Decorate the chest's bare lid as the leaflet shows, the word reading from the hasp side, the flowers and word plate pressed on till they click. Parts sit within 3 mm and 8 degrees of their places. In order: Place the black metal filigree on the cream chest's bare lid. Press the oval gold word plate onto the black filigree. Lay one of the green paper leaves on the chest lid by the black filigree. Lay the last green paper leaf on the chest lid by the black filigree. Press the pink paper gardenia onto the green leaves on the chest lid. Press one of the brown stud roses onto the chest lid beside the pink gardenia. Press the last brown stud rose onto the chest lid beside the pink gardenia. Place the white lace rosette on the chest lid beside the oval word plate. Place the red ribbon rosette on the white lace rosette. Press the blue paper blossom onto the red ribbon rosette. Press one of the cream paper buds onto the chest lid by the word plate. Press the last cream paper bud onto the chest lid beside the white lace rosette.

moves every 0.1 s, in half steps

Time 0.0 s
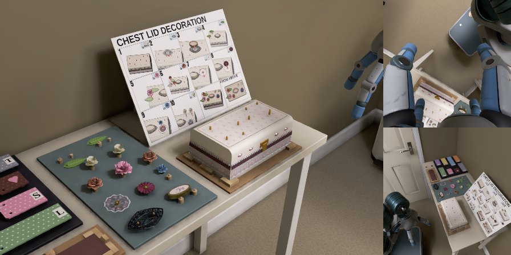C532 R602605457500600500417500444160t500407658i593500658m500593658r407500658e647549406

hold
B504500501
B515500502
B529500504
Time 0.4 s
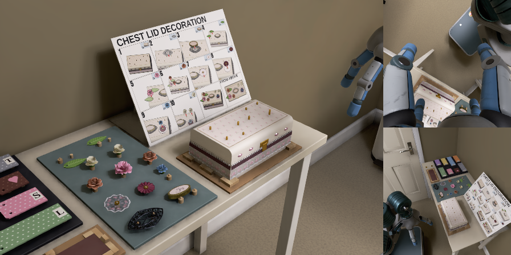C532 R599605460500600500417500444160t500407658i593500658m500593658r407500658e645549408

B541500505
B550500507
B556500508
B557501508
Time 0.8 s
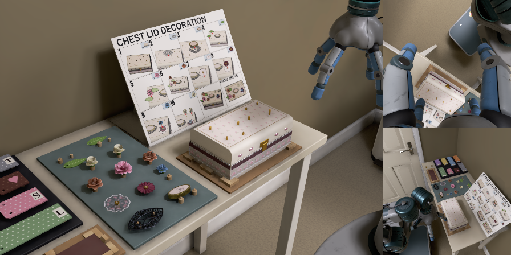C532 R584605479500600500418500442160t500407658i593500658m500593658r407500658e632549426

B554500508
B548500505
B538500504
B525500504
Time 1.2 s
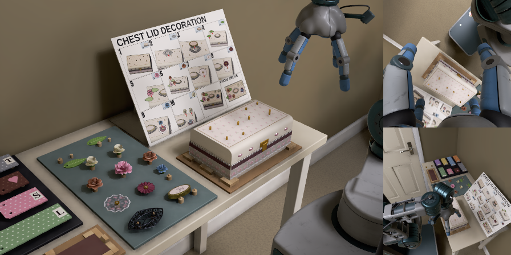C532 R571605495500600500419500441160t500407658i593500658m500593658r407500658e619549444

B511500502
hold
hold
hold
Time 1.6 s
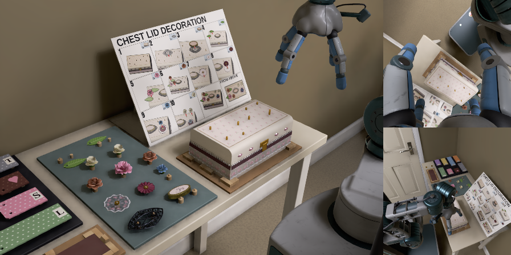C532 R570605495500600500420500440160t500407658i593500658m500593658r407500658e617549446

hold
hold
hold
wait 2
R482508486500502500500t500504500i496500500m500496500r504500500e503508488
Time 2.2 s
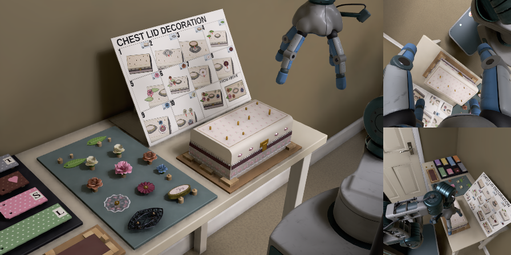C532 R570605495500600500419500441160t500407658i593500658m500593658r407500658e617549446

R461516470500506500500t500512500i488500500m500488500r512500500e493516480
R440524452500510500500t500512500e479524478
R427528442500514500500t500511499i489500499m500489499r511500499e469530480
R421532435500516500500t500511499i490500499m500490499r510500499e472534488
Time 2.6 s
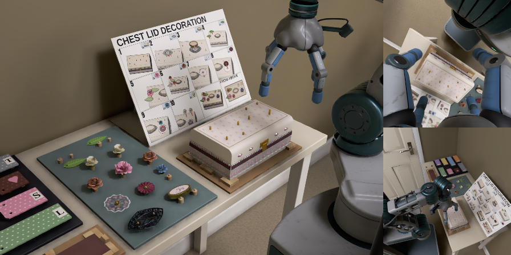C532 R556611485500600500415500448139t500421657i580500658m500580658r420500658e614553442

R419534435500516500500t500512500i489500500m500489500r511500500e480526511
R418534436500516500500t500513500i488500500m500488500r512500500e478514530
R420534437500518500500t500513500i488500500m500488500r512500500e467504531
R418534436500518500500t500512500i488500500m500488500r512500500
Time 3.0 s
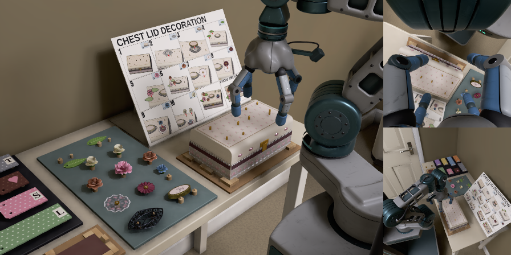C532 R539618471500600500408500460109t500438657i566500657m500566657r434500657e608557446

R419532435500520500500t500512500i488500500m500488500r512500500
R420532437500520500500t500511500i488500500m500488500r512500500
R420532437499520502500t500505500i489500500m500489500r511500500
R418532436499520502500t500504500i495500500m500495500r505500500
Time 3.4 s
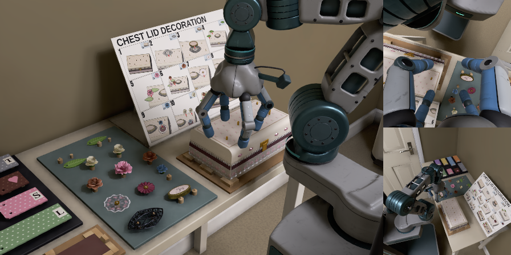C532 R522625457501600501403501475085t500449657i553500658m500553658r447500658e595554450

R418534436499520502500t500501500i499500500m500499500r501500500
R418534436499520502500t500506499i493500499m500493499r507500499
R420532437498518504500t500501500i499500500m500499500r501500500
R420532437498518504500t500505500i491500499m500491499r509500499
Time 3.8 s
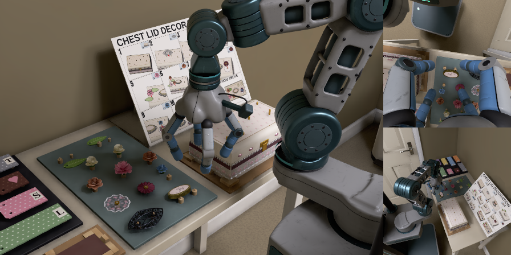C532 R505633443501600501401501489078t500452657i549500657m500549657r451500657e576550447

R418534436497518501500t500498500i501500500m500501500r499500500
R418534436497516501500t500498500i501500500m500501500r499500500
R422532438498512504500
R434526450498508504500
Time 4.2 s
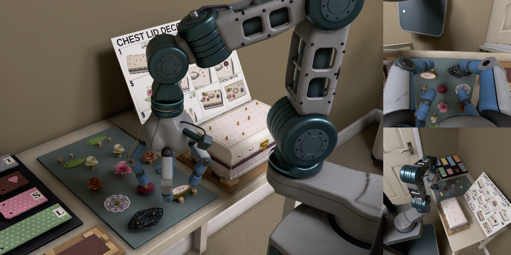C532 R488640429501600500400501500079t500451657i549500657m500549657r451500657e556548441

R450518463499506502500
R473510482
hold
R499500502
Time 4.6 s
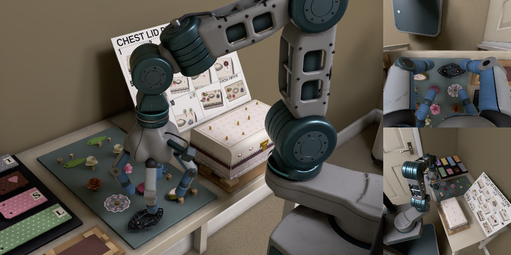C532 R483642426501600500400501502079t500451657i549500657m500549657r451500657e548548437

hold
hold
hold
R489522500t500501500i498500500m500498500r502500500
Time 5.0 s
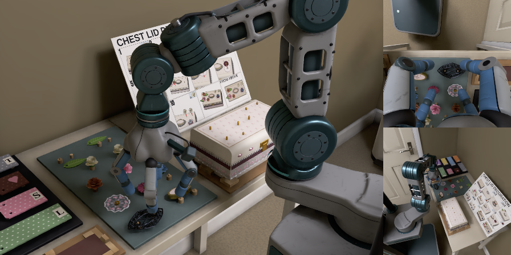C532 R483642426500600500400500502079t500451657i549500657m500549657r451500657e548548437

R478544501500502500500t500505499i493500499m500493499r507500499
R475560502500504500500t500501500i498500500m500498500r502500500
R480564502t500505500i493500499m500493499r507500499
R488558502t500501500i499500500m500499500r501500500
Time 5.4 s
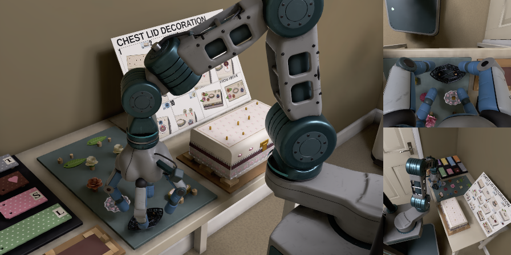C532 R478655426501600500400501504070t500455657i544500657m500544657r456500657e538550436

R496546500t500505499i493500499m500493499r507500499
R500526500t500499501i502500501m500502501r498500501
hold
Rt500498501i504500501m500504501r496500501
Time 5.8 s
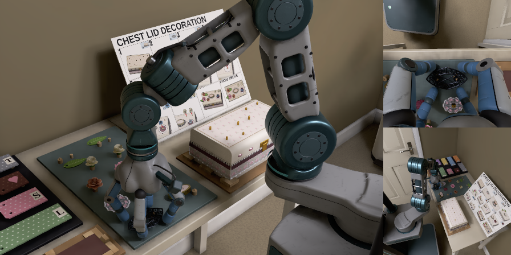C532 R478660426500600500400500504070t500455658i544500657m500544657r456500657e534551435

hold
hold
R500504500
R500508500
R500508500
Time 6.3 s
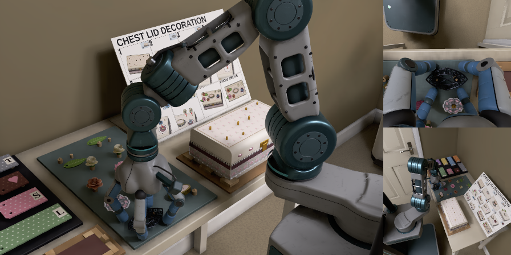C532 R478661426500600500400500504071t500455658i545500657m500545657r455500657e534551435

R500508500
R500500500
Rm500501500
hold
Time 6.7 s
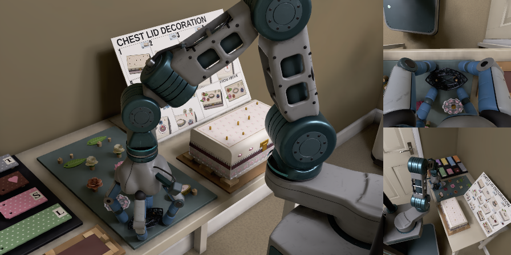C532 R478661426500600500400500504072t500455658i545500657m500545657r455500657e534551435

hold
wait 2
R500496500
R500490500
R500488500
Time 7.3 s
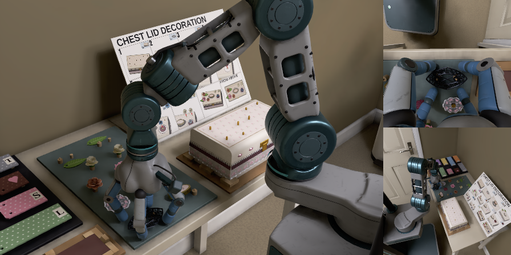C532 R478660426500600500400500504072t500455658i545500657m500546657r455500657e534551435

R500490500
R500494500
hold
hold
Rt500505500i495500500m500494500r505500500
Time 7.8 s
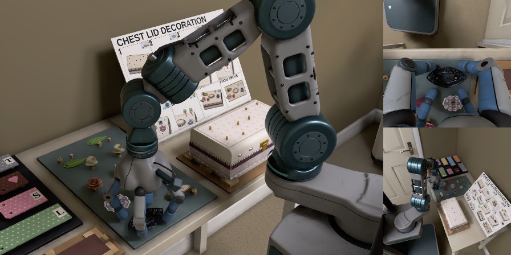C532 R478659426500600500400500504072t500455658i545500657m500546657r455500657e535551435

Rm500490500
Rt500505500i495500500m500495500r505500500
Rt500505500i495500500m500495500r505500500
Rt500505500i495500500m500497500r505500500
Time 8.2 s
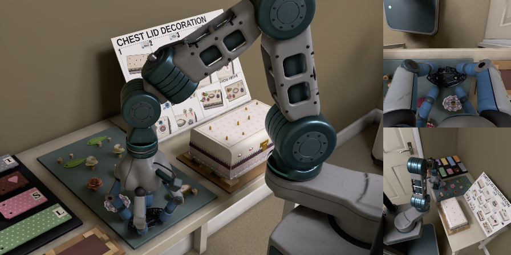C532 R478659426500600500400500504057t500462658i539500657m500538657r461500657e535551435

Rt500502499i497500499r503500499
Rt500505498i492500498m500492498r508500498
Rt500502500i498500500m500498500r502500500
Rt500504500i495500499m500495499r505500499
Rt500504499i494500498m500494498r506500498
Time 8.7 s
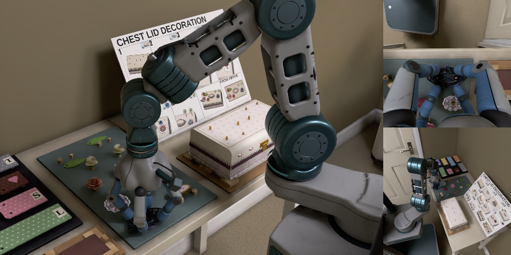C532 R478659426500600500400500504048t500466657i533500656m500533657r467500656e535551435

Rt500505499i493500498r507500498
Rm500495499
Rm500496499
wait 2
R500494500
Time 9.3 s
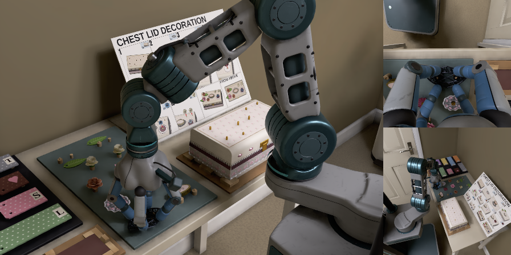C532 R478658426500600500400500504042t500469656i531500656m500530656r469500656e535551435

R501484503
R506468507
R513456514
R532450538
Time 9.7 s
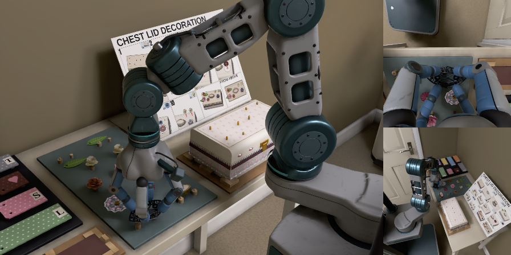C532 R479652428500600500400500503042t500469657i531500656m500530656r469500656e540549437

R550452561
R560454574
R562454574
R560454574
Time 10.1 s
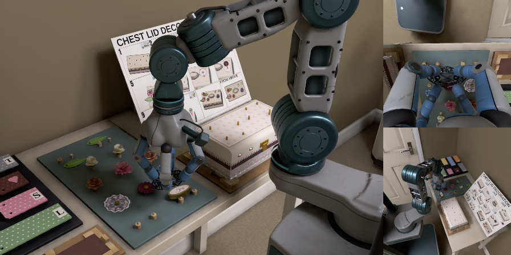C532 R491642442500600500400500504042t500469657i531500656m500530656r469500656e557548444

R562454574
R562454574
R562452573
R562452574
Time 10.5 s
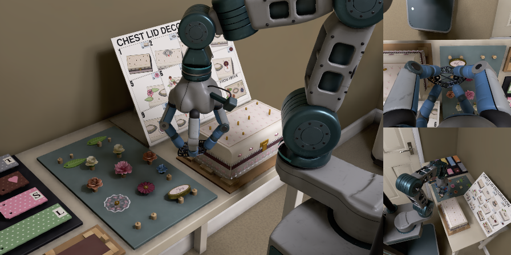C532 R504632458499600500400499503042t500469657i531500656m500530656r469500656e574549447

R562454574
R561458576
R563466577
R564482578
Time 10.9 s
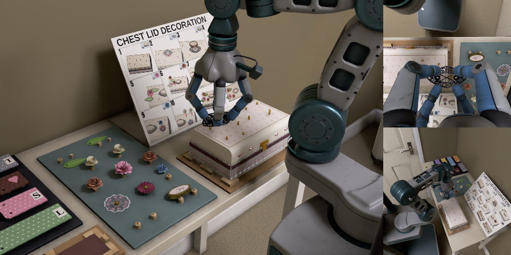C532 R518623474500600500400500503042t500469657i531500656m500530656r469500656e584550448

R566502579
R562528574
R556548568
R541550551
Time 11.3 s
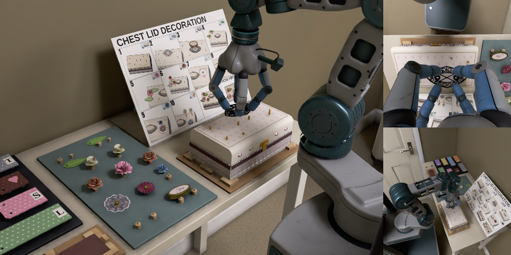C532 R531628490500600499400500503042t500469657i531500656m500530656r469500656e588550449

R527544533
R513526516502500501500
R504508506
hold
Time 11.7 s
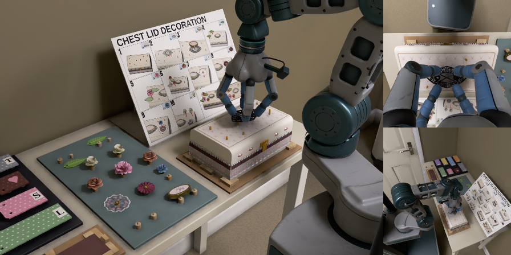C532 R535634495500600500400500503042t500469657i531500656m500530656r469500656e588549450

hold
hold
hold
R500502500
R499506502500498500500
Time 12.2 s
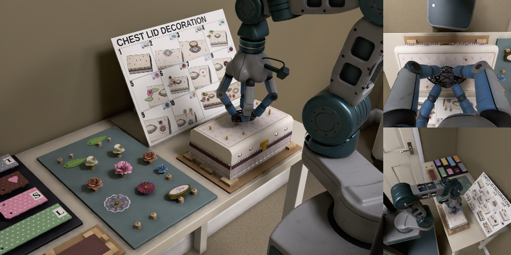C532 R535634495500600500400500503042t500469657i531500656m500530656r469500656e588549450

R499508502500496500500
R499510502500496500500
R499510502
R500508500
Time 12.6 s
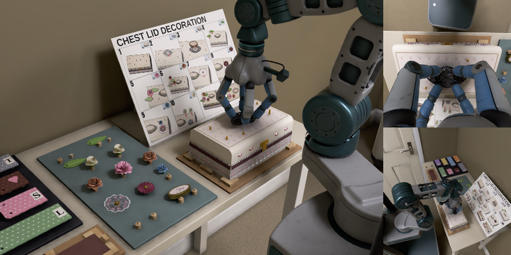C532 R534636495500600500400500501042t500469657i531500656m500530656r469500656e587549451

R500508500
R500510500
R500510500
R500510500
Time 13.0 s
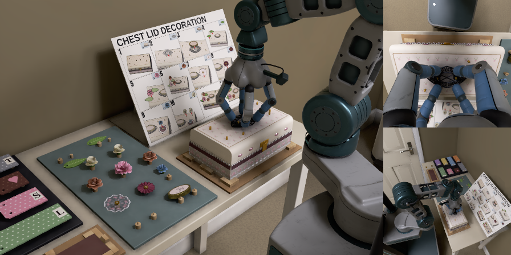C532 R534638495500600500400500501042t500469657i531500656m500530656r469500656e587549452

hold
R500504500
R500500500
hold
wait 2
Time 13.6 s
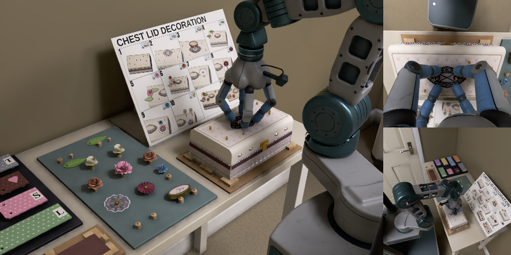C532 R534638495500600500400500501042t500469656i531500656m500530656r469500656e587549452

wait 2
R500502500
R500504500500498500500
R500506500
hold
R500500500
hold
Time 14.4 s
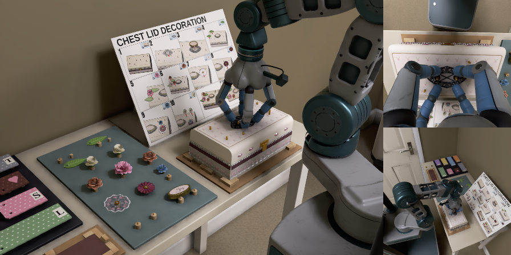C532 R534638495500600500400500500042t500469656i531500656m500530656r469500656e587549452

hold
hold
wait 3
R500504500500502500500
R500508500
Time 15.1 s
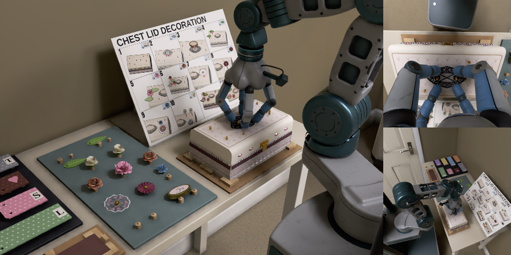C532 R534638495500600500400500501042t500469656i531500656m500530656r469500656e587549452

R500510500
R500500500
hold
hold
hold
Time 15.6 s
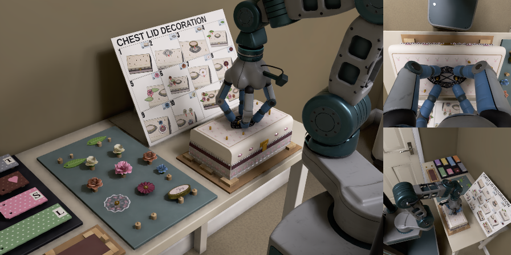C532 R534638495500600500400500501043t500469656i531500656m500530656r469500656e587549452

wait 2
Ri496500499r504500499
Rt500499500i499500500m500499500r501500500
Rt500496501i504500501m500505501r496500501
Rt500493501i507500501m500508501r493500501
Rt500493501
hold
R500494500
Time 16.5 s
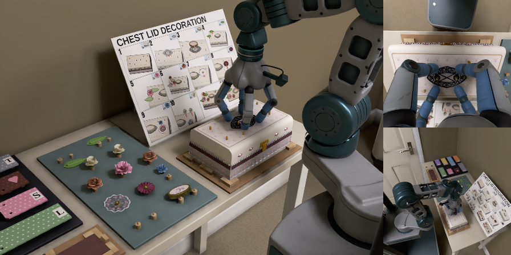C532 R534638495500600500400500501056t500462657i537500657m500537657r463500657e587549452

R500478500
R491464490500502500500t500491500i510500500m500509500r490500500
R468464462500510500500t500489500i512500500m500512500r488500500
R444472437500520500500
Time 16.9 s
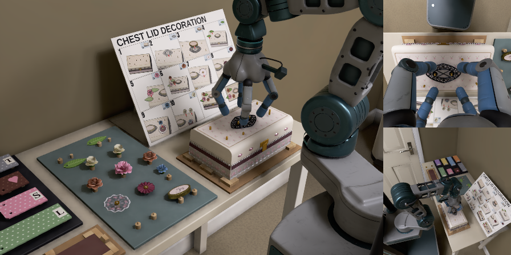C532 R532632492500600500400500504071t500454657i544500657m500544657r456500657e588549450

R433480423500530500500i505500500r495500500
R430488420498538499500
R429496417497542501500
R427508416499544502500
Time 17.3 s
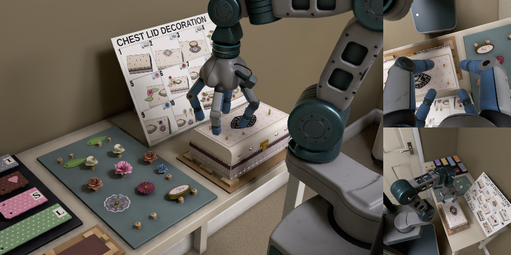C532 R517629474500600500405500531080t500450657i549500657m500550657r451500657e582550447

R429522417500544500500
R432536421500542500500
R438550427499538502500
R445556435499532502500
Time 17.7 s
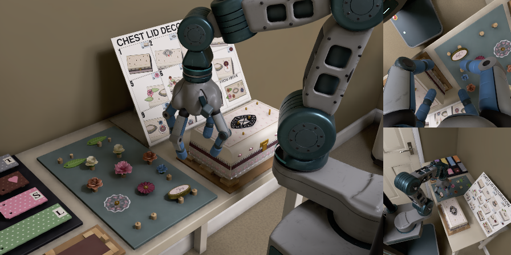C532 R502637457500600501419500559080t500450657i549500657m500550657r451500657e569549443

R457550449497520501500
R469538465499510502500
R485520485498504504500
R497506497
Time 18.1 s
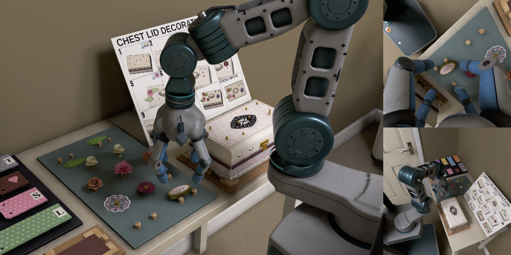C532 R495645449500600500426500567080t500450657i549500657m500550657r451500657e559548441

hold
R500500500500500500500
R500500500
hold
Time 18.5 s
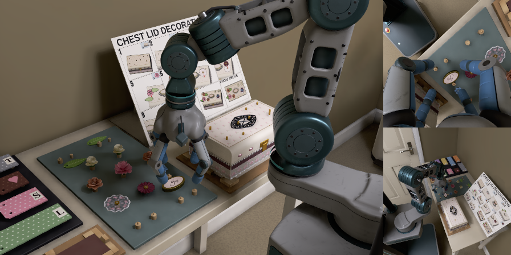C532 R495645449500600500426500567080t500450657i549500657m500550657r451500657e559548441

R499498506500498500500t500501500m500499500
R491498520500490500500
R485500535500484500500
R484500541500484500500
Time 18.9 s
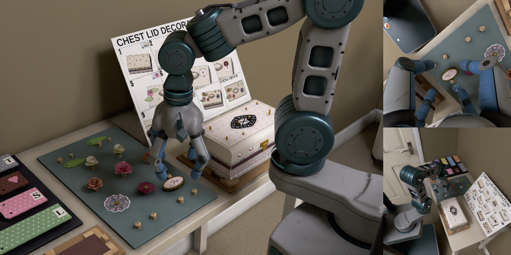C532 R493645453500600500422500562079t500451657i549500657m500549657r451500657e557548443

R486500538500488500500
R493500521
hold
R500498500
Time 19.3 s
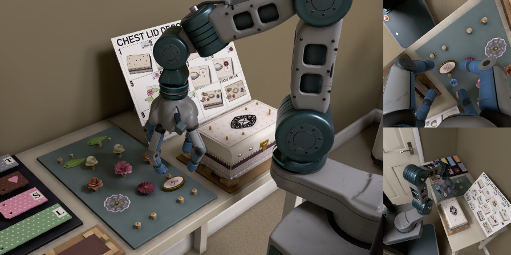C532 R492645458500600500418500558079t500451657i549500657m500549657r451500657e555548445

hold
R500504500t500508500i492500500m500492500r508500500
R500520500t500512500i489500500m500488500r511500500
R500532500t500512500i489500500m500488500r511500500
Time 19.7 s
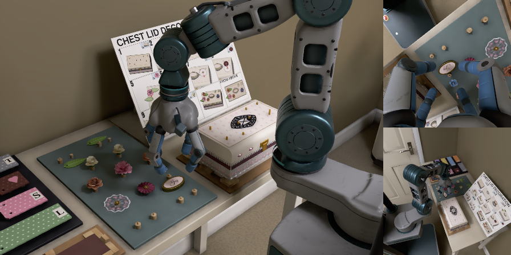C532 R491646458500600500418500558067t500458657i543500657m500543657r457500657e554548445

R500532500t500502500i498500500m500498500r502500500
R501526498t500504499i493500499m500493499r507500499
R500524500t500501500i499500500m500500501r501500500
R500522500t500504499i495500499m500495499r505500499
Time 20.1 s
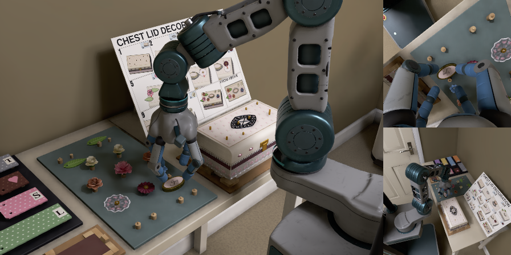C532 R491653458500600500418500558053t500464657i536500657m500536657r463500657e551548446

R502522501t500500501i501500501m500500501r499500501
R500522500t500501500i498500500m500497499r502500500
R500522500i501500501m500500501r499500501
R500518500t500502499i497500499m500497499r503500499
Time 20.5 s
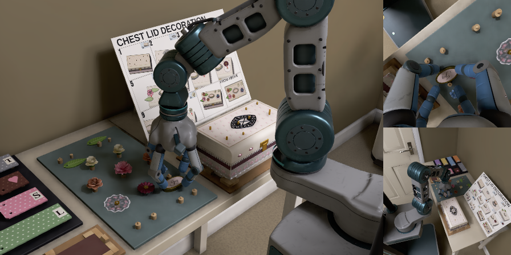C532 R491658458500600500418500558051t500465657i536500657m500535657r464500657e547549446

R500510500t500500501i500500501m500500501r500500501
Rt500500501i499500500r501500500
Rm500501500
Rt500506500i495500500m500495500r505500500
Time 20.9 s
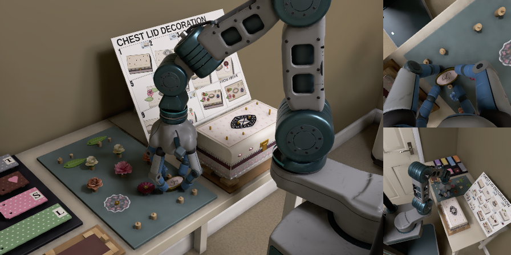C532 R491659458500600500418500558050t500466658i535500657m500535658r465500657e547549446

hold
Rt500506499m500495500
Rt500506500i495500500m500495500r505500500
Rt500506500i495500500m500495500r505500500
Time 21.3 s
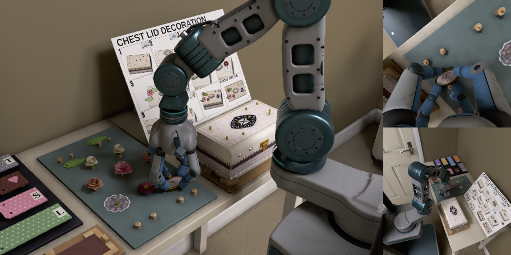C532 R491659458500600500418500558036t500474658i530500658m500528658r470500658e547549446

Rt500505500i499500500m500495500r501500500
Rt500506500i500500499m500495500r500500499
Rt500506500i500500499m500495500r500500499
Rt500505500m500495500
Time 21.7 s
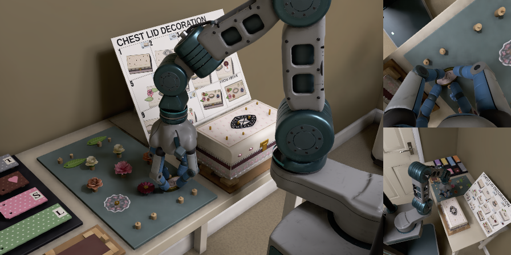C532 R491659458500600500418500558023t500481658i530500657m500522658r469500657e547549446

Rt500506500m500495500
Rt500506500m500495500
Rt500501500m500495500
Rt500503498i498500499m500497498r502500499
Rt500506497i493500498m500492496r507500498
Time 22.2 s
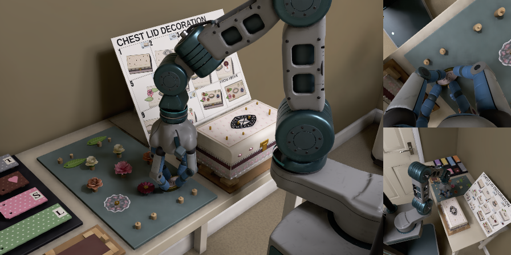C532 R491659458500600500418500558017t500483658i531500657m500519658r470500657e547549446

Rt500508496i491500497m500491495r509500497
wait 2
R500494500
R500486500
R500470500
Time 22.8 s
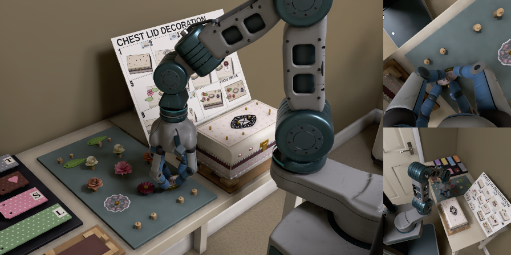C532 R491657458500600500418500558017t500483658i530500657m500519658r470500657e548549446

R501452503
R505430504
R512414512
R532418527500500500500
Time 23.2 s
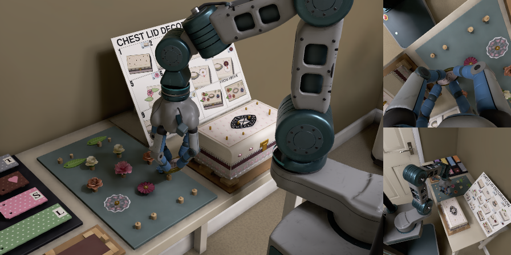C532 R493643459500600500418500558017t500483658i530500657m500519658r470500657e557548445

R551432544
R563446556
R568454560
R572462561
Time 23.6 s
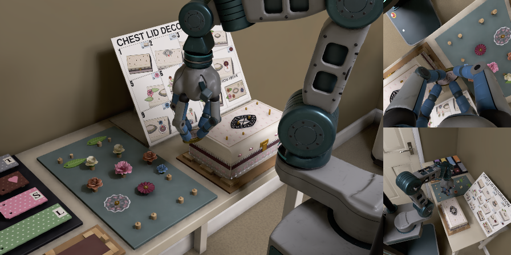C532 R505631470499600500418499558017t500483658i530500657m500519658r470500657e571549445

R573468562501498498500
R574482565
R576496566
R576514566
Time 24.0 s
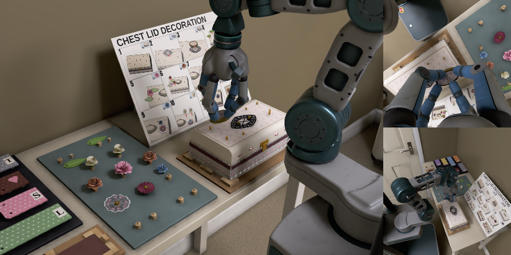C532 R521626484499600500418499557017t500483658i530500657m500519658r470500657e582550445

R572524561
R557528549
R540524535
R521514518
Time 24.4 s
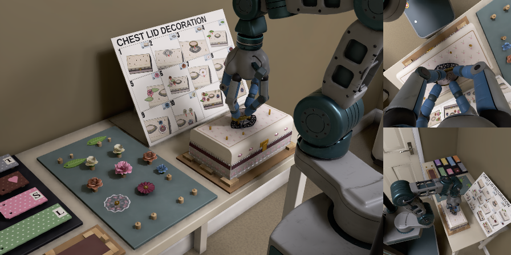C532 R534632494499600500418500557017t500483658i530500657m500519658r470500657e585550446

hold
hold
hold
hold
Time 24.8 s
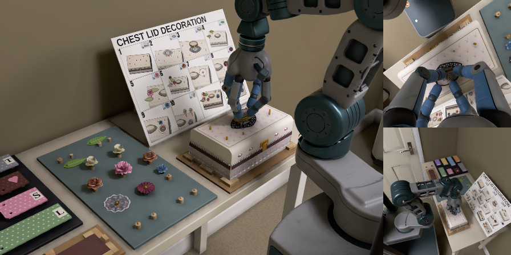C532 R534632495500600500418500557017t500483658i530500657m500519658r470500657e585550446

R500500500
R502504501500504500500
R504508500500508500500
R503510499
R501510498
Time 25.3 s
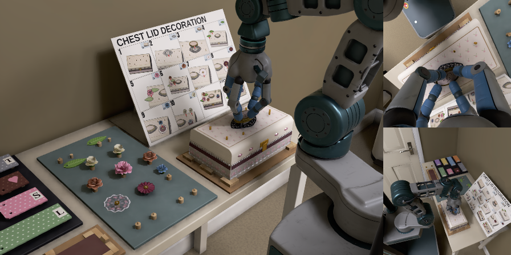C532 R535634495500600500420500560017t500483658i530500657m500519658r470500657e585550446

R500510500
R500510500
hold
hold
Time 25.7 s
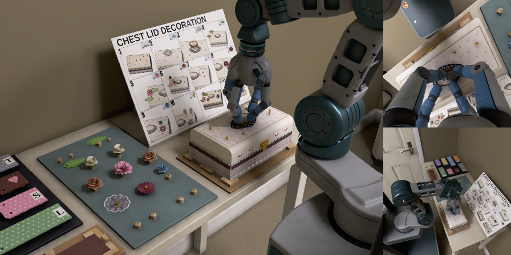C532 R535635495500600500420500560017t500484658i530500657m500519658r470500657e585550447

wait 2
Rt500505497i492500497m500493496r508500497
Rt500496499i497500499m500501498r503500499
Rt500486500i502500500m500511500r498500500
Rt500486500i503500500m500514500r497500500
Rt500487500i504500500r496500500
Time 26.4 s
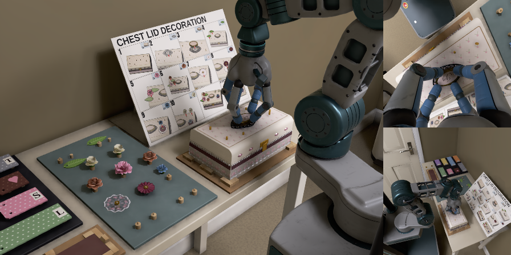C532 R535636495500600500420500560035t500473658i531500657m500527657r468500657e585550447

Rm500507500
Ri501500500r499500500
hold
R500492500
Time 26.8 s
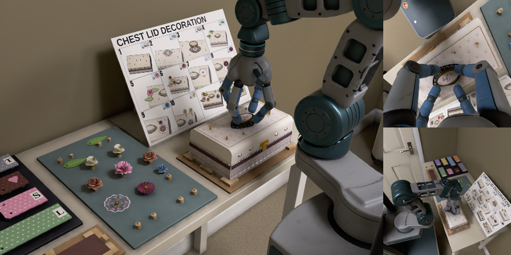C532 R535636495500600500420500560049t500466657i534500657m500534657r466500657e585550447

R500474500
R482466497500504500500t500488500i512500500m500512500r489500500
R448472489500510500500
R417486480500516500500i510500500r490500500
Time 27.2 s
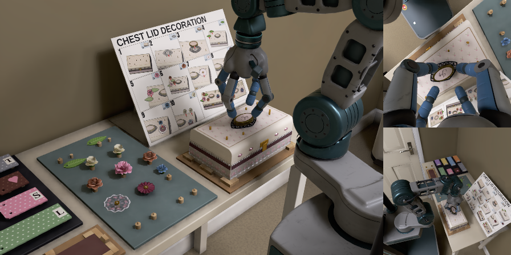C532 R530630494500600500422499562065t500457657i542500657m500542658r459500657e583549447

R404496476500520500500i504500500m500504500
R400498474500524500500
R398500473499528502500
R397500475499530502500
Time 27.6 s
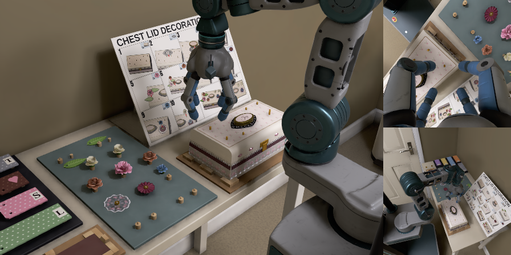C532 R509629488500600500434500576072t500454657i545500657m500545658r454500657e568548450

R397502477499530502500
R397504482502532501500
R397508486502532501500
R398512495501532503500
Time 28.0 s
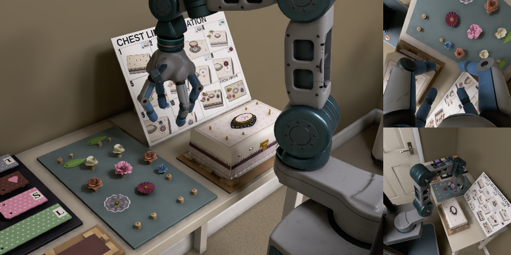C532 R486630484501600500454500589072t500454657i545500657m500545658r454500657e549549452

R397516506501532503500
R399522517501532503500
R402526525501532503500
R407530534499530502500
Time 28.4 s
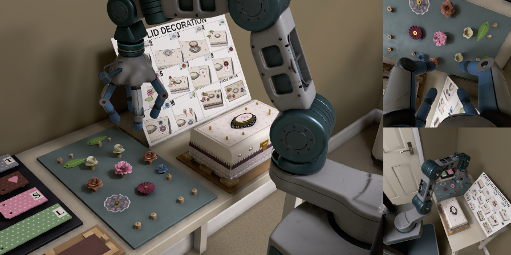C532 R464634487501600500477500597072t500454657i545500657m500545658r454500657e528556456

R409534544501528503500
R415538550501526503500
R419540557501524503500
R429536554501518503500
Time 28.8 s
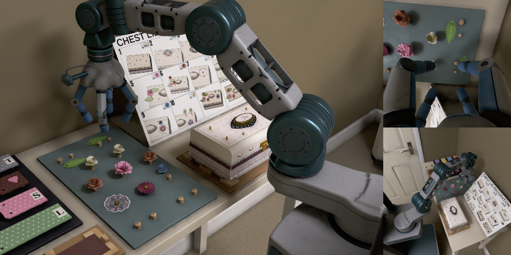C532 R446642496501600500497500600072t500454657i545500657m500545658r454500657e509572464

R443530545501510503500
R464518528501504503500
R486508513
hold
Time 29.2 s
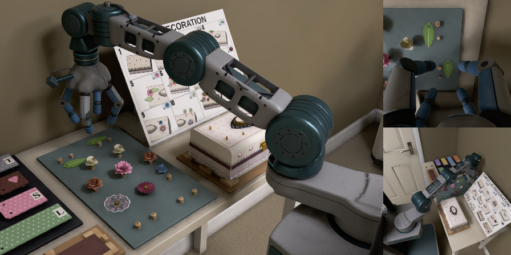C532 R437647502500600500502500600072t500454657i545500657m500545658r454500657e501589469

hold
hold
hold
hold
R501500503e494502493
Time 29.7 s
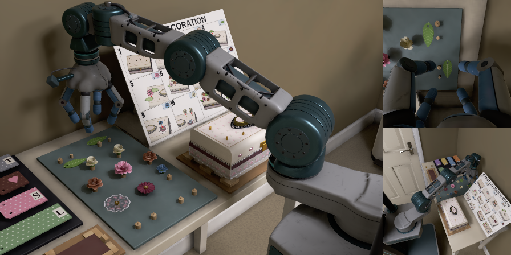C532 R437647502500600500502500600072t500454657i545500657m500545658r454500657e501589469

Re494504493
hold
R500498500500502500500
hold
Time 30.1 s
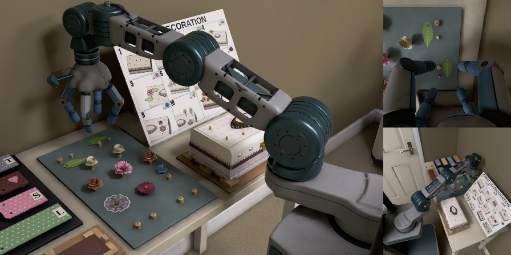C532 R437647503500600500503500600072t500454657i545500657m500545658r454500657e500589468

R498502499t500506500i494500500m500494500r506500500
R494516498t500512500i488500500m500488500r512500500
R493530495t500512500i488500500m500488500r512500500
R493532495t500512500i488500500m500488500r512500500e500502500
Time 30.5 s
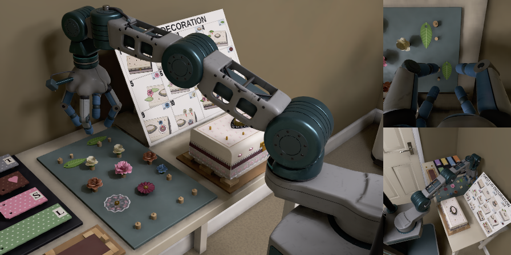C532 R437650502500600500503500600053t500465657i536500658m500536658r464500658e500590468

R497526497t500501500i498500500m500498500r502500500e502498505
R500524500t500504499i493500498m500493498r507500498e503498503
R500522500t500504500i495500500m500495500r505500500e502496501
R500522500t500504500i496500500r504500500e502498501
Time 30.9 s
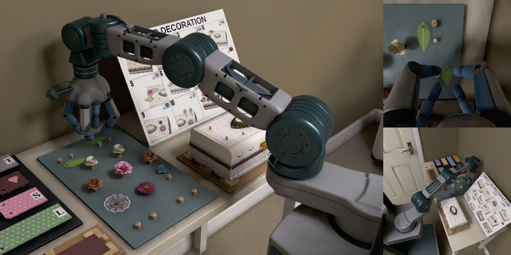C532 R436656502500600500503500600039t500470657i529500657m500529657r471500657e500590468

R500522500t500501501i500500501m500500501r500500501e501500503
R500522500t500503499i496500498m500495498r504500498
R500522500t500499500i501500500m500499500r500500501
Rt500503499i495500499m500495499r505500499
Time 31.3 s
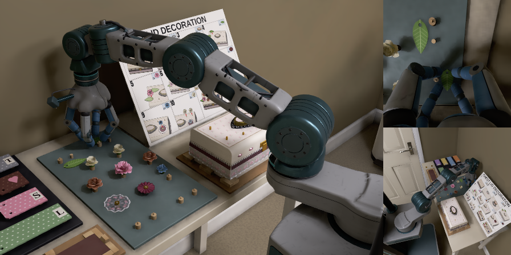C532 R436660502500600500503500600033t500473657i526500656m500525657r474500657e500590469

R502504501t500505498i492500497m500492497r508500497
Rt500507498i490500497m500490496r510500496
Rt500499501i503500501m500504501r497500501
Ri506500503
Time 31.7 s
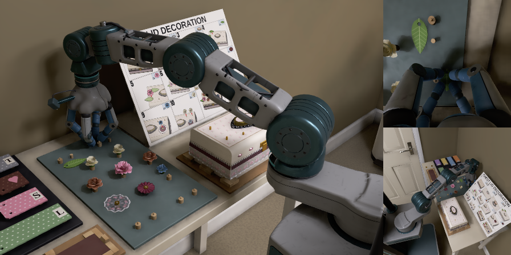C532 R436661502500600500503500600022t500478656i519500655m500518654r480500654e500590469

Rt500501502i501500503m500502503r499500503
Ri498500502m500498502r501500502
Rt500505500i496500500r504500500
Rt500505500i495500500m500495500r505500500
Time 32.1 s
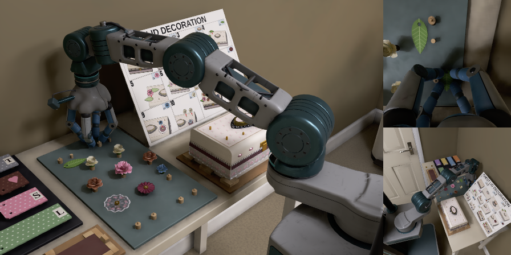C532 R436661502500600500503500600024t500479658i522500658m500522658r478500657e500590469

Rt500505500i494500500m500494500r505500500
Rt500505500m500494500r505500500
Rt500501499i498500499m500498499r502500499
Rt500504497i494500496m500493496r506500496
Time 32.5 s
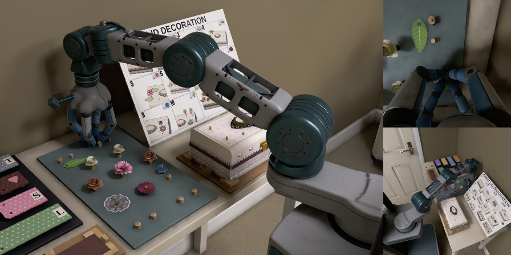C532 R436661502500600500503500600019t500482658i519500659m500519659r480500658e500590469

Rt500507496i489500494m500489494r511500494
Rt500508496i488500494m500488494
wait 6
R500494500
R500484500500498500500
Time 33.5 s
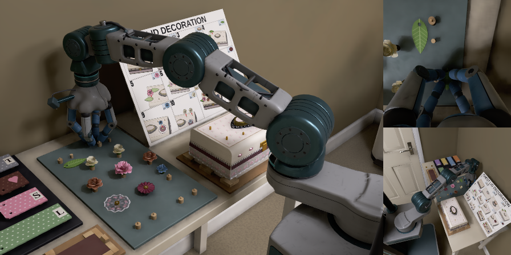C532 R436660502500600500503500600019t500481657i519500658m500519658r480500658e500590469

R505468498500496500500
R516454494500490500500
R540452487500468500500
R562456479500446500500
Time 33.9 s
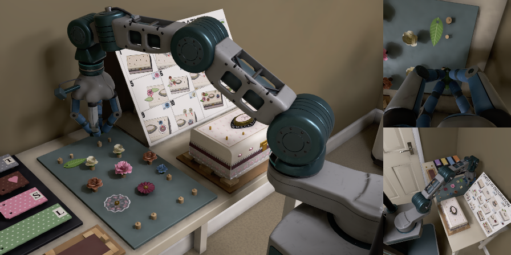C532 R442651500500600500486499599019t500481657i519500658m500519658r480500658e505581467

R571458476500436500500
R567462477499432497500
R560466478499432497500
R556468481499432497500
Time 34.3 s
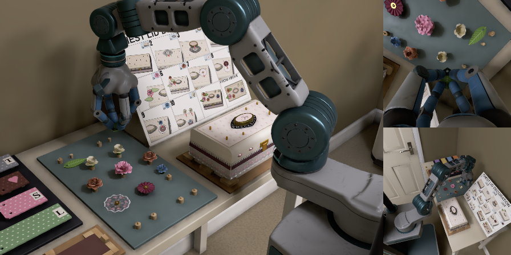C532 R456643495499600501440499580019t500481657i519500658m500519658r480500658e518565464

R554468482499432497500
R552470481498432499500
R551472483498432499500
R551472483499432497500
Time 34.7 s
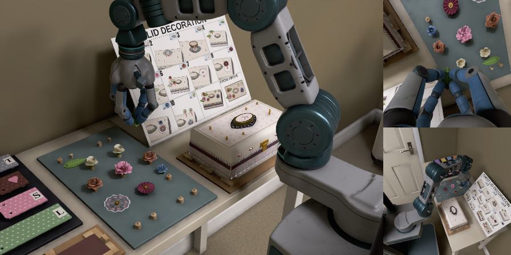C532 R467637491499600500408499540019t500481657i519500658m500519658r480500658e530557462

R549474482499432497500
R549476482500434500500
R551478483500434500500
R554482482499432497500
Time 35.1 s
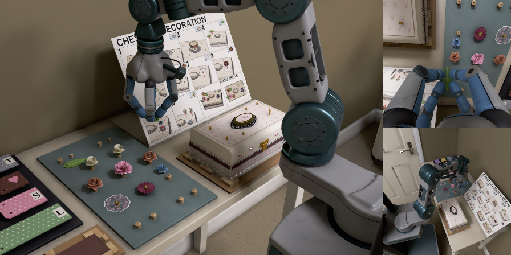C532 R478632487499600500400499490019t500482657i519500658m500519658r480500658e542552460

R552486481499432497500
R554486482498432499500
R556488481500432500500
R557492479501432498500
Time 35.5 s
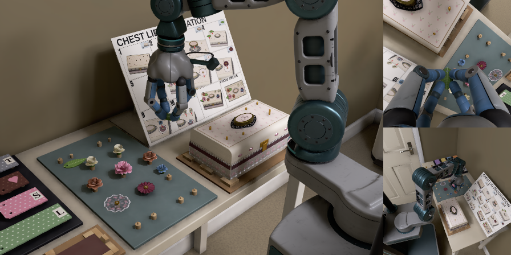C532 R490629483499600500418499443019t500482657i519500658m500519658r480500658e555549458

R560496478499432497500
R562500479499434497500
R566504478498434499500
R567508477498432499500e571498502
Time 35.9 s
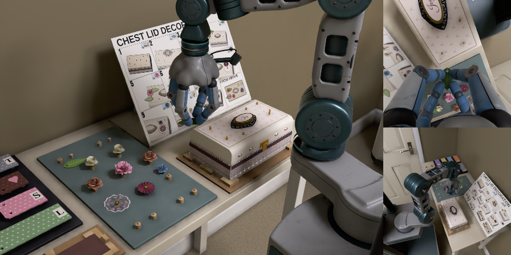C532 R504630478500600500456500410019t500482657i519500658m500520658r480500658e569548457

R572514474500432500500
R574518475500438500500
R564518478499456497500
R549516482499474497500
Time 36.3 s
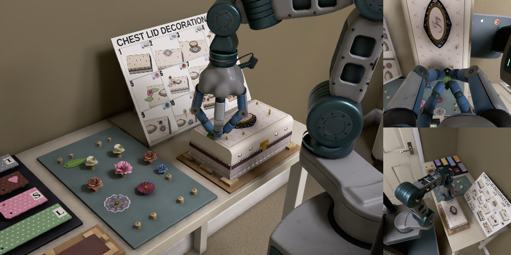C532 R518633473500600500494500400019t500482657i519500658m500520658r480500658e584548456

R528510490498488499500
hold
hold
hold
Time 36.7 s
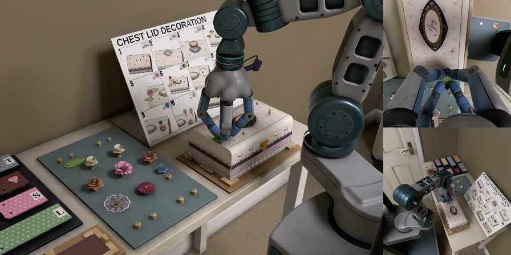C532 R520634472500600499498499400019t500482657i519500658m500520658r480500658e588549456

R498500499
R496502498
R495506496500498500500
R495508496
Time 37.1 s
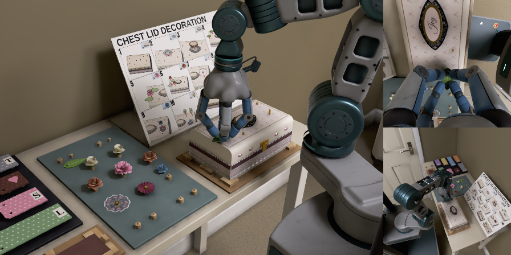C532 R520635472500600499498499400019t500482657i519500658m500520658r480500658e587549456

R497508497
R499508497
R500510500
R500510500
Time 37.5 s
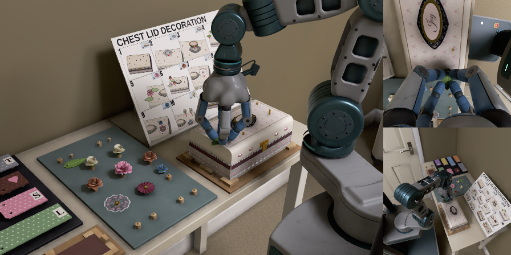C532 R519637471500600499499499400019t500482657i519500658m500520658r480500658e586548456

R500510500
hold
R500502500
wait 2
Rt500507497
Rt500504498i492500496m500492496r508500496
Rt500499499i500500498m500499498r501500498
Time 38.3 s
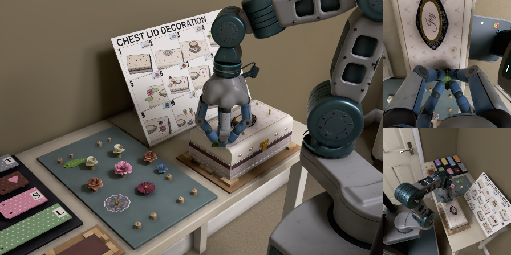C532 R519638471500600499499499400019t500481657i519500658m500520658r480500657e585548456

Rt500495500i505500500m500504499r496500500
Rt500494500m500505499r495500500
Rt500495501i505500501m500505500
R500498500
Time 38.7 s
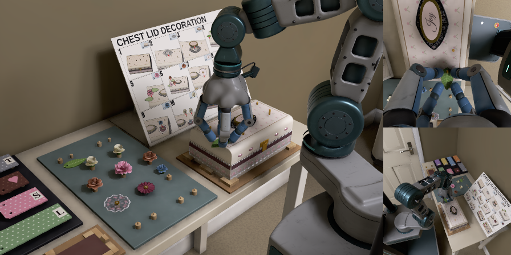C532 R519638471500600499499499400029t500476657i524500658m500524657r476500657e585548456

R500482500i501500500m500501500
R494468499500502500500t500494500i506500500m500506500r494500500
R466470503500510500500t500482500i518500500m500518500r482500500
R434478506500522500500t500480500i520500500m500520500r480500500
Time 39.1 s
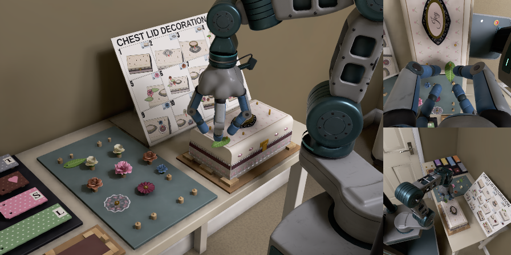C532 R515632472500600499493499400051t500464658i534500658m500534657r466500658e584548456

R410490507501534498500m500515500
R402498506500544500500
R397502506502550501500
R397506508502554501500
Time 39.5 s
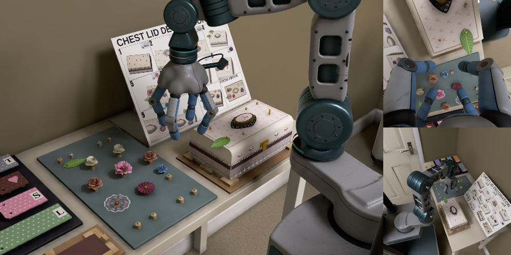C532 R493632473501600499461500408072t500454658i545500658m500545657r455500657e564548457

R397510506502558501500
R398514508501560503500
R398518508501560503500
R399522507501560503500
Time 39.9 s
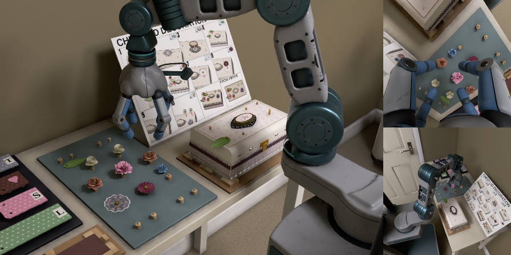C532 R471635475501600499425500434072t500454658i545500658m500545657r454500657e542552458

R399524507501560503500
R401526507501560503500
R401528507501558503500
R399528507501554503500
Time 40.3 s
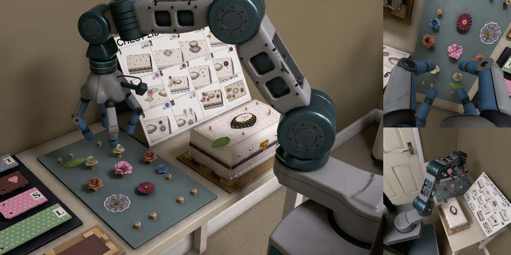C532 R450641476501600499404500472072t500454658i545500658m500545657r454500657e521562458

R401526507501548503500
R405526507502540501500
R421522505501528503500
R442516503501514503500
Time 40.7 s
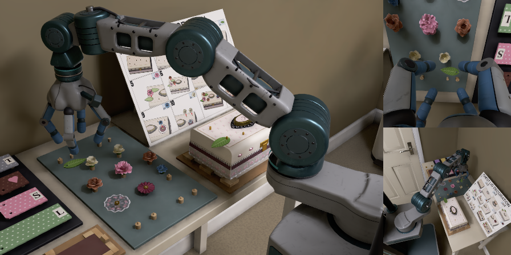C532 R432646477501600499400501498072t500454658i545500658m500545657r454500657e502578457

R470508504501506503500
R488502502
hold
hold
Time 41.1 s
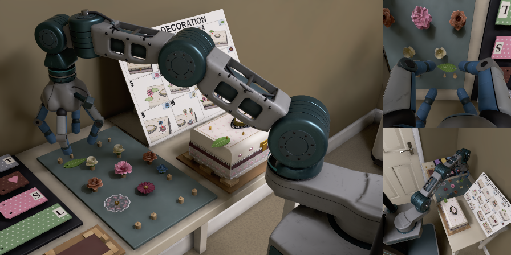C532 R429646477500600500400500499072t500454658i545500658m500545657r454500657e498584457

R513512501498518499500t500501500i498500500m500499500r501500500
R525524502494538499500i499500500
R532528503490552498500
R533528504489560495500
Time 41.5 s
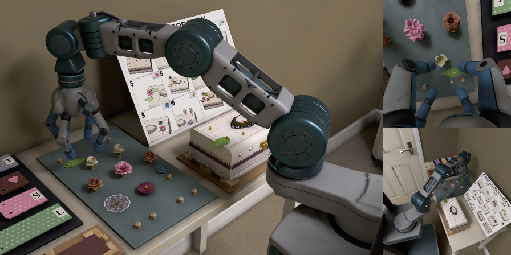C532 R434651478501600495404502529070t500455658i544500658m500545657r455500657e501580459

R532532501489562495500
R532534501489556495500
R523534501493534497500
R509532499
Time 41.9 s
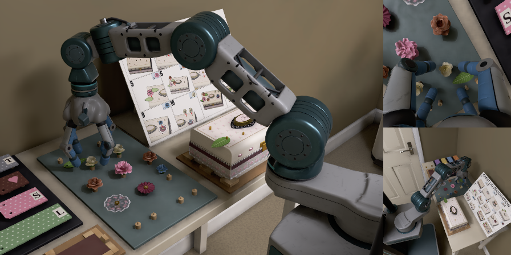C532 R440659478501599489419507558070t500455658i544500658m500544657r455500657e504577461

R498518490
R495506482
R493500475
R492500473
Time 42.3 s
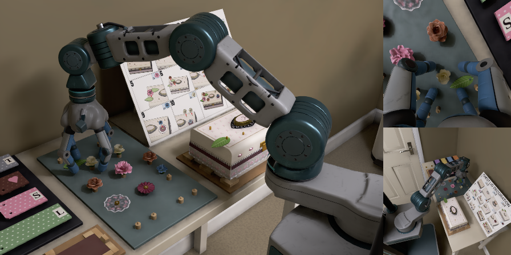C532 R438660474501599489419507558070t500455658i544500658m500544657r455500657e504577460

R491500475
R492500477
R497500488
R500498496
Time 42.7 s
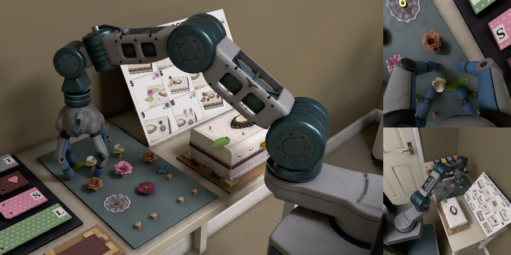C532 R437660470501599489419507558070t500455658i544500658m500544657r455500657e503576457

R501486503
R500470504500498500500t500499500i501500500m500501500r499500500
R488460502504486502500
R474460500507470503500
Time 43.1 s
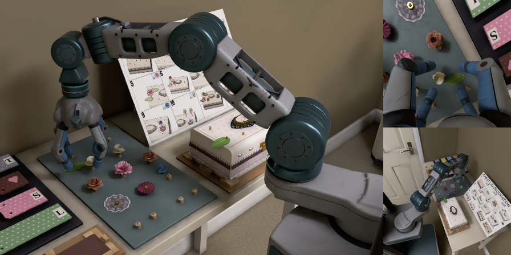C532 R436653471501600491415505552072t500454658i545500658m500545657r455500657e503576457

R465466496512458503500
R462472497514456504500
R462476497512466503500
R466478498508480501500
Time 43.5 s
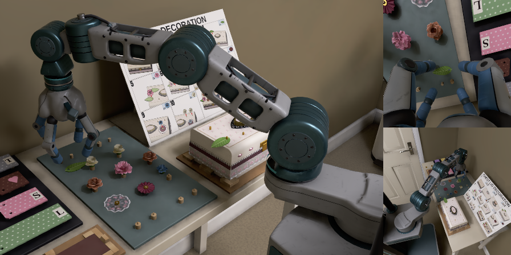C532 R428647470500600499404500527072t500454658i545500658m500545657r454500657e498581453

R479488498504490502500
hold
R501500503500500500500
hold
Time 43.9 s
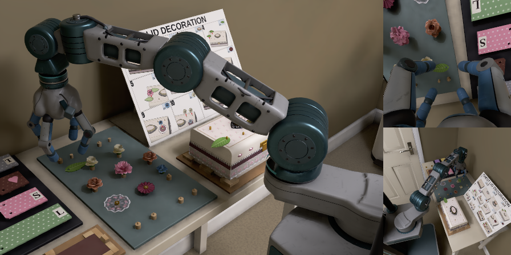C532 R426647470500600500403500524072t500454658i545500658m500545657r454500657e496584452

R498500499
R500498500
R501500503500498500500t500505500i495500500m500495500r505500500
R504510506502486501500
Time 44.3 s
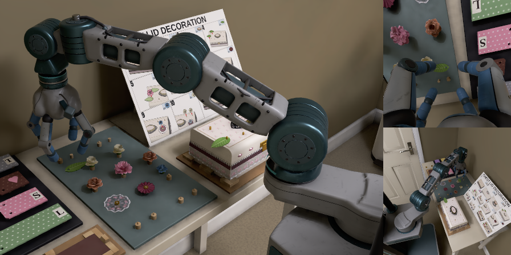C532 R426647470500600500403500522068t500457658i543500658m500543657r456500657e496585452

R508520512506472501500t500505500i495500500
R512526518511460500500t500505500i494500500m500496500r505500500
R514530519514452497500t500505500i495500500m500496500r505500500
R514530519512450497500t500505500i495500500m500496500
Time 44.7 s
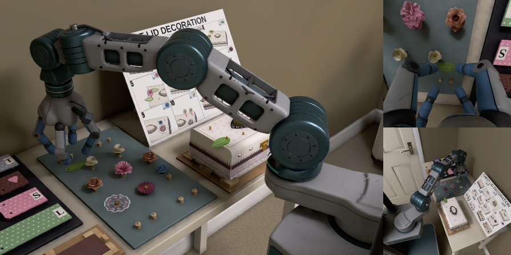C532 R428653474499600507400500491056t500463658i537500658m500538657r462500657e497582450

R512530514511454496500t500505500i495500500m500496500r504500500
R509528510508470497500t500505500i495500500m500496500r504500500
R504524506504486500500t500505500i495500500m500496500r504500500
R501520503t500505500i495500500m500496500r504500500
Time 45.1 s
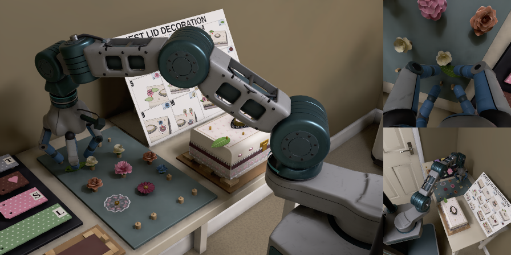C532 R430658477499599511404502472046t500469658i531500658m500534657r467500657e498581450

R502518505t500505500i495500500m500496500r504500500
R507510509t500505500i495500500m500496500r504500500
R513504516t500505500i495500500m500496500r504500500
R512504523t500505500i496500500m500496500r504500500
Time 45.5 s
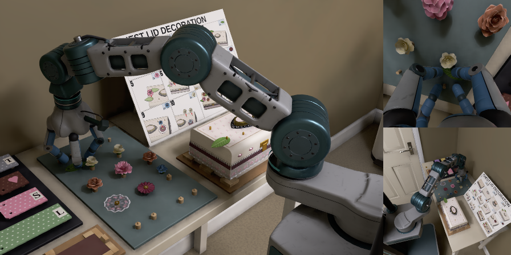C532 R431660479498599511404502472035t500475658i524500657m500529657r471500657e499580451

R509504525t500505500i496500500m500496500r504500500
R506502527t500505500i496500501m500496501r504500501
R505502528t500505500i497500501m500502500r504500500
R503502528t500505500i497500501r505500500
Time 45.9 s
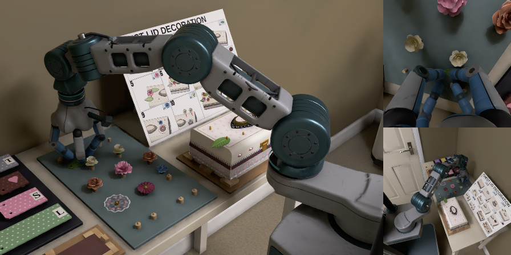C532 R432660483498599511404502471027t500482658i520500657m500528657r476500658e500581454

R504502532t500505500i495500500m500502500r506500500
R506504535t500506500i495500500r505500500
R508508532t500506500i494500500m500502501r505500500
R505506528t500506500i495500500r505500500
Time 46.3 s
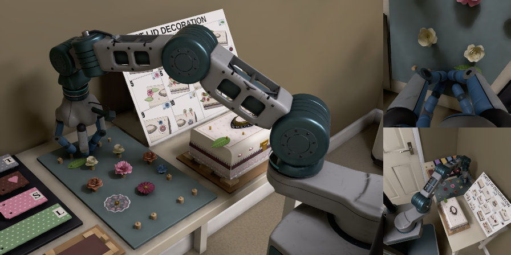C532 R433660490498599511404502473022t500489658i514500658m500530658r482500658e500582457

R502498520t500506500i495500500r505500500
R504484511t500505500i494500500r505500500
R506470501500502500500t500504499i494500499r505500500
R508462492497514501500i493500499r506500500
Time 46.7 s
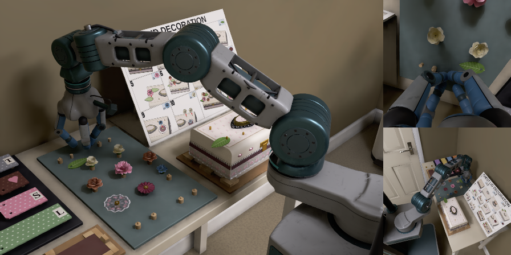C532 R434656492498599511403501474020t500491659i512500659m500531658r486500658e500582458

R507462490493526501500t500494498i505500498m500487499r497500499
R503470493487538501500t500482499i518500499m500499500r484500499
R498476495485542500500t500469501i532500500m500513500r472500499
R496476494487534499500t500475500i529500499m500521500r472500500
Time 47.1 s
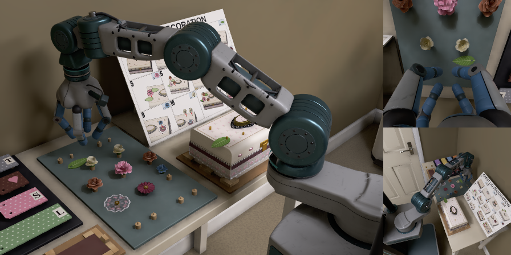C532 R434650490500600503400500501046t500468659i533500659m500533658r468500658e501582460

R492474492491522501500t500480499
R495482496496512500500
R500494500
hold
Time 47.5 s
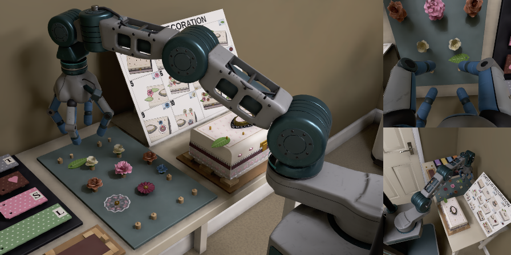C532 R433647489500600500400500509072t500454658i545500657m500545658r455500658e500584462

hold
R498500490499490502500
R495500476500478500500
R494500465500466500500
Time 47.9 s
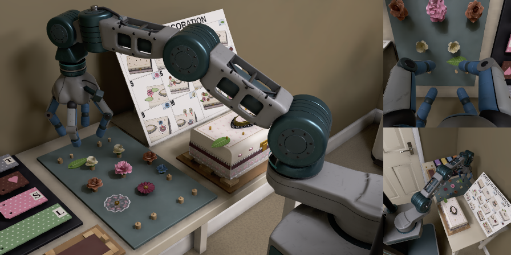C532 R433647485500600500400500498072t500454658i546500657m500545658r455500658e500583461

R491500459500460500500
R492498462500470500500
R493500466500484500500
R496500479
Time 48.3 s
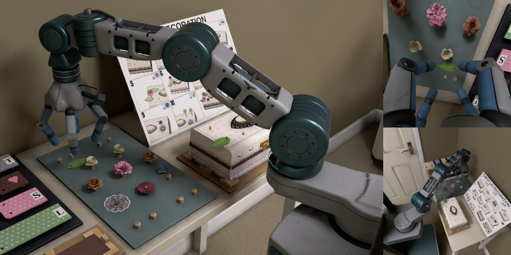C532 R431647478500600500402500479072t500454658i546500657m500545658r455500658e500581457

hold
hold
hold
R500516500t500506500i494500500m500494500r507500500
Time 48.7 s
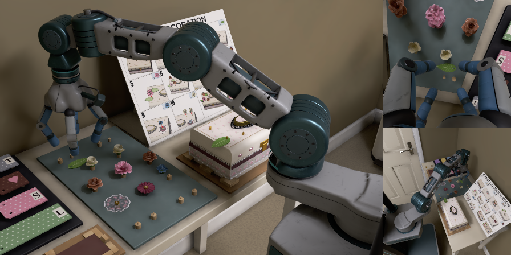C532 R431647477500600500402500479072t500454658i546500657m500545658r455500658e500581457

R500532500t500512500i488500500m500488500r513500500
R499534502t500512500i488500500m500488500r513500500
R500528500t500512500i488500500m500488500r512500500
R500524500t500505500i495500500m500495500r506500500
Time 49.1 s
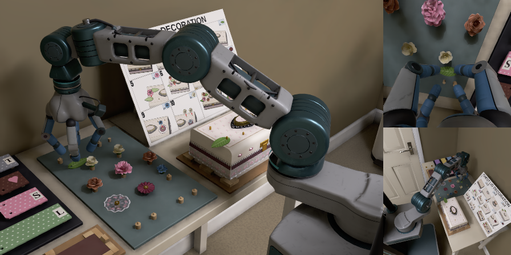C532 R431654477500600500402500479044t500469658i532500658m500532658r469500658e500582457

R500524500t500505500i495500500m500495500r505500500
R502522501t500502499i497500499m500497499r504500498
R500522500t500506498i492500497m500492497r509500497
R500522500t500502499i498500499m500498499r503500499
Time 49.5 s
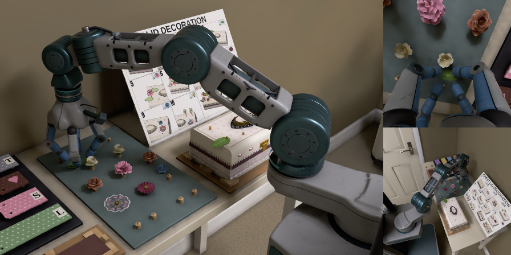C532 R431659477500600500402500479033t500474656i527500656m500526656r476500656e500583457

R500522500t500503499i495500498m500495498r505500498
Rt500505498i493500497m500492497r507500497
R500504500t500499501i501500501m500501501r499500501
R500500500t500497502i504500503m500504503r494500503
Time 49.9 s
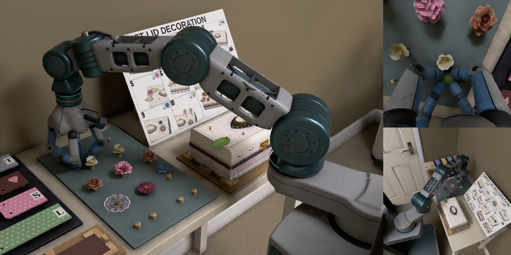C532 R431661477500600500402500479027t500476656i524500655m500522655r479500655e499583458

Rt500500502i502500503m500501503r499500503
Rt500503501i499500502
Rt500504500i496500500m500496500r504500500
Rt500505500i495500500m500495500r505500500
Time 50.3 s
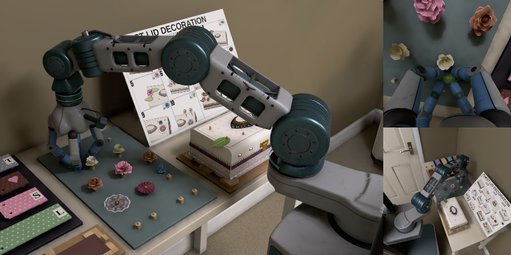C532 R431661477500600500402500479026t500477657i524500657m500522657r479500657e499583458

Rt500505500i495500500m500495500r505500500
Rt500505500i495500500m500495500r505500500
Rt500501500i499500500m500500499r505500500
Rr503500500
Rt500504498i494500497m500494497r505500497
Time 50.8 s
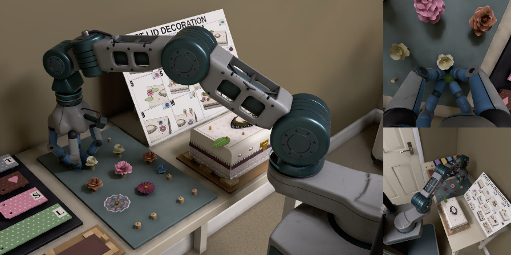C532 R431661478500600500402500479021t500480658i521500658m500520657r483500658e499583458

Rt500507497i489500495m500489496r509500495
Rt500509496i487500494m500487495r511500494
R500498500
R500492500
R500476500
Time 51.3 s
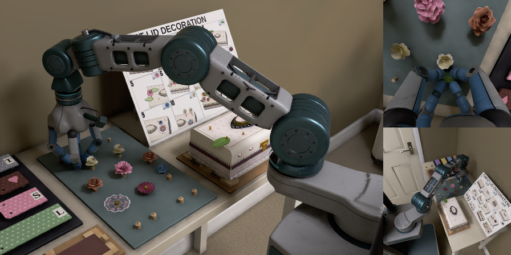C532 R431660477500600500402500479020t500481658i521500658m500520658r483500658e499583458

R500456500
R506434501
R516416503
R541416507500502500500
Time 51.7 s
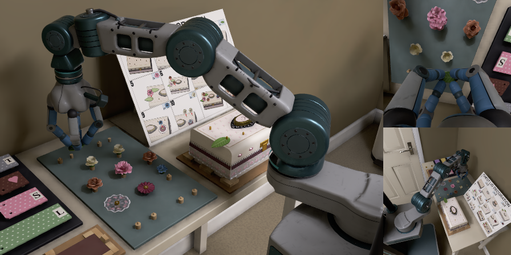C532 R433645478499600500402499479020t500481658i521500658m500520658r483500658e502578457

R570434510
R591452511
R599462512498504499500
R601466513
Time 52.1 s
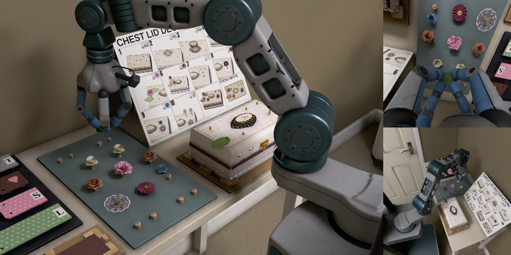C532 R453634480499600500402499482020t500481658i521500658m500520658r483500658e519562458

R603468514499504497500
R603472514
R603478514499502497500
R605484515499504497500
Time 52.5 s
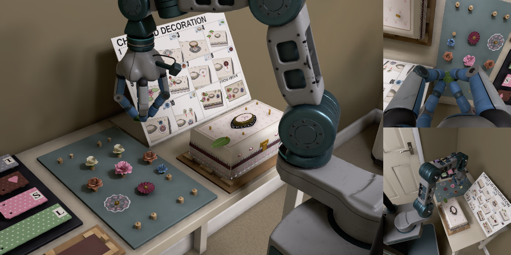C532 R475629483499600500401499484020t500481658i521500658m500520658r483500658e539552458

R606490513
R606500513501502498500
R607508514499504497500e590488498
R605514515
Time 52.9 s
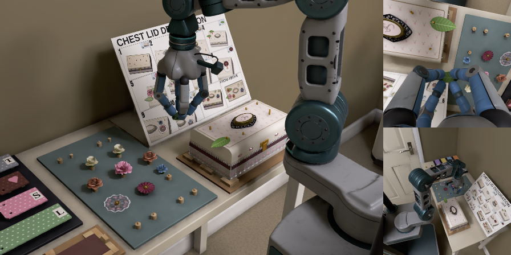C532 R498629486499600500401499486020t500481658i521500658m500520658r483500658e559548456

R605520515498502499500
R591524511
R570522509499502497500
R543516506
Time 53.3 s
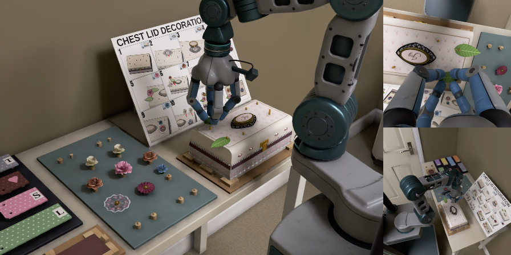C532 R515634489499600500401499488020t500481658i521500658m500520658r483500658e574548454

R519508502
R506500502500500500500
hold
hold
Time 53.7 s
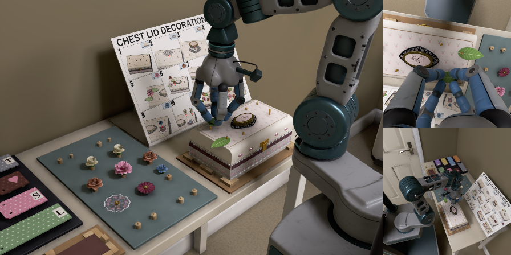C532 R517634489499600500401499488020t500481658i521500658m500520658r483500658e576548454

R498502499501506498500
R499506497501518498500
R499508497500522500500
R500508500499516502500
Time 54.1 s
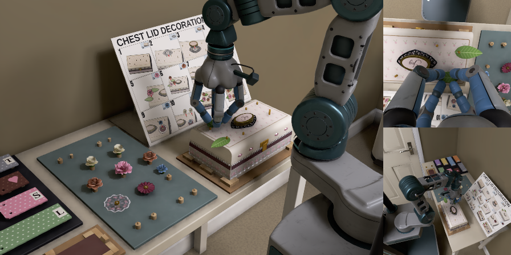C532 R516636489500600500400500499020t500481658i521500658m500520658r483500658e575548453

R500508500
R500508500500502500500
R500508500
R500510500
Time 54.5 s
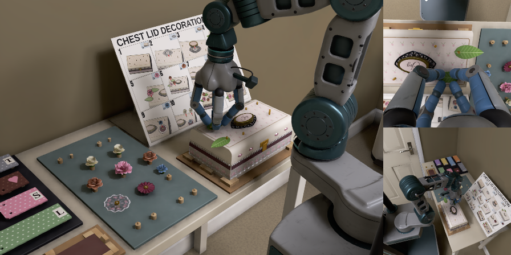C532 R516637489500600500400500501020t500481658i521500658m500520658r483500658e575548454

R500508500
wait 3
Rt500507497i489500495m500489495r510500495
Rt500503498i494500497m500495497r503500497
Rt500498499i500500499m500501499r496500499
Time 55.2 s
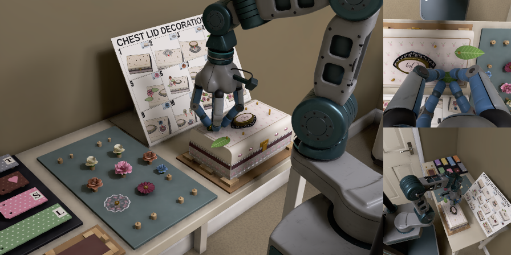C532 R516638489500600500400500501020t500481657i521500658m500520658r483500657e575548454

Rt500496500i502500500m500503500r494500500
Rt500495501i503500500m500504500r493500501
Rm500503500r496500500
R500490500t500499500r499500500
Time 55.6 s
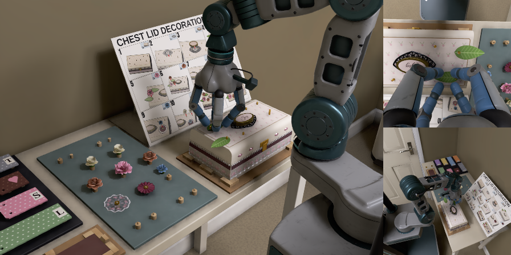C532 R516638489500600500400500501028t500476658i523500658m500524657r476500657e575548454

R500472500
R483458493t500489500i511500500m500511500r489500500
R454452480t500477500i523500500m500523500r477500500
R425466468t500476500i524500500m500524500r476500500
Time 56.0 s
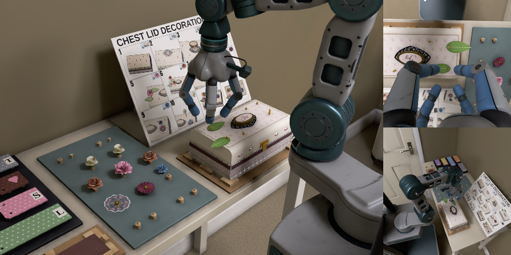C532 R510629486499600500400499501058t500461658i537500658m500537658r463500658e574548453

R409496463r483500500
R404520461
R404532461
R405534459
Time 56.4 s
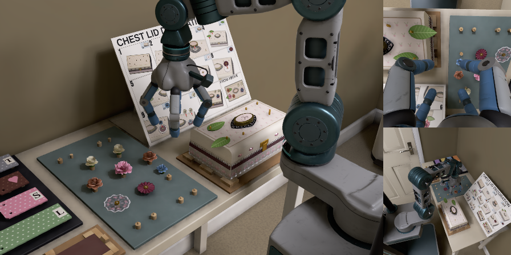C532 R489633477500600500400500501080t500450658i549500658m500549657r451500658e557548454

R405534459
R404534461
R404534461
R415530465
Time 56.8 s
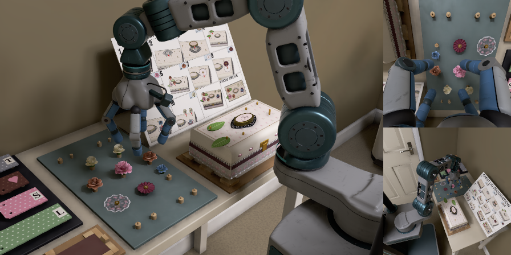C532 R469640469501600500400501501080t500450658i549500658m500549657r451500658e537552453

R431524473
R455514483
R482506492
hold
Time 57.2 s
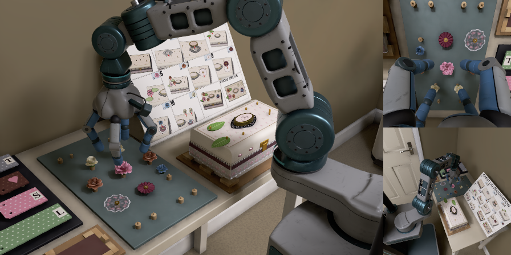C532 R461643465500600500400500501080t500450658i549500658m500549657r451500658e528555451

R502500501
R500500500
hold
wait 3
R501522498t500512500i488500500m500488500r512500500
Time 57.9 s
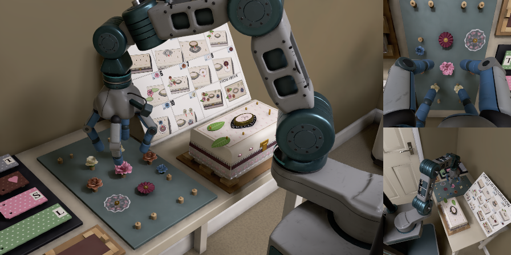C532 R461643465500600500400500501080t500450658i549500658m500549657r451500658e529555451

R499544497
R498550499t500512500i488500500m500488500r512500500
R500544500t500504499i494500499m500495499r505500499
R502540501t500503500i497500500m500497500r503500500
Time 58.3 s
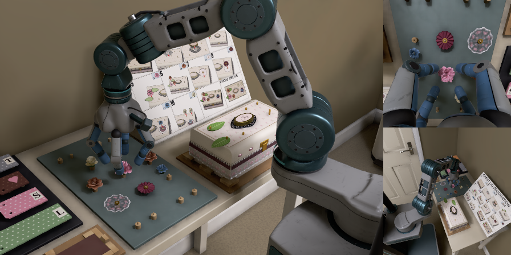C532 R461653465500600500400500501055t500463658i537500658m500537657r463500658e525557452

R500536500t500504499i495500499m500496499r505500499
R500520500t500499500i499500500m500501500r500500501
R500506500t500499500m500500501r499500500
Rr499500500
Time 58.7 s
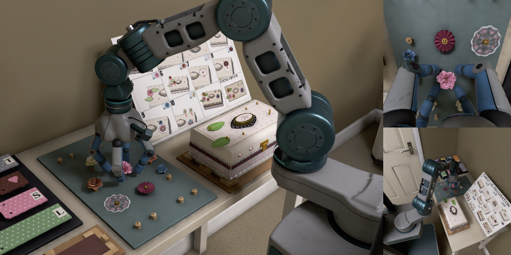C532 R461658465500600500400500501053t500464657i535500657m500536657r465500658e524558452

hold
Rt500504500i496500500m500495500r505500500
Rm500494500
R502500501t500505500i495500500m500494500
Rt500505500i496500500m500494500r505500500
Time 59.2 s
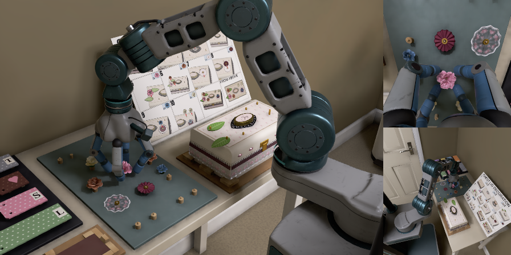C532 R461658465500600500400500501044t500468657i531500657m500531658r469500657e524558452

Rt500504500i496500500m500494500r505500500
Rt500499500i495500500m500499500r505500500
Rt500502499i496500499m500495498r503500499
Rt500503499r504500498
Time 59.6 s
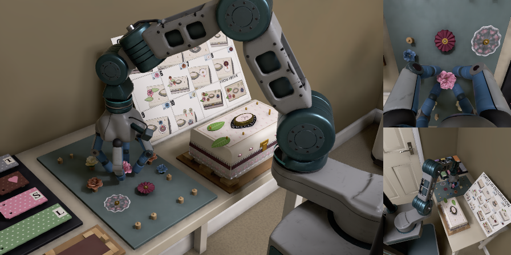C532 R461658465499600500400499501041t500469657i529500658m500529658r471500658e524558452

hold
hold
hold
hold
R499492502
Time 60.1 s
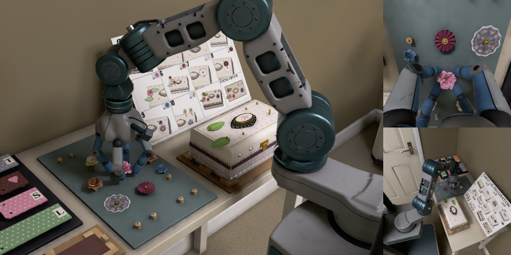C532 R461658465500600500400500501040t500470657i529500658m500529658r471500658e524558452

R502482501
R508468501
R523456503
R551452507
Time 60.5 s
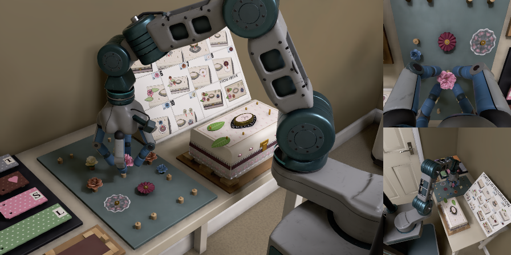C532 R463651466499600500400499501040t500470657i529500658m500529658r471500658e528556452

R582456512
R597458513
R598458514
R598458514
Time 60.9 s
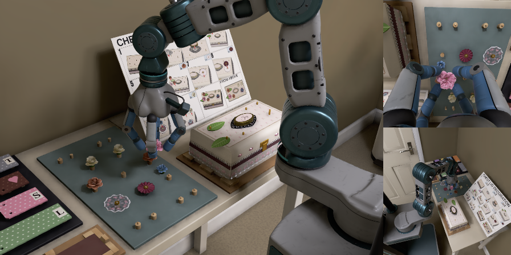C532 R482642468499600500400499501040t500470657i529500658m500529658r471500658e548549452

R598458514
R599460512
R599462512
R601474513
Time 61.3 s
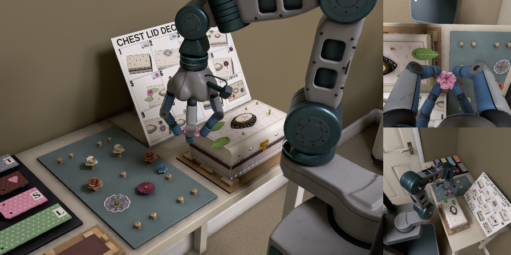C532 R503633471498600500400498501040t500470657i529500658m500529658r471500658e570548450

R601488513
R584504512
R560514508
R531512505
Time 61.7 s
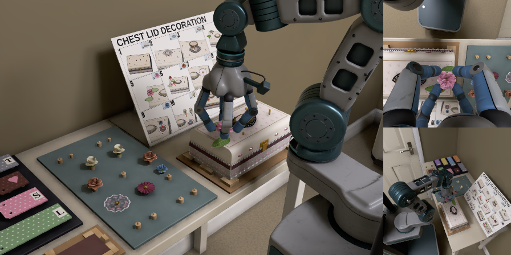C532 R521633474499600500400499501040t500470657i529500658m500529658r471500658e587551447

R511504500
hold
hold
hold
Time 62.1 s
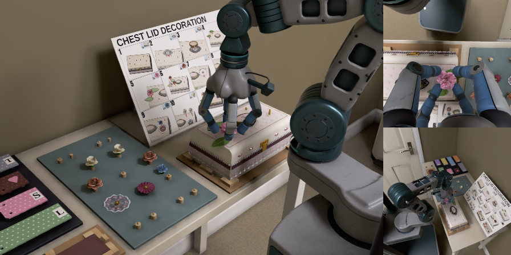C532 R523634474499600500400499501040t500470657i529500658m500529658r471500658e587551447

R500504500
R498508499503500499500
R498510499
R498510499
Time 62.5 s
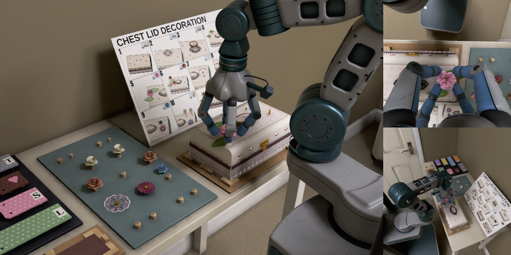C532 R522635474500600501400500501040t500470657i529500658m500529658r471500658e587551447

R500508500
R500508500
R500510500
R500510500
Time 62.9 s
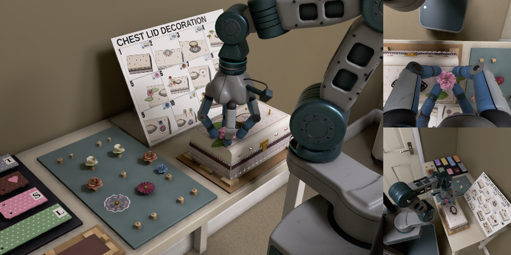C532 R522637474500600501400500501040t500470657i529500658m500529658r471500657e586551447

hold
R501504498501500498500
hold
hold
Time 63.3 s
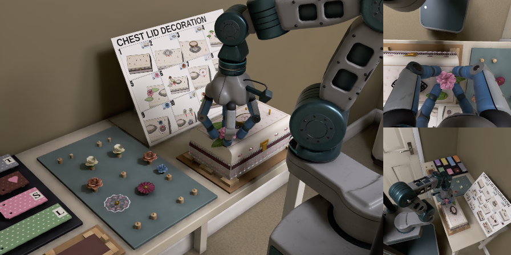C532 R522637474501600501400501501040t500470657i529500657m500529658r470500657e586551447

R500500500
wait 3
Rt500502500m500497499r503499499
Rt500501500i499500500m500499500r501500500
Rt500499500i501500500m500501500r499500500
Rt500497500i503500500m500503500r497500500
Rt500496500i504500500m500504500r496500500
hold
Rt500499500m500503500
hold
R500498500i501500500
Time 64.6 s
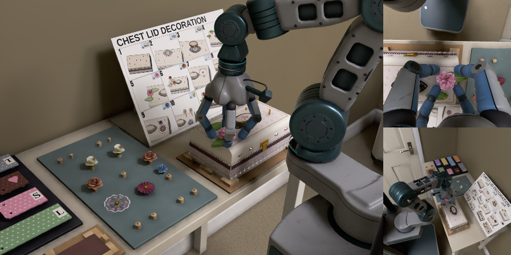C532 R522637474501600501400501501049t500466658i533500658m500534658r466500658e586551447

R500486500
R500468500t500497500i503500500m500503500r497500500
R487446494t500488500i512500500m500512500r488500500
R467430490r489500500
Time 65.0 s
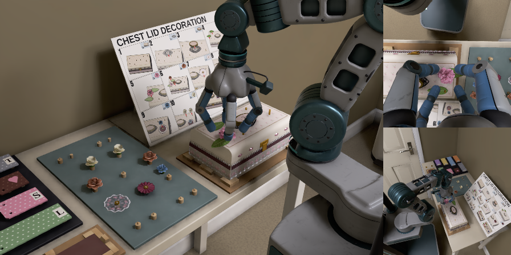C532 R521631473500600501400500501056t500462658i537500658m500537658r463500658e587551447

R438442482
R413470474
R400502470
R397524471499500502500
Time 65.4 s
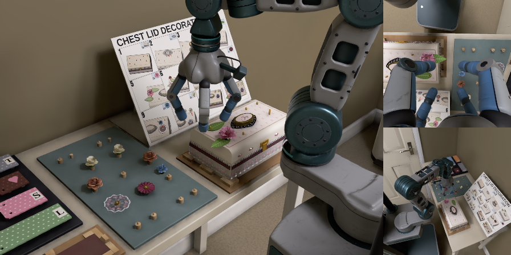C532 R505623468501600501400501501073t500454658i545500658m500546658r455500658e573548448

R397534471
R397536471
R398536469499500502500
R400536470
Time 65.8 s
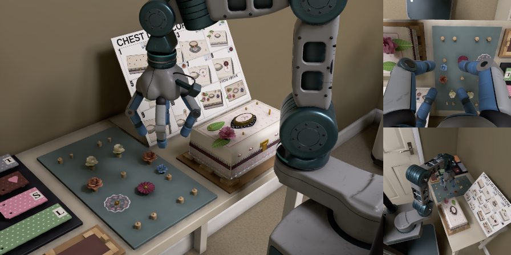C532 R483631462501600501400501501073t500454658i546500658m500546658r455500658e551548448

R400536470
R399536472
R399536472
R402536471498500504500
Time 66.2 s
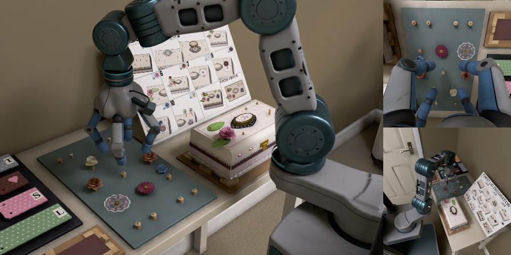C532 R461638456501600500400501501073t500454658i546500658m500546658r455500658e530554446

R415532474
R434524480
R462514488
hold
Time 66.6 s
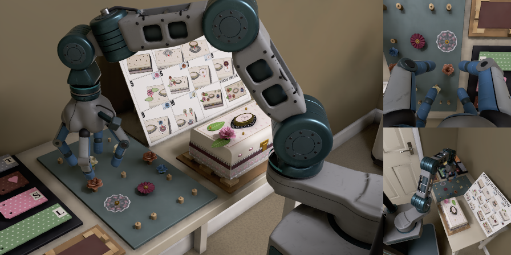C532 R447643451501600500400501501073t500454658i546500658m500546658r455500658e517560444

R497500501
hold
Rt500504500i496500500m500495500r504500500
R500516500t500513500i487500500m500487500r513500500
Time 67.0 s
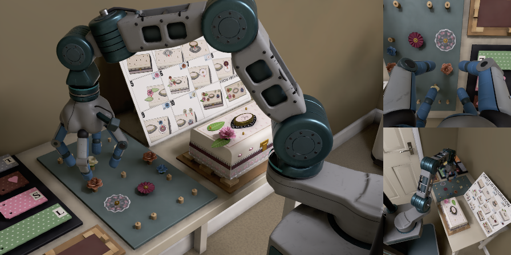C532 R447643451500600500400500501072t500455658i545500658m500545658r455500658e517560444

R500538500m500487500
R500548500t500503499i496500499m500495499r504500499
R500548500t500506498i490500497m500490497r509500497
R500542500t500503499i497500499m500497499r503500499
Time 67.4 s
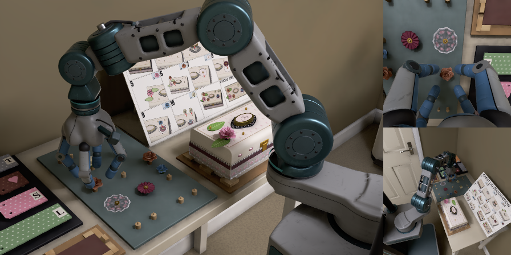C532 R447653451500600500400500501050t500465657i534500657m500534657r466500657e514562445

R500538500t500506499i492500498m500492498r508500498
R500524500t500507498i490500497m500490497r510500497
Rt500507498i489500496m500488496r511500496
Rt500497501i504500502m500505502r496500502
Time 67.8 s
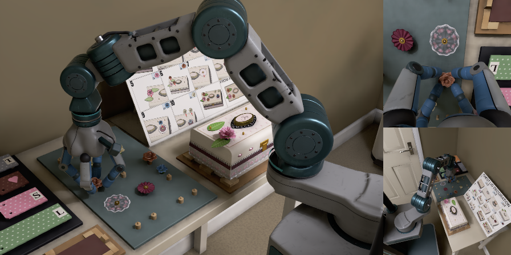C532 R447658451500600500400500501032t500473655i525500654m500524655r475500654e513564445

Rt500495502i508500503m500509503r492500503
Rt500492503i512500504m500512504r488500504
Rt500496501i507500501m500506501r494500501
Ri503500500
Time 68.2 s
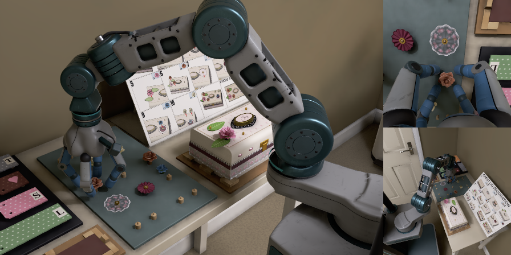C532 R447658451500600500400500501049t500466658i534500658m500534658r466500658e513563445

hold
Ri499500500
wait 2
Rt500505500i495500500m500495500r504500500
hold
Rt500505500i495500500m500495500r504500500
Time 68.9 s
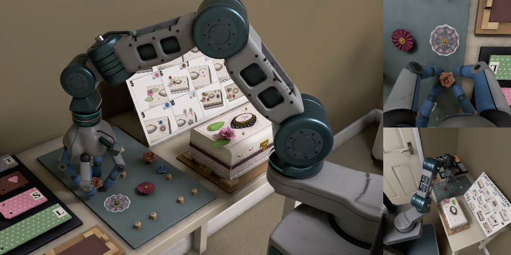C532 R447658451500600500400500501041t500470657i530500657m500530657r469500657e513563445

Rt500505500i495500500m500495500r504500500
Rt500505500i495500500m500495500r504500500
Rt500505500i495500500m500495500r504500500
Rt500501500i495500500m500495500r504500500
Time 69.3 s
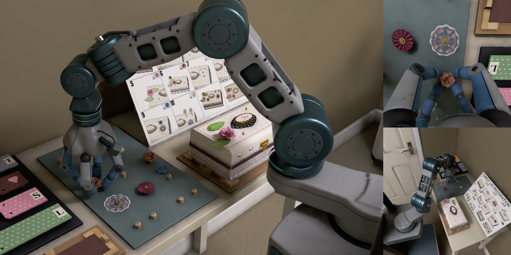C532 R447658451500600500400500501033t500474658i526500658m500526658r473500657e513563445

Ri500500499m500500499r504500501
Rt500500499i500500499m500500499r504500500
Rt500505498i494500498m500495498r503500498
Rr502500498
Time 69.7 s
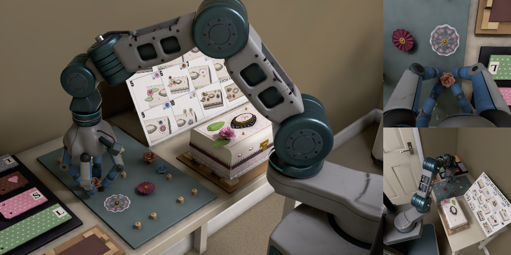C532 R447658451500600500400500501032t500475657i526500658m500525657r475500657e513563445

hold
Rr503500499
hold
hold
R502492501
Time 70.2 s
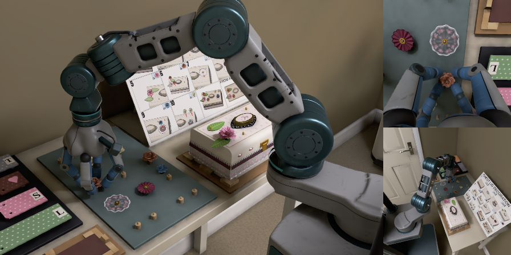C532 R447658451500600500400500501031t500475657i525500658m500525657r474500657e513563445

R502484501
R507468503
R519456506
R549452517500504500500
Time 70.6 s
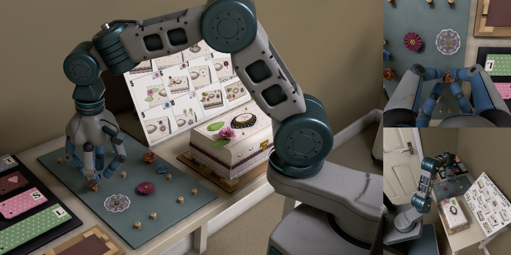C532 R450650452499600500400499501025t500478656i521500657m500522656r476500656e516561445

R578452525500506500500t500501500
R591454531500506500500
R477512492500498500500t500502501i498500501m500498501r502500501
hold
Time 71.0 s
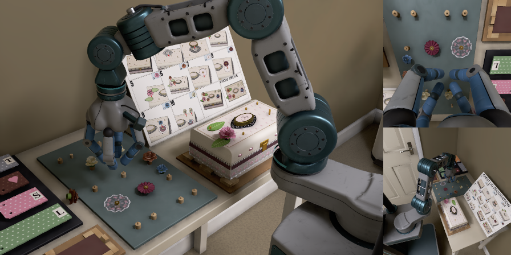C532 R455647454498600500400498503022t500479657i519500657m500520657r478500657e526555447

Rt500503501i497500501m500498501r503500501
Rt500504500i496500500m500496500r504500500
Rt500505500i495500500m500496500r505500500
Rt500505500i495500500m500496500r505500500
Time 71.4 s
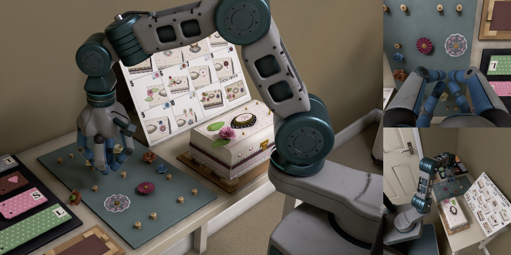C532 R454648454499600500400499503013t500484657i515500657m500516657r482500657e522557446

Rt500505500i496500500m500496500r504500500
Rt500505500i495500500m500496500r505500500
Rt500505500i495500500m500496500r505500500
Rt500505500i495500500m500496500r505500500
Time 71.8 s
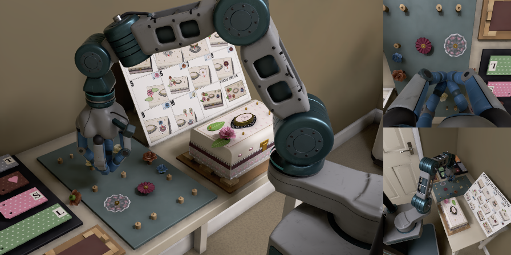C532 R454648454499600500400499503005t500489658i511500658m500513658r487500658e522557446

Rt500491499i509500499m500508500r493500500
Rt500489499i512500499m500511500r489500500
Rt500488500
Rt500494500r494500500
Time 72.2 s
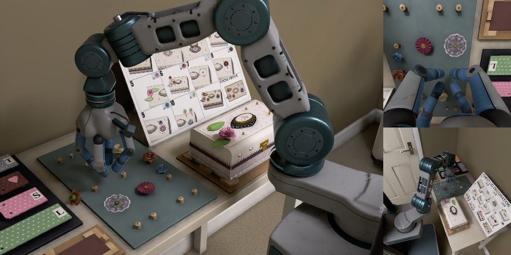C532 R454648454499600500400499503026t500478658i522500657m500522658r478500658e522558446

Ri503500500
hold
R500496500
R500484500
R500474500500508500500
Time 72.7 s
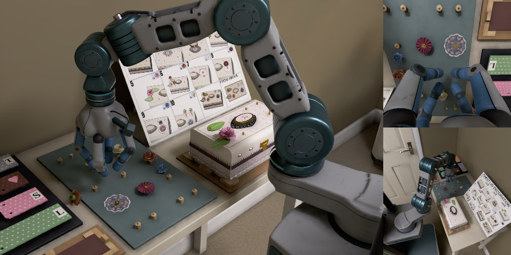C532 R454647454499600500400499503028t500477657i524500658m500524658r476500658e522557446

R502474501500526500500
R500484500500544500500
R500496500499554497500
R499506502499554497500t500492500i508500500m500508500r492500500
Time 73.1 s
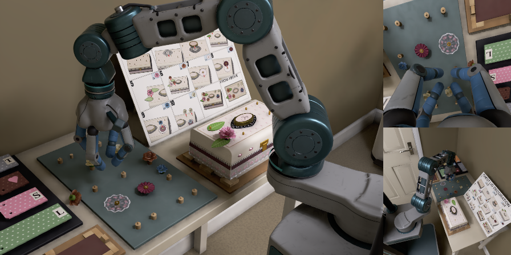C532 R454643454500600500405500531028t500477657i524500658m500524658r476500658e523556445

R499514502500544500500t500480500i520500500m500520500r480500500
R500518500500530500500t500479500i521500500m500522500r478500500
R500510500500514500500t500485500i516500500
hold
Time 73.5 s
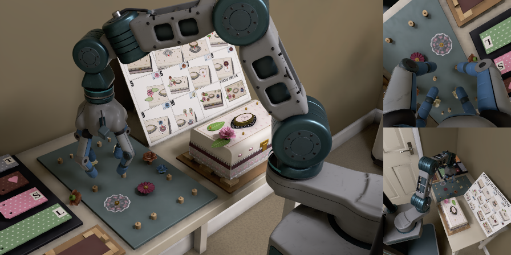C532 R454646454500600500415500553069t500456658i543500658m500544658r456500658e521557444

hold
hold
R490502493500512500500t500501499i497500499m500497499r503500499
R476504485500524500500t500503500i494500499m500494499r506500499
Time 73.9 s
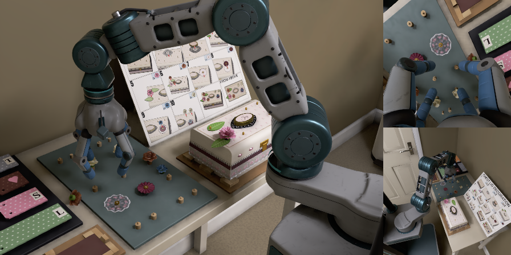C532 R453646453500600500417500555073t500454657i546500658m500546658r454500658e521557444

R466504477500538500500t500501500i497500500m500497500r503500500
R463504475500550500500t500503500i497500500m500496500r504500500
R459504474500554500500t500501500i501500500m500501500r499500500
R457506473502550501500i501500500m500501500r499500500
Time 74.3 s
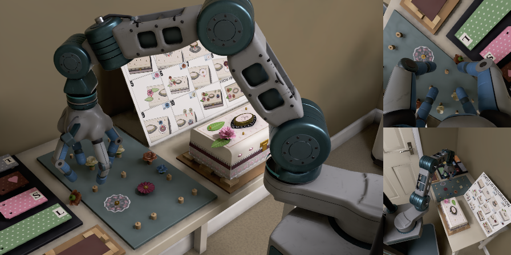C532 R445647448500600500440500580066t500457657i542500657m500542657r458500657e513561440

R461506474502536501500
R467504479499520502500
R481502489
hold
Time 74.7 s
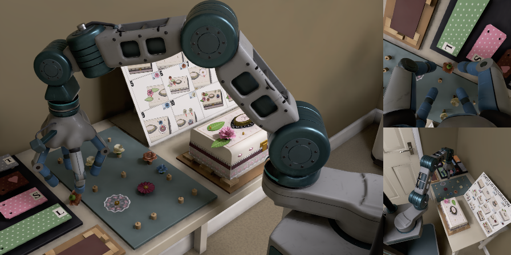C532 R438648444500600500456500590068t500457657i543500657m500543657r457500657e508565437

hold
hold
R500514500500490500500t500505500i495500500m500494500r506500500
R500528500500480500500t500511500i489500500m500488500r512500500
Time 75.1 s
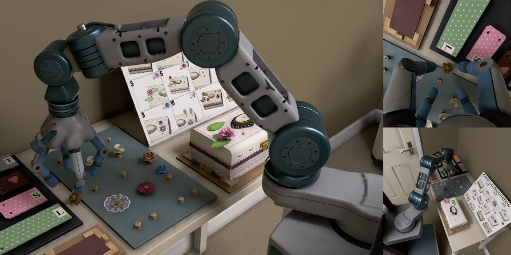C532 R438649444500600500453500588066t500458657i543500657m500542657r458500657e508565437

R499536502500474500500t500511500i489500500
R499538502500474500500t500502499i496500499m500496499r504500499
R500532500500484500500t500503500i497500500m500497500r503500500
R501526498i497500499m500496499r504500499
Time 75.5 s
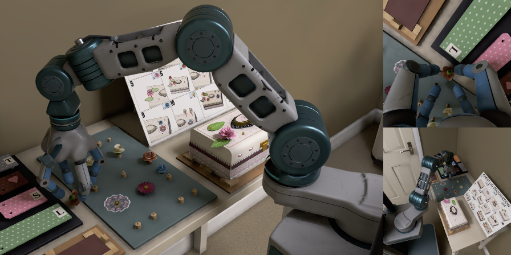C532 R438657444500600500439500579048t500466657i534500657m500533657r467500657e506567438

R500522500t500507499i491500498m500491498r509500498
R499520502t500501500i499500500m500499500r501500500
R499512502t500503499i495500499m500495499r505500499
Rt500498501i503500502m500504502r496500502
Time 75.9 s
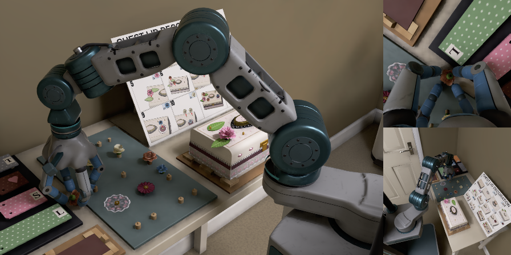C532 R438661444500600500439500579039t500470657i529500656m500528656r472500656e504568438

Rt500499501m500503501r497500501
hold
Rt500504500i496500500m500496500r504500500
Rt500505500i495500500m500496500r504500500
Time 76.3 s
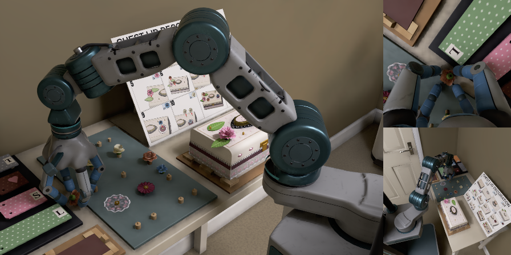C532 R438661444500600500439500579041t500470658i530500658m500530657r470500657e504568438

Rt500505500i495500500m500496500r504500500
Rt500505500i495500500m500496500r504500500
Rt500505500i495500500m500496500r504500500
Rt500503500i499500500m500496500r504500500
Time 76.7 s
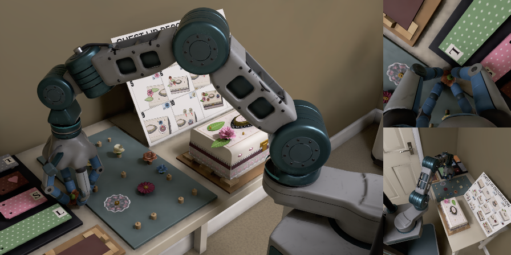C532 R438661444500600500439500579030t500476658i525500658m500525657r476500657e504568438

Rt500499499m500501500r504500500
Rt500499499m500501500r504500500
Rr504500500
Rr504500500
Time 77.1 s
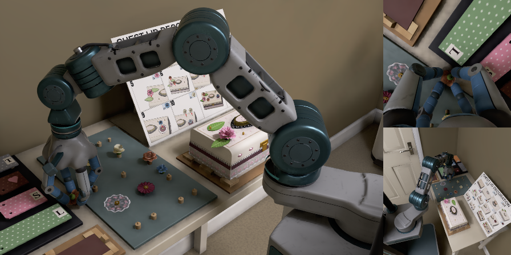C532 R438661444500600500439500579031t500475657i525500658m500525658r480500657e504568438

Rr504500500
Rr504500500
Ri498500499m500499500r501500500
Rt500503499i494500498m500495498r504500498
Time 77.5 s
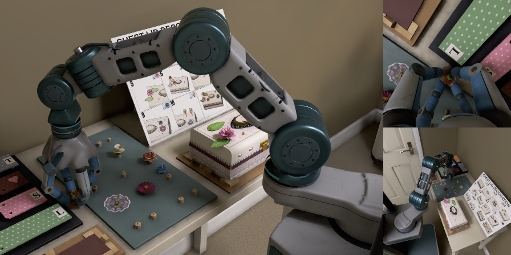C532 R438661444500600500439500579031t500475657i525500658m500525658r483500658e504568438

hold
hold
hold
R500494500
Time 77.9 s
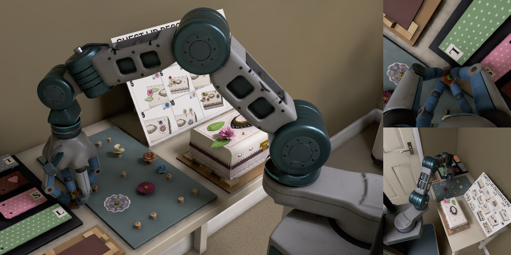C532 R438661444500600500439500579029t500476657i524500658m500524657r483500657e504568438

R500484500
R500472500500502500500
R502466501500510500500i497500499
R506466511500530500500
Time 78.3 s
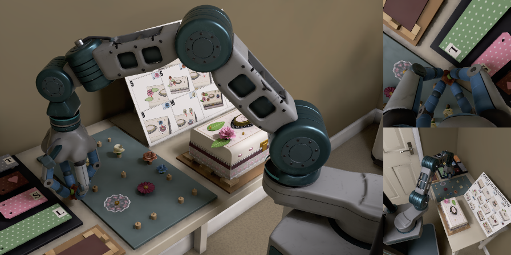C532 R438655444500600500442500581029t500476657i523500657m500524657r484500657e506567438

R511472524500552500500
R516484533500564500500i498500499r502500499
R519494537500566500500
R520500539500566500500
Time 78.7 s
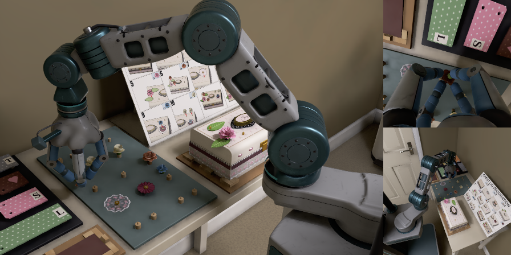C532 R441652450500600500481500598028t500476657i522500657m500524657r484500657e509564440

R520502539500564500500
R519506541500560500500m499496499
R518510538500550500500m499496499
R515522526501530498500m499497499
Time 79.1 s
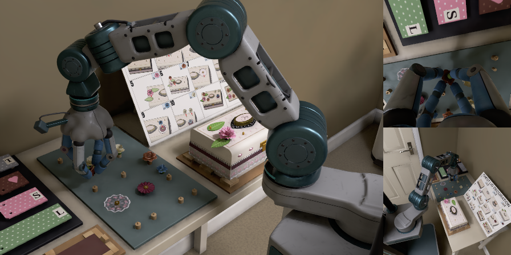C532 R445653459500600500525500597028t500476657i522500657m500523657r484500657e511563443

R506528511m499497499
R501520503m499497498
Rm499497498
Rm499497498
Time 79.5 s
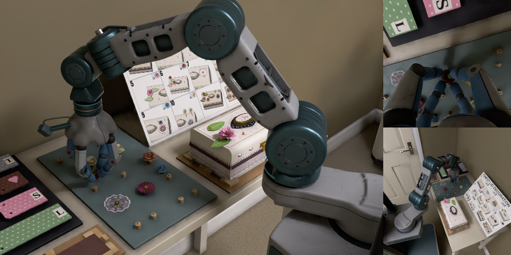C532 R446657460500600500530500596028t500476657i522500657m500523657r484500657e510564444

R500500500i499500499m499497499
Rm499497499
Rt500502499m499497499
R500500500502500505500t500504498i495500498m499493497r505500497
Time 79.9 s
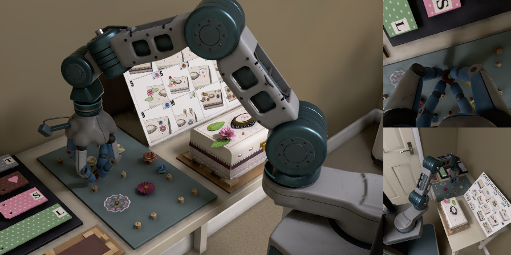C532 R446657460500600500529500596028t500476657i522500657m500524657r484500657e510564444

R501502498504500511500t500505498i493500498m498492497r506500497
R504502495504500515500m498491497r506500497
R504504495505500518500m498492497
R502504494507500518500m498492497
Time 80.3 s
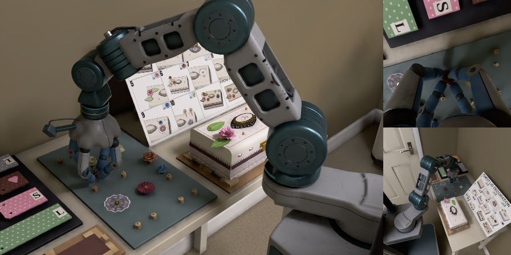C532 R446658460490599504530499596027t500477656i521500657m500523657r485500656e515560442

R502504494507500518500t500505498m498492496r506500497
R502502496503500512500t500502499i497500499m499496499r503500499
Rt500499500i501500500m500500501r499500500
Rt500498500i502500500m500502500r498500500
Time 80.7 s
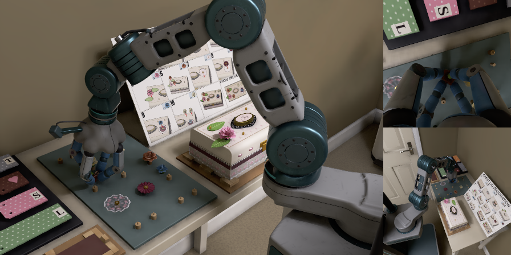C532 R446658459481598507530499595028t500477656i521500657m500523657r484500656e519557441

Rt500496500i504500500m500504500r496500500
Rt500493500i508500500m500507499r487500500
Rt500494501m500506500r487500501
Rt500497501
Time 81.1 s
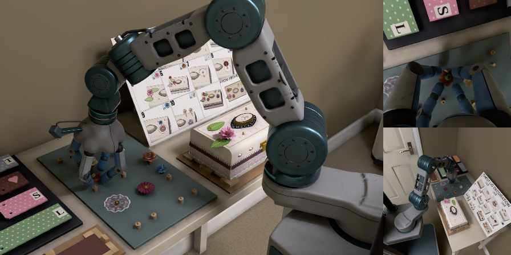C532 R446658459481598507530499595040t500470657i528500657m500529657r474500657e519557441

Rr495500501
Ri501500500
hold
R500492500r499500500
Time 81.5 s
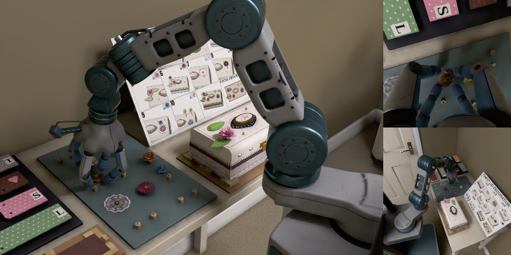C532 R446658459481598507530499595042t500470657i530500657m500530657r470500657e519557441

R500476500
R497462503499500493500
R489456506495500481500
R483460508491500475500t500488500i513500500m500512500r488500500
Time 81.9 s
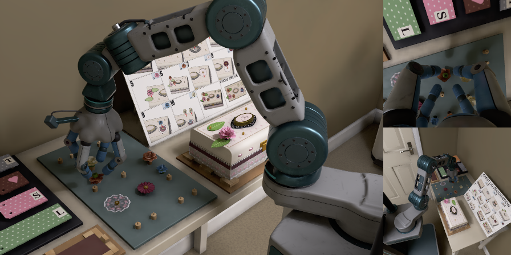C532 R445651460487599505530499595042t500470657i530500657m500531657r469500657e518558441

R479466508491500476500t500485500i515500500m500515500r485500500
R485476509494500484500
R492490503497500492500m500507500
hold
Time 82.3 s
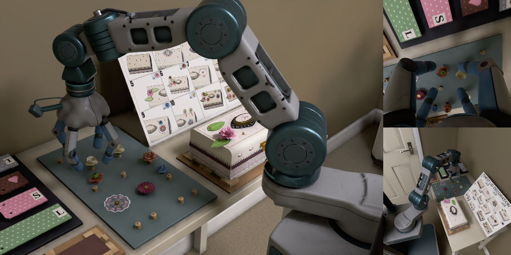C532 R442646461500600500530500595071t500455657i544500657m500545657r455500657e511563443

R500500500
hold
R509504499500510500500t500512500i489500500m500489500r512500500
R522512494500526500500
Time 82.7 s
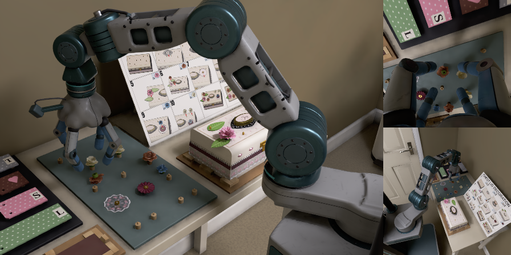C532 R444647461500600500535500594061t500461658i541500657m500541657r459500658e511563443

R535518489500544500500t500512500i489500500m500489500r512500500
R540520487500560500500t500512500i489500500m500489500r512500500
R540522487500566500500t500512500i489500500m500489500r512500500
R540524489500566500500t500512500i489500500m500489500r512500500
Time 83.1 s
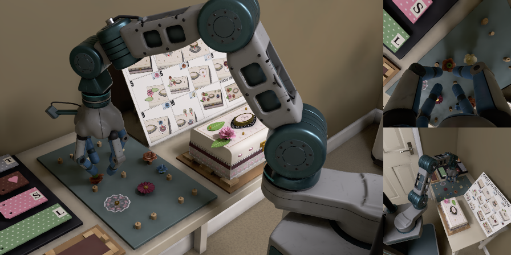C532 R452651458500600500572500570033t500476658i527500657m500528657r474500658e516559440

R533528490500554500500t500513500i488500500m500488500r512500500
R518532495500534500500t500508500i488500500m500488500r512500500
R505534498500516500500t500506500i489500500m500489500r506500500
R500532500t500503500i495500500m500495500r506500500
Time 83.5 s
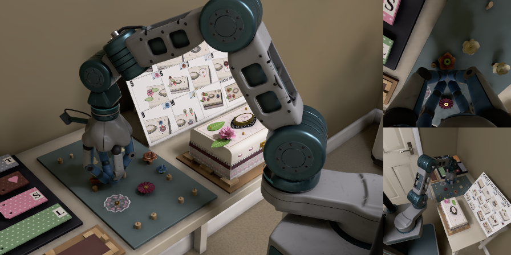C532 R455658457500600500586500552009t500486658i514500657m500515658r485500658e517558439

R497524501t500502499i499500499m500499499r502500499
R490512502t500505498i495500497m500495497r508500497
R486500503t500501500i498500500m500498500r501500500
R486494503
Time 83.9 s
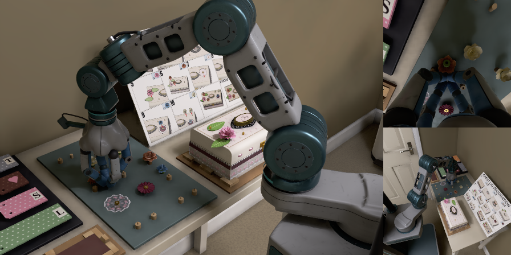C532 R453660458500600500585500552006t500488658i513500657m500513657r488500657e514560440

R488492503
R488492503r501500500
R488490503
R488490503
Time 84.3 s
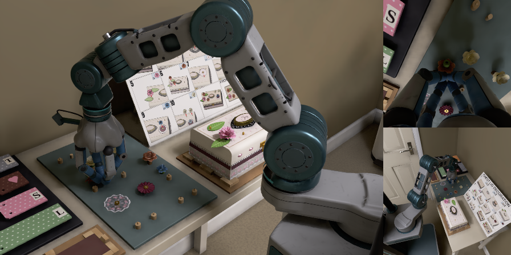C532 R450658458500600500585500552006t500488658i513500658m500513658r487500658e513561440

R489490504
R487490505
R488492503
R488492503
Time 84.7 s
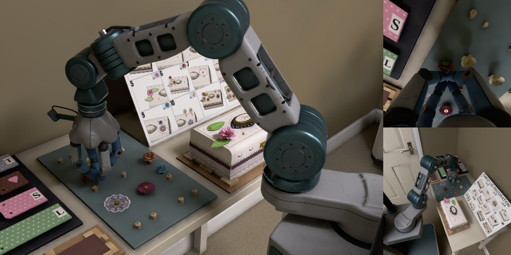C532 R448657459500600500585500552006t500488658i513500658m500513658r487500658e512562440

R486492503
R486494503
R486496503
R485496504
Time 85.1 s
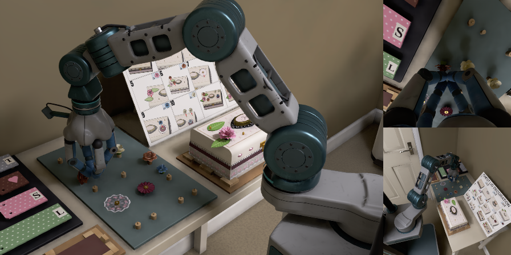C532 R445655460500600500585500552006t500488658i513500658m500513658r487500658e510563441

R485496504
R485498504
R490494502
R496484500
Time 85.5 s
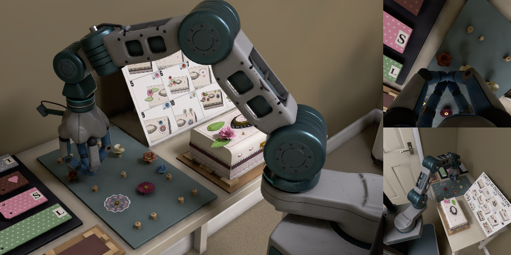C532 R442654460500600500585500552006t500488658i513500658m500513658r487500658e508565441

R493474501t500489500i511500500m500511500r489500500
R483466504t500479500i522500500m500523500r478500500
R477466508t500469500i529500500m500529500r472500500
R473474508i524500500m500524500r476500500
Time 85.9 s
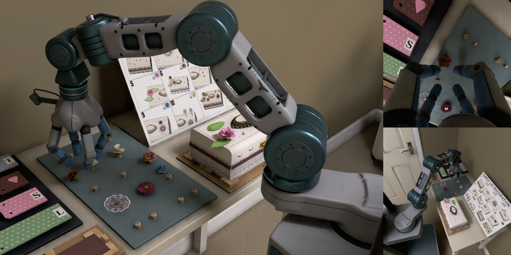C532 R438647461500600501585500552054t500463658i535500658m500536658r465500658e507566442

R478484506r485500499
hold
R497498501
hold
hold
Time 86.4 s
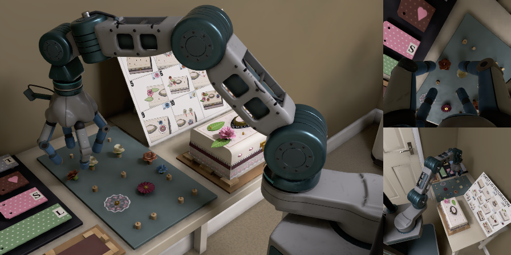C532 R436646462500600500585500552072t500455658i545500658m500545658r455500657e505568442

R492514499500512500500t500513500i487500500m500487500r512500500
R486528498500524500500
R484534497500524500500t500513499i487500499m500487499r512500500
R488532497500520500500t500514499i487500499m500487499r512500500
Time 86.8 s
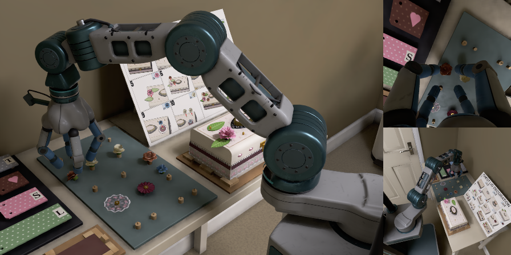C532 R433651461500600500591500541047t500467658i534500658m500534658r465500657e502571442

R494526499500512500500t500513500i487500500m500487500r512500500
R498520499t500512500i488500500m500488500r512500500
R508512497t500512500i488500500m500488500r512500500
R514504493t500506500i489500500m500489500r512500500
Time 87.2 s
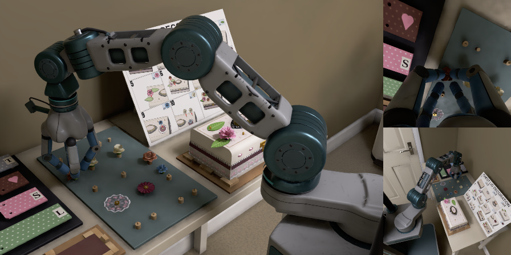C532 R433655461500600500593500536018t500483658i519500658m500520658r479500658e501573442

R517500492t500505500i495500500m500495500r506500500
R516496494i496500500m500496500r505500500
R511484496t500505499i496500498m500496498r504500498
R503468499t500505498i494500497m500494497r506500497
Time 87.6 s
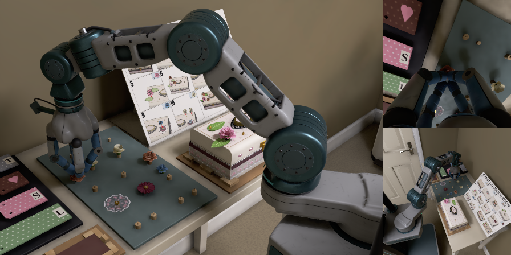C532 R436654460500600500593500536006t500488658i513500658m500513657r487500658e503569441

R495458502t500495500i504500499m500504499r496500499
R489456504t500480501i521500501m500521501r479500501
R491472505t500469501i530500501m500530501r469500501
R497490501t500477500i528500501m500528501r472500501
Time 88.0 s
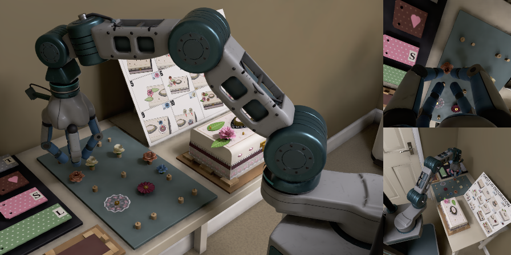C532 R435646460500600500593500536038t500471658i528500658m500528658r471500658e503569441

Rt500483499
hold
hold
R499506502500478500500t500507500i492500500m500493500r508500500
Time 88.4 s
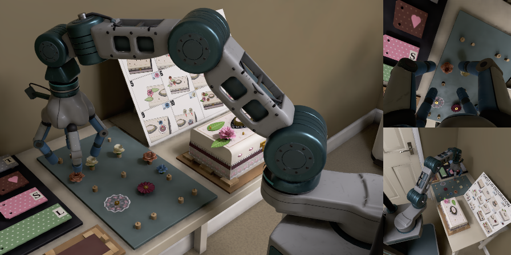C532 R435646460500600500593500536071t500455657i545500658m500545658r455500658e503569441

R499512502500454500500t500512500i487500500m500487500r513500500
R501514503500442500500t500512500r513500500
R501514503500438500500t500503499i494500498m500495498r506500498
R499512502500436500500t500506498i490500497m500490497r510500497
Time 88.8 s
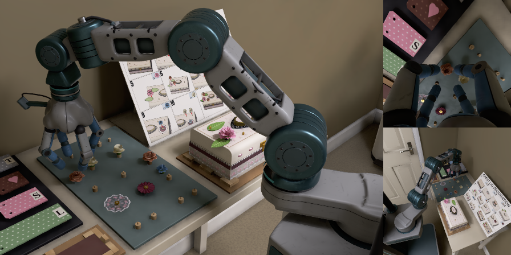C532 R435649461500600501572500569048t500466657i533500658m500533658r467500658e503570442

R499512502500434500500t500502500i496500499m500496499r504500499
R499512502500434500500t500505499i492500498m500492498r508500498
R500512500500434500500t500506498i490500497m500490497r510500497
R500512500500434500500t500499501i504500502m500504502r496500502
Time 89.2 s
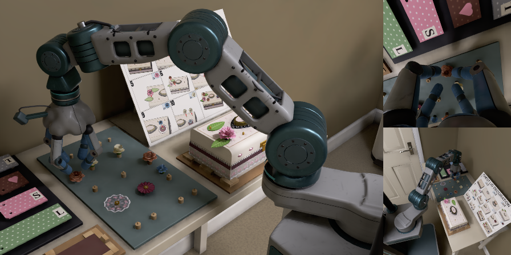C532 R434651461500600501530499595035t500471656i525500655m500525655r475500655e503571444

R500514500500438500500i507500502r493500502
R499522502500450500500m500508503
R499528502500464500500i504500501r496500501
R500532500500480500500
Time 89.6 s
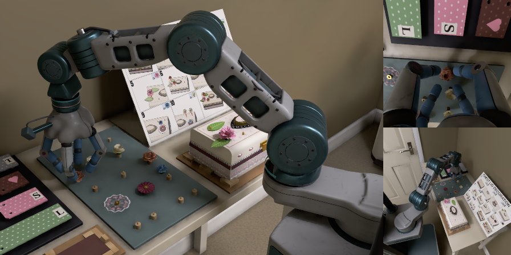C532 R434656461500600501492499600043t500469658i531500657m500531658r469500657e502572445

R502532501
R500520500
hold
hold
hold
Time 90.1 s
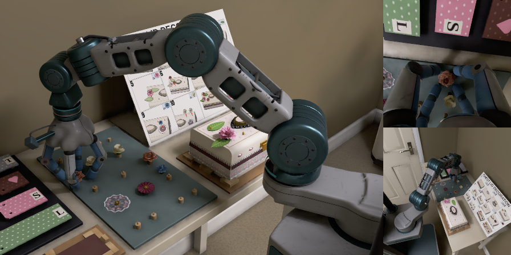C532 R434660461500600501490499599044t500468658i532500658m500531658r468500658e501573446

Rt500505500i495500500m500495500r505500500
R501500498
Rt500505500i495500500m500495500r505500500
Rt500505500i495500500m500495500r505500500
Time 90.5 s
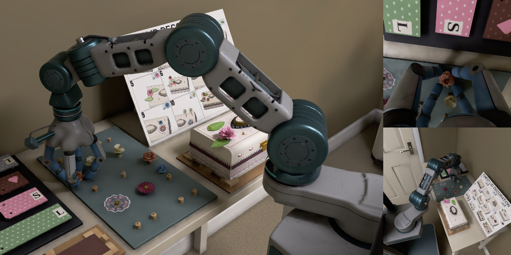C532 R434660461500600501490499599034t500473658i527500658m500527658r473500658e502573445

Rt500505500i495500500m500495500r505500500
Rt500501500i499500500m500499500r501500500
Rt500503498i496500498m500495497r505500498
hold
hold
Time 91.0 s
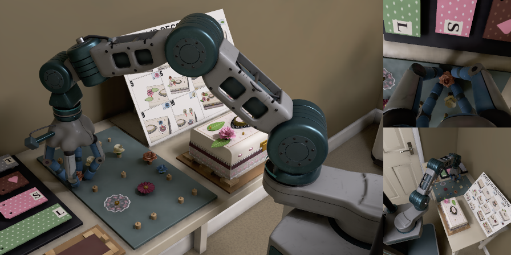C532 R434660461500600501490499599032t500475657i525500658m500526657r474500658e502573445

Rm500495498r504500498
hold
hold
R500492500
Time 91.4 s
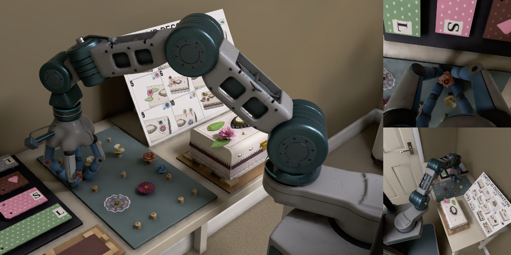C532 R434660461500600501490499599032t500475657i525500657m500526657r474500657e502573445

R500482500
R500462500
R500442500
R503418499500504500500
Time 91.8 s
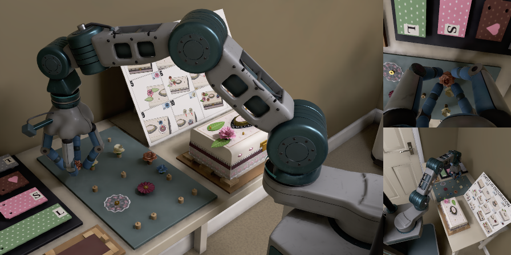C532 R434650461500600501490499599032t500475657i525500657m500526657r474500657e503571445

R508402501498506499500
R530400506498508499500
R554412512500508500500
R578434516500508500500
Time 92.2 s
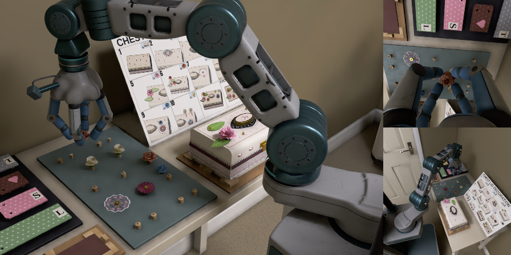C532 R442631462499600500495499600032t500475657i525500657m500526657r474500657e511563445

R597456518501510498500
R604470521501510498500
R607476520499510497500
R609478521499510497500
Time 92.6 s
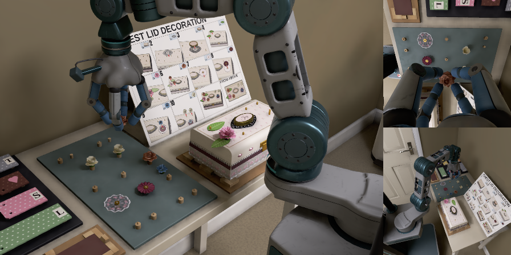C532 R464624466499600501503499600032t500475657i525500657m500526657r474500657e531552444

R608478523499510497500
R608476523501510498500
R608478523501510498500
R606478522499510497500
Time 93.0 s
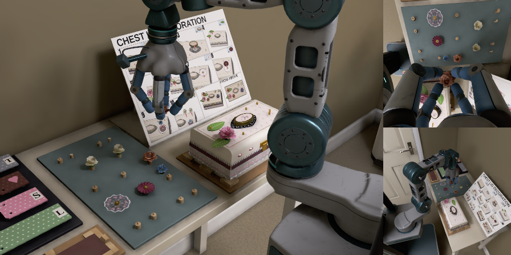C532 R487619471499600501510499599032t500475657i525500657m500526657r474500657e552548442

R608480523499512497500e587502490
R608490523499510497500
R609502521499510497500
R606520522499510497500
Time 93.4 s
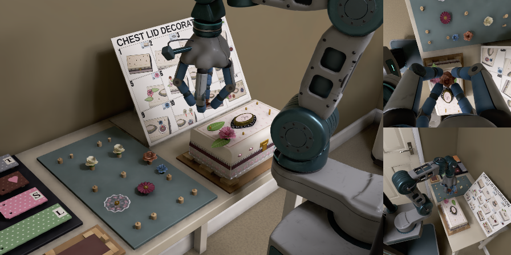C532 R510618476499600501518499598032t500475657i525500657m500526657r474500657e570549438

R602536522501508498500
R593552521501508498500
R582562516501506498500
R564560513499504497500
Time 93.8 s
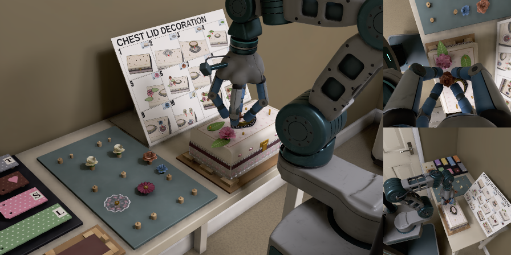C532 R529629480499600501523499597032t500475657i525500657m500526657r474500657e583553432

R544548508
R523528503500502500500
hold
hold
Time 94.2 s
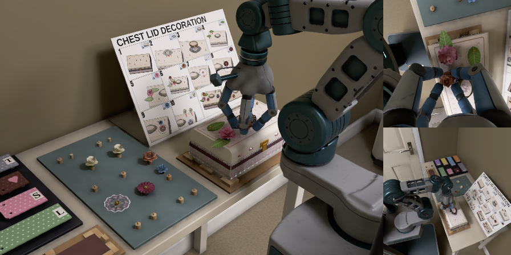C532 R534634480499600501524499597032t500475657i525500657m500526657r474500657e585555431

hold
R498502499502500496500
R496506498505500493500
R496508498505500493500
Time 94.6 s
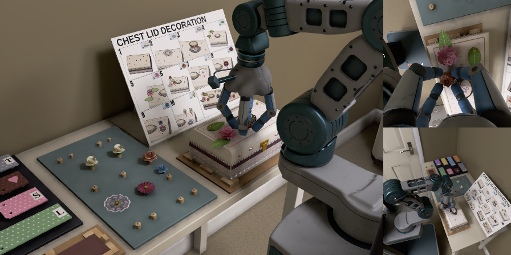C532 R533635480502600503524497597032t500475657i525500657m500526657r474500657e585554432

R497508497
R499508497
R500508500
R500510500
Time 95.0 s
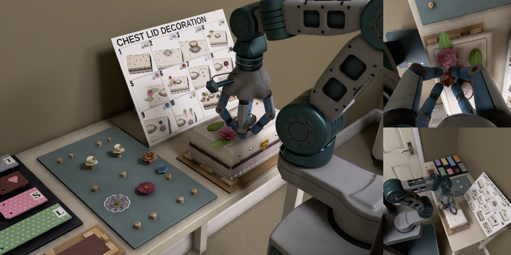C532 R533637480503600504523496597032t500475657i525500657m500526657r474500657e584554432

R500510500
R500508500
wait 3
R500500500
hold
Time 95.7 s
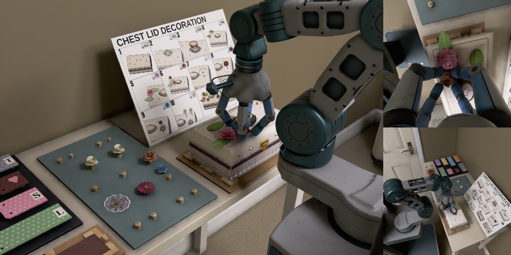C532 R533638480503600504523496597032t500475658i526500657m500526658r474500658e584554432

Rt500502500i496501498m500496499r505501498
hold
Rt500501500i497501499m500498499r503501499
Ri499500500m500499500r501500500
Rt500498499i502500500m500502500r498500500
Rt500496500i504500500m500504500r496500500
hold
Rt500498500
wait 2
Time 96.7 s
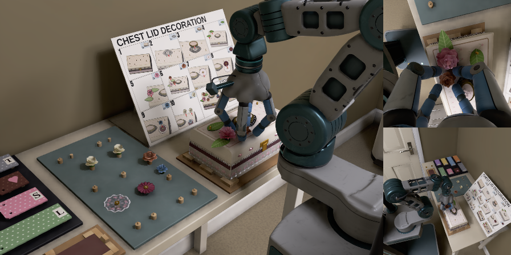C532 R533638480503600504523496597038t500471657i529500657m500529657r470500658e584554432

R500494500m500502500
R500482500
R494462498t500490500i509500500m500512500r491500500
R484442497500496500500t500483500i516500500m500517500r484500500
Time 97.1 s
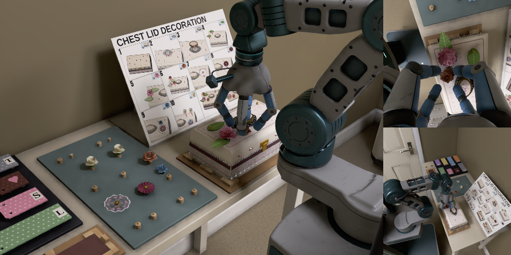C532 R532632480503600504523496597050t500466657i533500657m500535657r466500658e585554432

R464438498500494500500m500514500
R433454499498492499500
R409476500497488501500m500502500
R400494500497488501500
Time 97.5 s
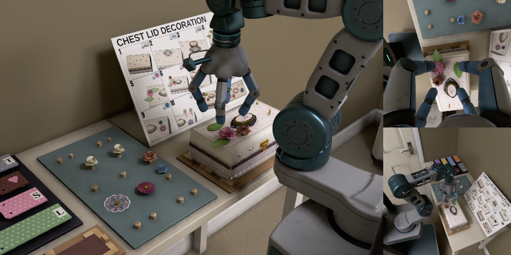C532 R517624480502600503516497599072t500454657i545500657m500546657r455500658e577551436

R404508500499486502500
R407526499498486504500
R409540498498486504500
R413550500498486504500
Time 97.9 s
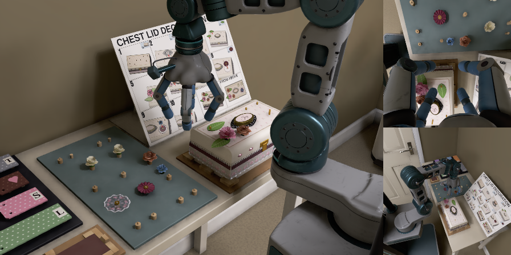C532 R497630479502600502506498600072t500454657i545500657m500546657r454500658e560548443

R415554500498486504500
R417554501498488504500
R424550500498492504500
R439540500498494504500
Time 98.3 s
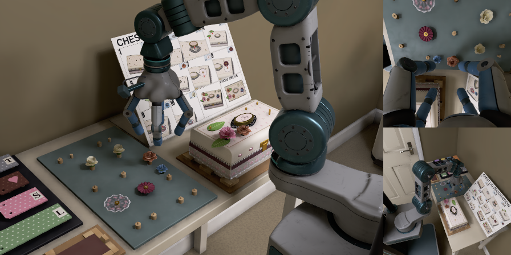C532 R480641479501600500499500600072t500454657i545500657m500546657r454500658e542550450

R459528500
R480514500
hold
hold
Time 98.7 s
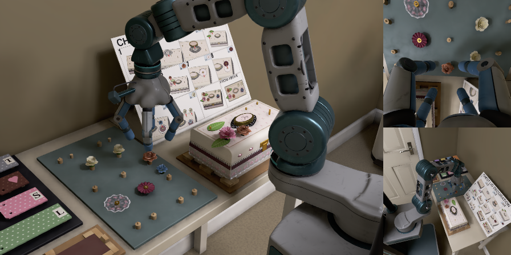C532 R476643479500600500497500600072t500454657i545500657m500546657r454500658e537551451

hold
hold
R500522500t500509500i491500500m500491500r510500500
R500542500t500511500i488500500m500488500r512500500
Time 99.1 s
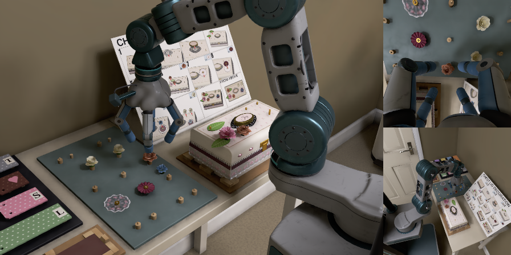C532 R476646479500600500498500600064t500459657i542500657m500542657r459500658e537551451

R498550499t500511500i488500500m500488500r512500500
R500548500t500502500i497500499m500496499r504500499
R500542500t500505499i492500498m500492498r509500498
R500534500t500501500i498500500m500498500r502500500
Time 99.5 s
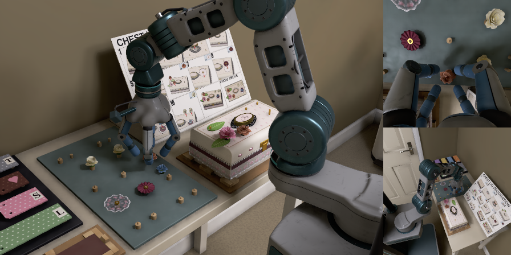C532 R476656479500600500498500600046t500467657i532500656m500532656r469500657e533553453

R500520500t500504499i493500499m500494499r507500498
Rt500501501i500500501m500501501r499500501
Rt500502499i497500499m500497499r504500499
Rt500498501i502500501m500502501r498500501
Rt500504501i497500501m500497501r503500501
R501500498t500503501
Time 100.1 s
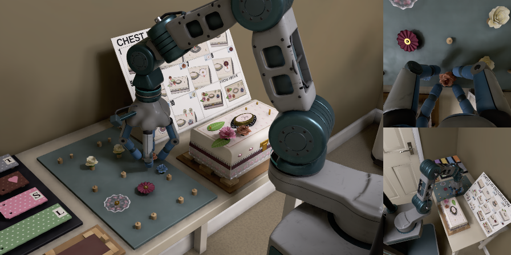C532 R476658479500600500498500600043t500468657i530500657m500530657r471500657e532554454

Rt500505500i496500500m500496500r504500500
Rt500506500i495500500m500495500r505500500
Ri495500500m500495500r505500500
R500500500t500501500i501500500m500498500r499500500
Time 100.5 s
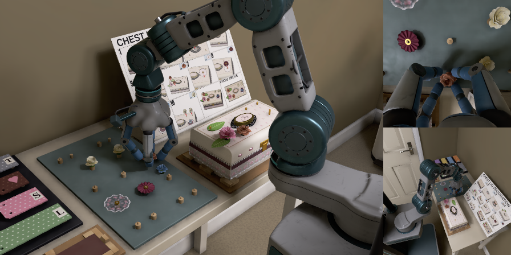C532 R476658479500600500498500600033t500474658i526500658m500526658r475500658e532554453

Rt500503498i496500498m500496498r504500498
hold
Rr505500498
hold
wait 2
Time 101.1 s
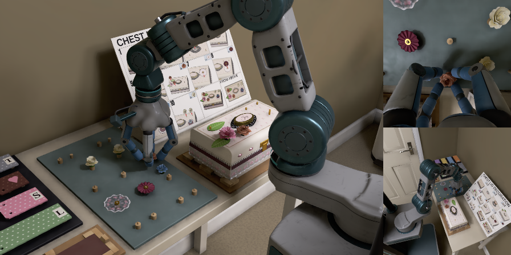C532 R476658479500600500498500600032t500474657i526500657m500525657r475500657e532554453

R500494500
R500484500
R502470501
R506458501
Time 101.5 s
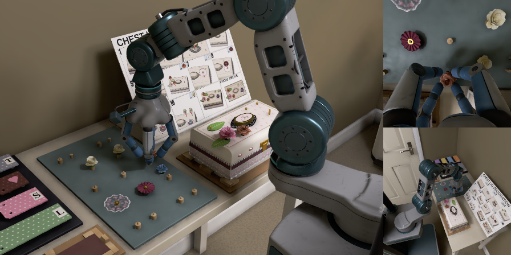C532 R476654479499600500498500600032t500475657i526500657m500525657r475500657e533553453

R523442503
R541428507
R556422511
R562426512
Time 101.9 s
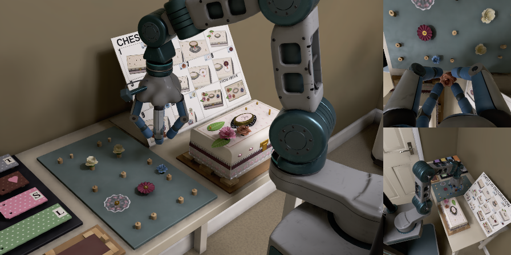C532 R484640480499600500498500600032t500475657i526500657m500525657r475500657e545549449

R573444512
R586464513
R591488515
R591504515500498500500
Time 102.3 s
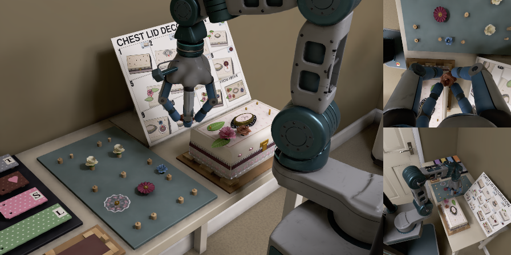C532 R501632483499600500498500600032t500475657i526500657m500525657r475500657e561548445

R575512513
R555512509
R529508504499500497500
hold
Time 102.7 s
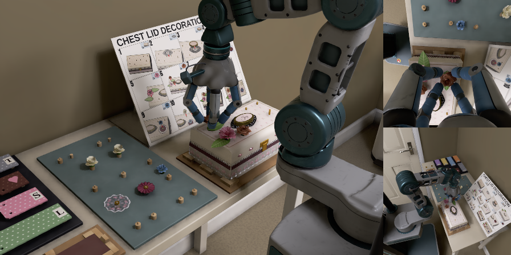C532 R513634485498600500497500600032t500475657i526500657m500525657r475500657e570549443

hold
hold
R498502499
R498506499498500499500
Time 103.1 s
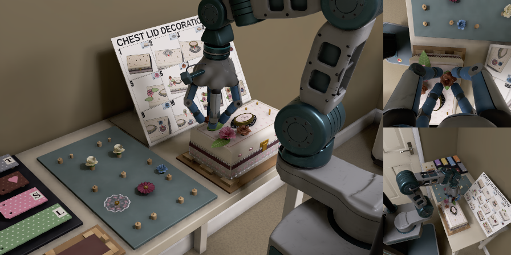C532 R513634485499600500497500600032t500475657i526500657m500525657r475500657e569549443

R498508499496500498500
R498508499
R500510500
R500510500
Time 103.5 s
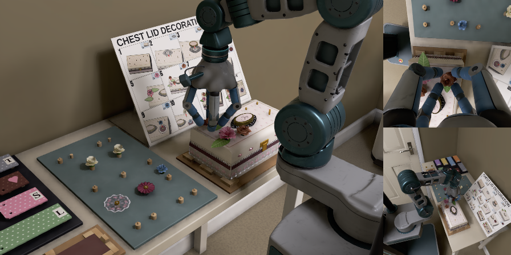C532 R513636485500600498497502600032t500475657i526500657m500525657r475500657e568548444

R500510500
R500510500
R500506500
hold
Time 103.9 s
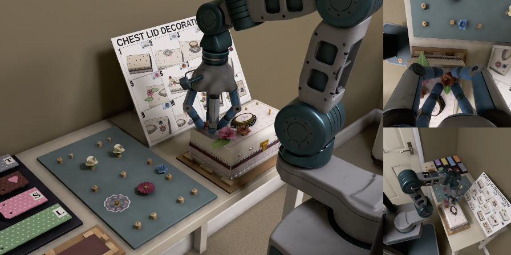C532 R513637485500600498497502600032t500475657i526500657m500526657r475500657e567548444

hold
R500500500
hold
Rt500501500
hold
Rm500497499r503501499
Rt500501500i499500500m500499500r501500500
Rt500499500i501500500m500501500r499500500
Rt500497500i503500500m500503500r497500500
Rt500496500i504500500m500503500r497500500
Ri503500500m500503500
Rr498500500
hold
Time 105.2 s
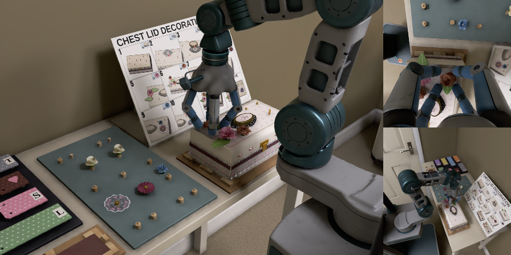C532 R513637485500600498497502600040t500470658i530500657m500530657r471500658e567548444

hold
R500486500r499500500
R498470499t500497500i503500500m500503500r496500500
R481458483t500485500i515500500m500515500r485500500
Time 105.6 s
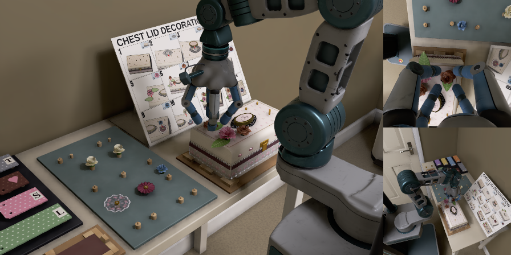C532 R513633484499600499497501600044t500469658i531500658m500531657r468500658e568548444

R458454462t500485500i515500500m500515500r485500500
R438472443m500512500
R426498433
R423518432
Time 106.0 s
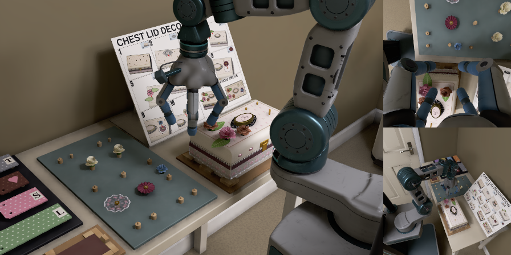C532 R499629472500600499497501600071t500455658i545500658m500545658r455500658e563548441

R423526432502500501500
R425528431
R425530431
R425530433
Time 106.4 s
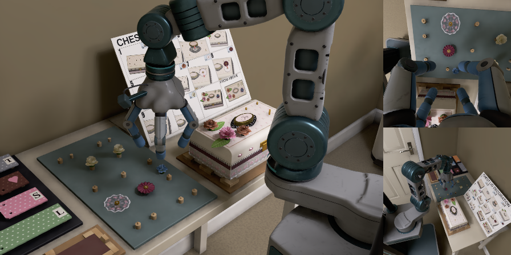C532 R483635457500600500497500600072t500455658i545500658m500545658r455500658e550548439

R425530433
R425528433
R426528433
R438524443
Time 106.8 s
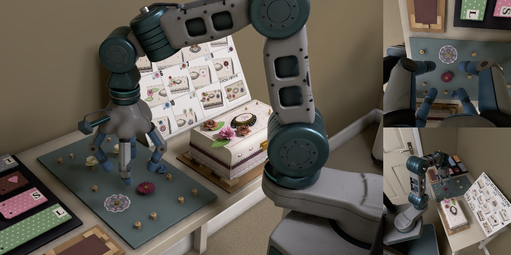C532 R467642443500600500497500600072t500455658i545500658m500545658r455500658e535550435

R454520456
R474510476501500503500
R491504492
hold
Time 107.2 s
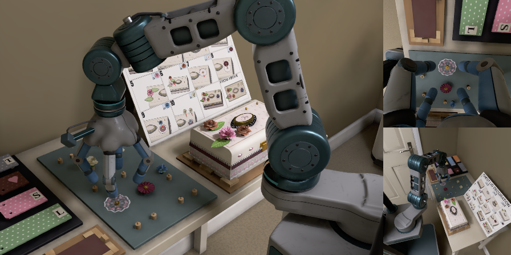C532 R462644438500600500497500600072t500455658i545500658m500545658r455500658e529552432

hold
hold
hold
R499516502t500510500i490500500m500490500r510500500
R498534499t500512500i488500500m500488500r512500500
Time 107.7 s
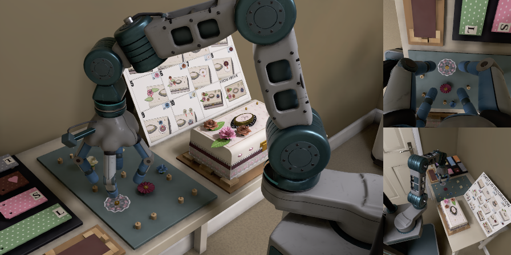C532 R462645438499600500497500600068t500457658i544500658m500544658r456500658e528552432

R498550499t500512500i488500500m500488500r513500500
R500554500t500503499i495500499m500495499r505500499
R500546500t500506498i491500497m500491497r509500497
R500536500t500502499i498500499m500497499r503500499
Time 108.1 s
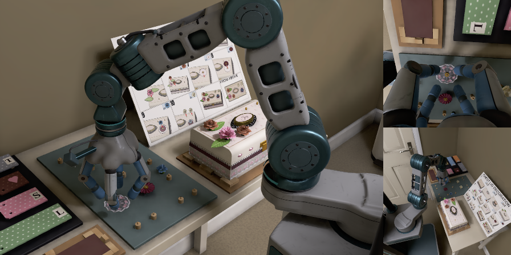C532 R461656438500600500497500600046t500468657i532500657m500532657r468500657e524554432

R500518500t500505499i494500498m500494498r506500498
Ri495500499m500496499r505500499
Rm500496499
R500500500
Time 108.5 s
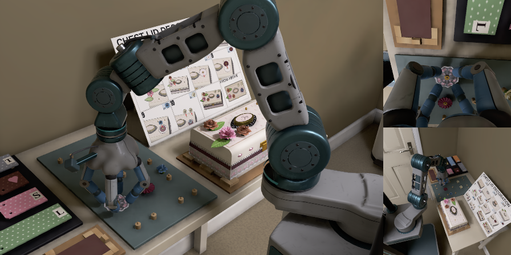C532 R461658438499600500497500600037t500471656i528500656m500528655r472500656e523554433

Rt500502500
hold
hold
Rt500502499
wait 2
R500492500
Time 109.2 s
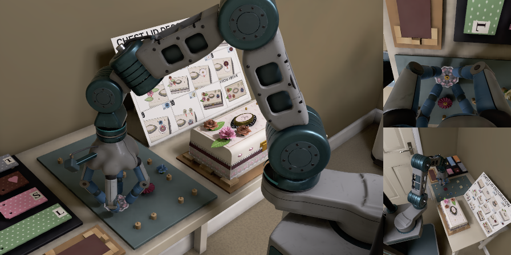C532 R461658438499600500497500600037t500472656i528500656m500528656r472500656e522554433

R500482500
R502460501
R504440502
R513420510
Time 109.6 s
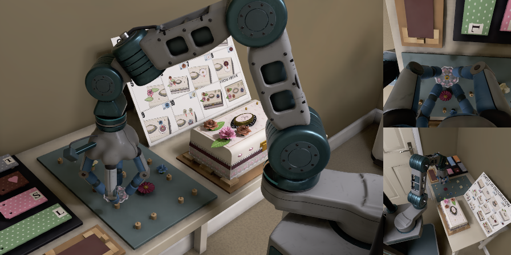C532 R462650438499600500497500600037t500472656i528500656m500528656r472500656e527552432

R530412522
R556430542
R576454557
R585468565
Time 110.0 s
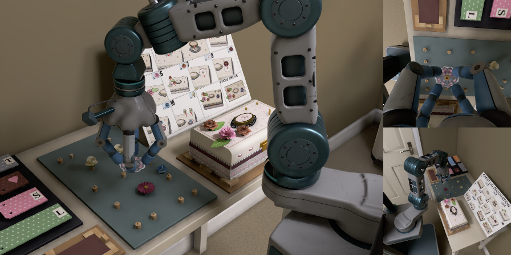C532 R472635446498600500497500600037t500472656i528500656m500528656r472500656e541549434

R589472567
R589472567
R589472567
R590474565
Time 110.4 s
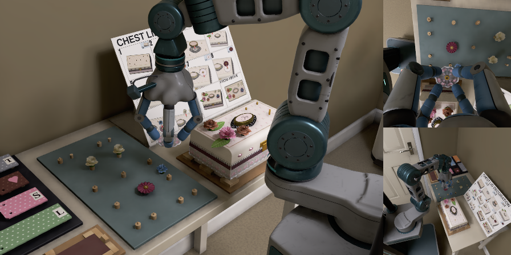C532 R491629460498600500497500600037t500472656i528500656m500528656r472500656e559548437

R590474565
R589474567
R589472567
R589472567e550508506
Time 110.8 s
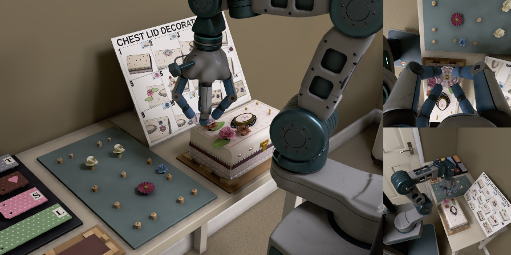C532 R510623474498600500497500600037t500472656i528500656m500528656r472500656e572550437

R589474567m500497499
R591482567
R589492567
R589508567
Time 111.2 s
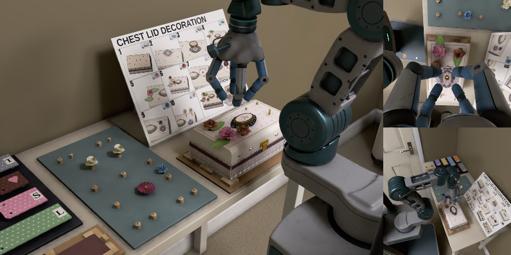C532 R529619489499600500497500600037t500472656i528500656m500528656r472500656e581551437

R587522566
R582540562
R576552557
R560552543
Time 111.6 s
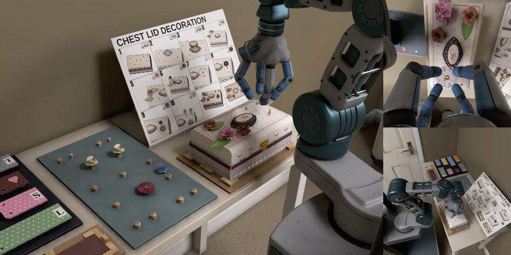C532 R547627502499600499497500600037t500472656i528500656m500528656r472500656e583551440

R542544529
R521526516
hold
hold
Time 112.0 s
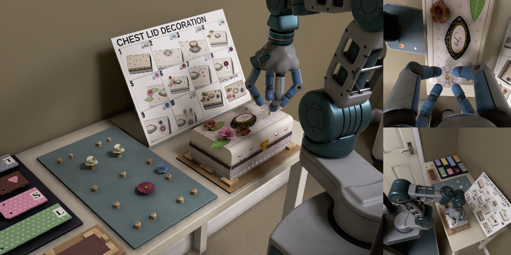C532 R553633506499600500497500600037t500472656i528500656m500528656r472500656e584550443

hold
hold
hold
R499504497
R499508497500498500500
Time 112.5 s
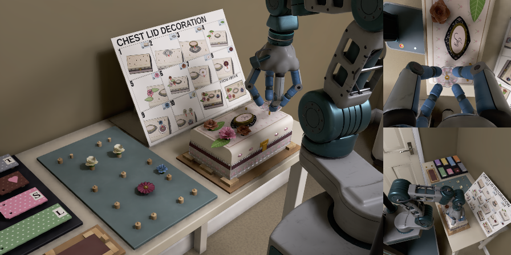C532 R553633506499600500497500600037t500472656i528500656m500528656r472500656e584550443

R499510497
R498510499
R498510499
R500510500
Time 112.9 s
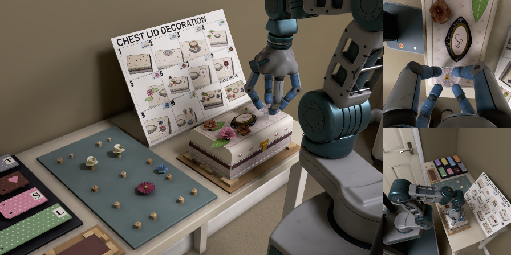C532 R552635506499600500496500600037t500472656i528500656m500528656r472500656e584550443

R500512500
R500510500
R500510500
R500510500
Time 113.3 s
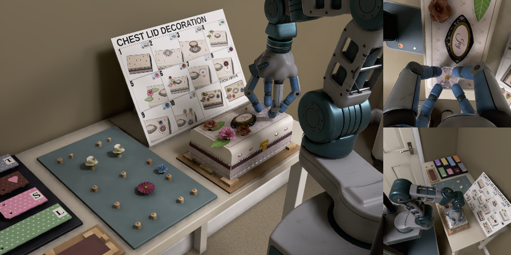C532 R552637506499600500496500600037t500472656i528500656m500528656r472500656e583550444

hold
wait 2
Rt500501500i498500499m500498499r503500499
Rt500498500i501500500m500502500r499500500
Rt500494501i506500501m500506501r494500501
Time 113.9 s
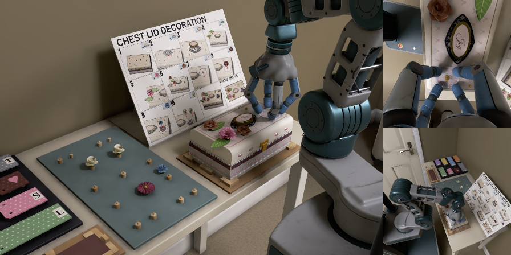C532 R552638506499600500496500600037t500472656i528500656m500528656r472500656e583550444

Rt500493501i507500501m500507501r493500501
Ri506500501m500506501r493500501
Rm500503501
R500490500
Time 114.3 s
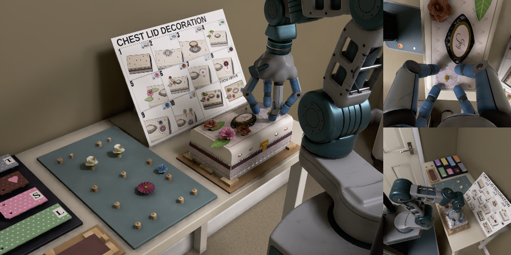C532 R552638506499600500496500600051t500465657i535500657m500535657r465500657e583550444

R500472500
R483456488t500490500i511500500m500511500r490500500
R454446469
R431446453m500509500
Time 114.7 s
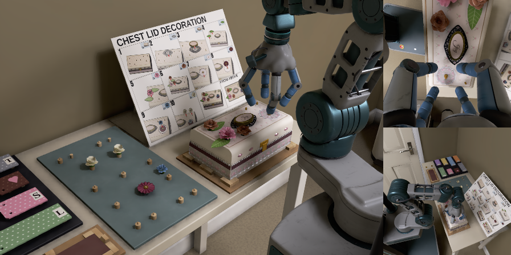C532 R548630503499600500496500600066t500458657i542500657m500542657r458500657e584551441

R422448444t500497500
R419454441
R415462439
R411476440
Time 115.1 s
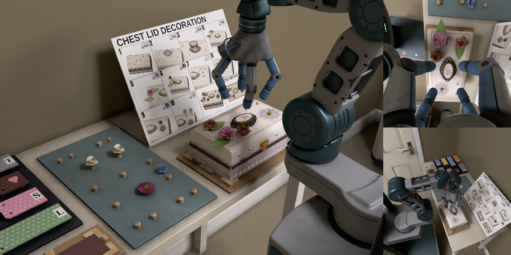C532 R531619490499600501496499600072t500455657i546500657m500545657r455500657e580551437

R410492437
R410510437
R413526439
R414540441
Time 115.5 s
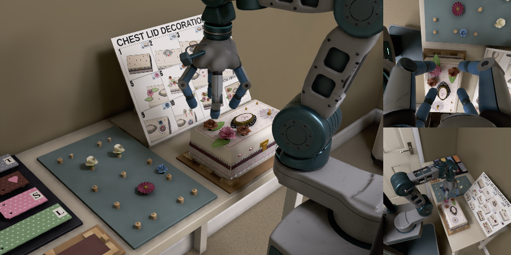C532 R511621477500600500496500600072t500455657i546500657m500546657r455500657e572550438

R418550443
R418554443
R420554444
R419554445
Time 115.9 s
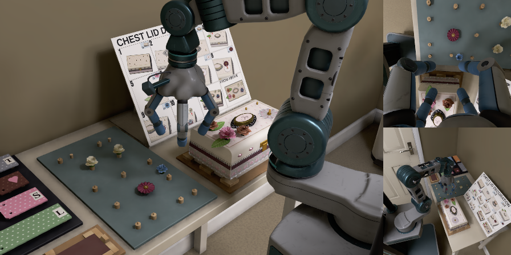C532 R494632464500600500496500600072t500455657i546500657m500546657r455500657e558548438

R419554445
R428550449
R441540459
R463526475
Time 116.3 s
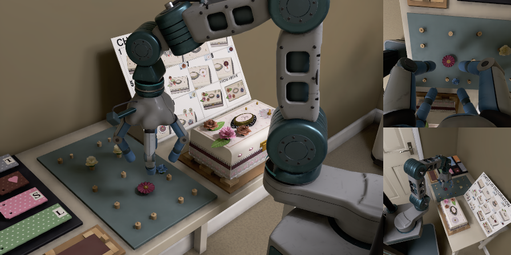C532 R478642453500600500496500600072t500455657i546500657m500546657r455500657e543549437

R484512491
hold
hold
hold
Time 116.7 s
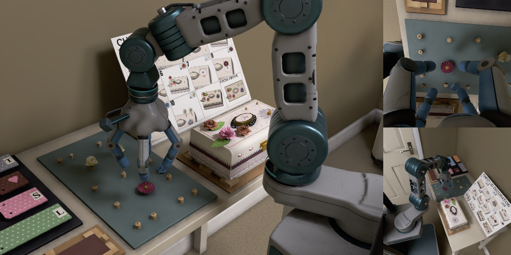C532 R476644452499600500496500600072t500455657i546500657m500546657r455500657e541549437

hold
hold
R501500503
hold
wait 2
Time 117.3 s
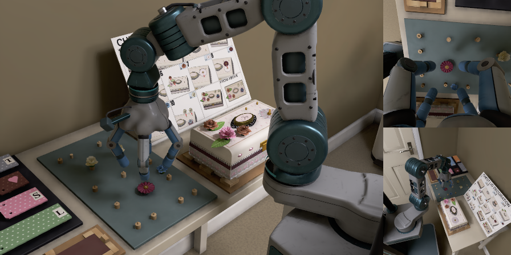C532 R476644452499600500496500600072t500455657i546500657m500546657r455500657e541549437

R500518500t500511500i489500500m500489500r511500500
R498536499m500488500r512500500
R498550499t500512500i489500500m500488500r512500500
R501554498t500512500i489500500m500488500r512500500
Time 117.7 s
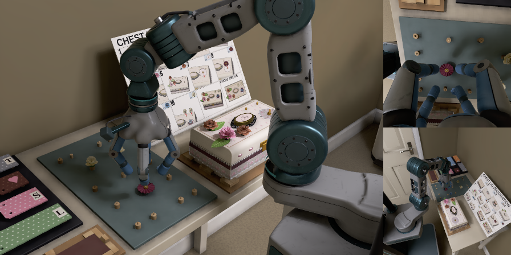C532 R476650452500600500496500600051t500466657i536500657m500535657r465500657e537550438

R501548498t500511500i489500500m500488500r512500500
R500534500t500505500i490500500m500495500r505500500
R500518500t500504500i496500500m500495500r505500500
Rt500501500m500499500r501500500
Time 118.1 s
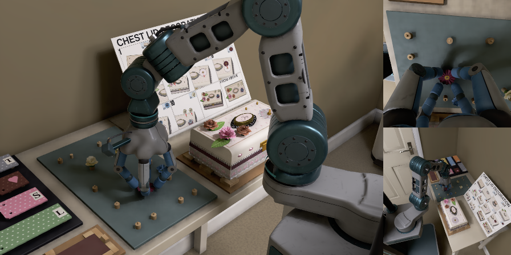C532 R476658452500600500496500600032t500475657i525500657m500526657r474500657e533551439

Rt500504499i496500498m500494498r506500498
Rt500505498i494500497m500492497r508500497
Rt500505498i494500498m500492497r508500497
hold
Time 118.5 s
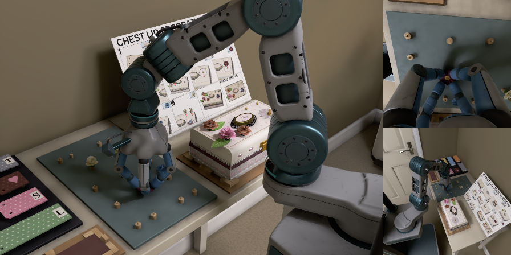C532 R476658452499600500496500600022t500479656i522500655m500520656r480500656e533551439

Rt500502499i497500499
hold
hold
R500492500
R500482500
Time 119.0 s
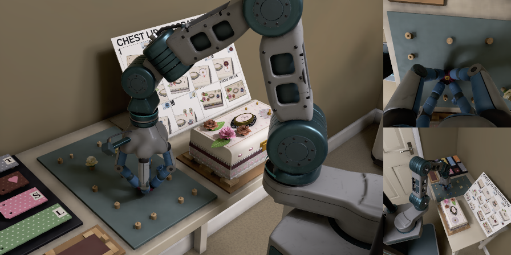C532 R476657452499600500496500600022t500479656i522500656m500520656r480500656e534551439

R500464500
R502446501
R510426507
R523414517
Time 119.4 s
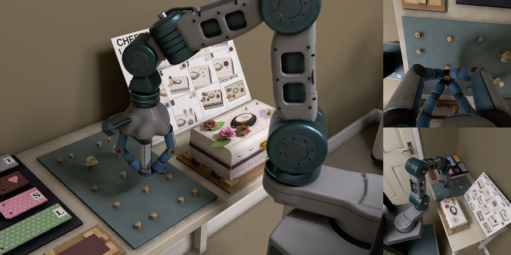C532 R477644453499600500496500600022t500479656i522500656m500520656r480500656e540549437

R547426533
R568446549e572496514
R581460559
R585468561
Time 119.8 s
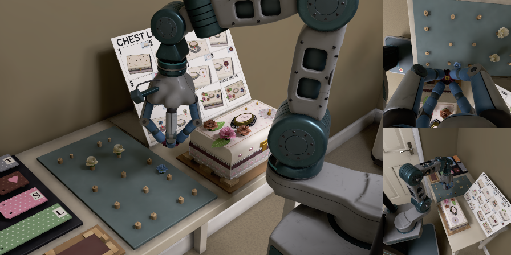C532 R492632463498600500496500600022t500479656i522500656m500520656r480500656e556548439

R586470559
R585468561
R585468561
R585470561
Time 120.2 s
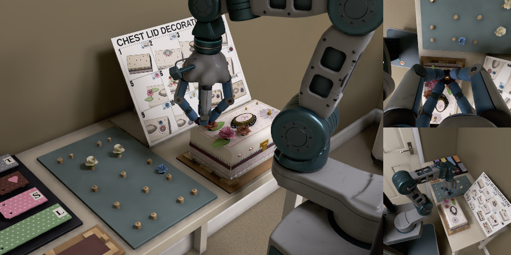C532 R510626476498600500496500600022t500479656i522500656m500520656r480500656e570549438

R585470561
R585470561
R587476561
R587484561
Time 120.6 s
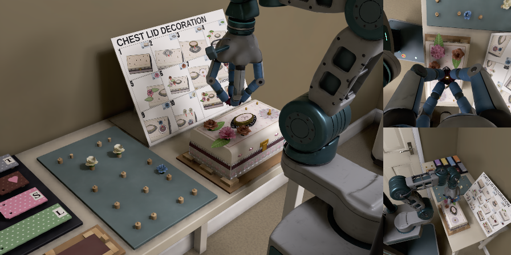C532 R528620489499600500496500600022t500479656i522500656m500520656r480500656e579551438

R587500561
R585518561
R580538556
R572552551
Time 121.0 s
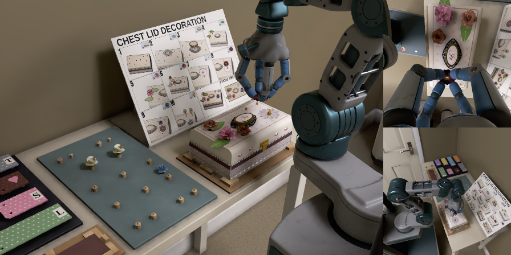C532 R546625501499600500496500600022t500479656i522500656m500520656r480500656e583551439

R553552538
R537544525
R519526512
hold
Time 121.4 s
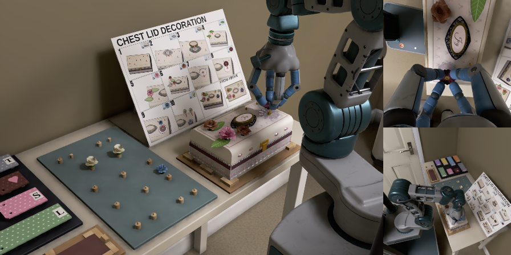C532 R553633506499600500496500600022t500479656i522500656m500520656r480500656e584550443

hold
hold
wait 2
R498500499
hold
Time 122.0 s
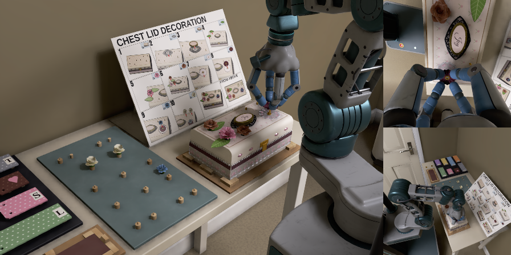C532 R553633506499600500496500600022t500479656i522500656m500520656r480500656e584550443

hold
hold
R501502498
R501506498
R501508498
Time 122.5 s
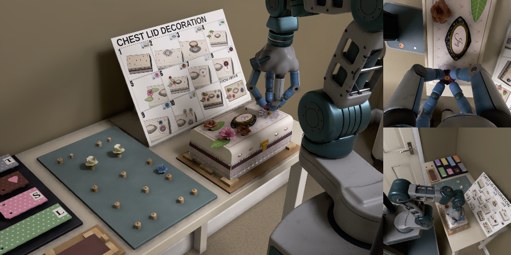C532 R553633506499600500496500600022t500479656i522500656m500520656r480500656e584550443

R501510498
R501510498
R500510500
R500510500
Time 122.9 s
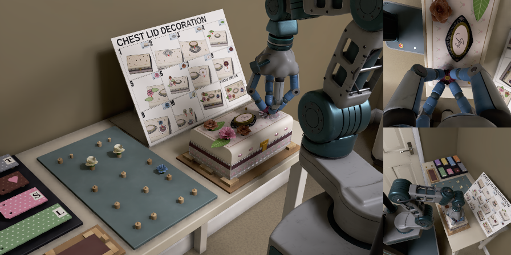C532 R553636506499600500496500600022t500479656i522500656m500520656r480500656e583550443

R500510500
R500508500
hold
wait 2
Rt500501500m500497499r503500499
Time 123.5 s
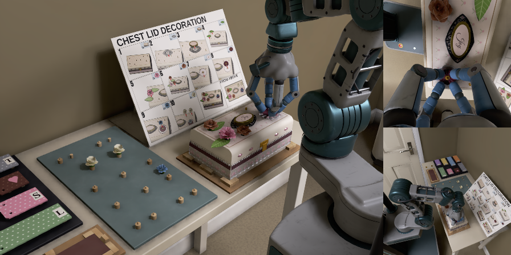C532 R553637506499600500496500600022t500479656i522500656m500520656r480500656e583550444

Rt500498500i501500500m500501500r498500500
Rt500494501i505500501m500506501r494500501
Rt500493502i506500502m500508502r492500502
hold
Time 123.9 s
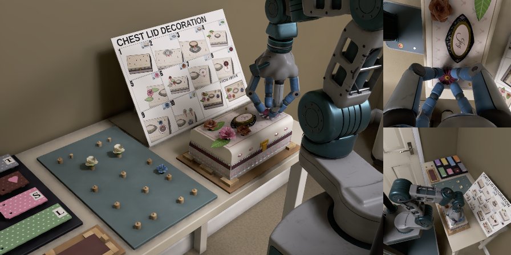C532 R553637506499600500496500600031t500475657i525500657m500524657r476500657e583550444

Ri503500501
R500490500t500499500
R500470500r499500500
R482456490t500489500i511500500m500511500r489500500
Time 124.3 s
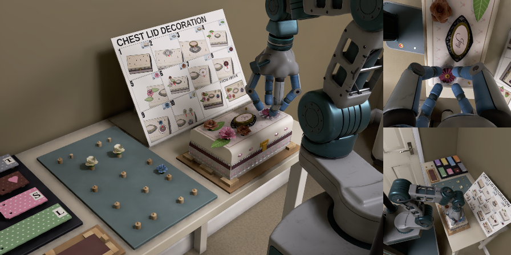C532 R553634506499600500496500600037t500472658i528500658m500528658r472500658e584550443

R450454474500504500500t500482500i518500500m500518500r482500500
R421456461500506500500
R409458454498508499500
R407462453498508499500
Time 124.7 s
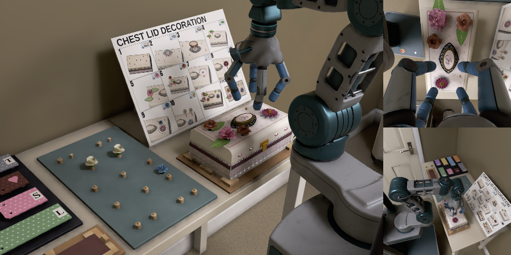C532 R538624498499600500500500600070t500455658i544500658m500544658r456500658e580551440

R405466452500510500500
R404474450500512500500
R404486450500512500500
R403506452499510502500
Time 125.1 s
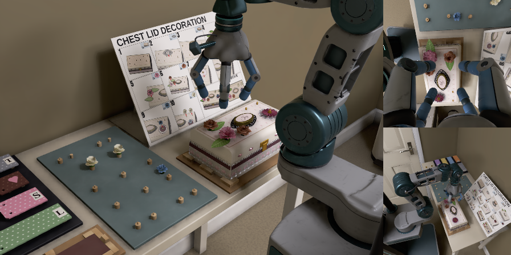C532 R518619487500600501509499600072t500454658i546500658m500546658r454500658e572549440

R405526452499510502500
R412544456499510502500
R420562459499510502500
R428574465499510502500
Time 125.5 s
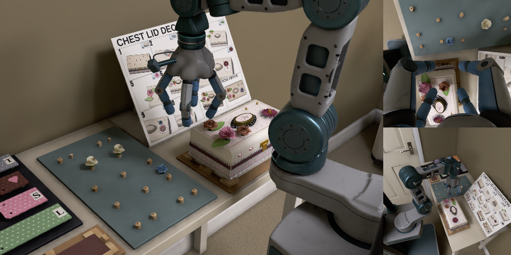C532 R498628478501600500517500599072t500454658i546500658m500546658r454500658e559548442

R434582467499508502500
R445578472501506503500
R458566477501504503500
R473542486
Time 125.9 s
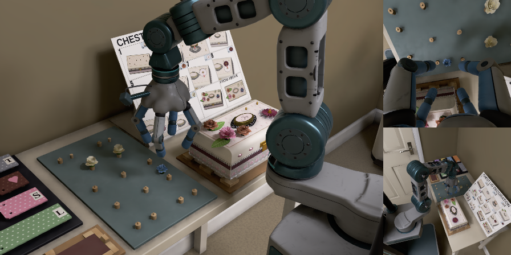C532 R486644471501600500522499598072t500454658i546500658m500546658r454500658e545549443

R489518495
R498504499
hold
hold
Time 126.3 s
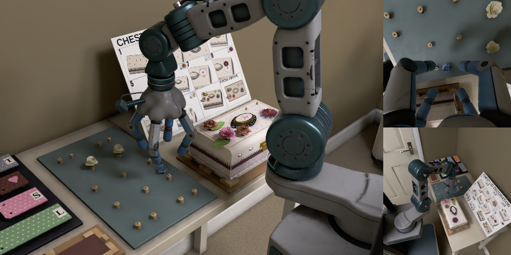C532 R484646470500600500522500598072t500454658i546500658m500546658r454500658e543549444

R502520501t500513500i488500500m500487500r512500500
R500540500
R500552500t500513500i487500500m500487500r513500500
R500550500i489500500m500494500r511500500
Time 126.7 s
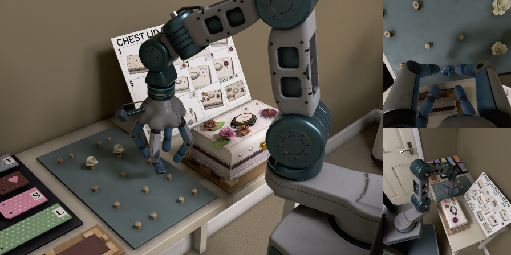C532 R484653470500600500522500598048t500467658i535500658m500534658r465500658e540550445

R500544500t500506500i494500500m500494500r506500500
R498534499t500502500i498500500m500497500r502500500
R501518498t500505498i495500498m500493498r505500498
Rt500501500i499500500m500499500r501500500
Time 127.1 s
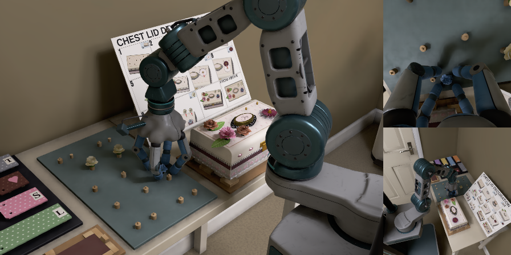C532 R484661470500600500522500598037t500472658i529500657m500529658r471500658e536551447

R500500500t500504499i494500498m500495498r506500498
Rt500506498i491500497m500492497r509500497
Rt500505500i496500500m500496500r504500500
Rr502500501
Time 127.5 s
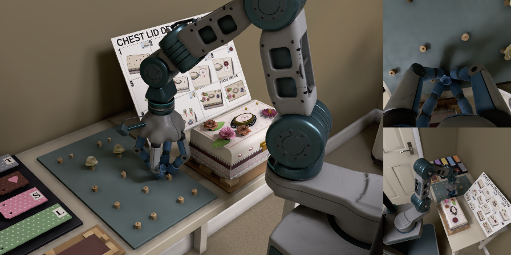C532 R484661470500600500522500598025t500478656i522500656m500522655r478500656e536551447

R500500500t500497501i505500502m500500502r496500502
Ri504500501m500497501r496500501
hold
Rm500495500
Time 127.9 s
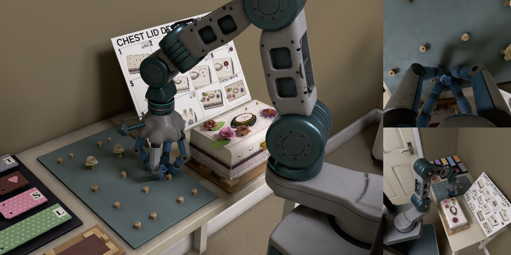C532 R484661470500600500522500598027t500475657i526500657m500521657r475500657e536551447

Rm500495500
Rm500495500
Rm500495500
Rt500501500i497500499m500498499r503500499
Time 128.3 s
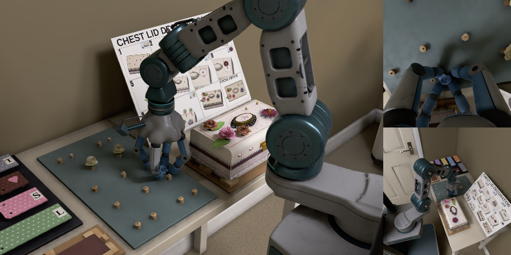C532 R484661470500600500522500598023t500474657i526500657m500517658r474500657e536551447

Rt500503499i496500498m500497498r504500498
Ri496500499r505500499
Ri497500499r503500499
hold
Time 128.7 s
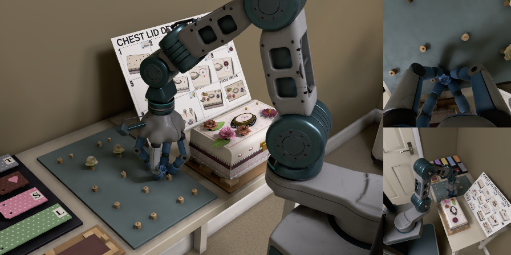C532 R484661470500600500522500598022t500475657i523500656m500516657r477500657e536551447

hold
R500492500
R500484500
R500468500
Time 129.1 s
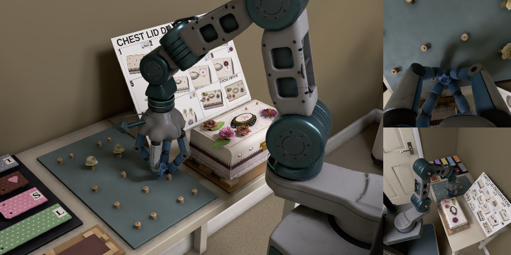C532 R484658470500600500522500598022t500475657i522500656m500516657r477500657e537551446

R502452501
R517432507
R531418518e563488495
R547416527e570492495
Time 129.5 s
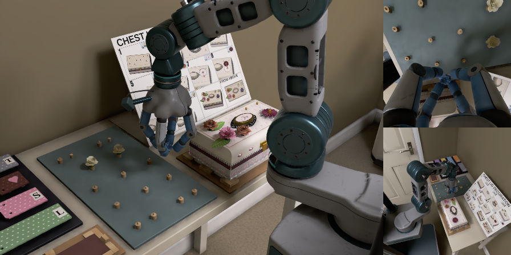C532 R488643473499600501522499598022t500475657i522500656m500516657r477500657e547548444

R558422532498498499500
R563424531
R566426533501498498500
R571436537501498498500
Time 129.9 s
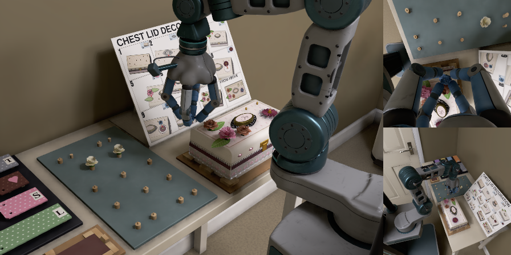C532 R502627479499600501520499598022t500475657i522500656m500516657r477500657e561548442

R577446540499498497500m501497499r502499500
R583464545499498497500m501497499r501499500
R589482547t500503499m501497499r501499499
R590500548499498497500m501497499r502499499
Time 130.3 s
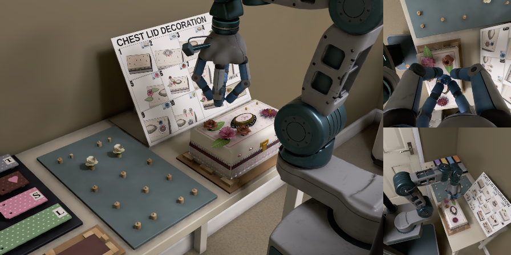C532 R520620489499600500519500598022t500475657i522500656m500516657r477500657e572549440

R590516548m501497499r502499499
R589528547500498500500m501497498r502499499
R588536544m501497498r501499499
R586538544501498498500m501497498r501499499
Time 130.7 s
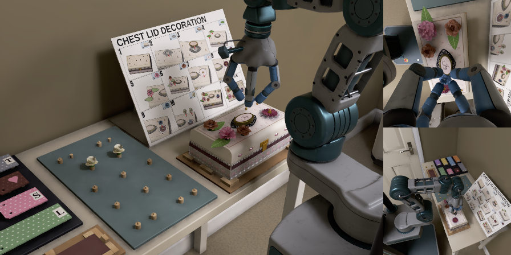C532 R539627499499600500517500598022t500475657i522500656m500516657r477500656e579551439

R580536541m501497499r501498500
R566530535m501497499r501498500
R550522526m501497499r501498500
R527512514m501497499r501498500
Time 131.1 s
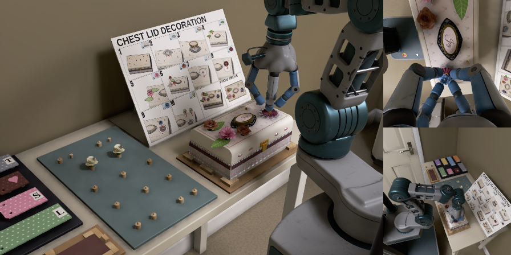C532 R552632506499600500517500599022t500475657i522500656m500517657r477500657e582550442

Rm501497499r501498500
Rm501497499r501498500
Rm501497498r501498499
Rm501497498r501498499
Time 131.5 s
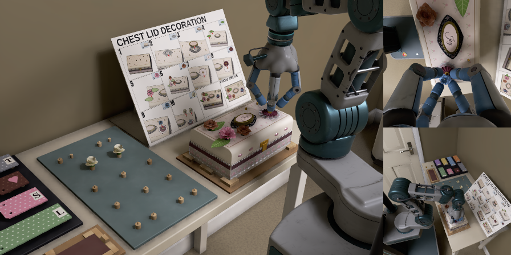C532 R553633506500600500517500599022t500476657i522500656m500517657r477500657e582550442

R498502504493500497500m501497498r501498499
R495506507488500493500m501497499r501498500
R495510507490500493500m501497499r501498500
R497510501493498497500m501497499r501498500
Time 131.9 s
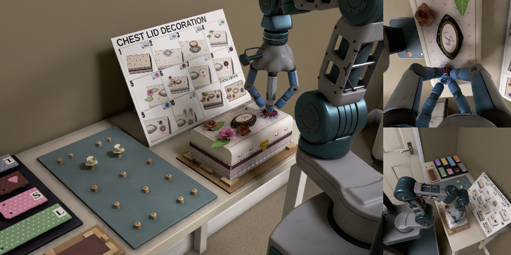C532 R552634507504600493517506598022t500476657i522500656m500517657r477500657e579549448

R500508500m501497499r501498500
R499510502m501497499r501498500
R500510500m501497499r501498500
R500510500m501497499r501498500
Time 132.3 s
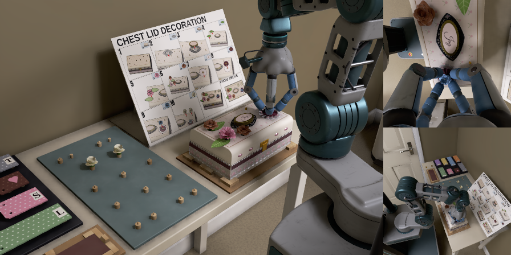C532 R552636507504600492516507598022t500476657i522500656m500517657r476500657e578549449

Rm501497499r501498499
Rm501498499r501498499
Rm501498499r501498499
Rm501498499r501498500
R500500500m501498499r501498500
Rm501498499r501498500
Rm501498499r501498499
Rm501498499r501498499
Rm501498499r501499499
Rt500501500m500499500r500499500
Rt500499500i501500500m500501500r499500501
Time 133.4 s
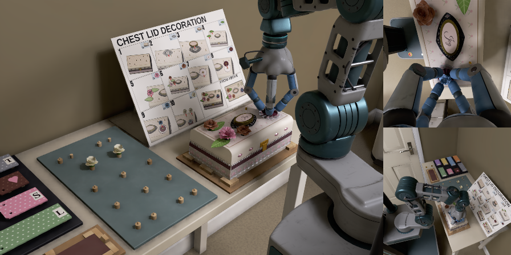C532 R552636507504600493516507598022t500475657i522500656m500517657r476500656e578549449

Rt500497500i503500500m500503500r497500501
Rt500496500m500504500r496500500
Rr497500500
Rt500499500i503500501m500509500
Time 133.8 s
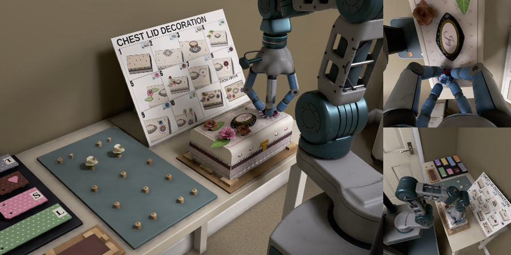C532 R552636507504600493516507598030t500472657i525500656m500521657r473500657e578549449

Ri503500501r499500500
Ri503500501m500507500
R500486500t500500501i503500501r499500501
R497468501t500496501i506500501m500505501r495500501
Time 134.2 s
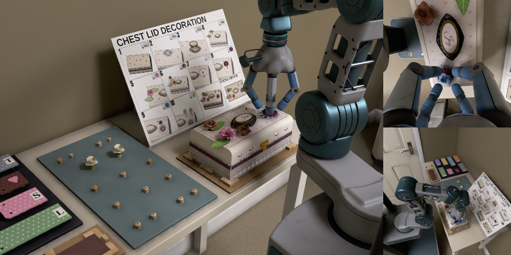C532 R552634507504600493516507598038t500472658i528500657m500528657r472500657e579549449

R483452495500504500500t500484500i517500500m500516500r484500500
R460444487500508500500t500484499i517500500m500517500r483500500
R431458479501512498500m500513500
R408482471503514499500t500495500
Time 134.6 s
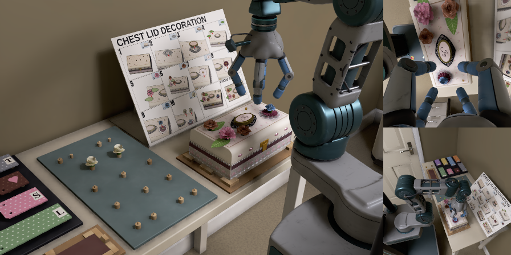C532 R541625504504600493523506597070t500456657i544500657m500544658r456500657e576549447

R396498468502514501500
R394500467502516501500
R396502468502518501500
R394502467502518501500
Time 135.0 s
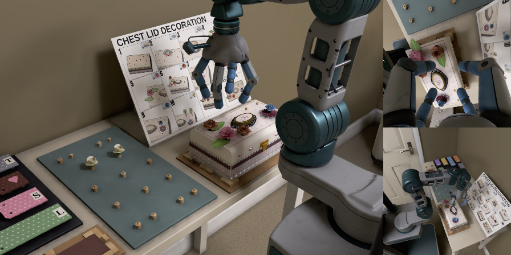C532 R518625496503600495535504594072t500454657i546500657m500545658r454500657e566548447

R396500468504520502500
R396502468504520502500
R397506466503520503500
R396510468503520503500
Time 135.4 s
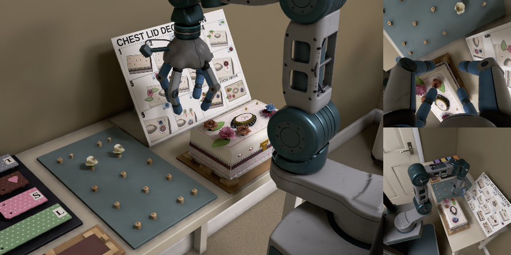C532 R496626489502600496549502587072t500454657i546500657m500545658r454500657e552548448

R396514468504520502500
R396518468504518502500
R399524467503518503500
R400528470503518503500
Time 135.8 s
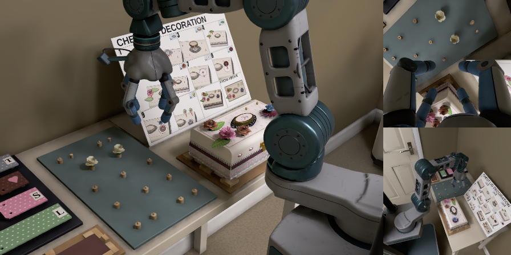C532 R474630482502600498561500579072t500454657i546500657m500545658r454500657e537551449

R400532470503518503500
R400538470503516503500
R403540471503516503500
R405542472501514503500
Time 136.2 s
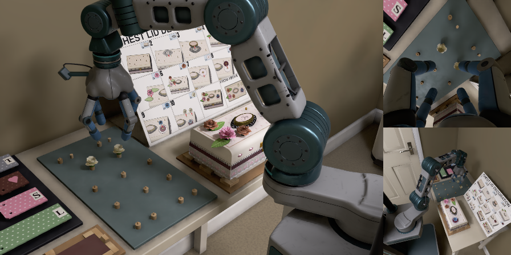C532 R452638476501600500571500571072t500454657i546500657m500545658r454500657e520558449

R419538476501510503500
R438532482
R465518491501502503500
hold
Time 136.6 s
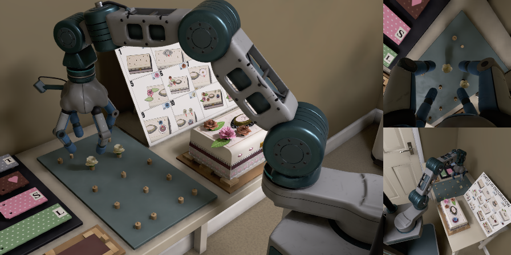C532 R441644472500600500573500568072t500454657i546500657m500545658r454500657e508567448

hold
hold
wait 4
R502500501
hold
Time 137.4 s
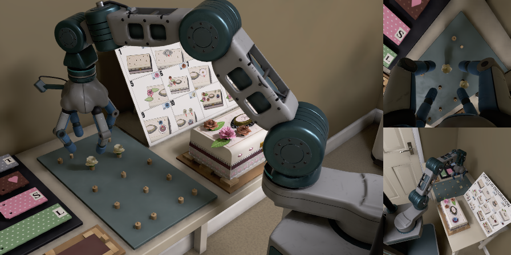C532 R441643472500600500573500568072t500454657i546500657m500545658r454500657e508566448

hold
hold
R500520500t500510500i491500500m500490500r509500500
R500540500t500512500i488500500m500488500r512500500
R498550499t500512500i488500500m500487500r512500500
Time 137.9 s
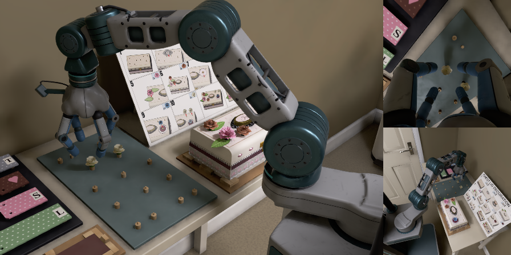C532 R441648472500600500573500568058t500462658i539500657m500539658r461500658e508567448

R498550499t500504500i492500500m500496500r508500500
R498542499t500504499i495500499m500494498r505500499
R501534498t500505500i496500500m500496500r504500500
R501518498t500503499i497500499m500495499r503500499
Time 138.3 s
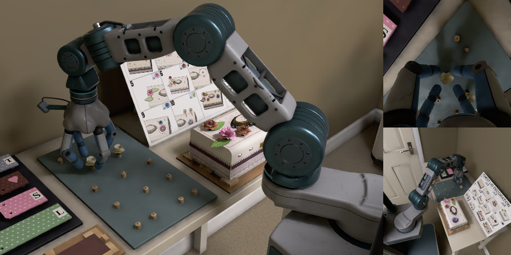C532 R441657472500600500573500568043t500469657i531500657m500531657r469500657e506569449

R500506500t500505498i492500497m500491497r508500497
Rt500501500i499500500m500499500r502500500
Rt500504499i495500498m500495498r506500498
Rt500501502i500500502m500499502r501500502
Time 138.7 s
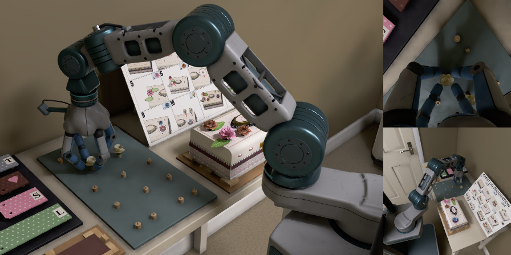C532 R441658472500600500573500568035t500473656i527500656m500526656r473500656e506570449

R501500498t500502501i499500502
Rt500502501i499500502m500499502r501500502
Rt500505500i497500501m500497501r503500501
Rt500505500i495500500m500495500r505500500
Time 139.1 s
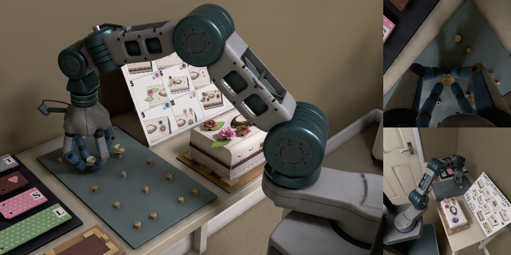C532 R441658472500600500573500568029t500476657i525500658m500524658r476500658e506569449

Rt500505500i495500500m500495500r505500500
Rt500499500i495500500m500499500r503500500
Rt500503498i497500498m500495498r504500498
Rt500504498i495500497m500493497r506500497
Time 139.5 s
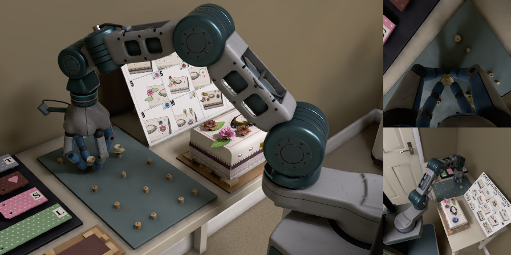C532 R441658472500600500573500568026t500477657i523500658m500523658r478500658e506569449

Rm500494497r505500497
hold
R500496500
R500490500
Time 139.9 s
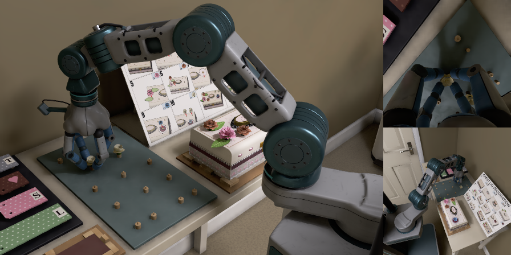C532 R441657472500600500573500568025t500478657i522500657m500522658r478500657e506569449

R504476502
R509462504
R531454513
R563456525
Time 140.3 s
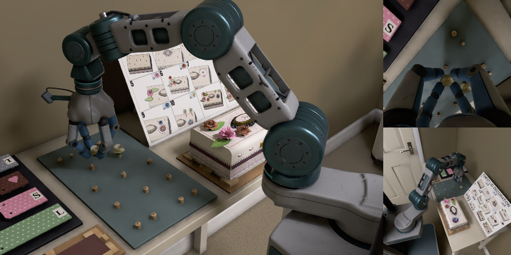C532 R446649474499600500573500568025t500478657i522500657m500522658r478500657e509566449

R585458535
R591460537
R589460536
R589460536
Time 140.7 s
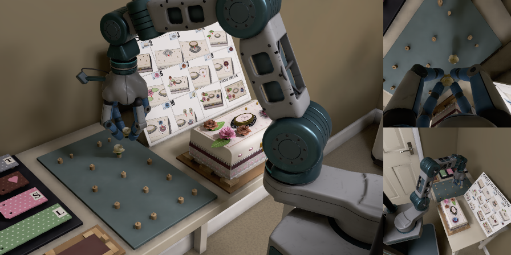C532 R465641482499600500573501568025t500478657i522500657m500522658r478500657e525556449

R590458539501502498500
R590460539
R593462538
R594466539
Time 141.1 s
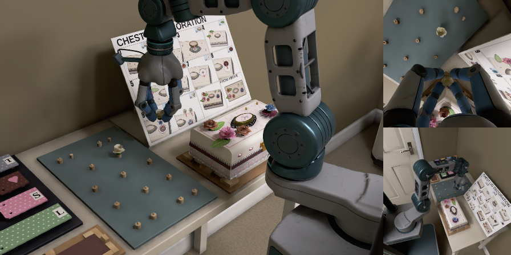C532 R484632490499600501574500568025t500478657i522500657m500522658r478500657e540550448

R594472539
R594478539
R596486539499502497500
R596494539
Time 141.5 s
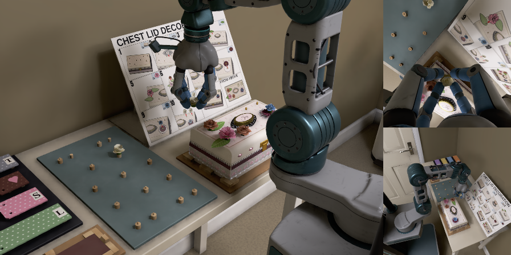C532 R505628498499600501574500567025t500478657i522500657m500522658r478500657e553548447

R596500539e551498502
R596508539
R596516539500502500500
R594522539
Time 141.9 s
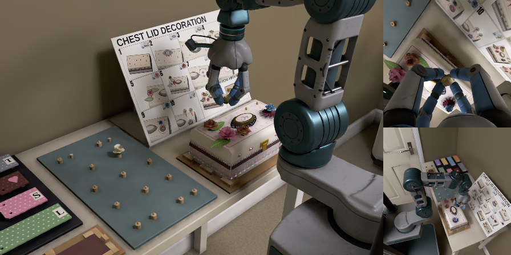C532 R526631507499600501575500567025t500478657i522500657m500522658r478500657e563548447

R583522536
R564520528
R540512517
R519504506
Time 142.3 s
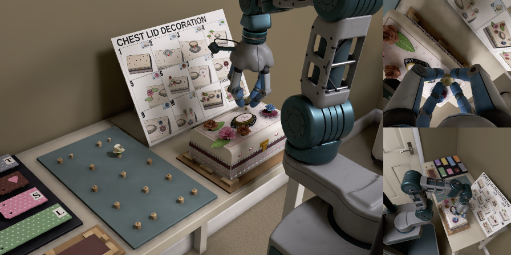C532 R538634512499600500575501566025t500478657i522500657m500522658r478500657e568548449

R504500502
hold
hold
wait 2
R498500499
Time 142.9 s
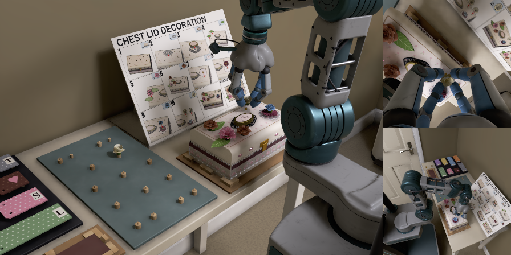C532 R538634512499600501575500566025t500478657i522500657m500522658r478500657e568548449

hold
hold
hold
R500502500
R501506498501500498500
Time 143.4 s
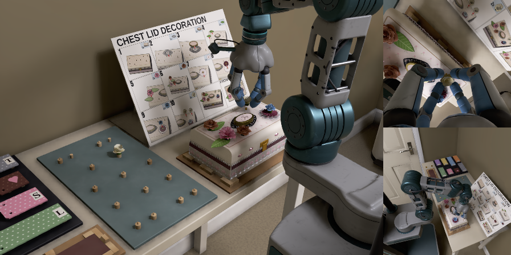C532 R538635512499600501575500566025t500478657i522500657m500522658r478500657e568548449

R500508496
R499510497
R501510498500498500500
R500510500
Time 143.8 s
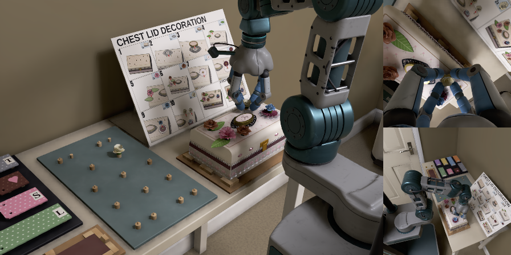C532 R538637511500600501574499567025t500478657i522500657m500522658r478500657e567548449

R500510500
R500510500
R500508500
hold
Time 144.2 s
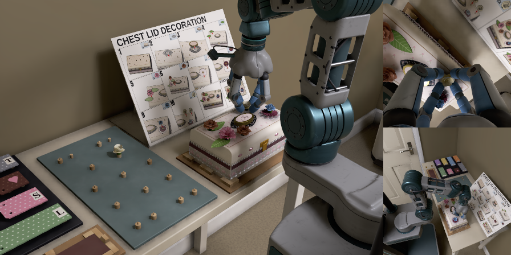C532 R538638511500600501574499567025t500478657i522500657m500522658r478500657e567548449

hold
R500500500
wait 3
Rt500503499i496500499m500495498r503500499
Rt500501500i499500500m500498500r501500500
Rt500499500i501500500m500501500r499500500
Rt500497500i503500500m500503500r497500500
Rt500496500i504500500m500504500r496500500
Rr497500500
Ri501500500m500502500
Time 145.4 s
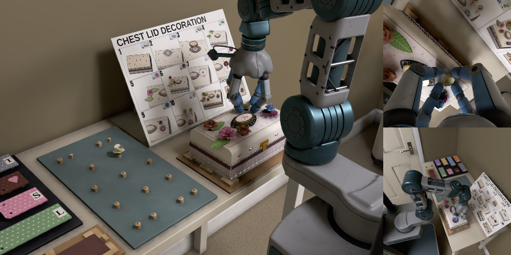C532 R538638511500600501574499567034t500474658i526500658m500526658r474500657e567548449

hold
hold
R500488500
R500472500t500497500i503500500m500503500r497500500
R483454495500496500500t500485500i515500500m500515500r485500500
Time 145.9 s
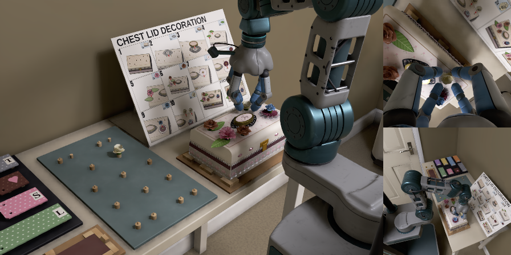C532 R538635511500600501574499567035t500473658i527500658m500527658r473500657e567548448

R460440487500488500500t500482500i519500500m500519500r481500500
R434442480500482500500
R419456476500476500500
R409484474498470499500
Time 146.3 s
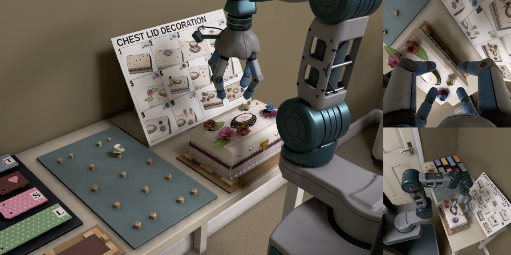C532 R525624507500600502565499576071t500455658i544500658m500545658r456500658e565548447

R405510472498468499500
R405526472500466500500
R406530470500466500500
R406530470499464502500
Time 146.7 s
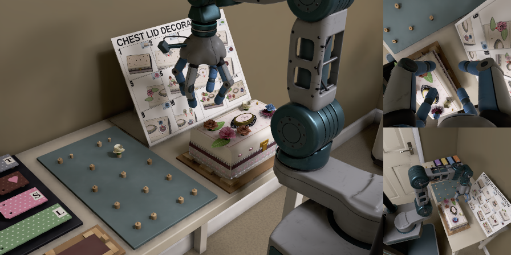C532 R505628501501600501544499590072t500455658i546500658m500546658r455500658e555548451

R405530472499464502500
R405530472501464503500
R406530470499464502500
R405530472499466502500
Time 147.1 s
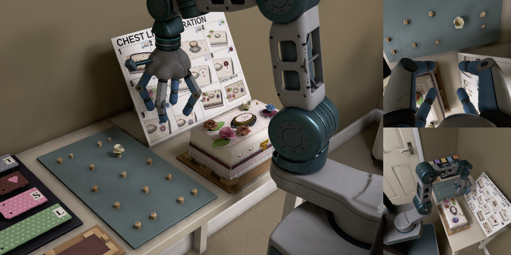C532 R484634495501600500519500598072t500455658i546500658m500546658r455500658e541551455

R407530473499468502500
R408530471501472503500
R410530472501476503500
R423526477501482503500
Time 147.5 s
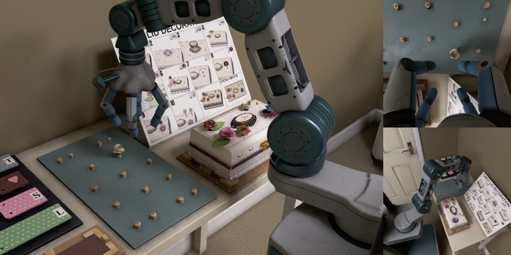C532 R464641488500600500497500600072t500455658i546500658m500546658r455500658e526557457

R442520484499490502500
R468510493499496502500
R488502497
hold
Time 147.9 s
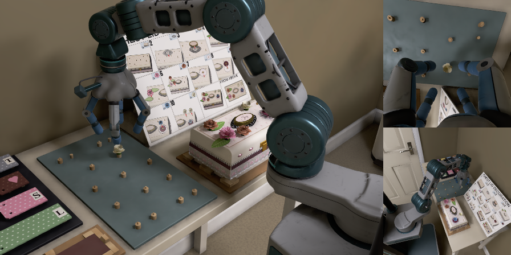C532 R456644486500600500492500600072t500455658i546500658m500546658r455500658e520561457

hold
R501520503t500504500i496500500m500495500r504500500
R499542502t500513500i488500500m500487500r512500500
R500552500i488500500m500487500r512500500
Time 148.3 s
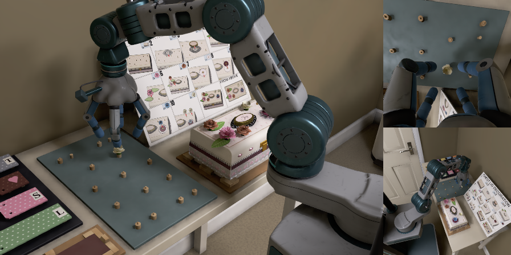C532 R456648486500600500492500600063t500459658i542500658m500541658r458500658e519561457

R501550498t500511500i487500500m500488500r512500500
R501542498t500504499i495500499m500494499r505500499
R500534500t500503500i496500500m500496500r504500500
R500518500t500504499i496500499m500495499r504500499
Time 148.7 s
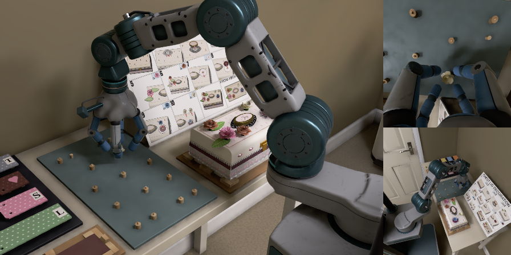C532 R456657486500600500492500600042t500470657i531500657m500531658r469500657e516564458

Rt500507498i491500497m500490497r509500497
Rt500501500i499500500m500499500r501500500
R500500500t500498501m500502501
Rt500502501i499500501m500498501r501500501
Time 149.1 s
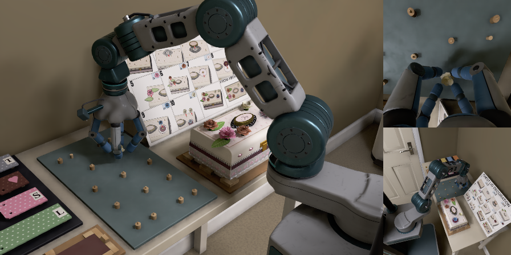C532 R456658486500600500492500600035t500473657i527500657m500526657r473500656e516564458

Ri497500501r503500501
R501500498t500505500m500495500
Rt500505500i496500500m500495500r504500500
Rt500499500i495500500m500501500r505500500
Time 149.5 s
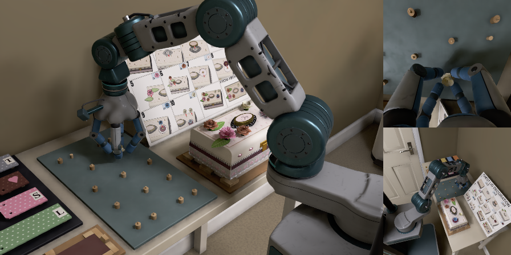C532 R456658486499600500492500600028t500477658i524500657m500524658r476500657e516564458

Rt500499500i495500500m500500499
R500502500i500500501m500500499r504500500
Rt500504498i497500498m500494498r503500498
Rt500505498i496500497m500493498r504500498
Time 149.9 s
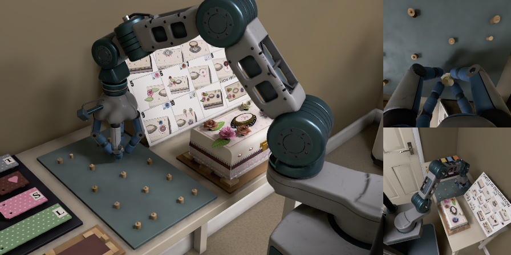C532 R456658486499600500492500600029t500476657i523500658m500524657r478500658e516564458

R500500500
R500492500
R502482501
R511466505i496500499
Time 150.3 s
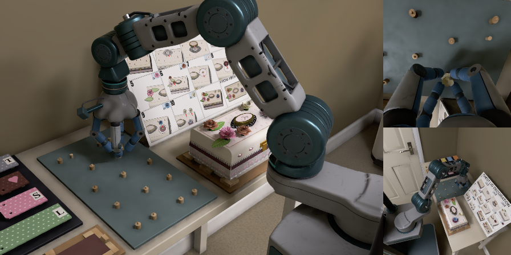C532 R456656486500600500492500600027t500477657i522500657m500523658r478500657e517563458

R526454511
R557450520
R582454531
R595454537
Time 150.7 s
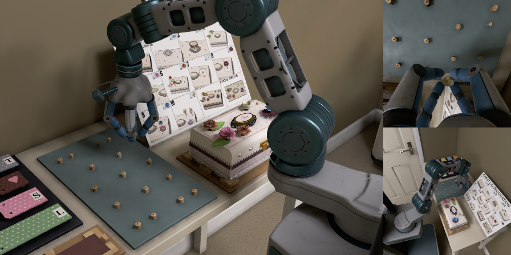C532 R467646490499600500492500600027t500477657i522500657m500523658r478500657e527557458

R598456536
R598456536501498498500
R598454536
R598454536
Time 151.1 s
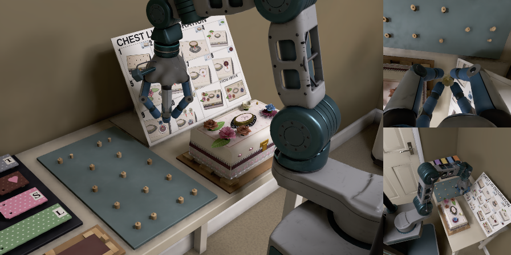C532 R488637498499600501491499600027t500477657i522500657m500523658r478500657e545550457

R597456538
R597456538
R597456538498498499500
R600460537
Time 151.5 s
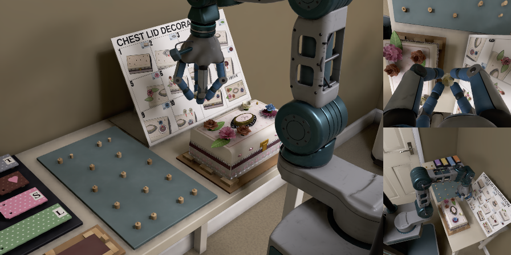C532 R509627505498600500491500600027t500477657i522500657m500523658r478500657e559548454

R601466539
R601482539
R602504537
R598528536
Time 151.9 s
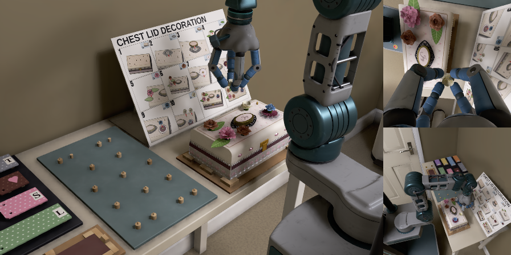C532 R530623514498600500490500600027t500477657i522500657m500523658r478500657e570548453

R590546534
R567552527
R545546517
R523526508
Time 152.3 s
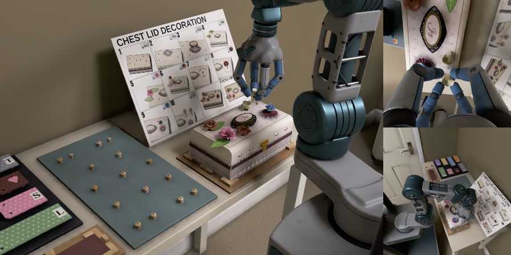C532 R546634519499600499490500600027t500477657i522500657m500523658r478500657e574548456

hold
hold
hold
R500502500500498500500
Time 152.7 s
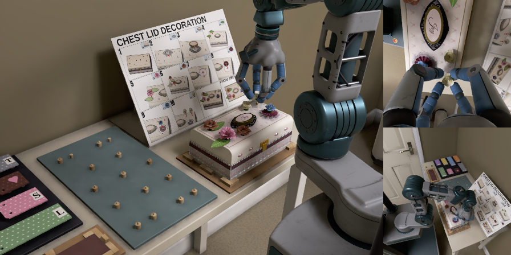C532 R547634520499600500491500600027t500477657i522500657m500523658r478500657e574548456

R499504497502498501500
R499508497
R499508497
R498510499
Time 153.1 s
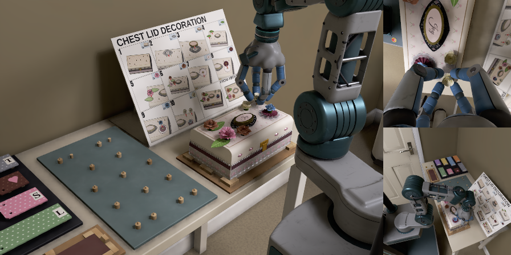C532 R546636519499600501490499599027t500477657i522500657m500523658r478500657e574548456

R498510499
R500510500
R500508500
R500506500
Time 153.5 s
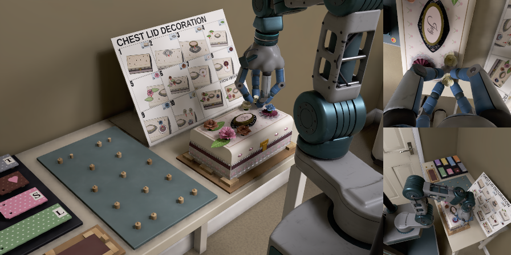C532 R546638519499600501490499599027t500477657i522500657m500523658r478500657e574548456

hold
R500504500
hold
hold
R500500500
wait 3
Rt500501500i498500499m500496498r502501499
Rt500501500i499500500m500499500r501500500
Rt500498500i502500500m500502500r498500500
Rt500497500i504500500m500504500r496500500
hold
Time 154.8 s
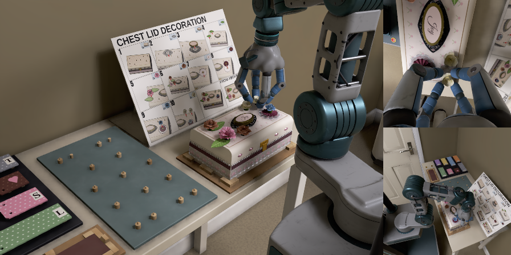C532 R546638519499600501490499599031t500476657i524500658m500525658r476500657e574548456

Rm500502500r498500500
Rt500499500i502500500r498500500
Rt500499500
R500494500
R500478500
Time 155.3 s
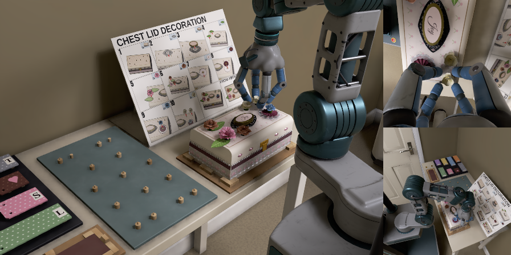C532 R546637519499600501490499599035t500473657i527500658m500527658r473500657e574548456

R502458494t500490500i509500500m500509500r490500500
R508436482t500479500i521500500m500521500r478500500
R516426463t500472501i531500500m500532500r468500500
R525432437t500472500i530500500m500530500r471500500
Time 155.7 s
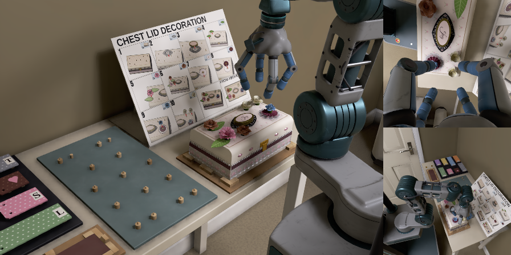C532 R549623513498600501490499599082t500449658i550500658m500550658r450500658e577549449

R533444418
R536450411497500497500
R533454418r496500500
R524462434e538528453
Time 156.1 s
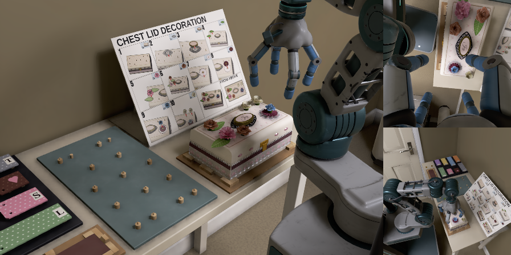C532 R556613496499600502490498599109t500436658i564500658m500564658r436500658e584554431

R518474453
R511488479
R502498494
hold
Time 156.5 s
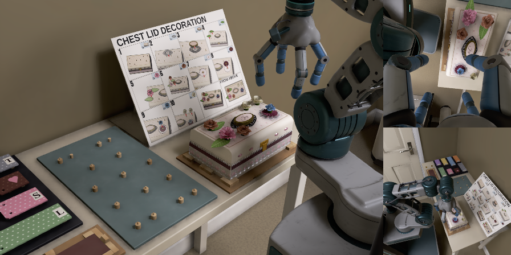C532 R558610491500600500490500599109t500436658i565500658m500564658r436500658e589557427

hold
hold
hold
hold
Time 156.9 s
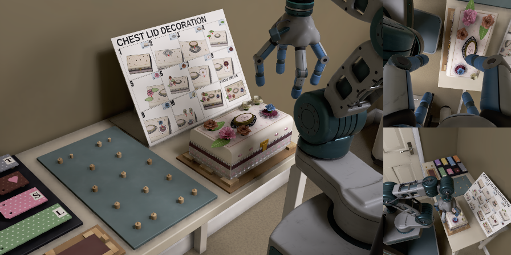C532 R558610491500600500490500599109t500436658i565500658m500564658r436500658e588557427

hold
hold
hold
hold
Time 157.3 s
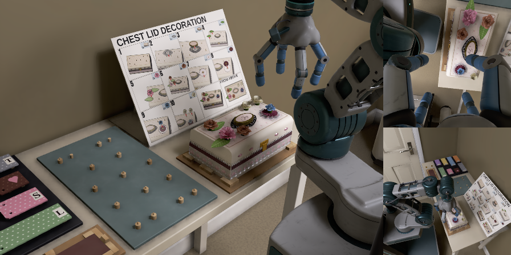C532 R558610491500600500490500599109t500436658i565500658m500564658r436500658e588557427

done
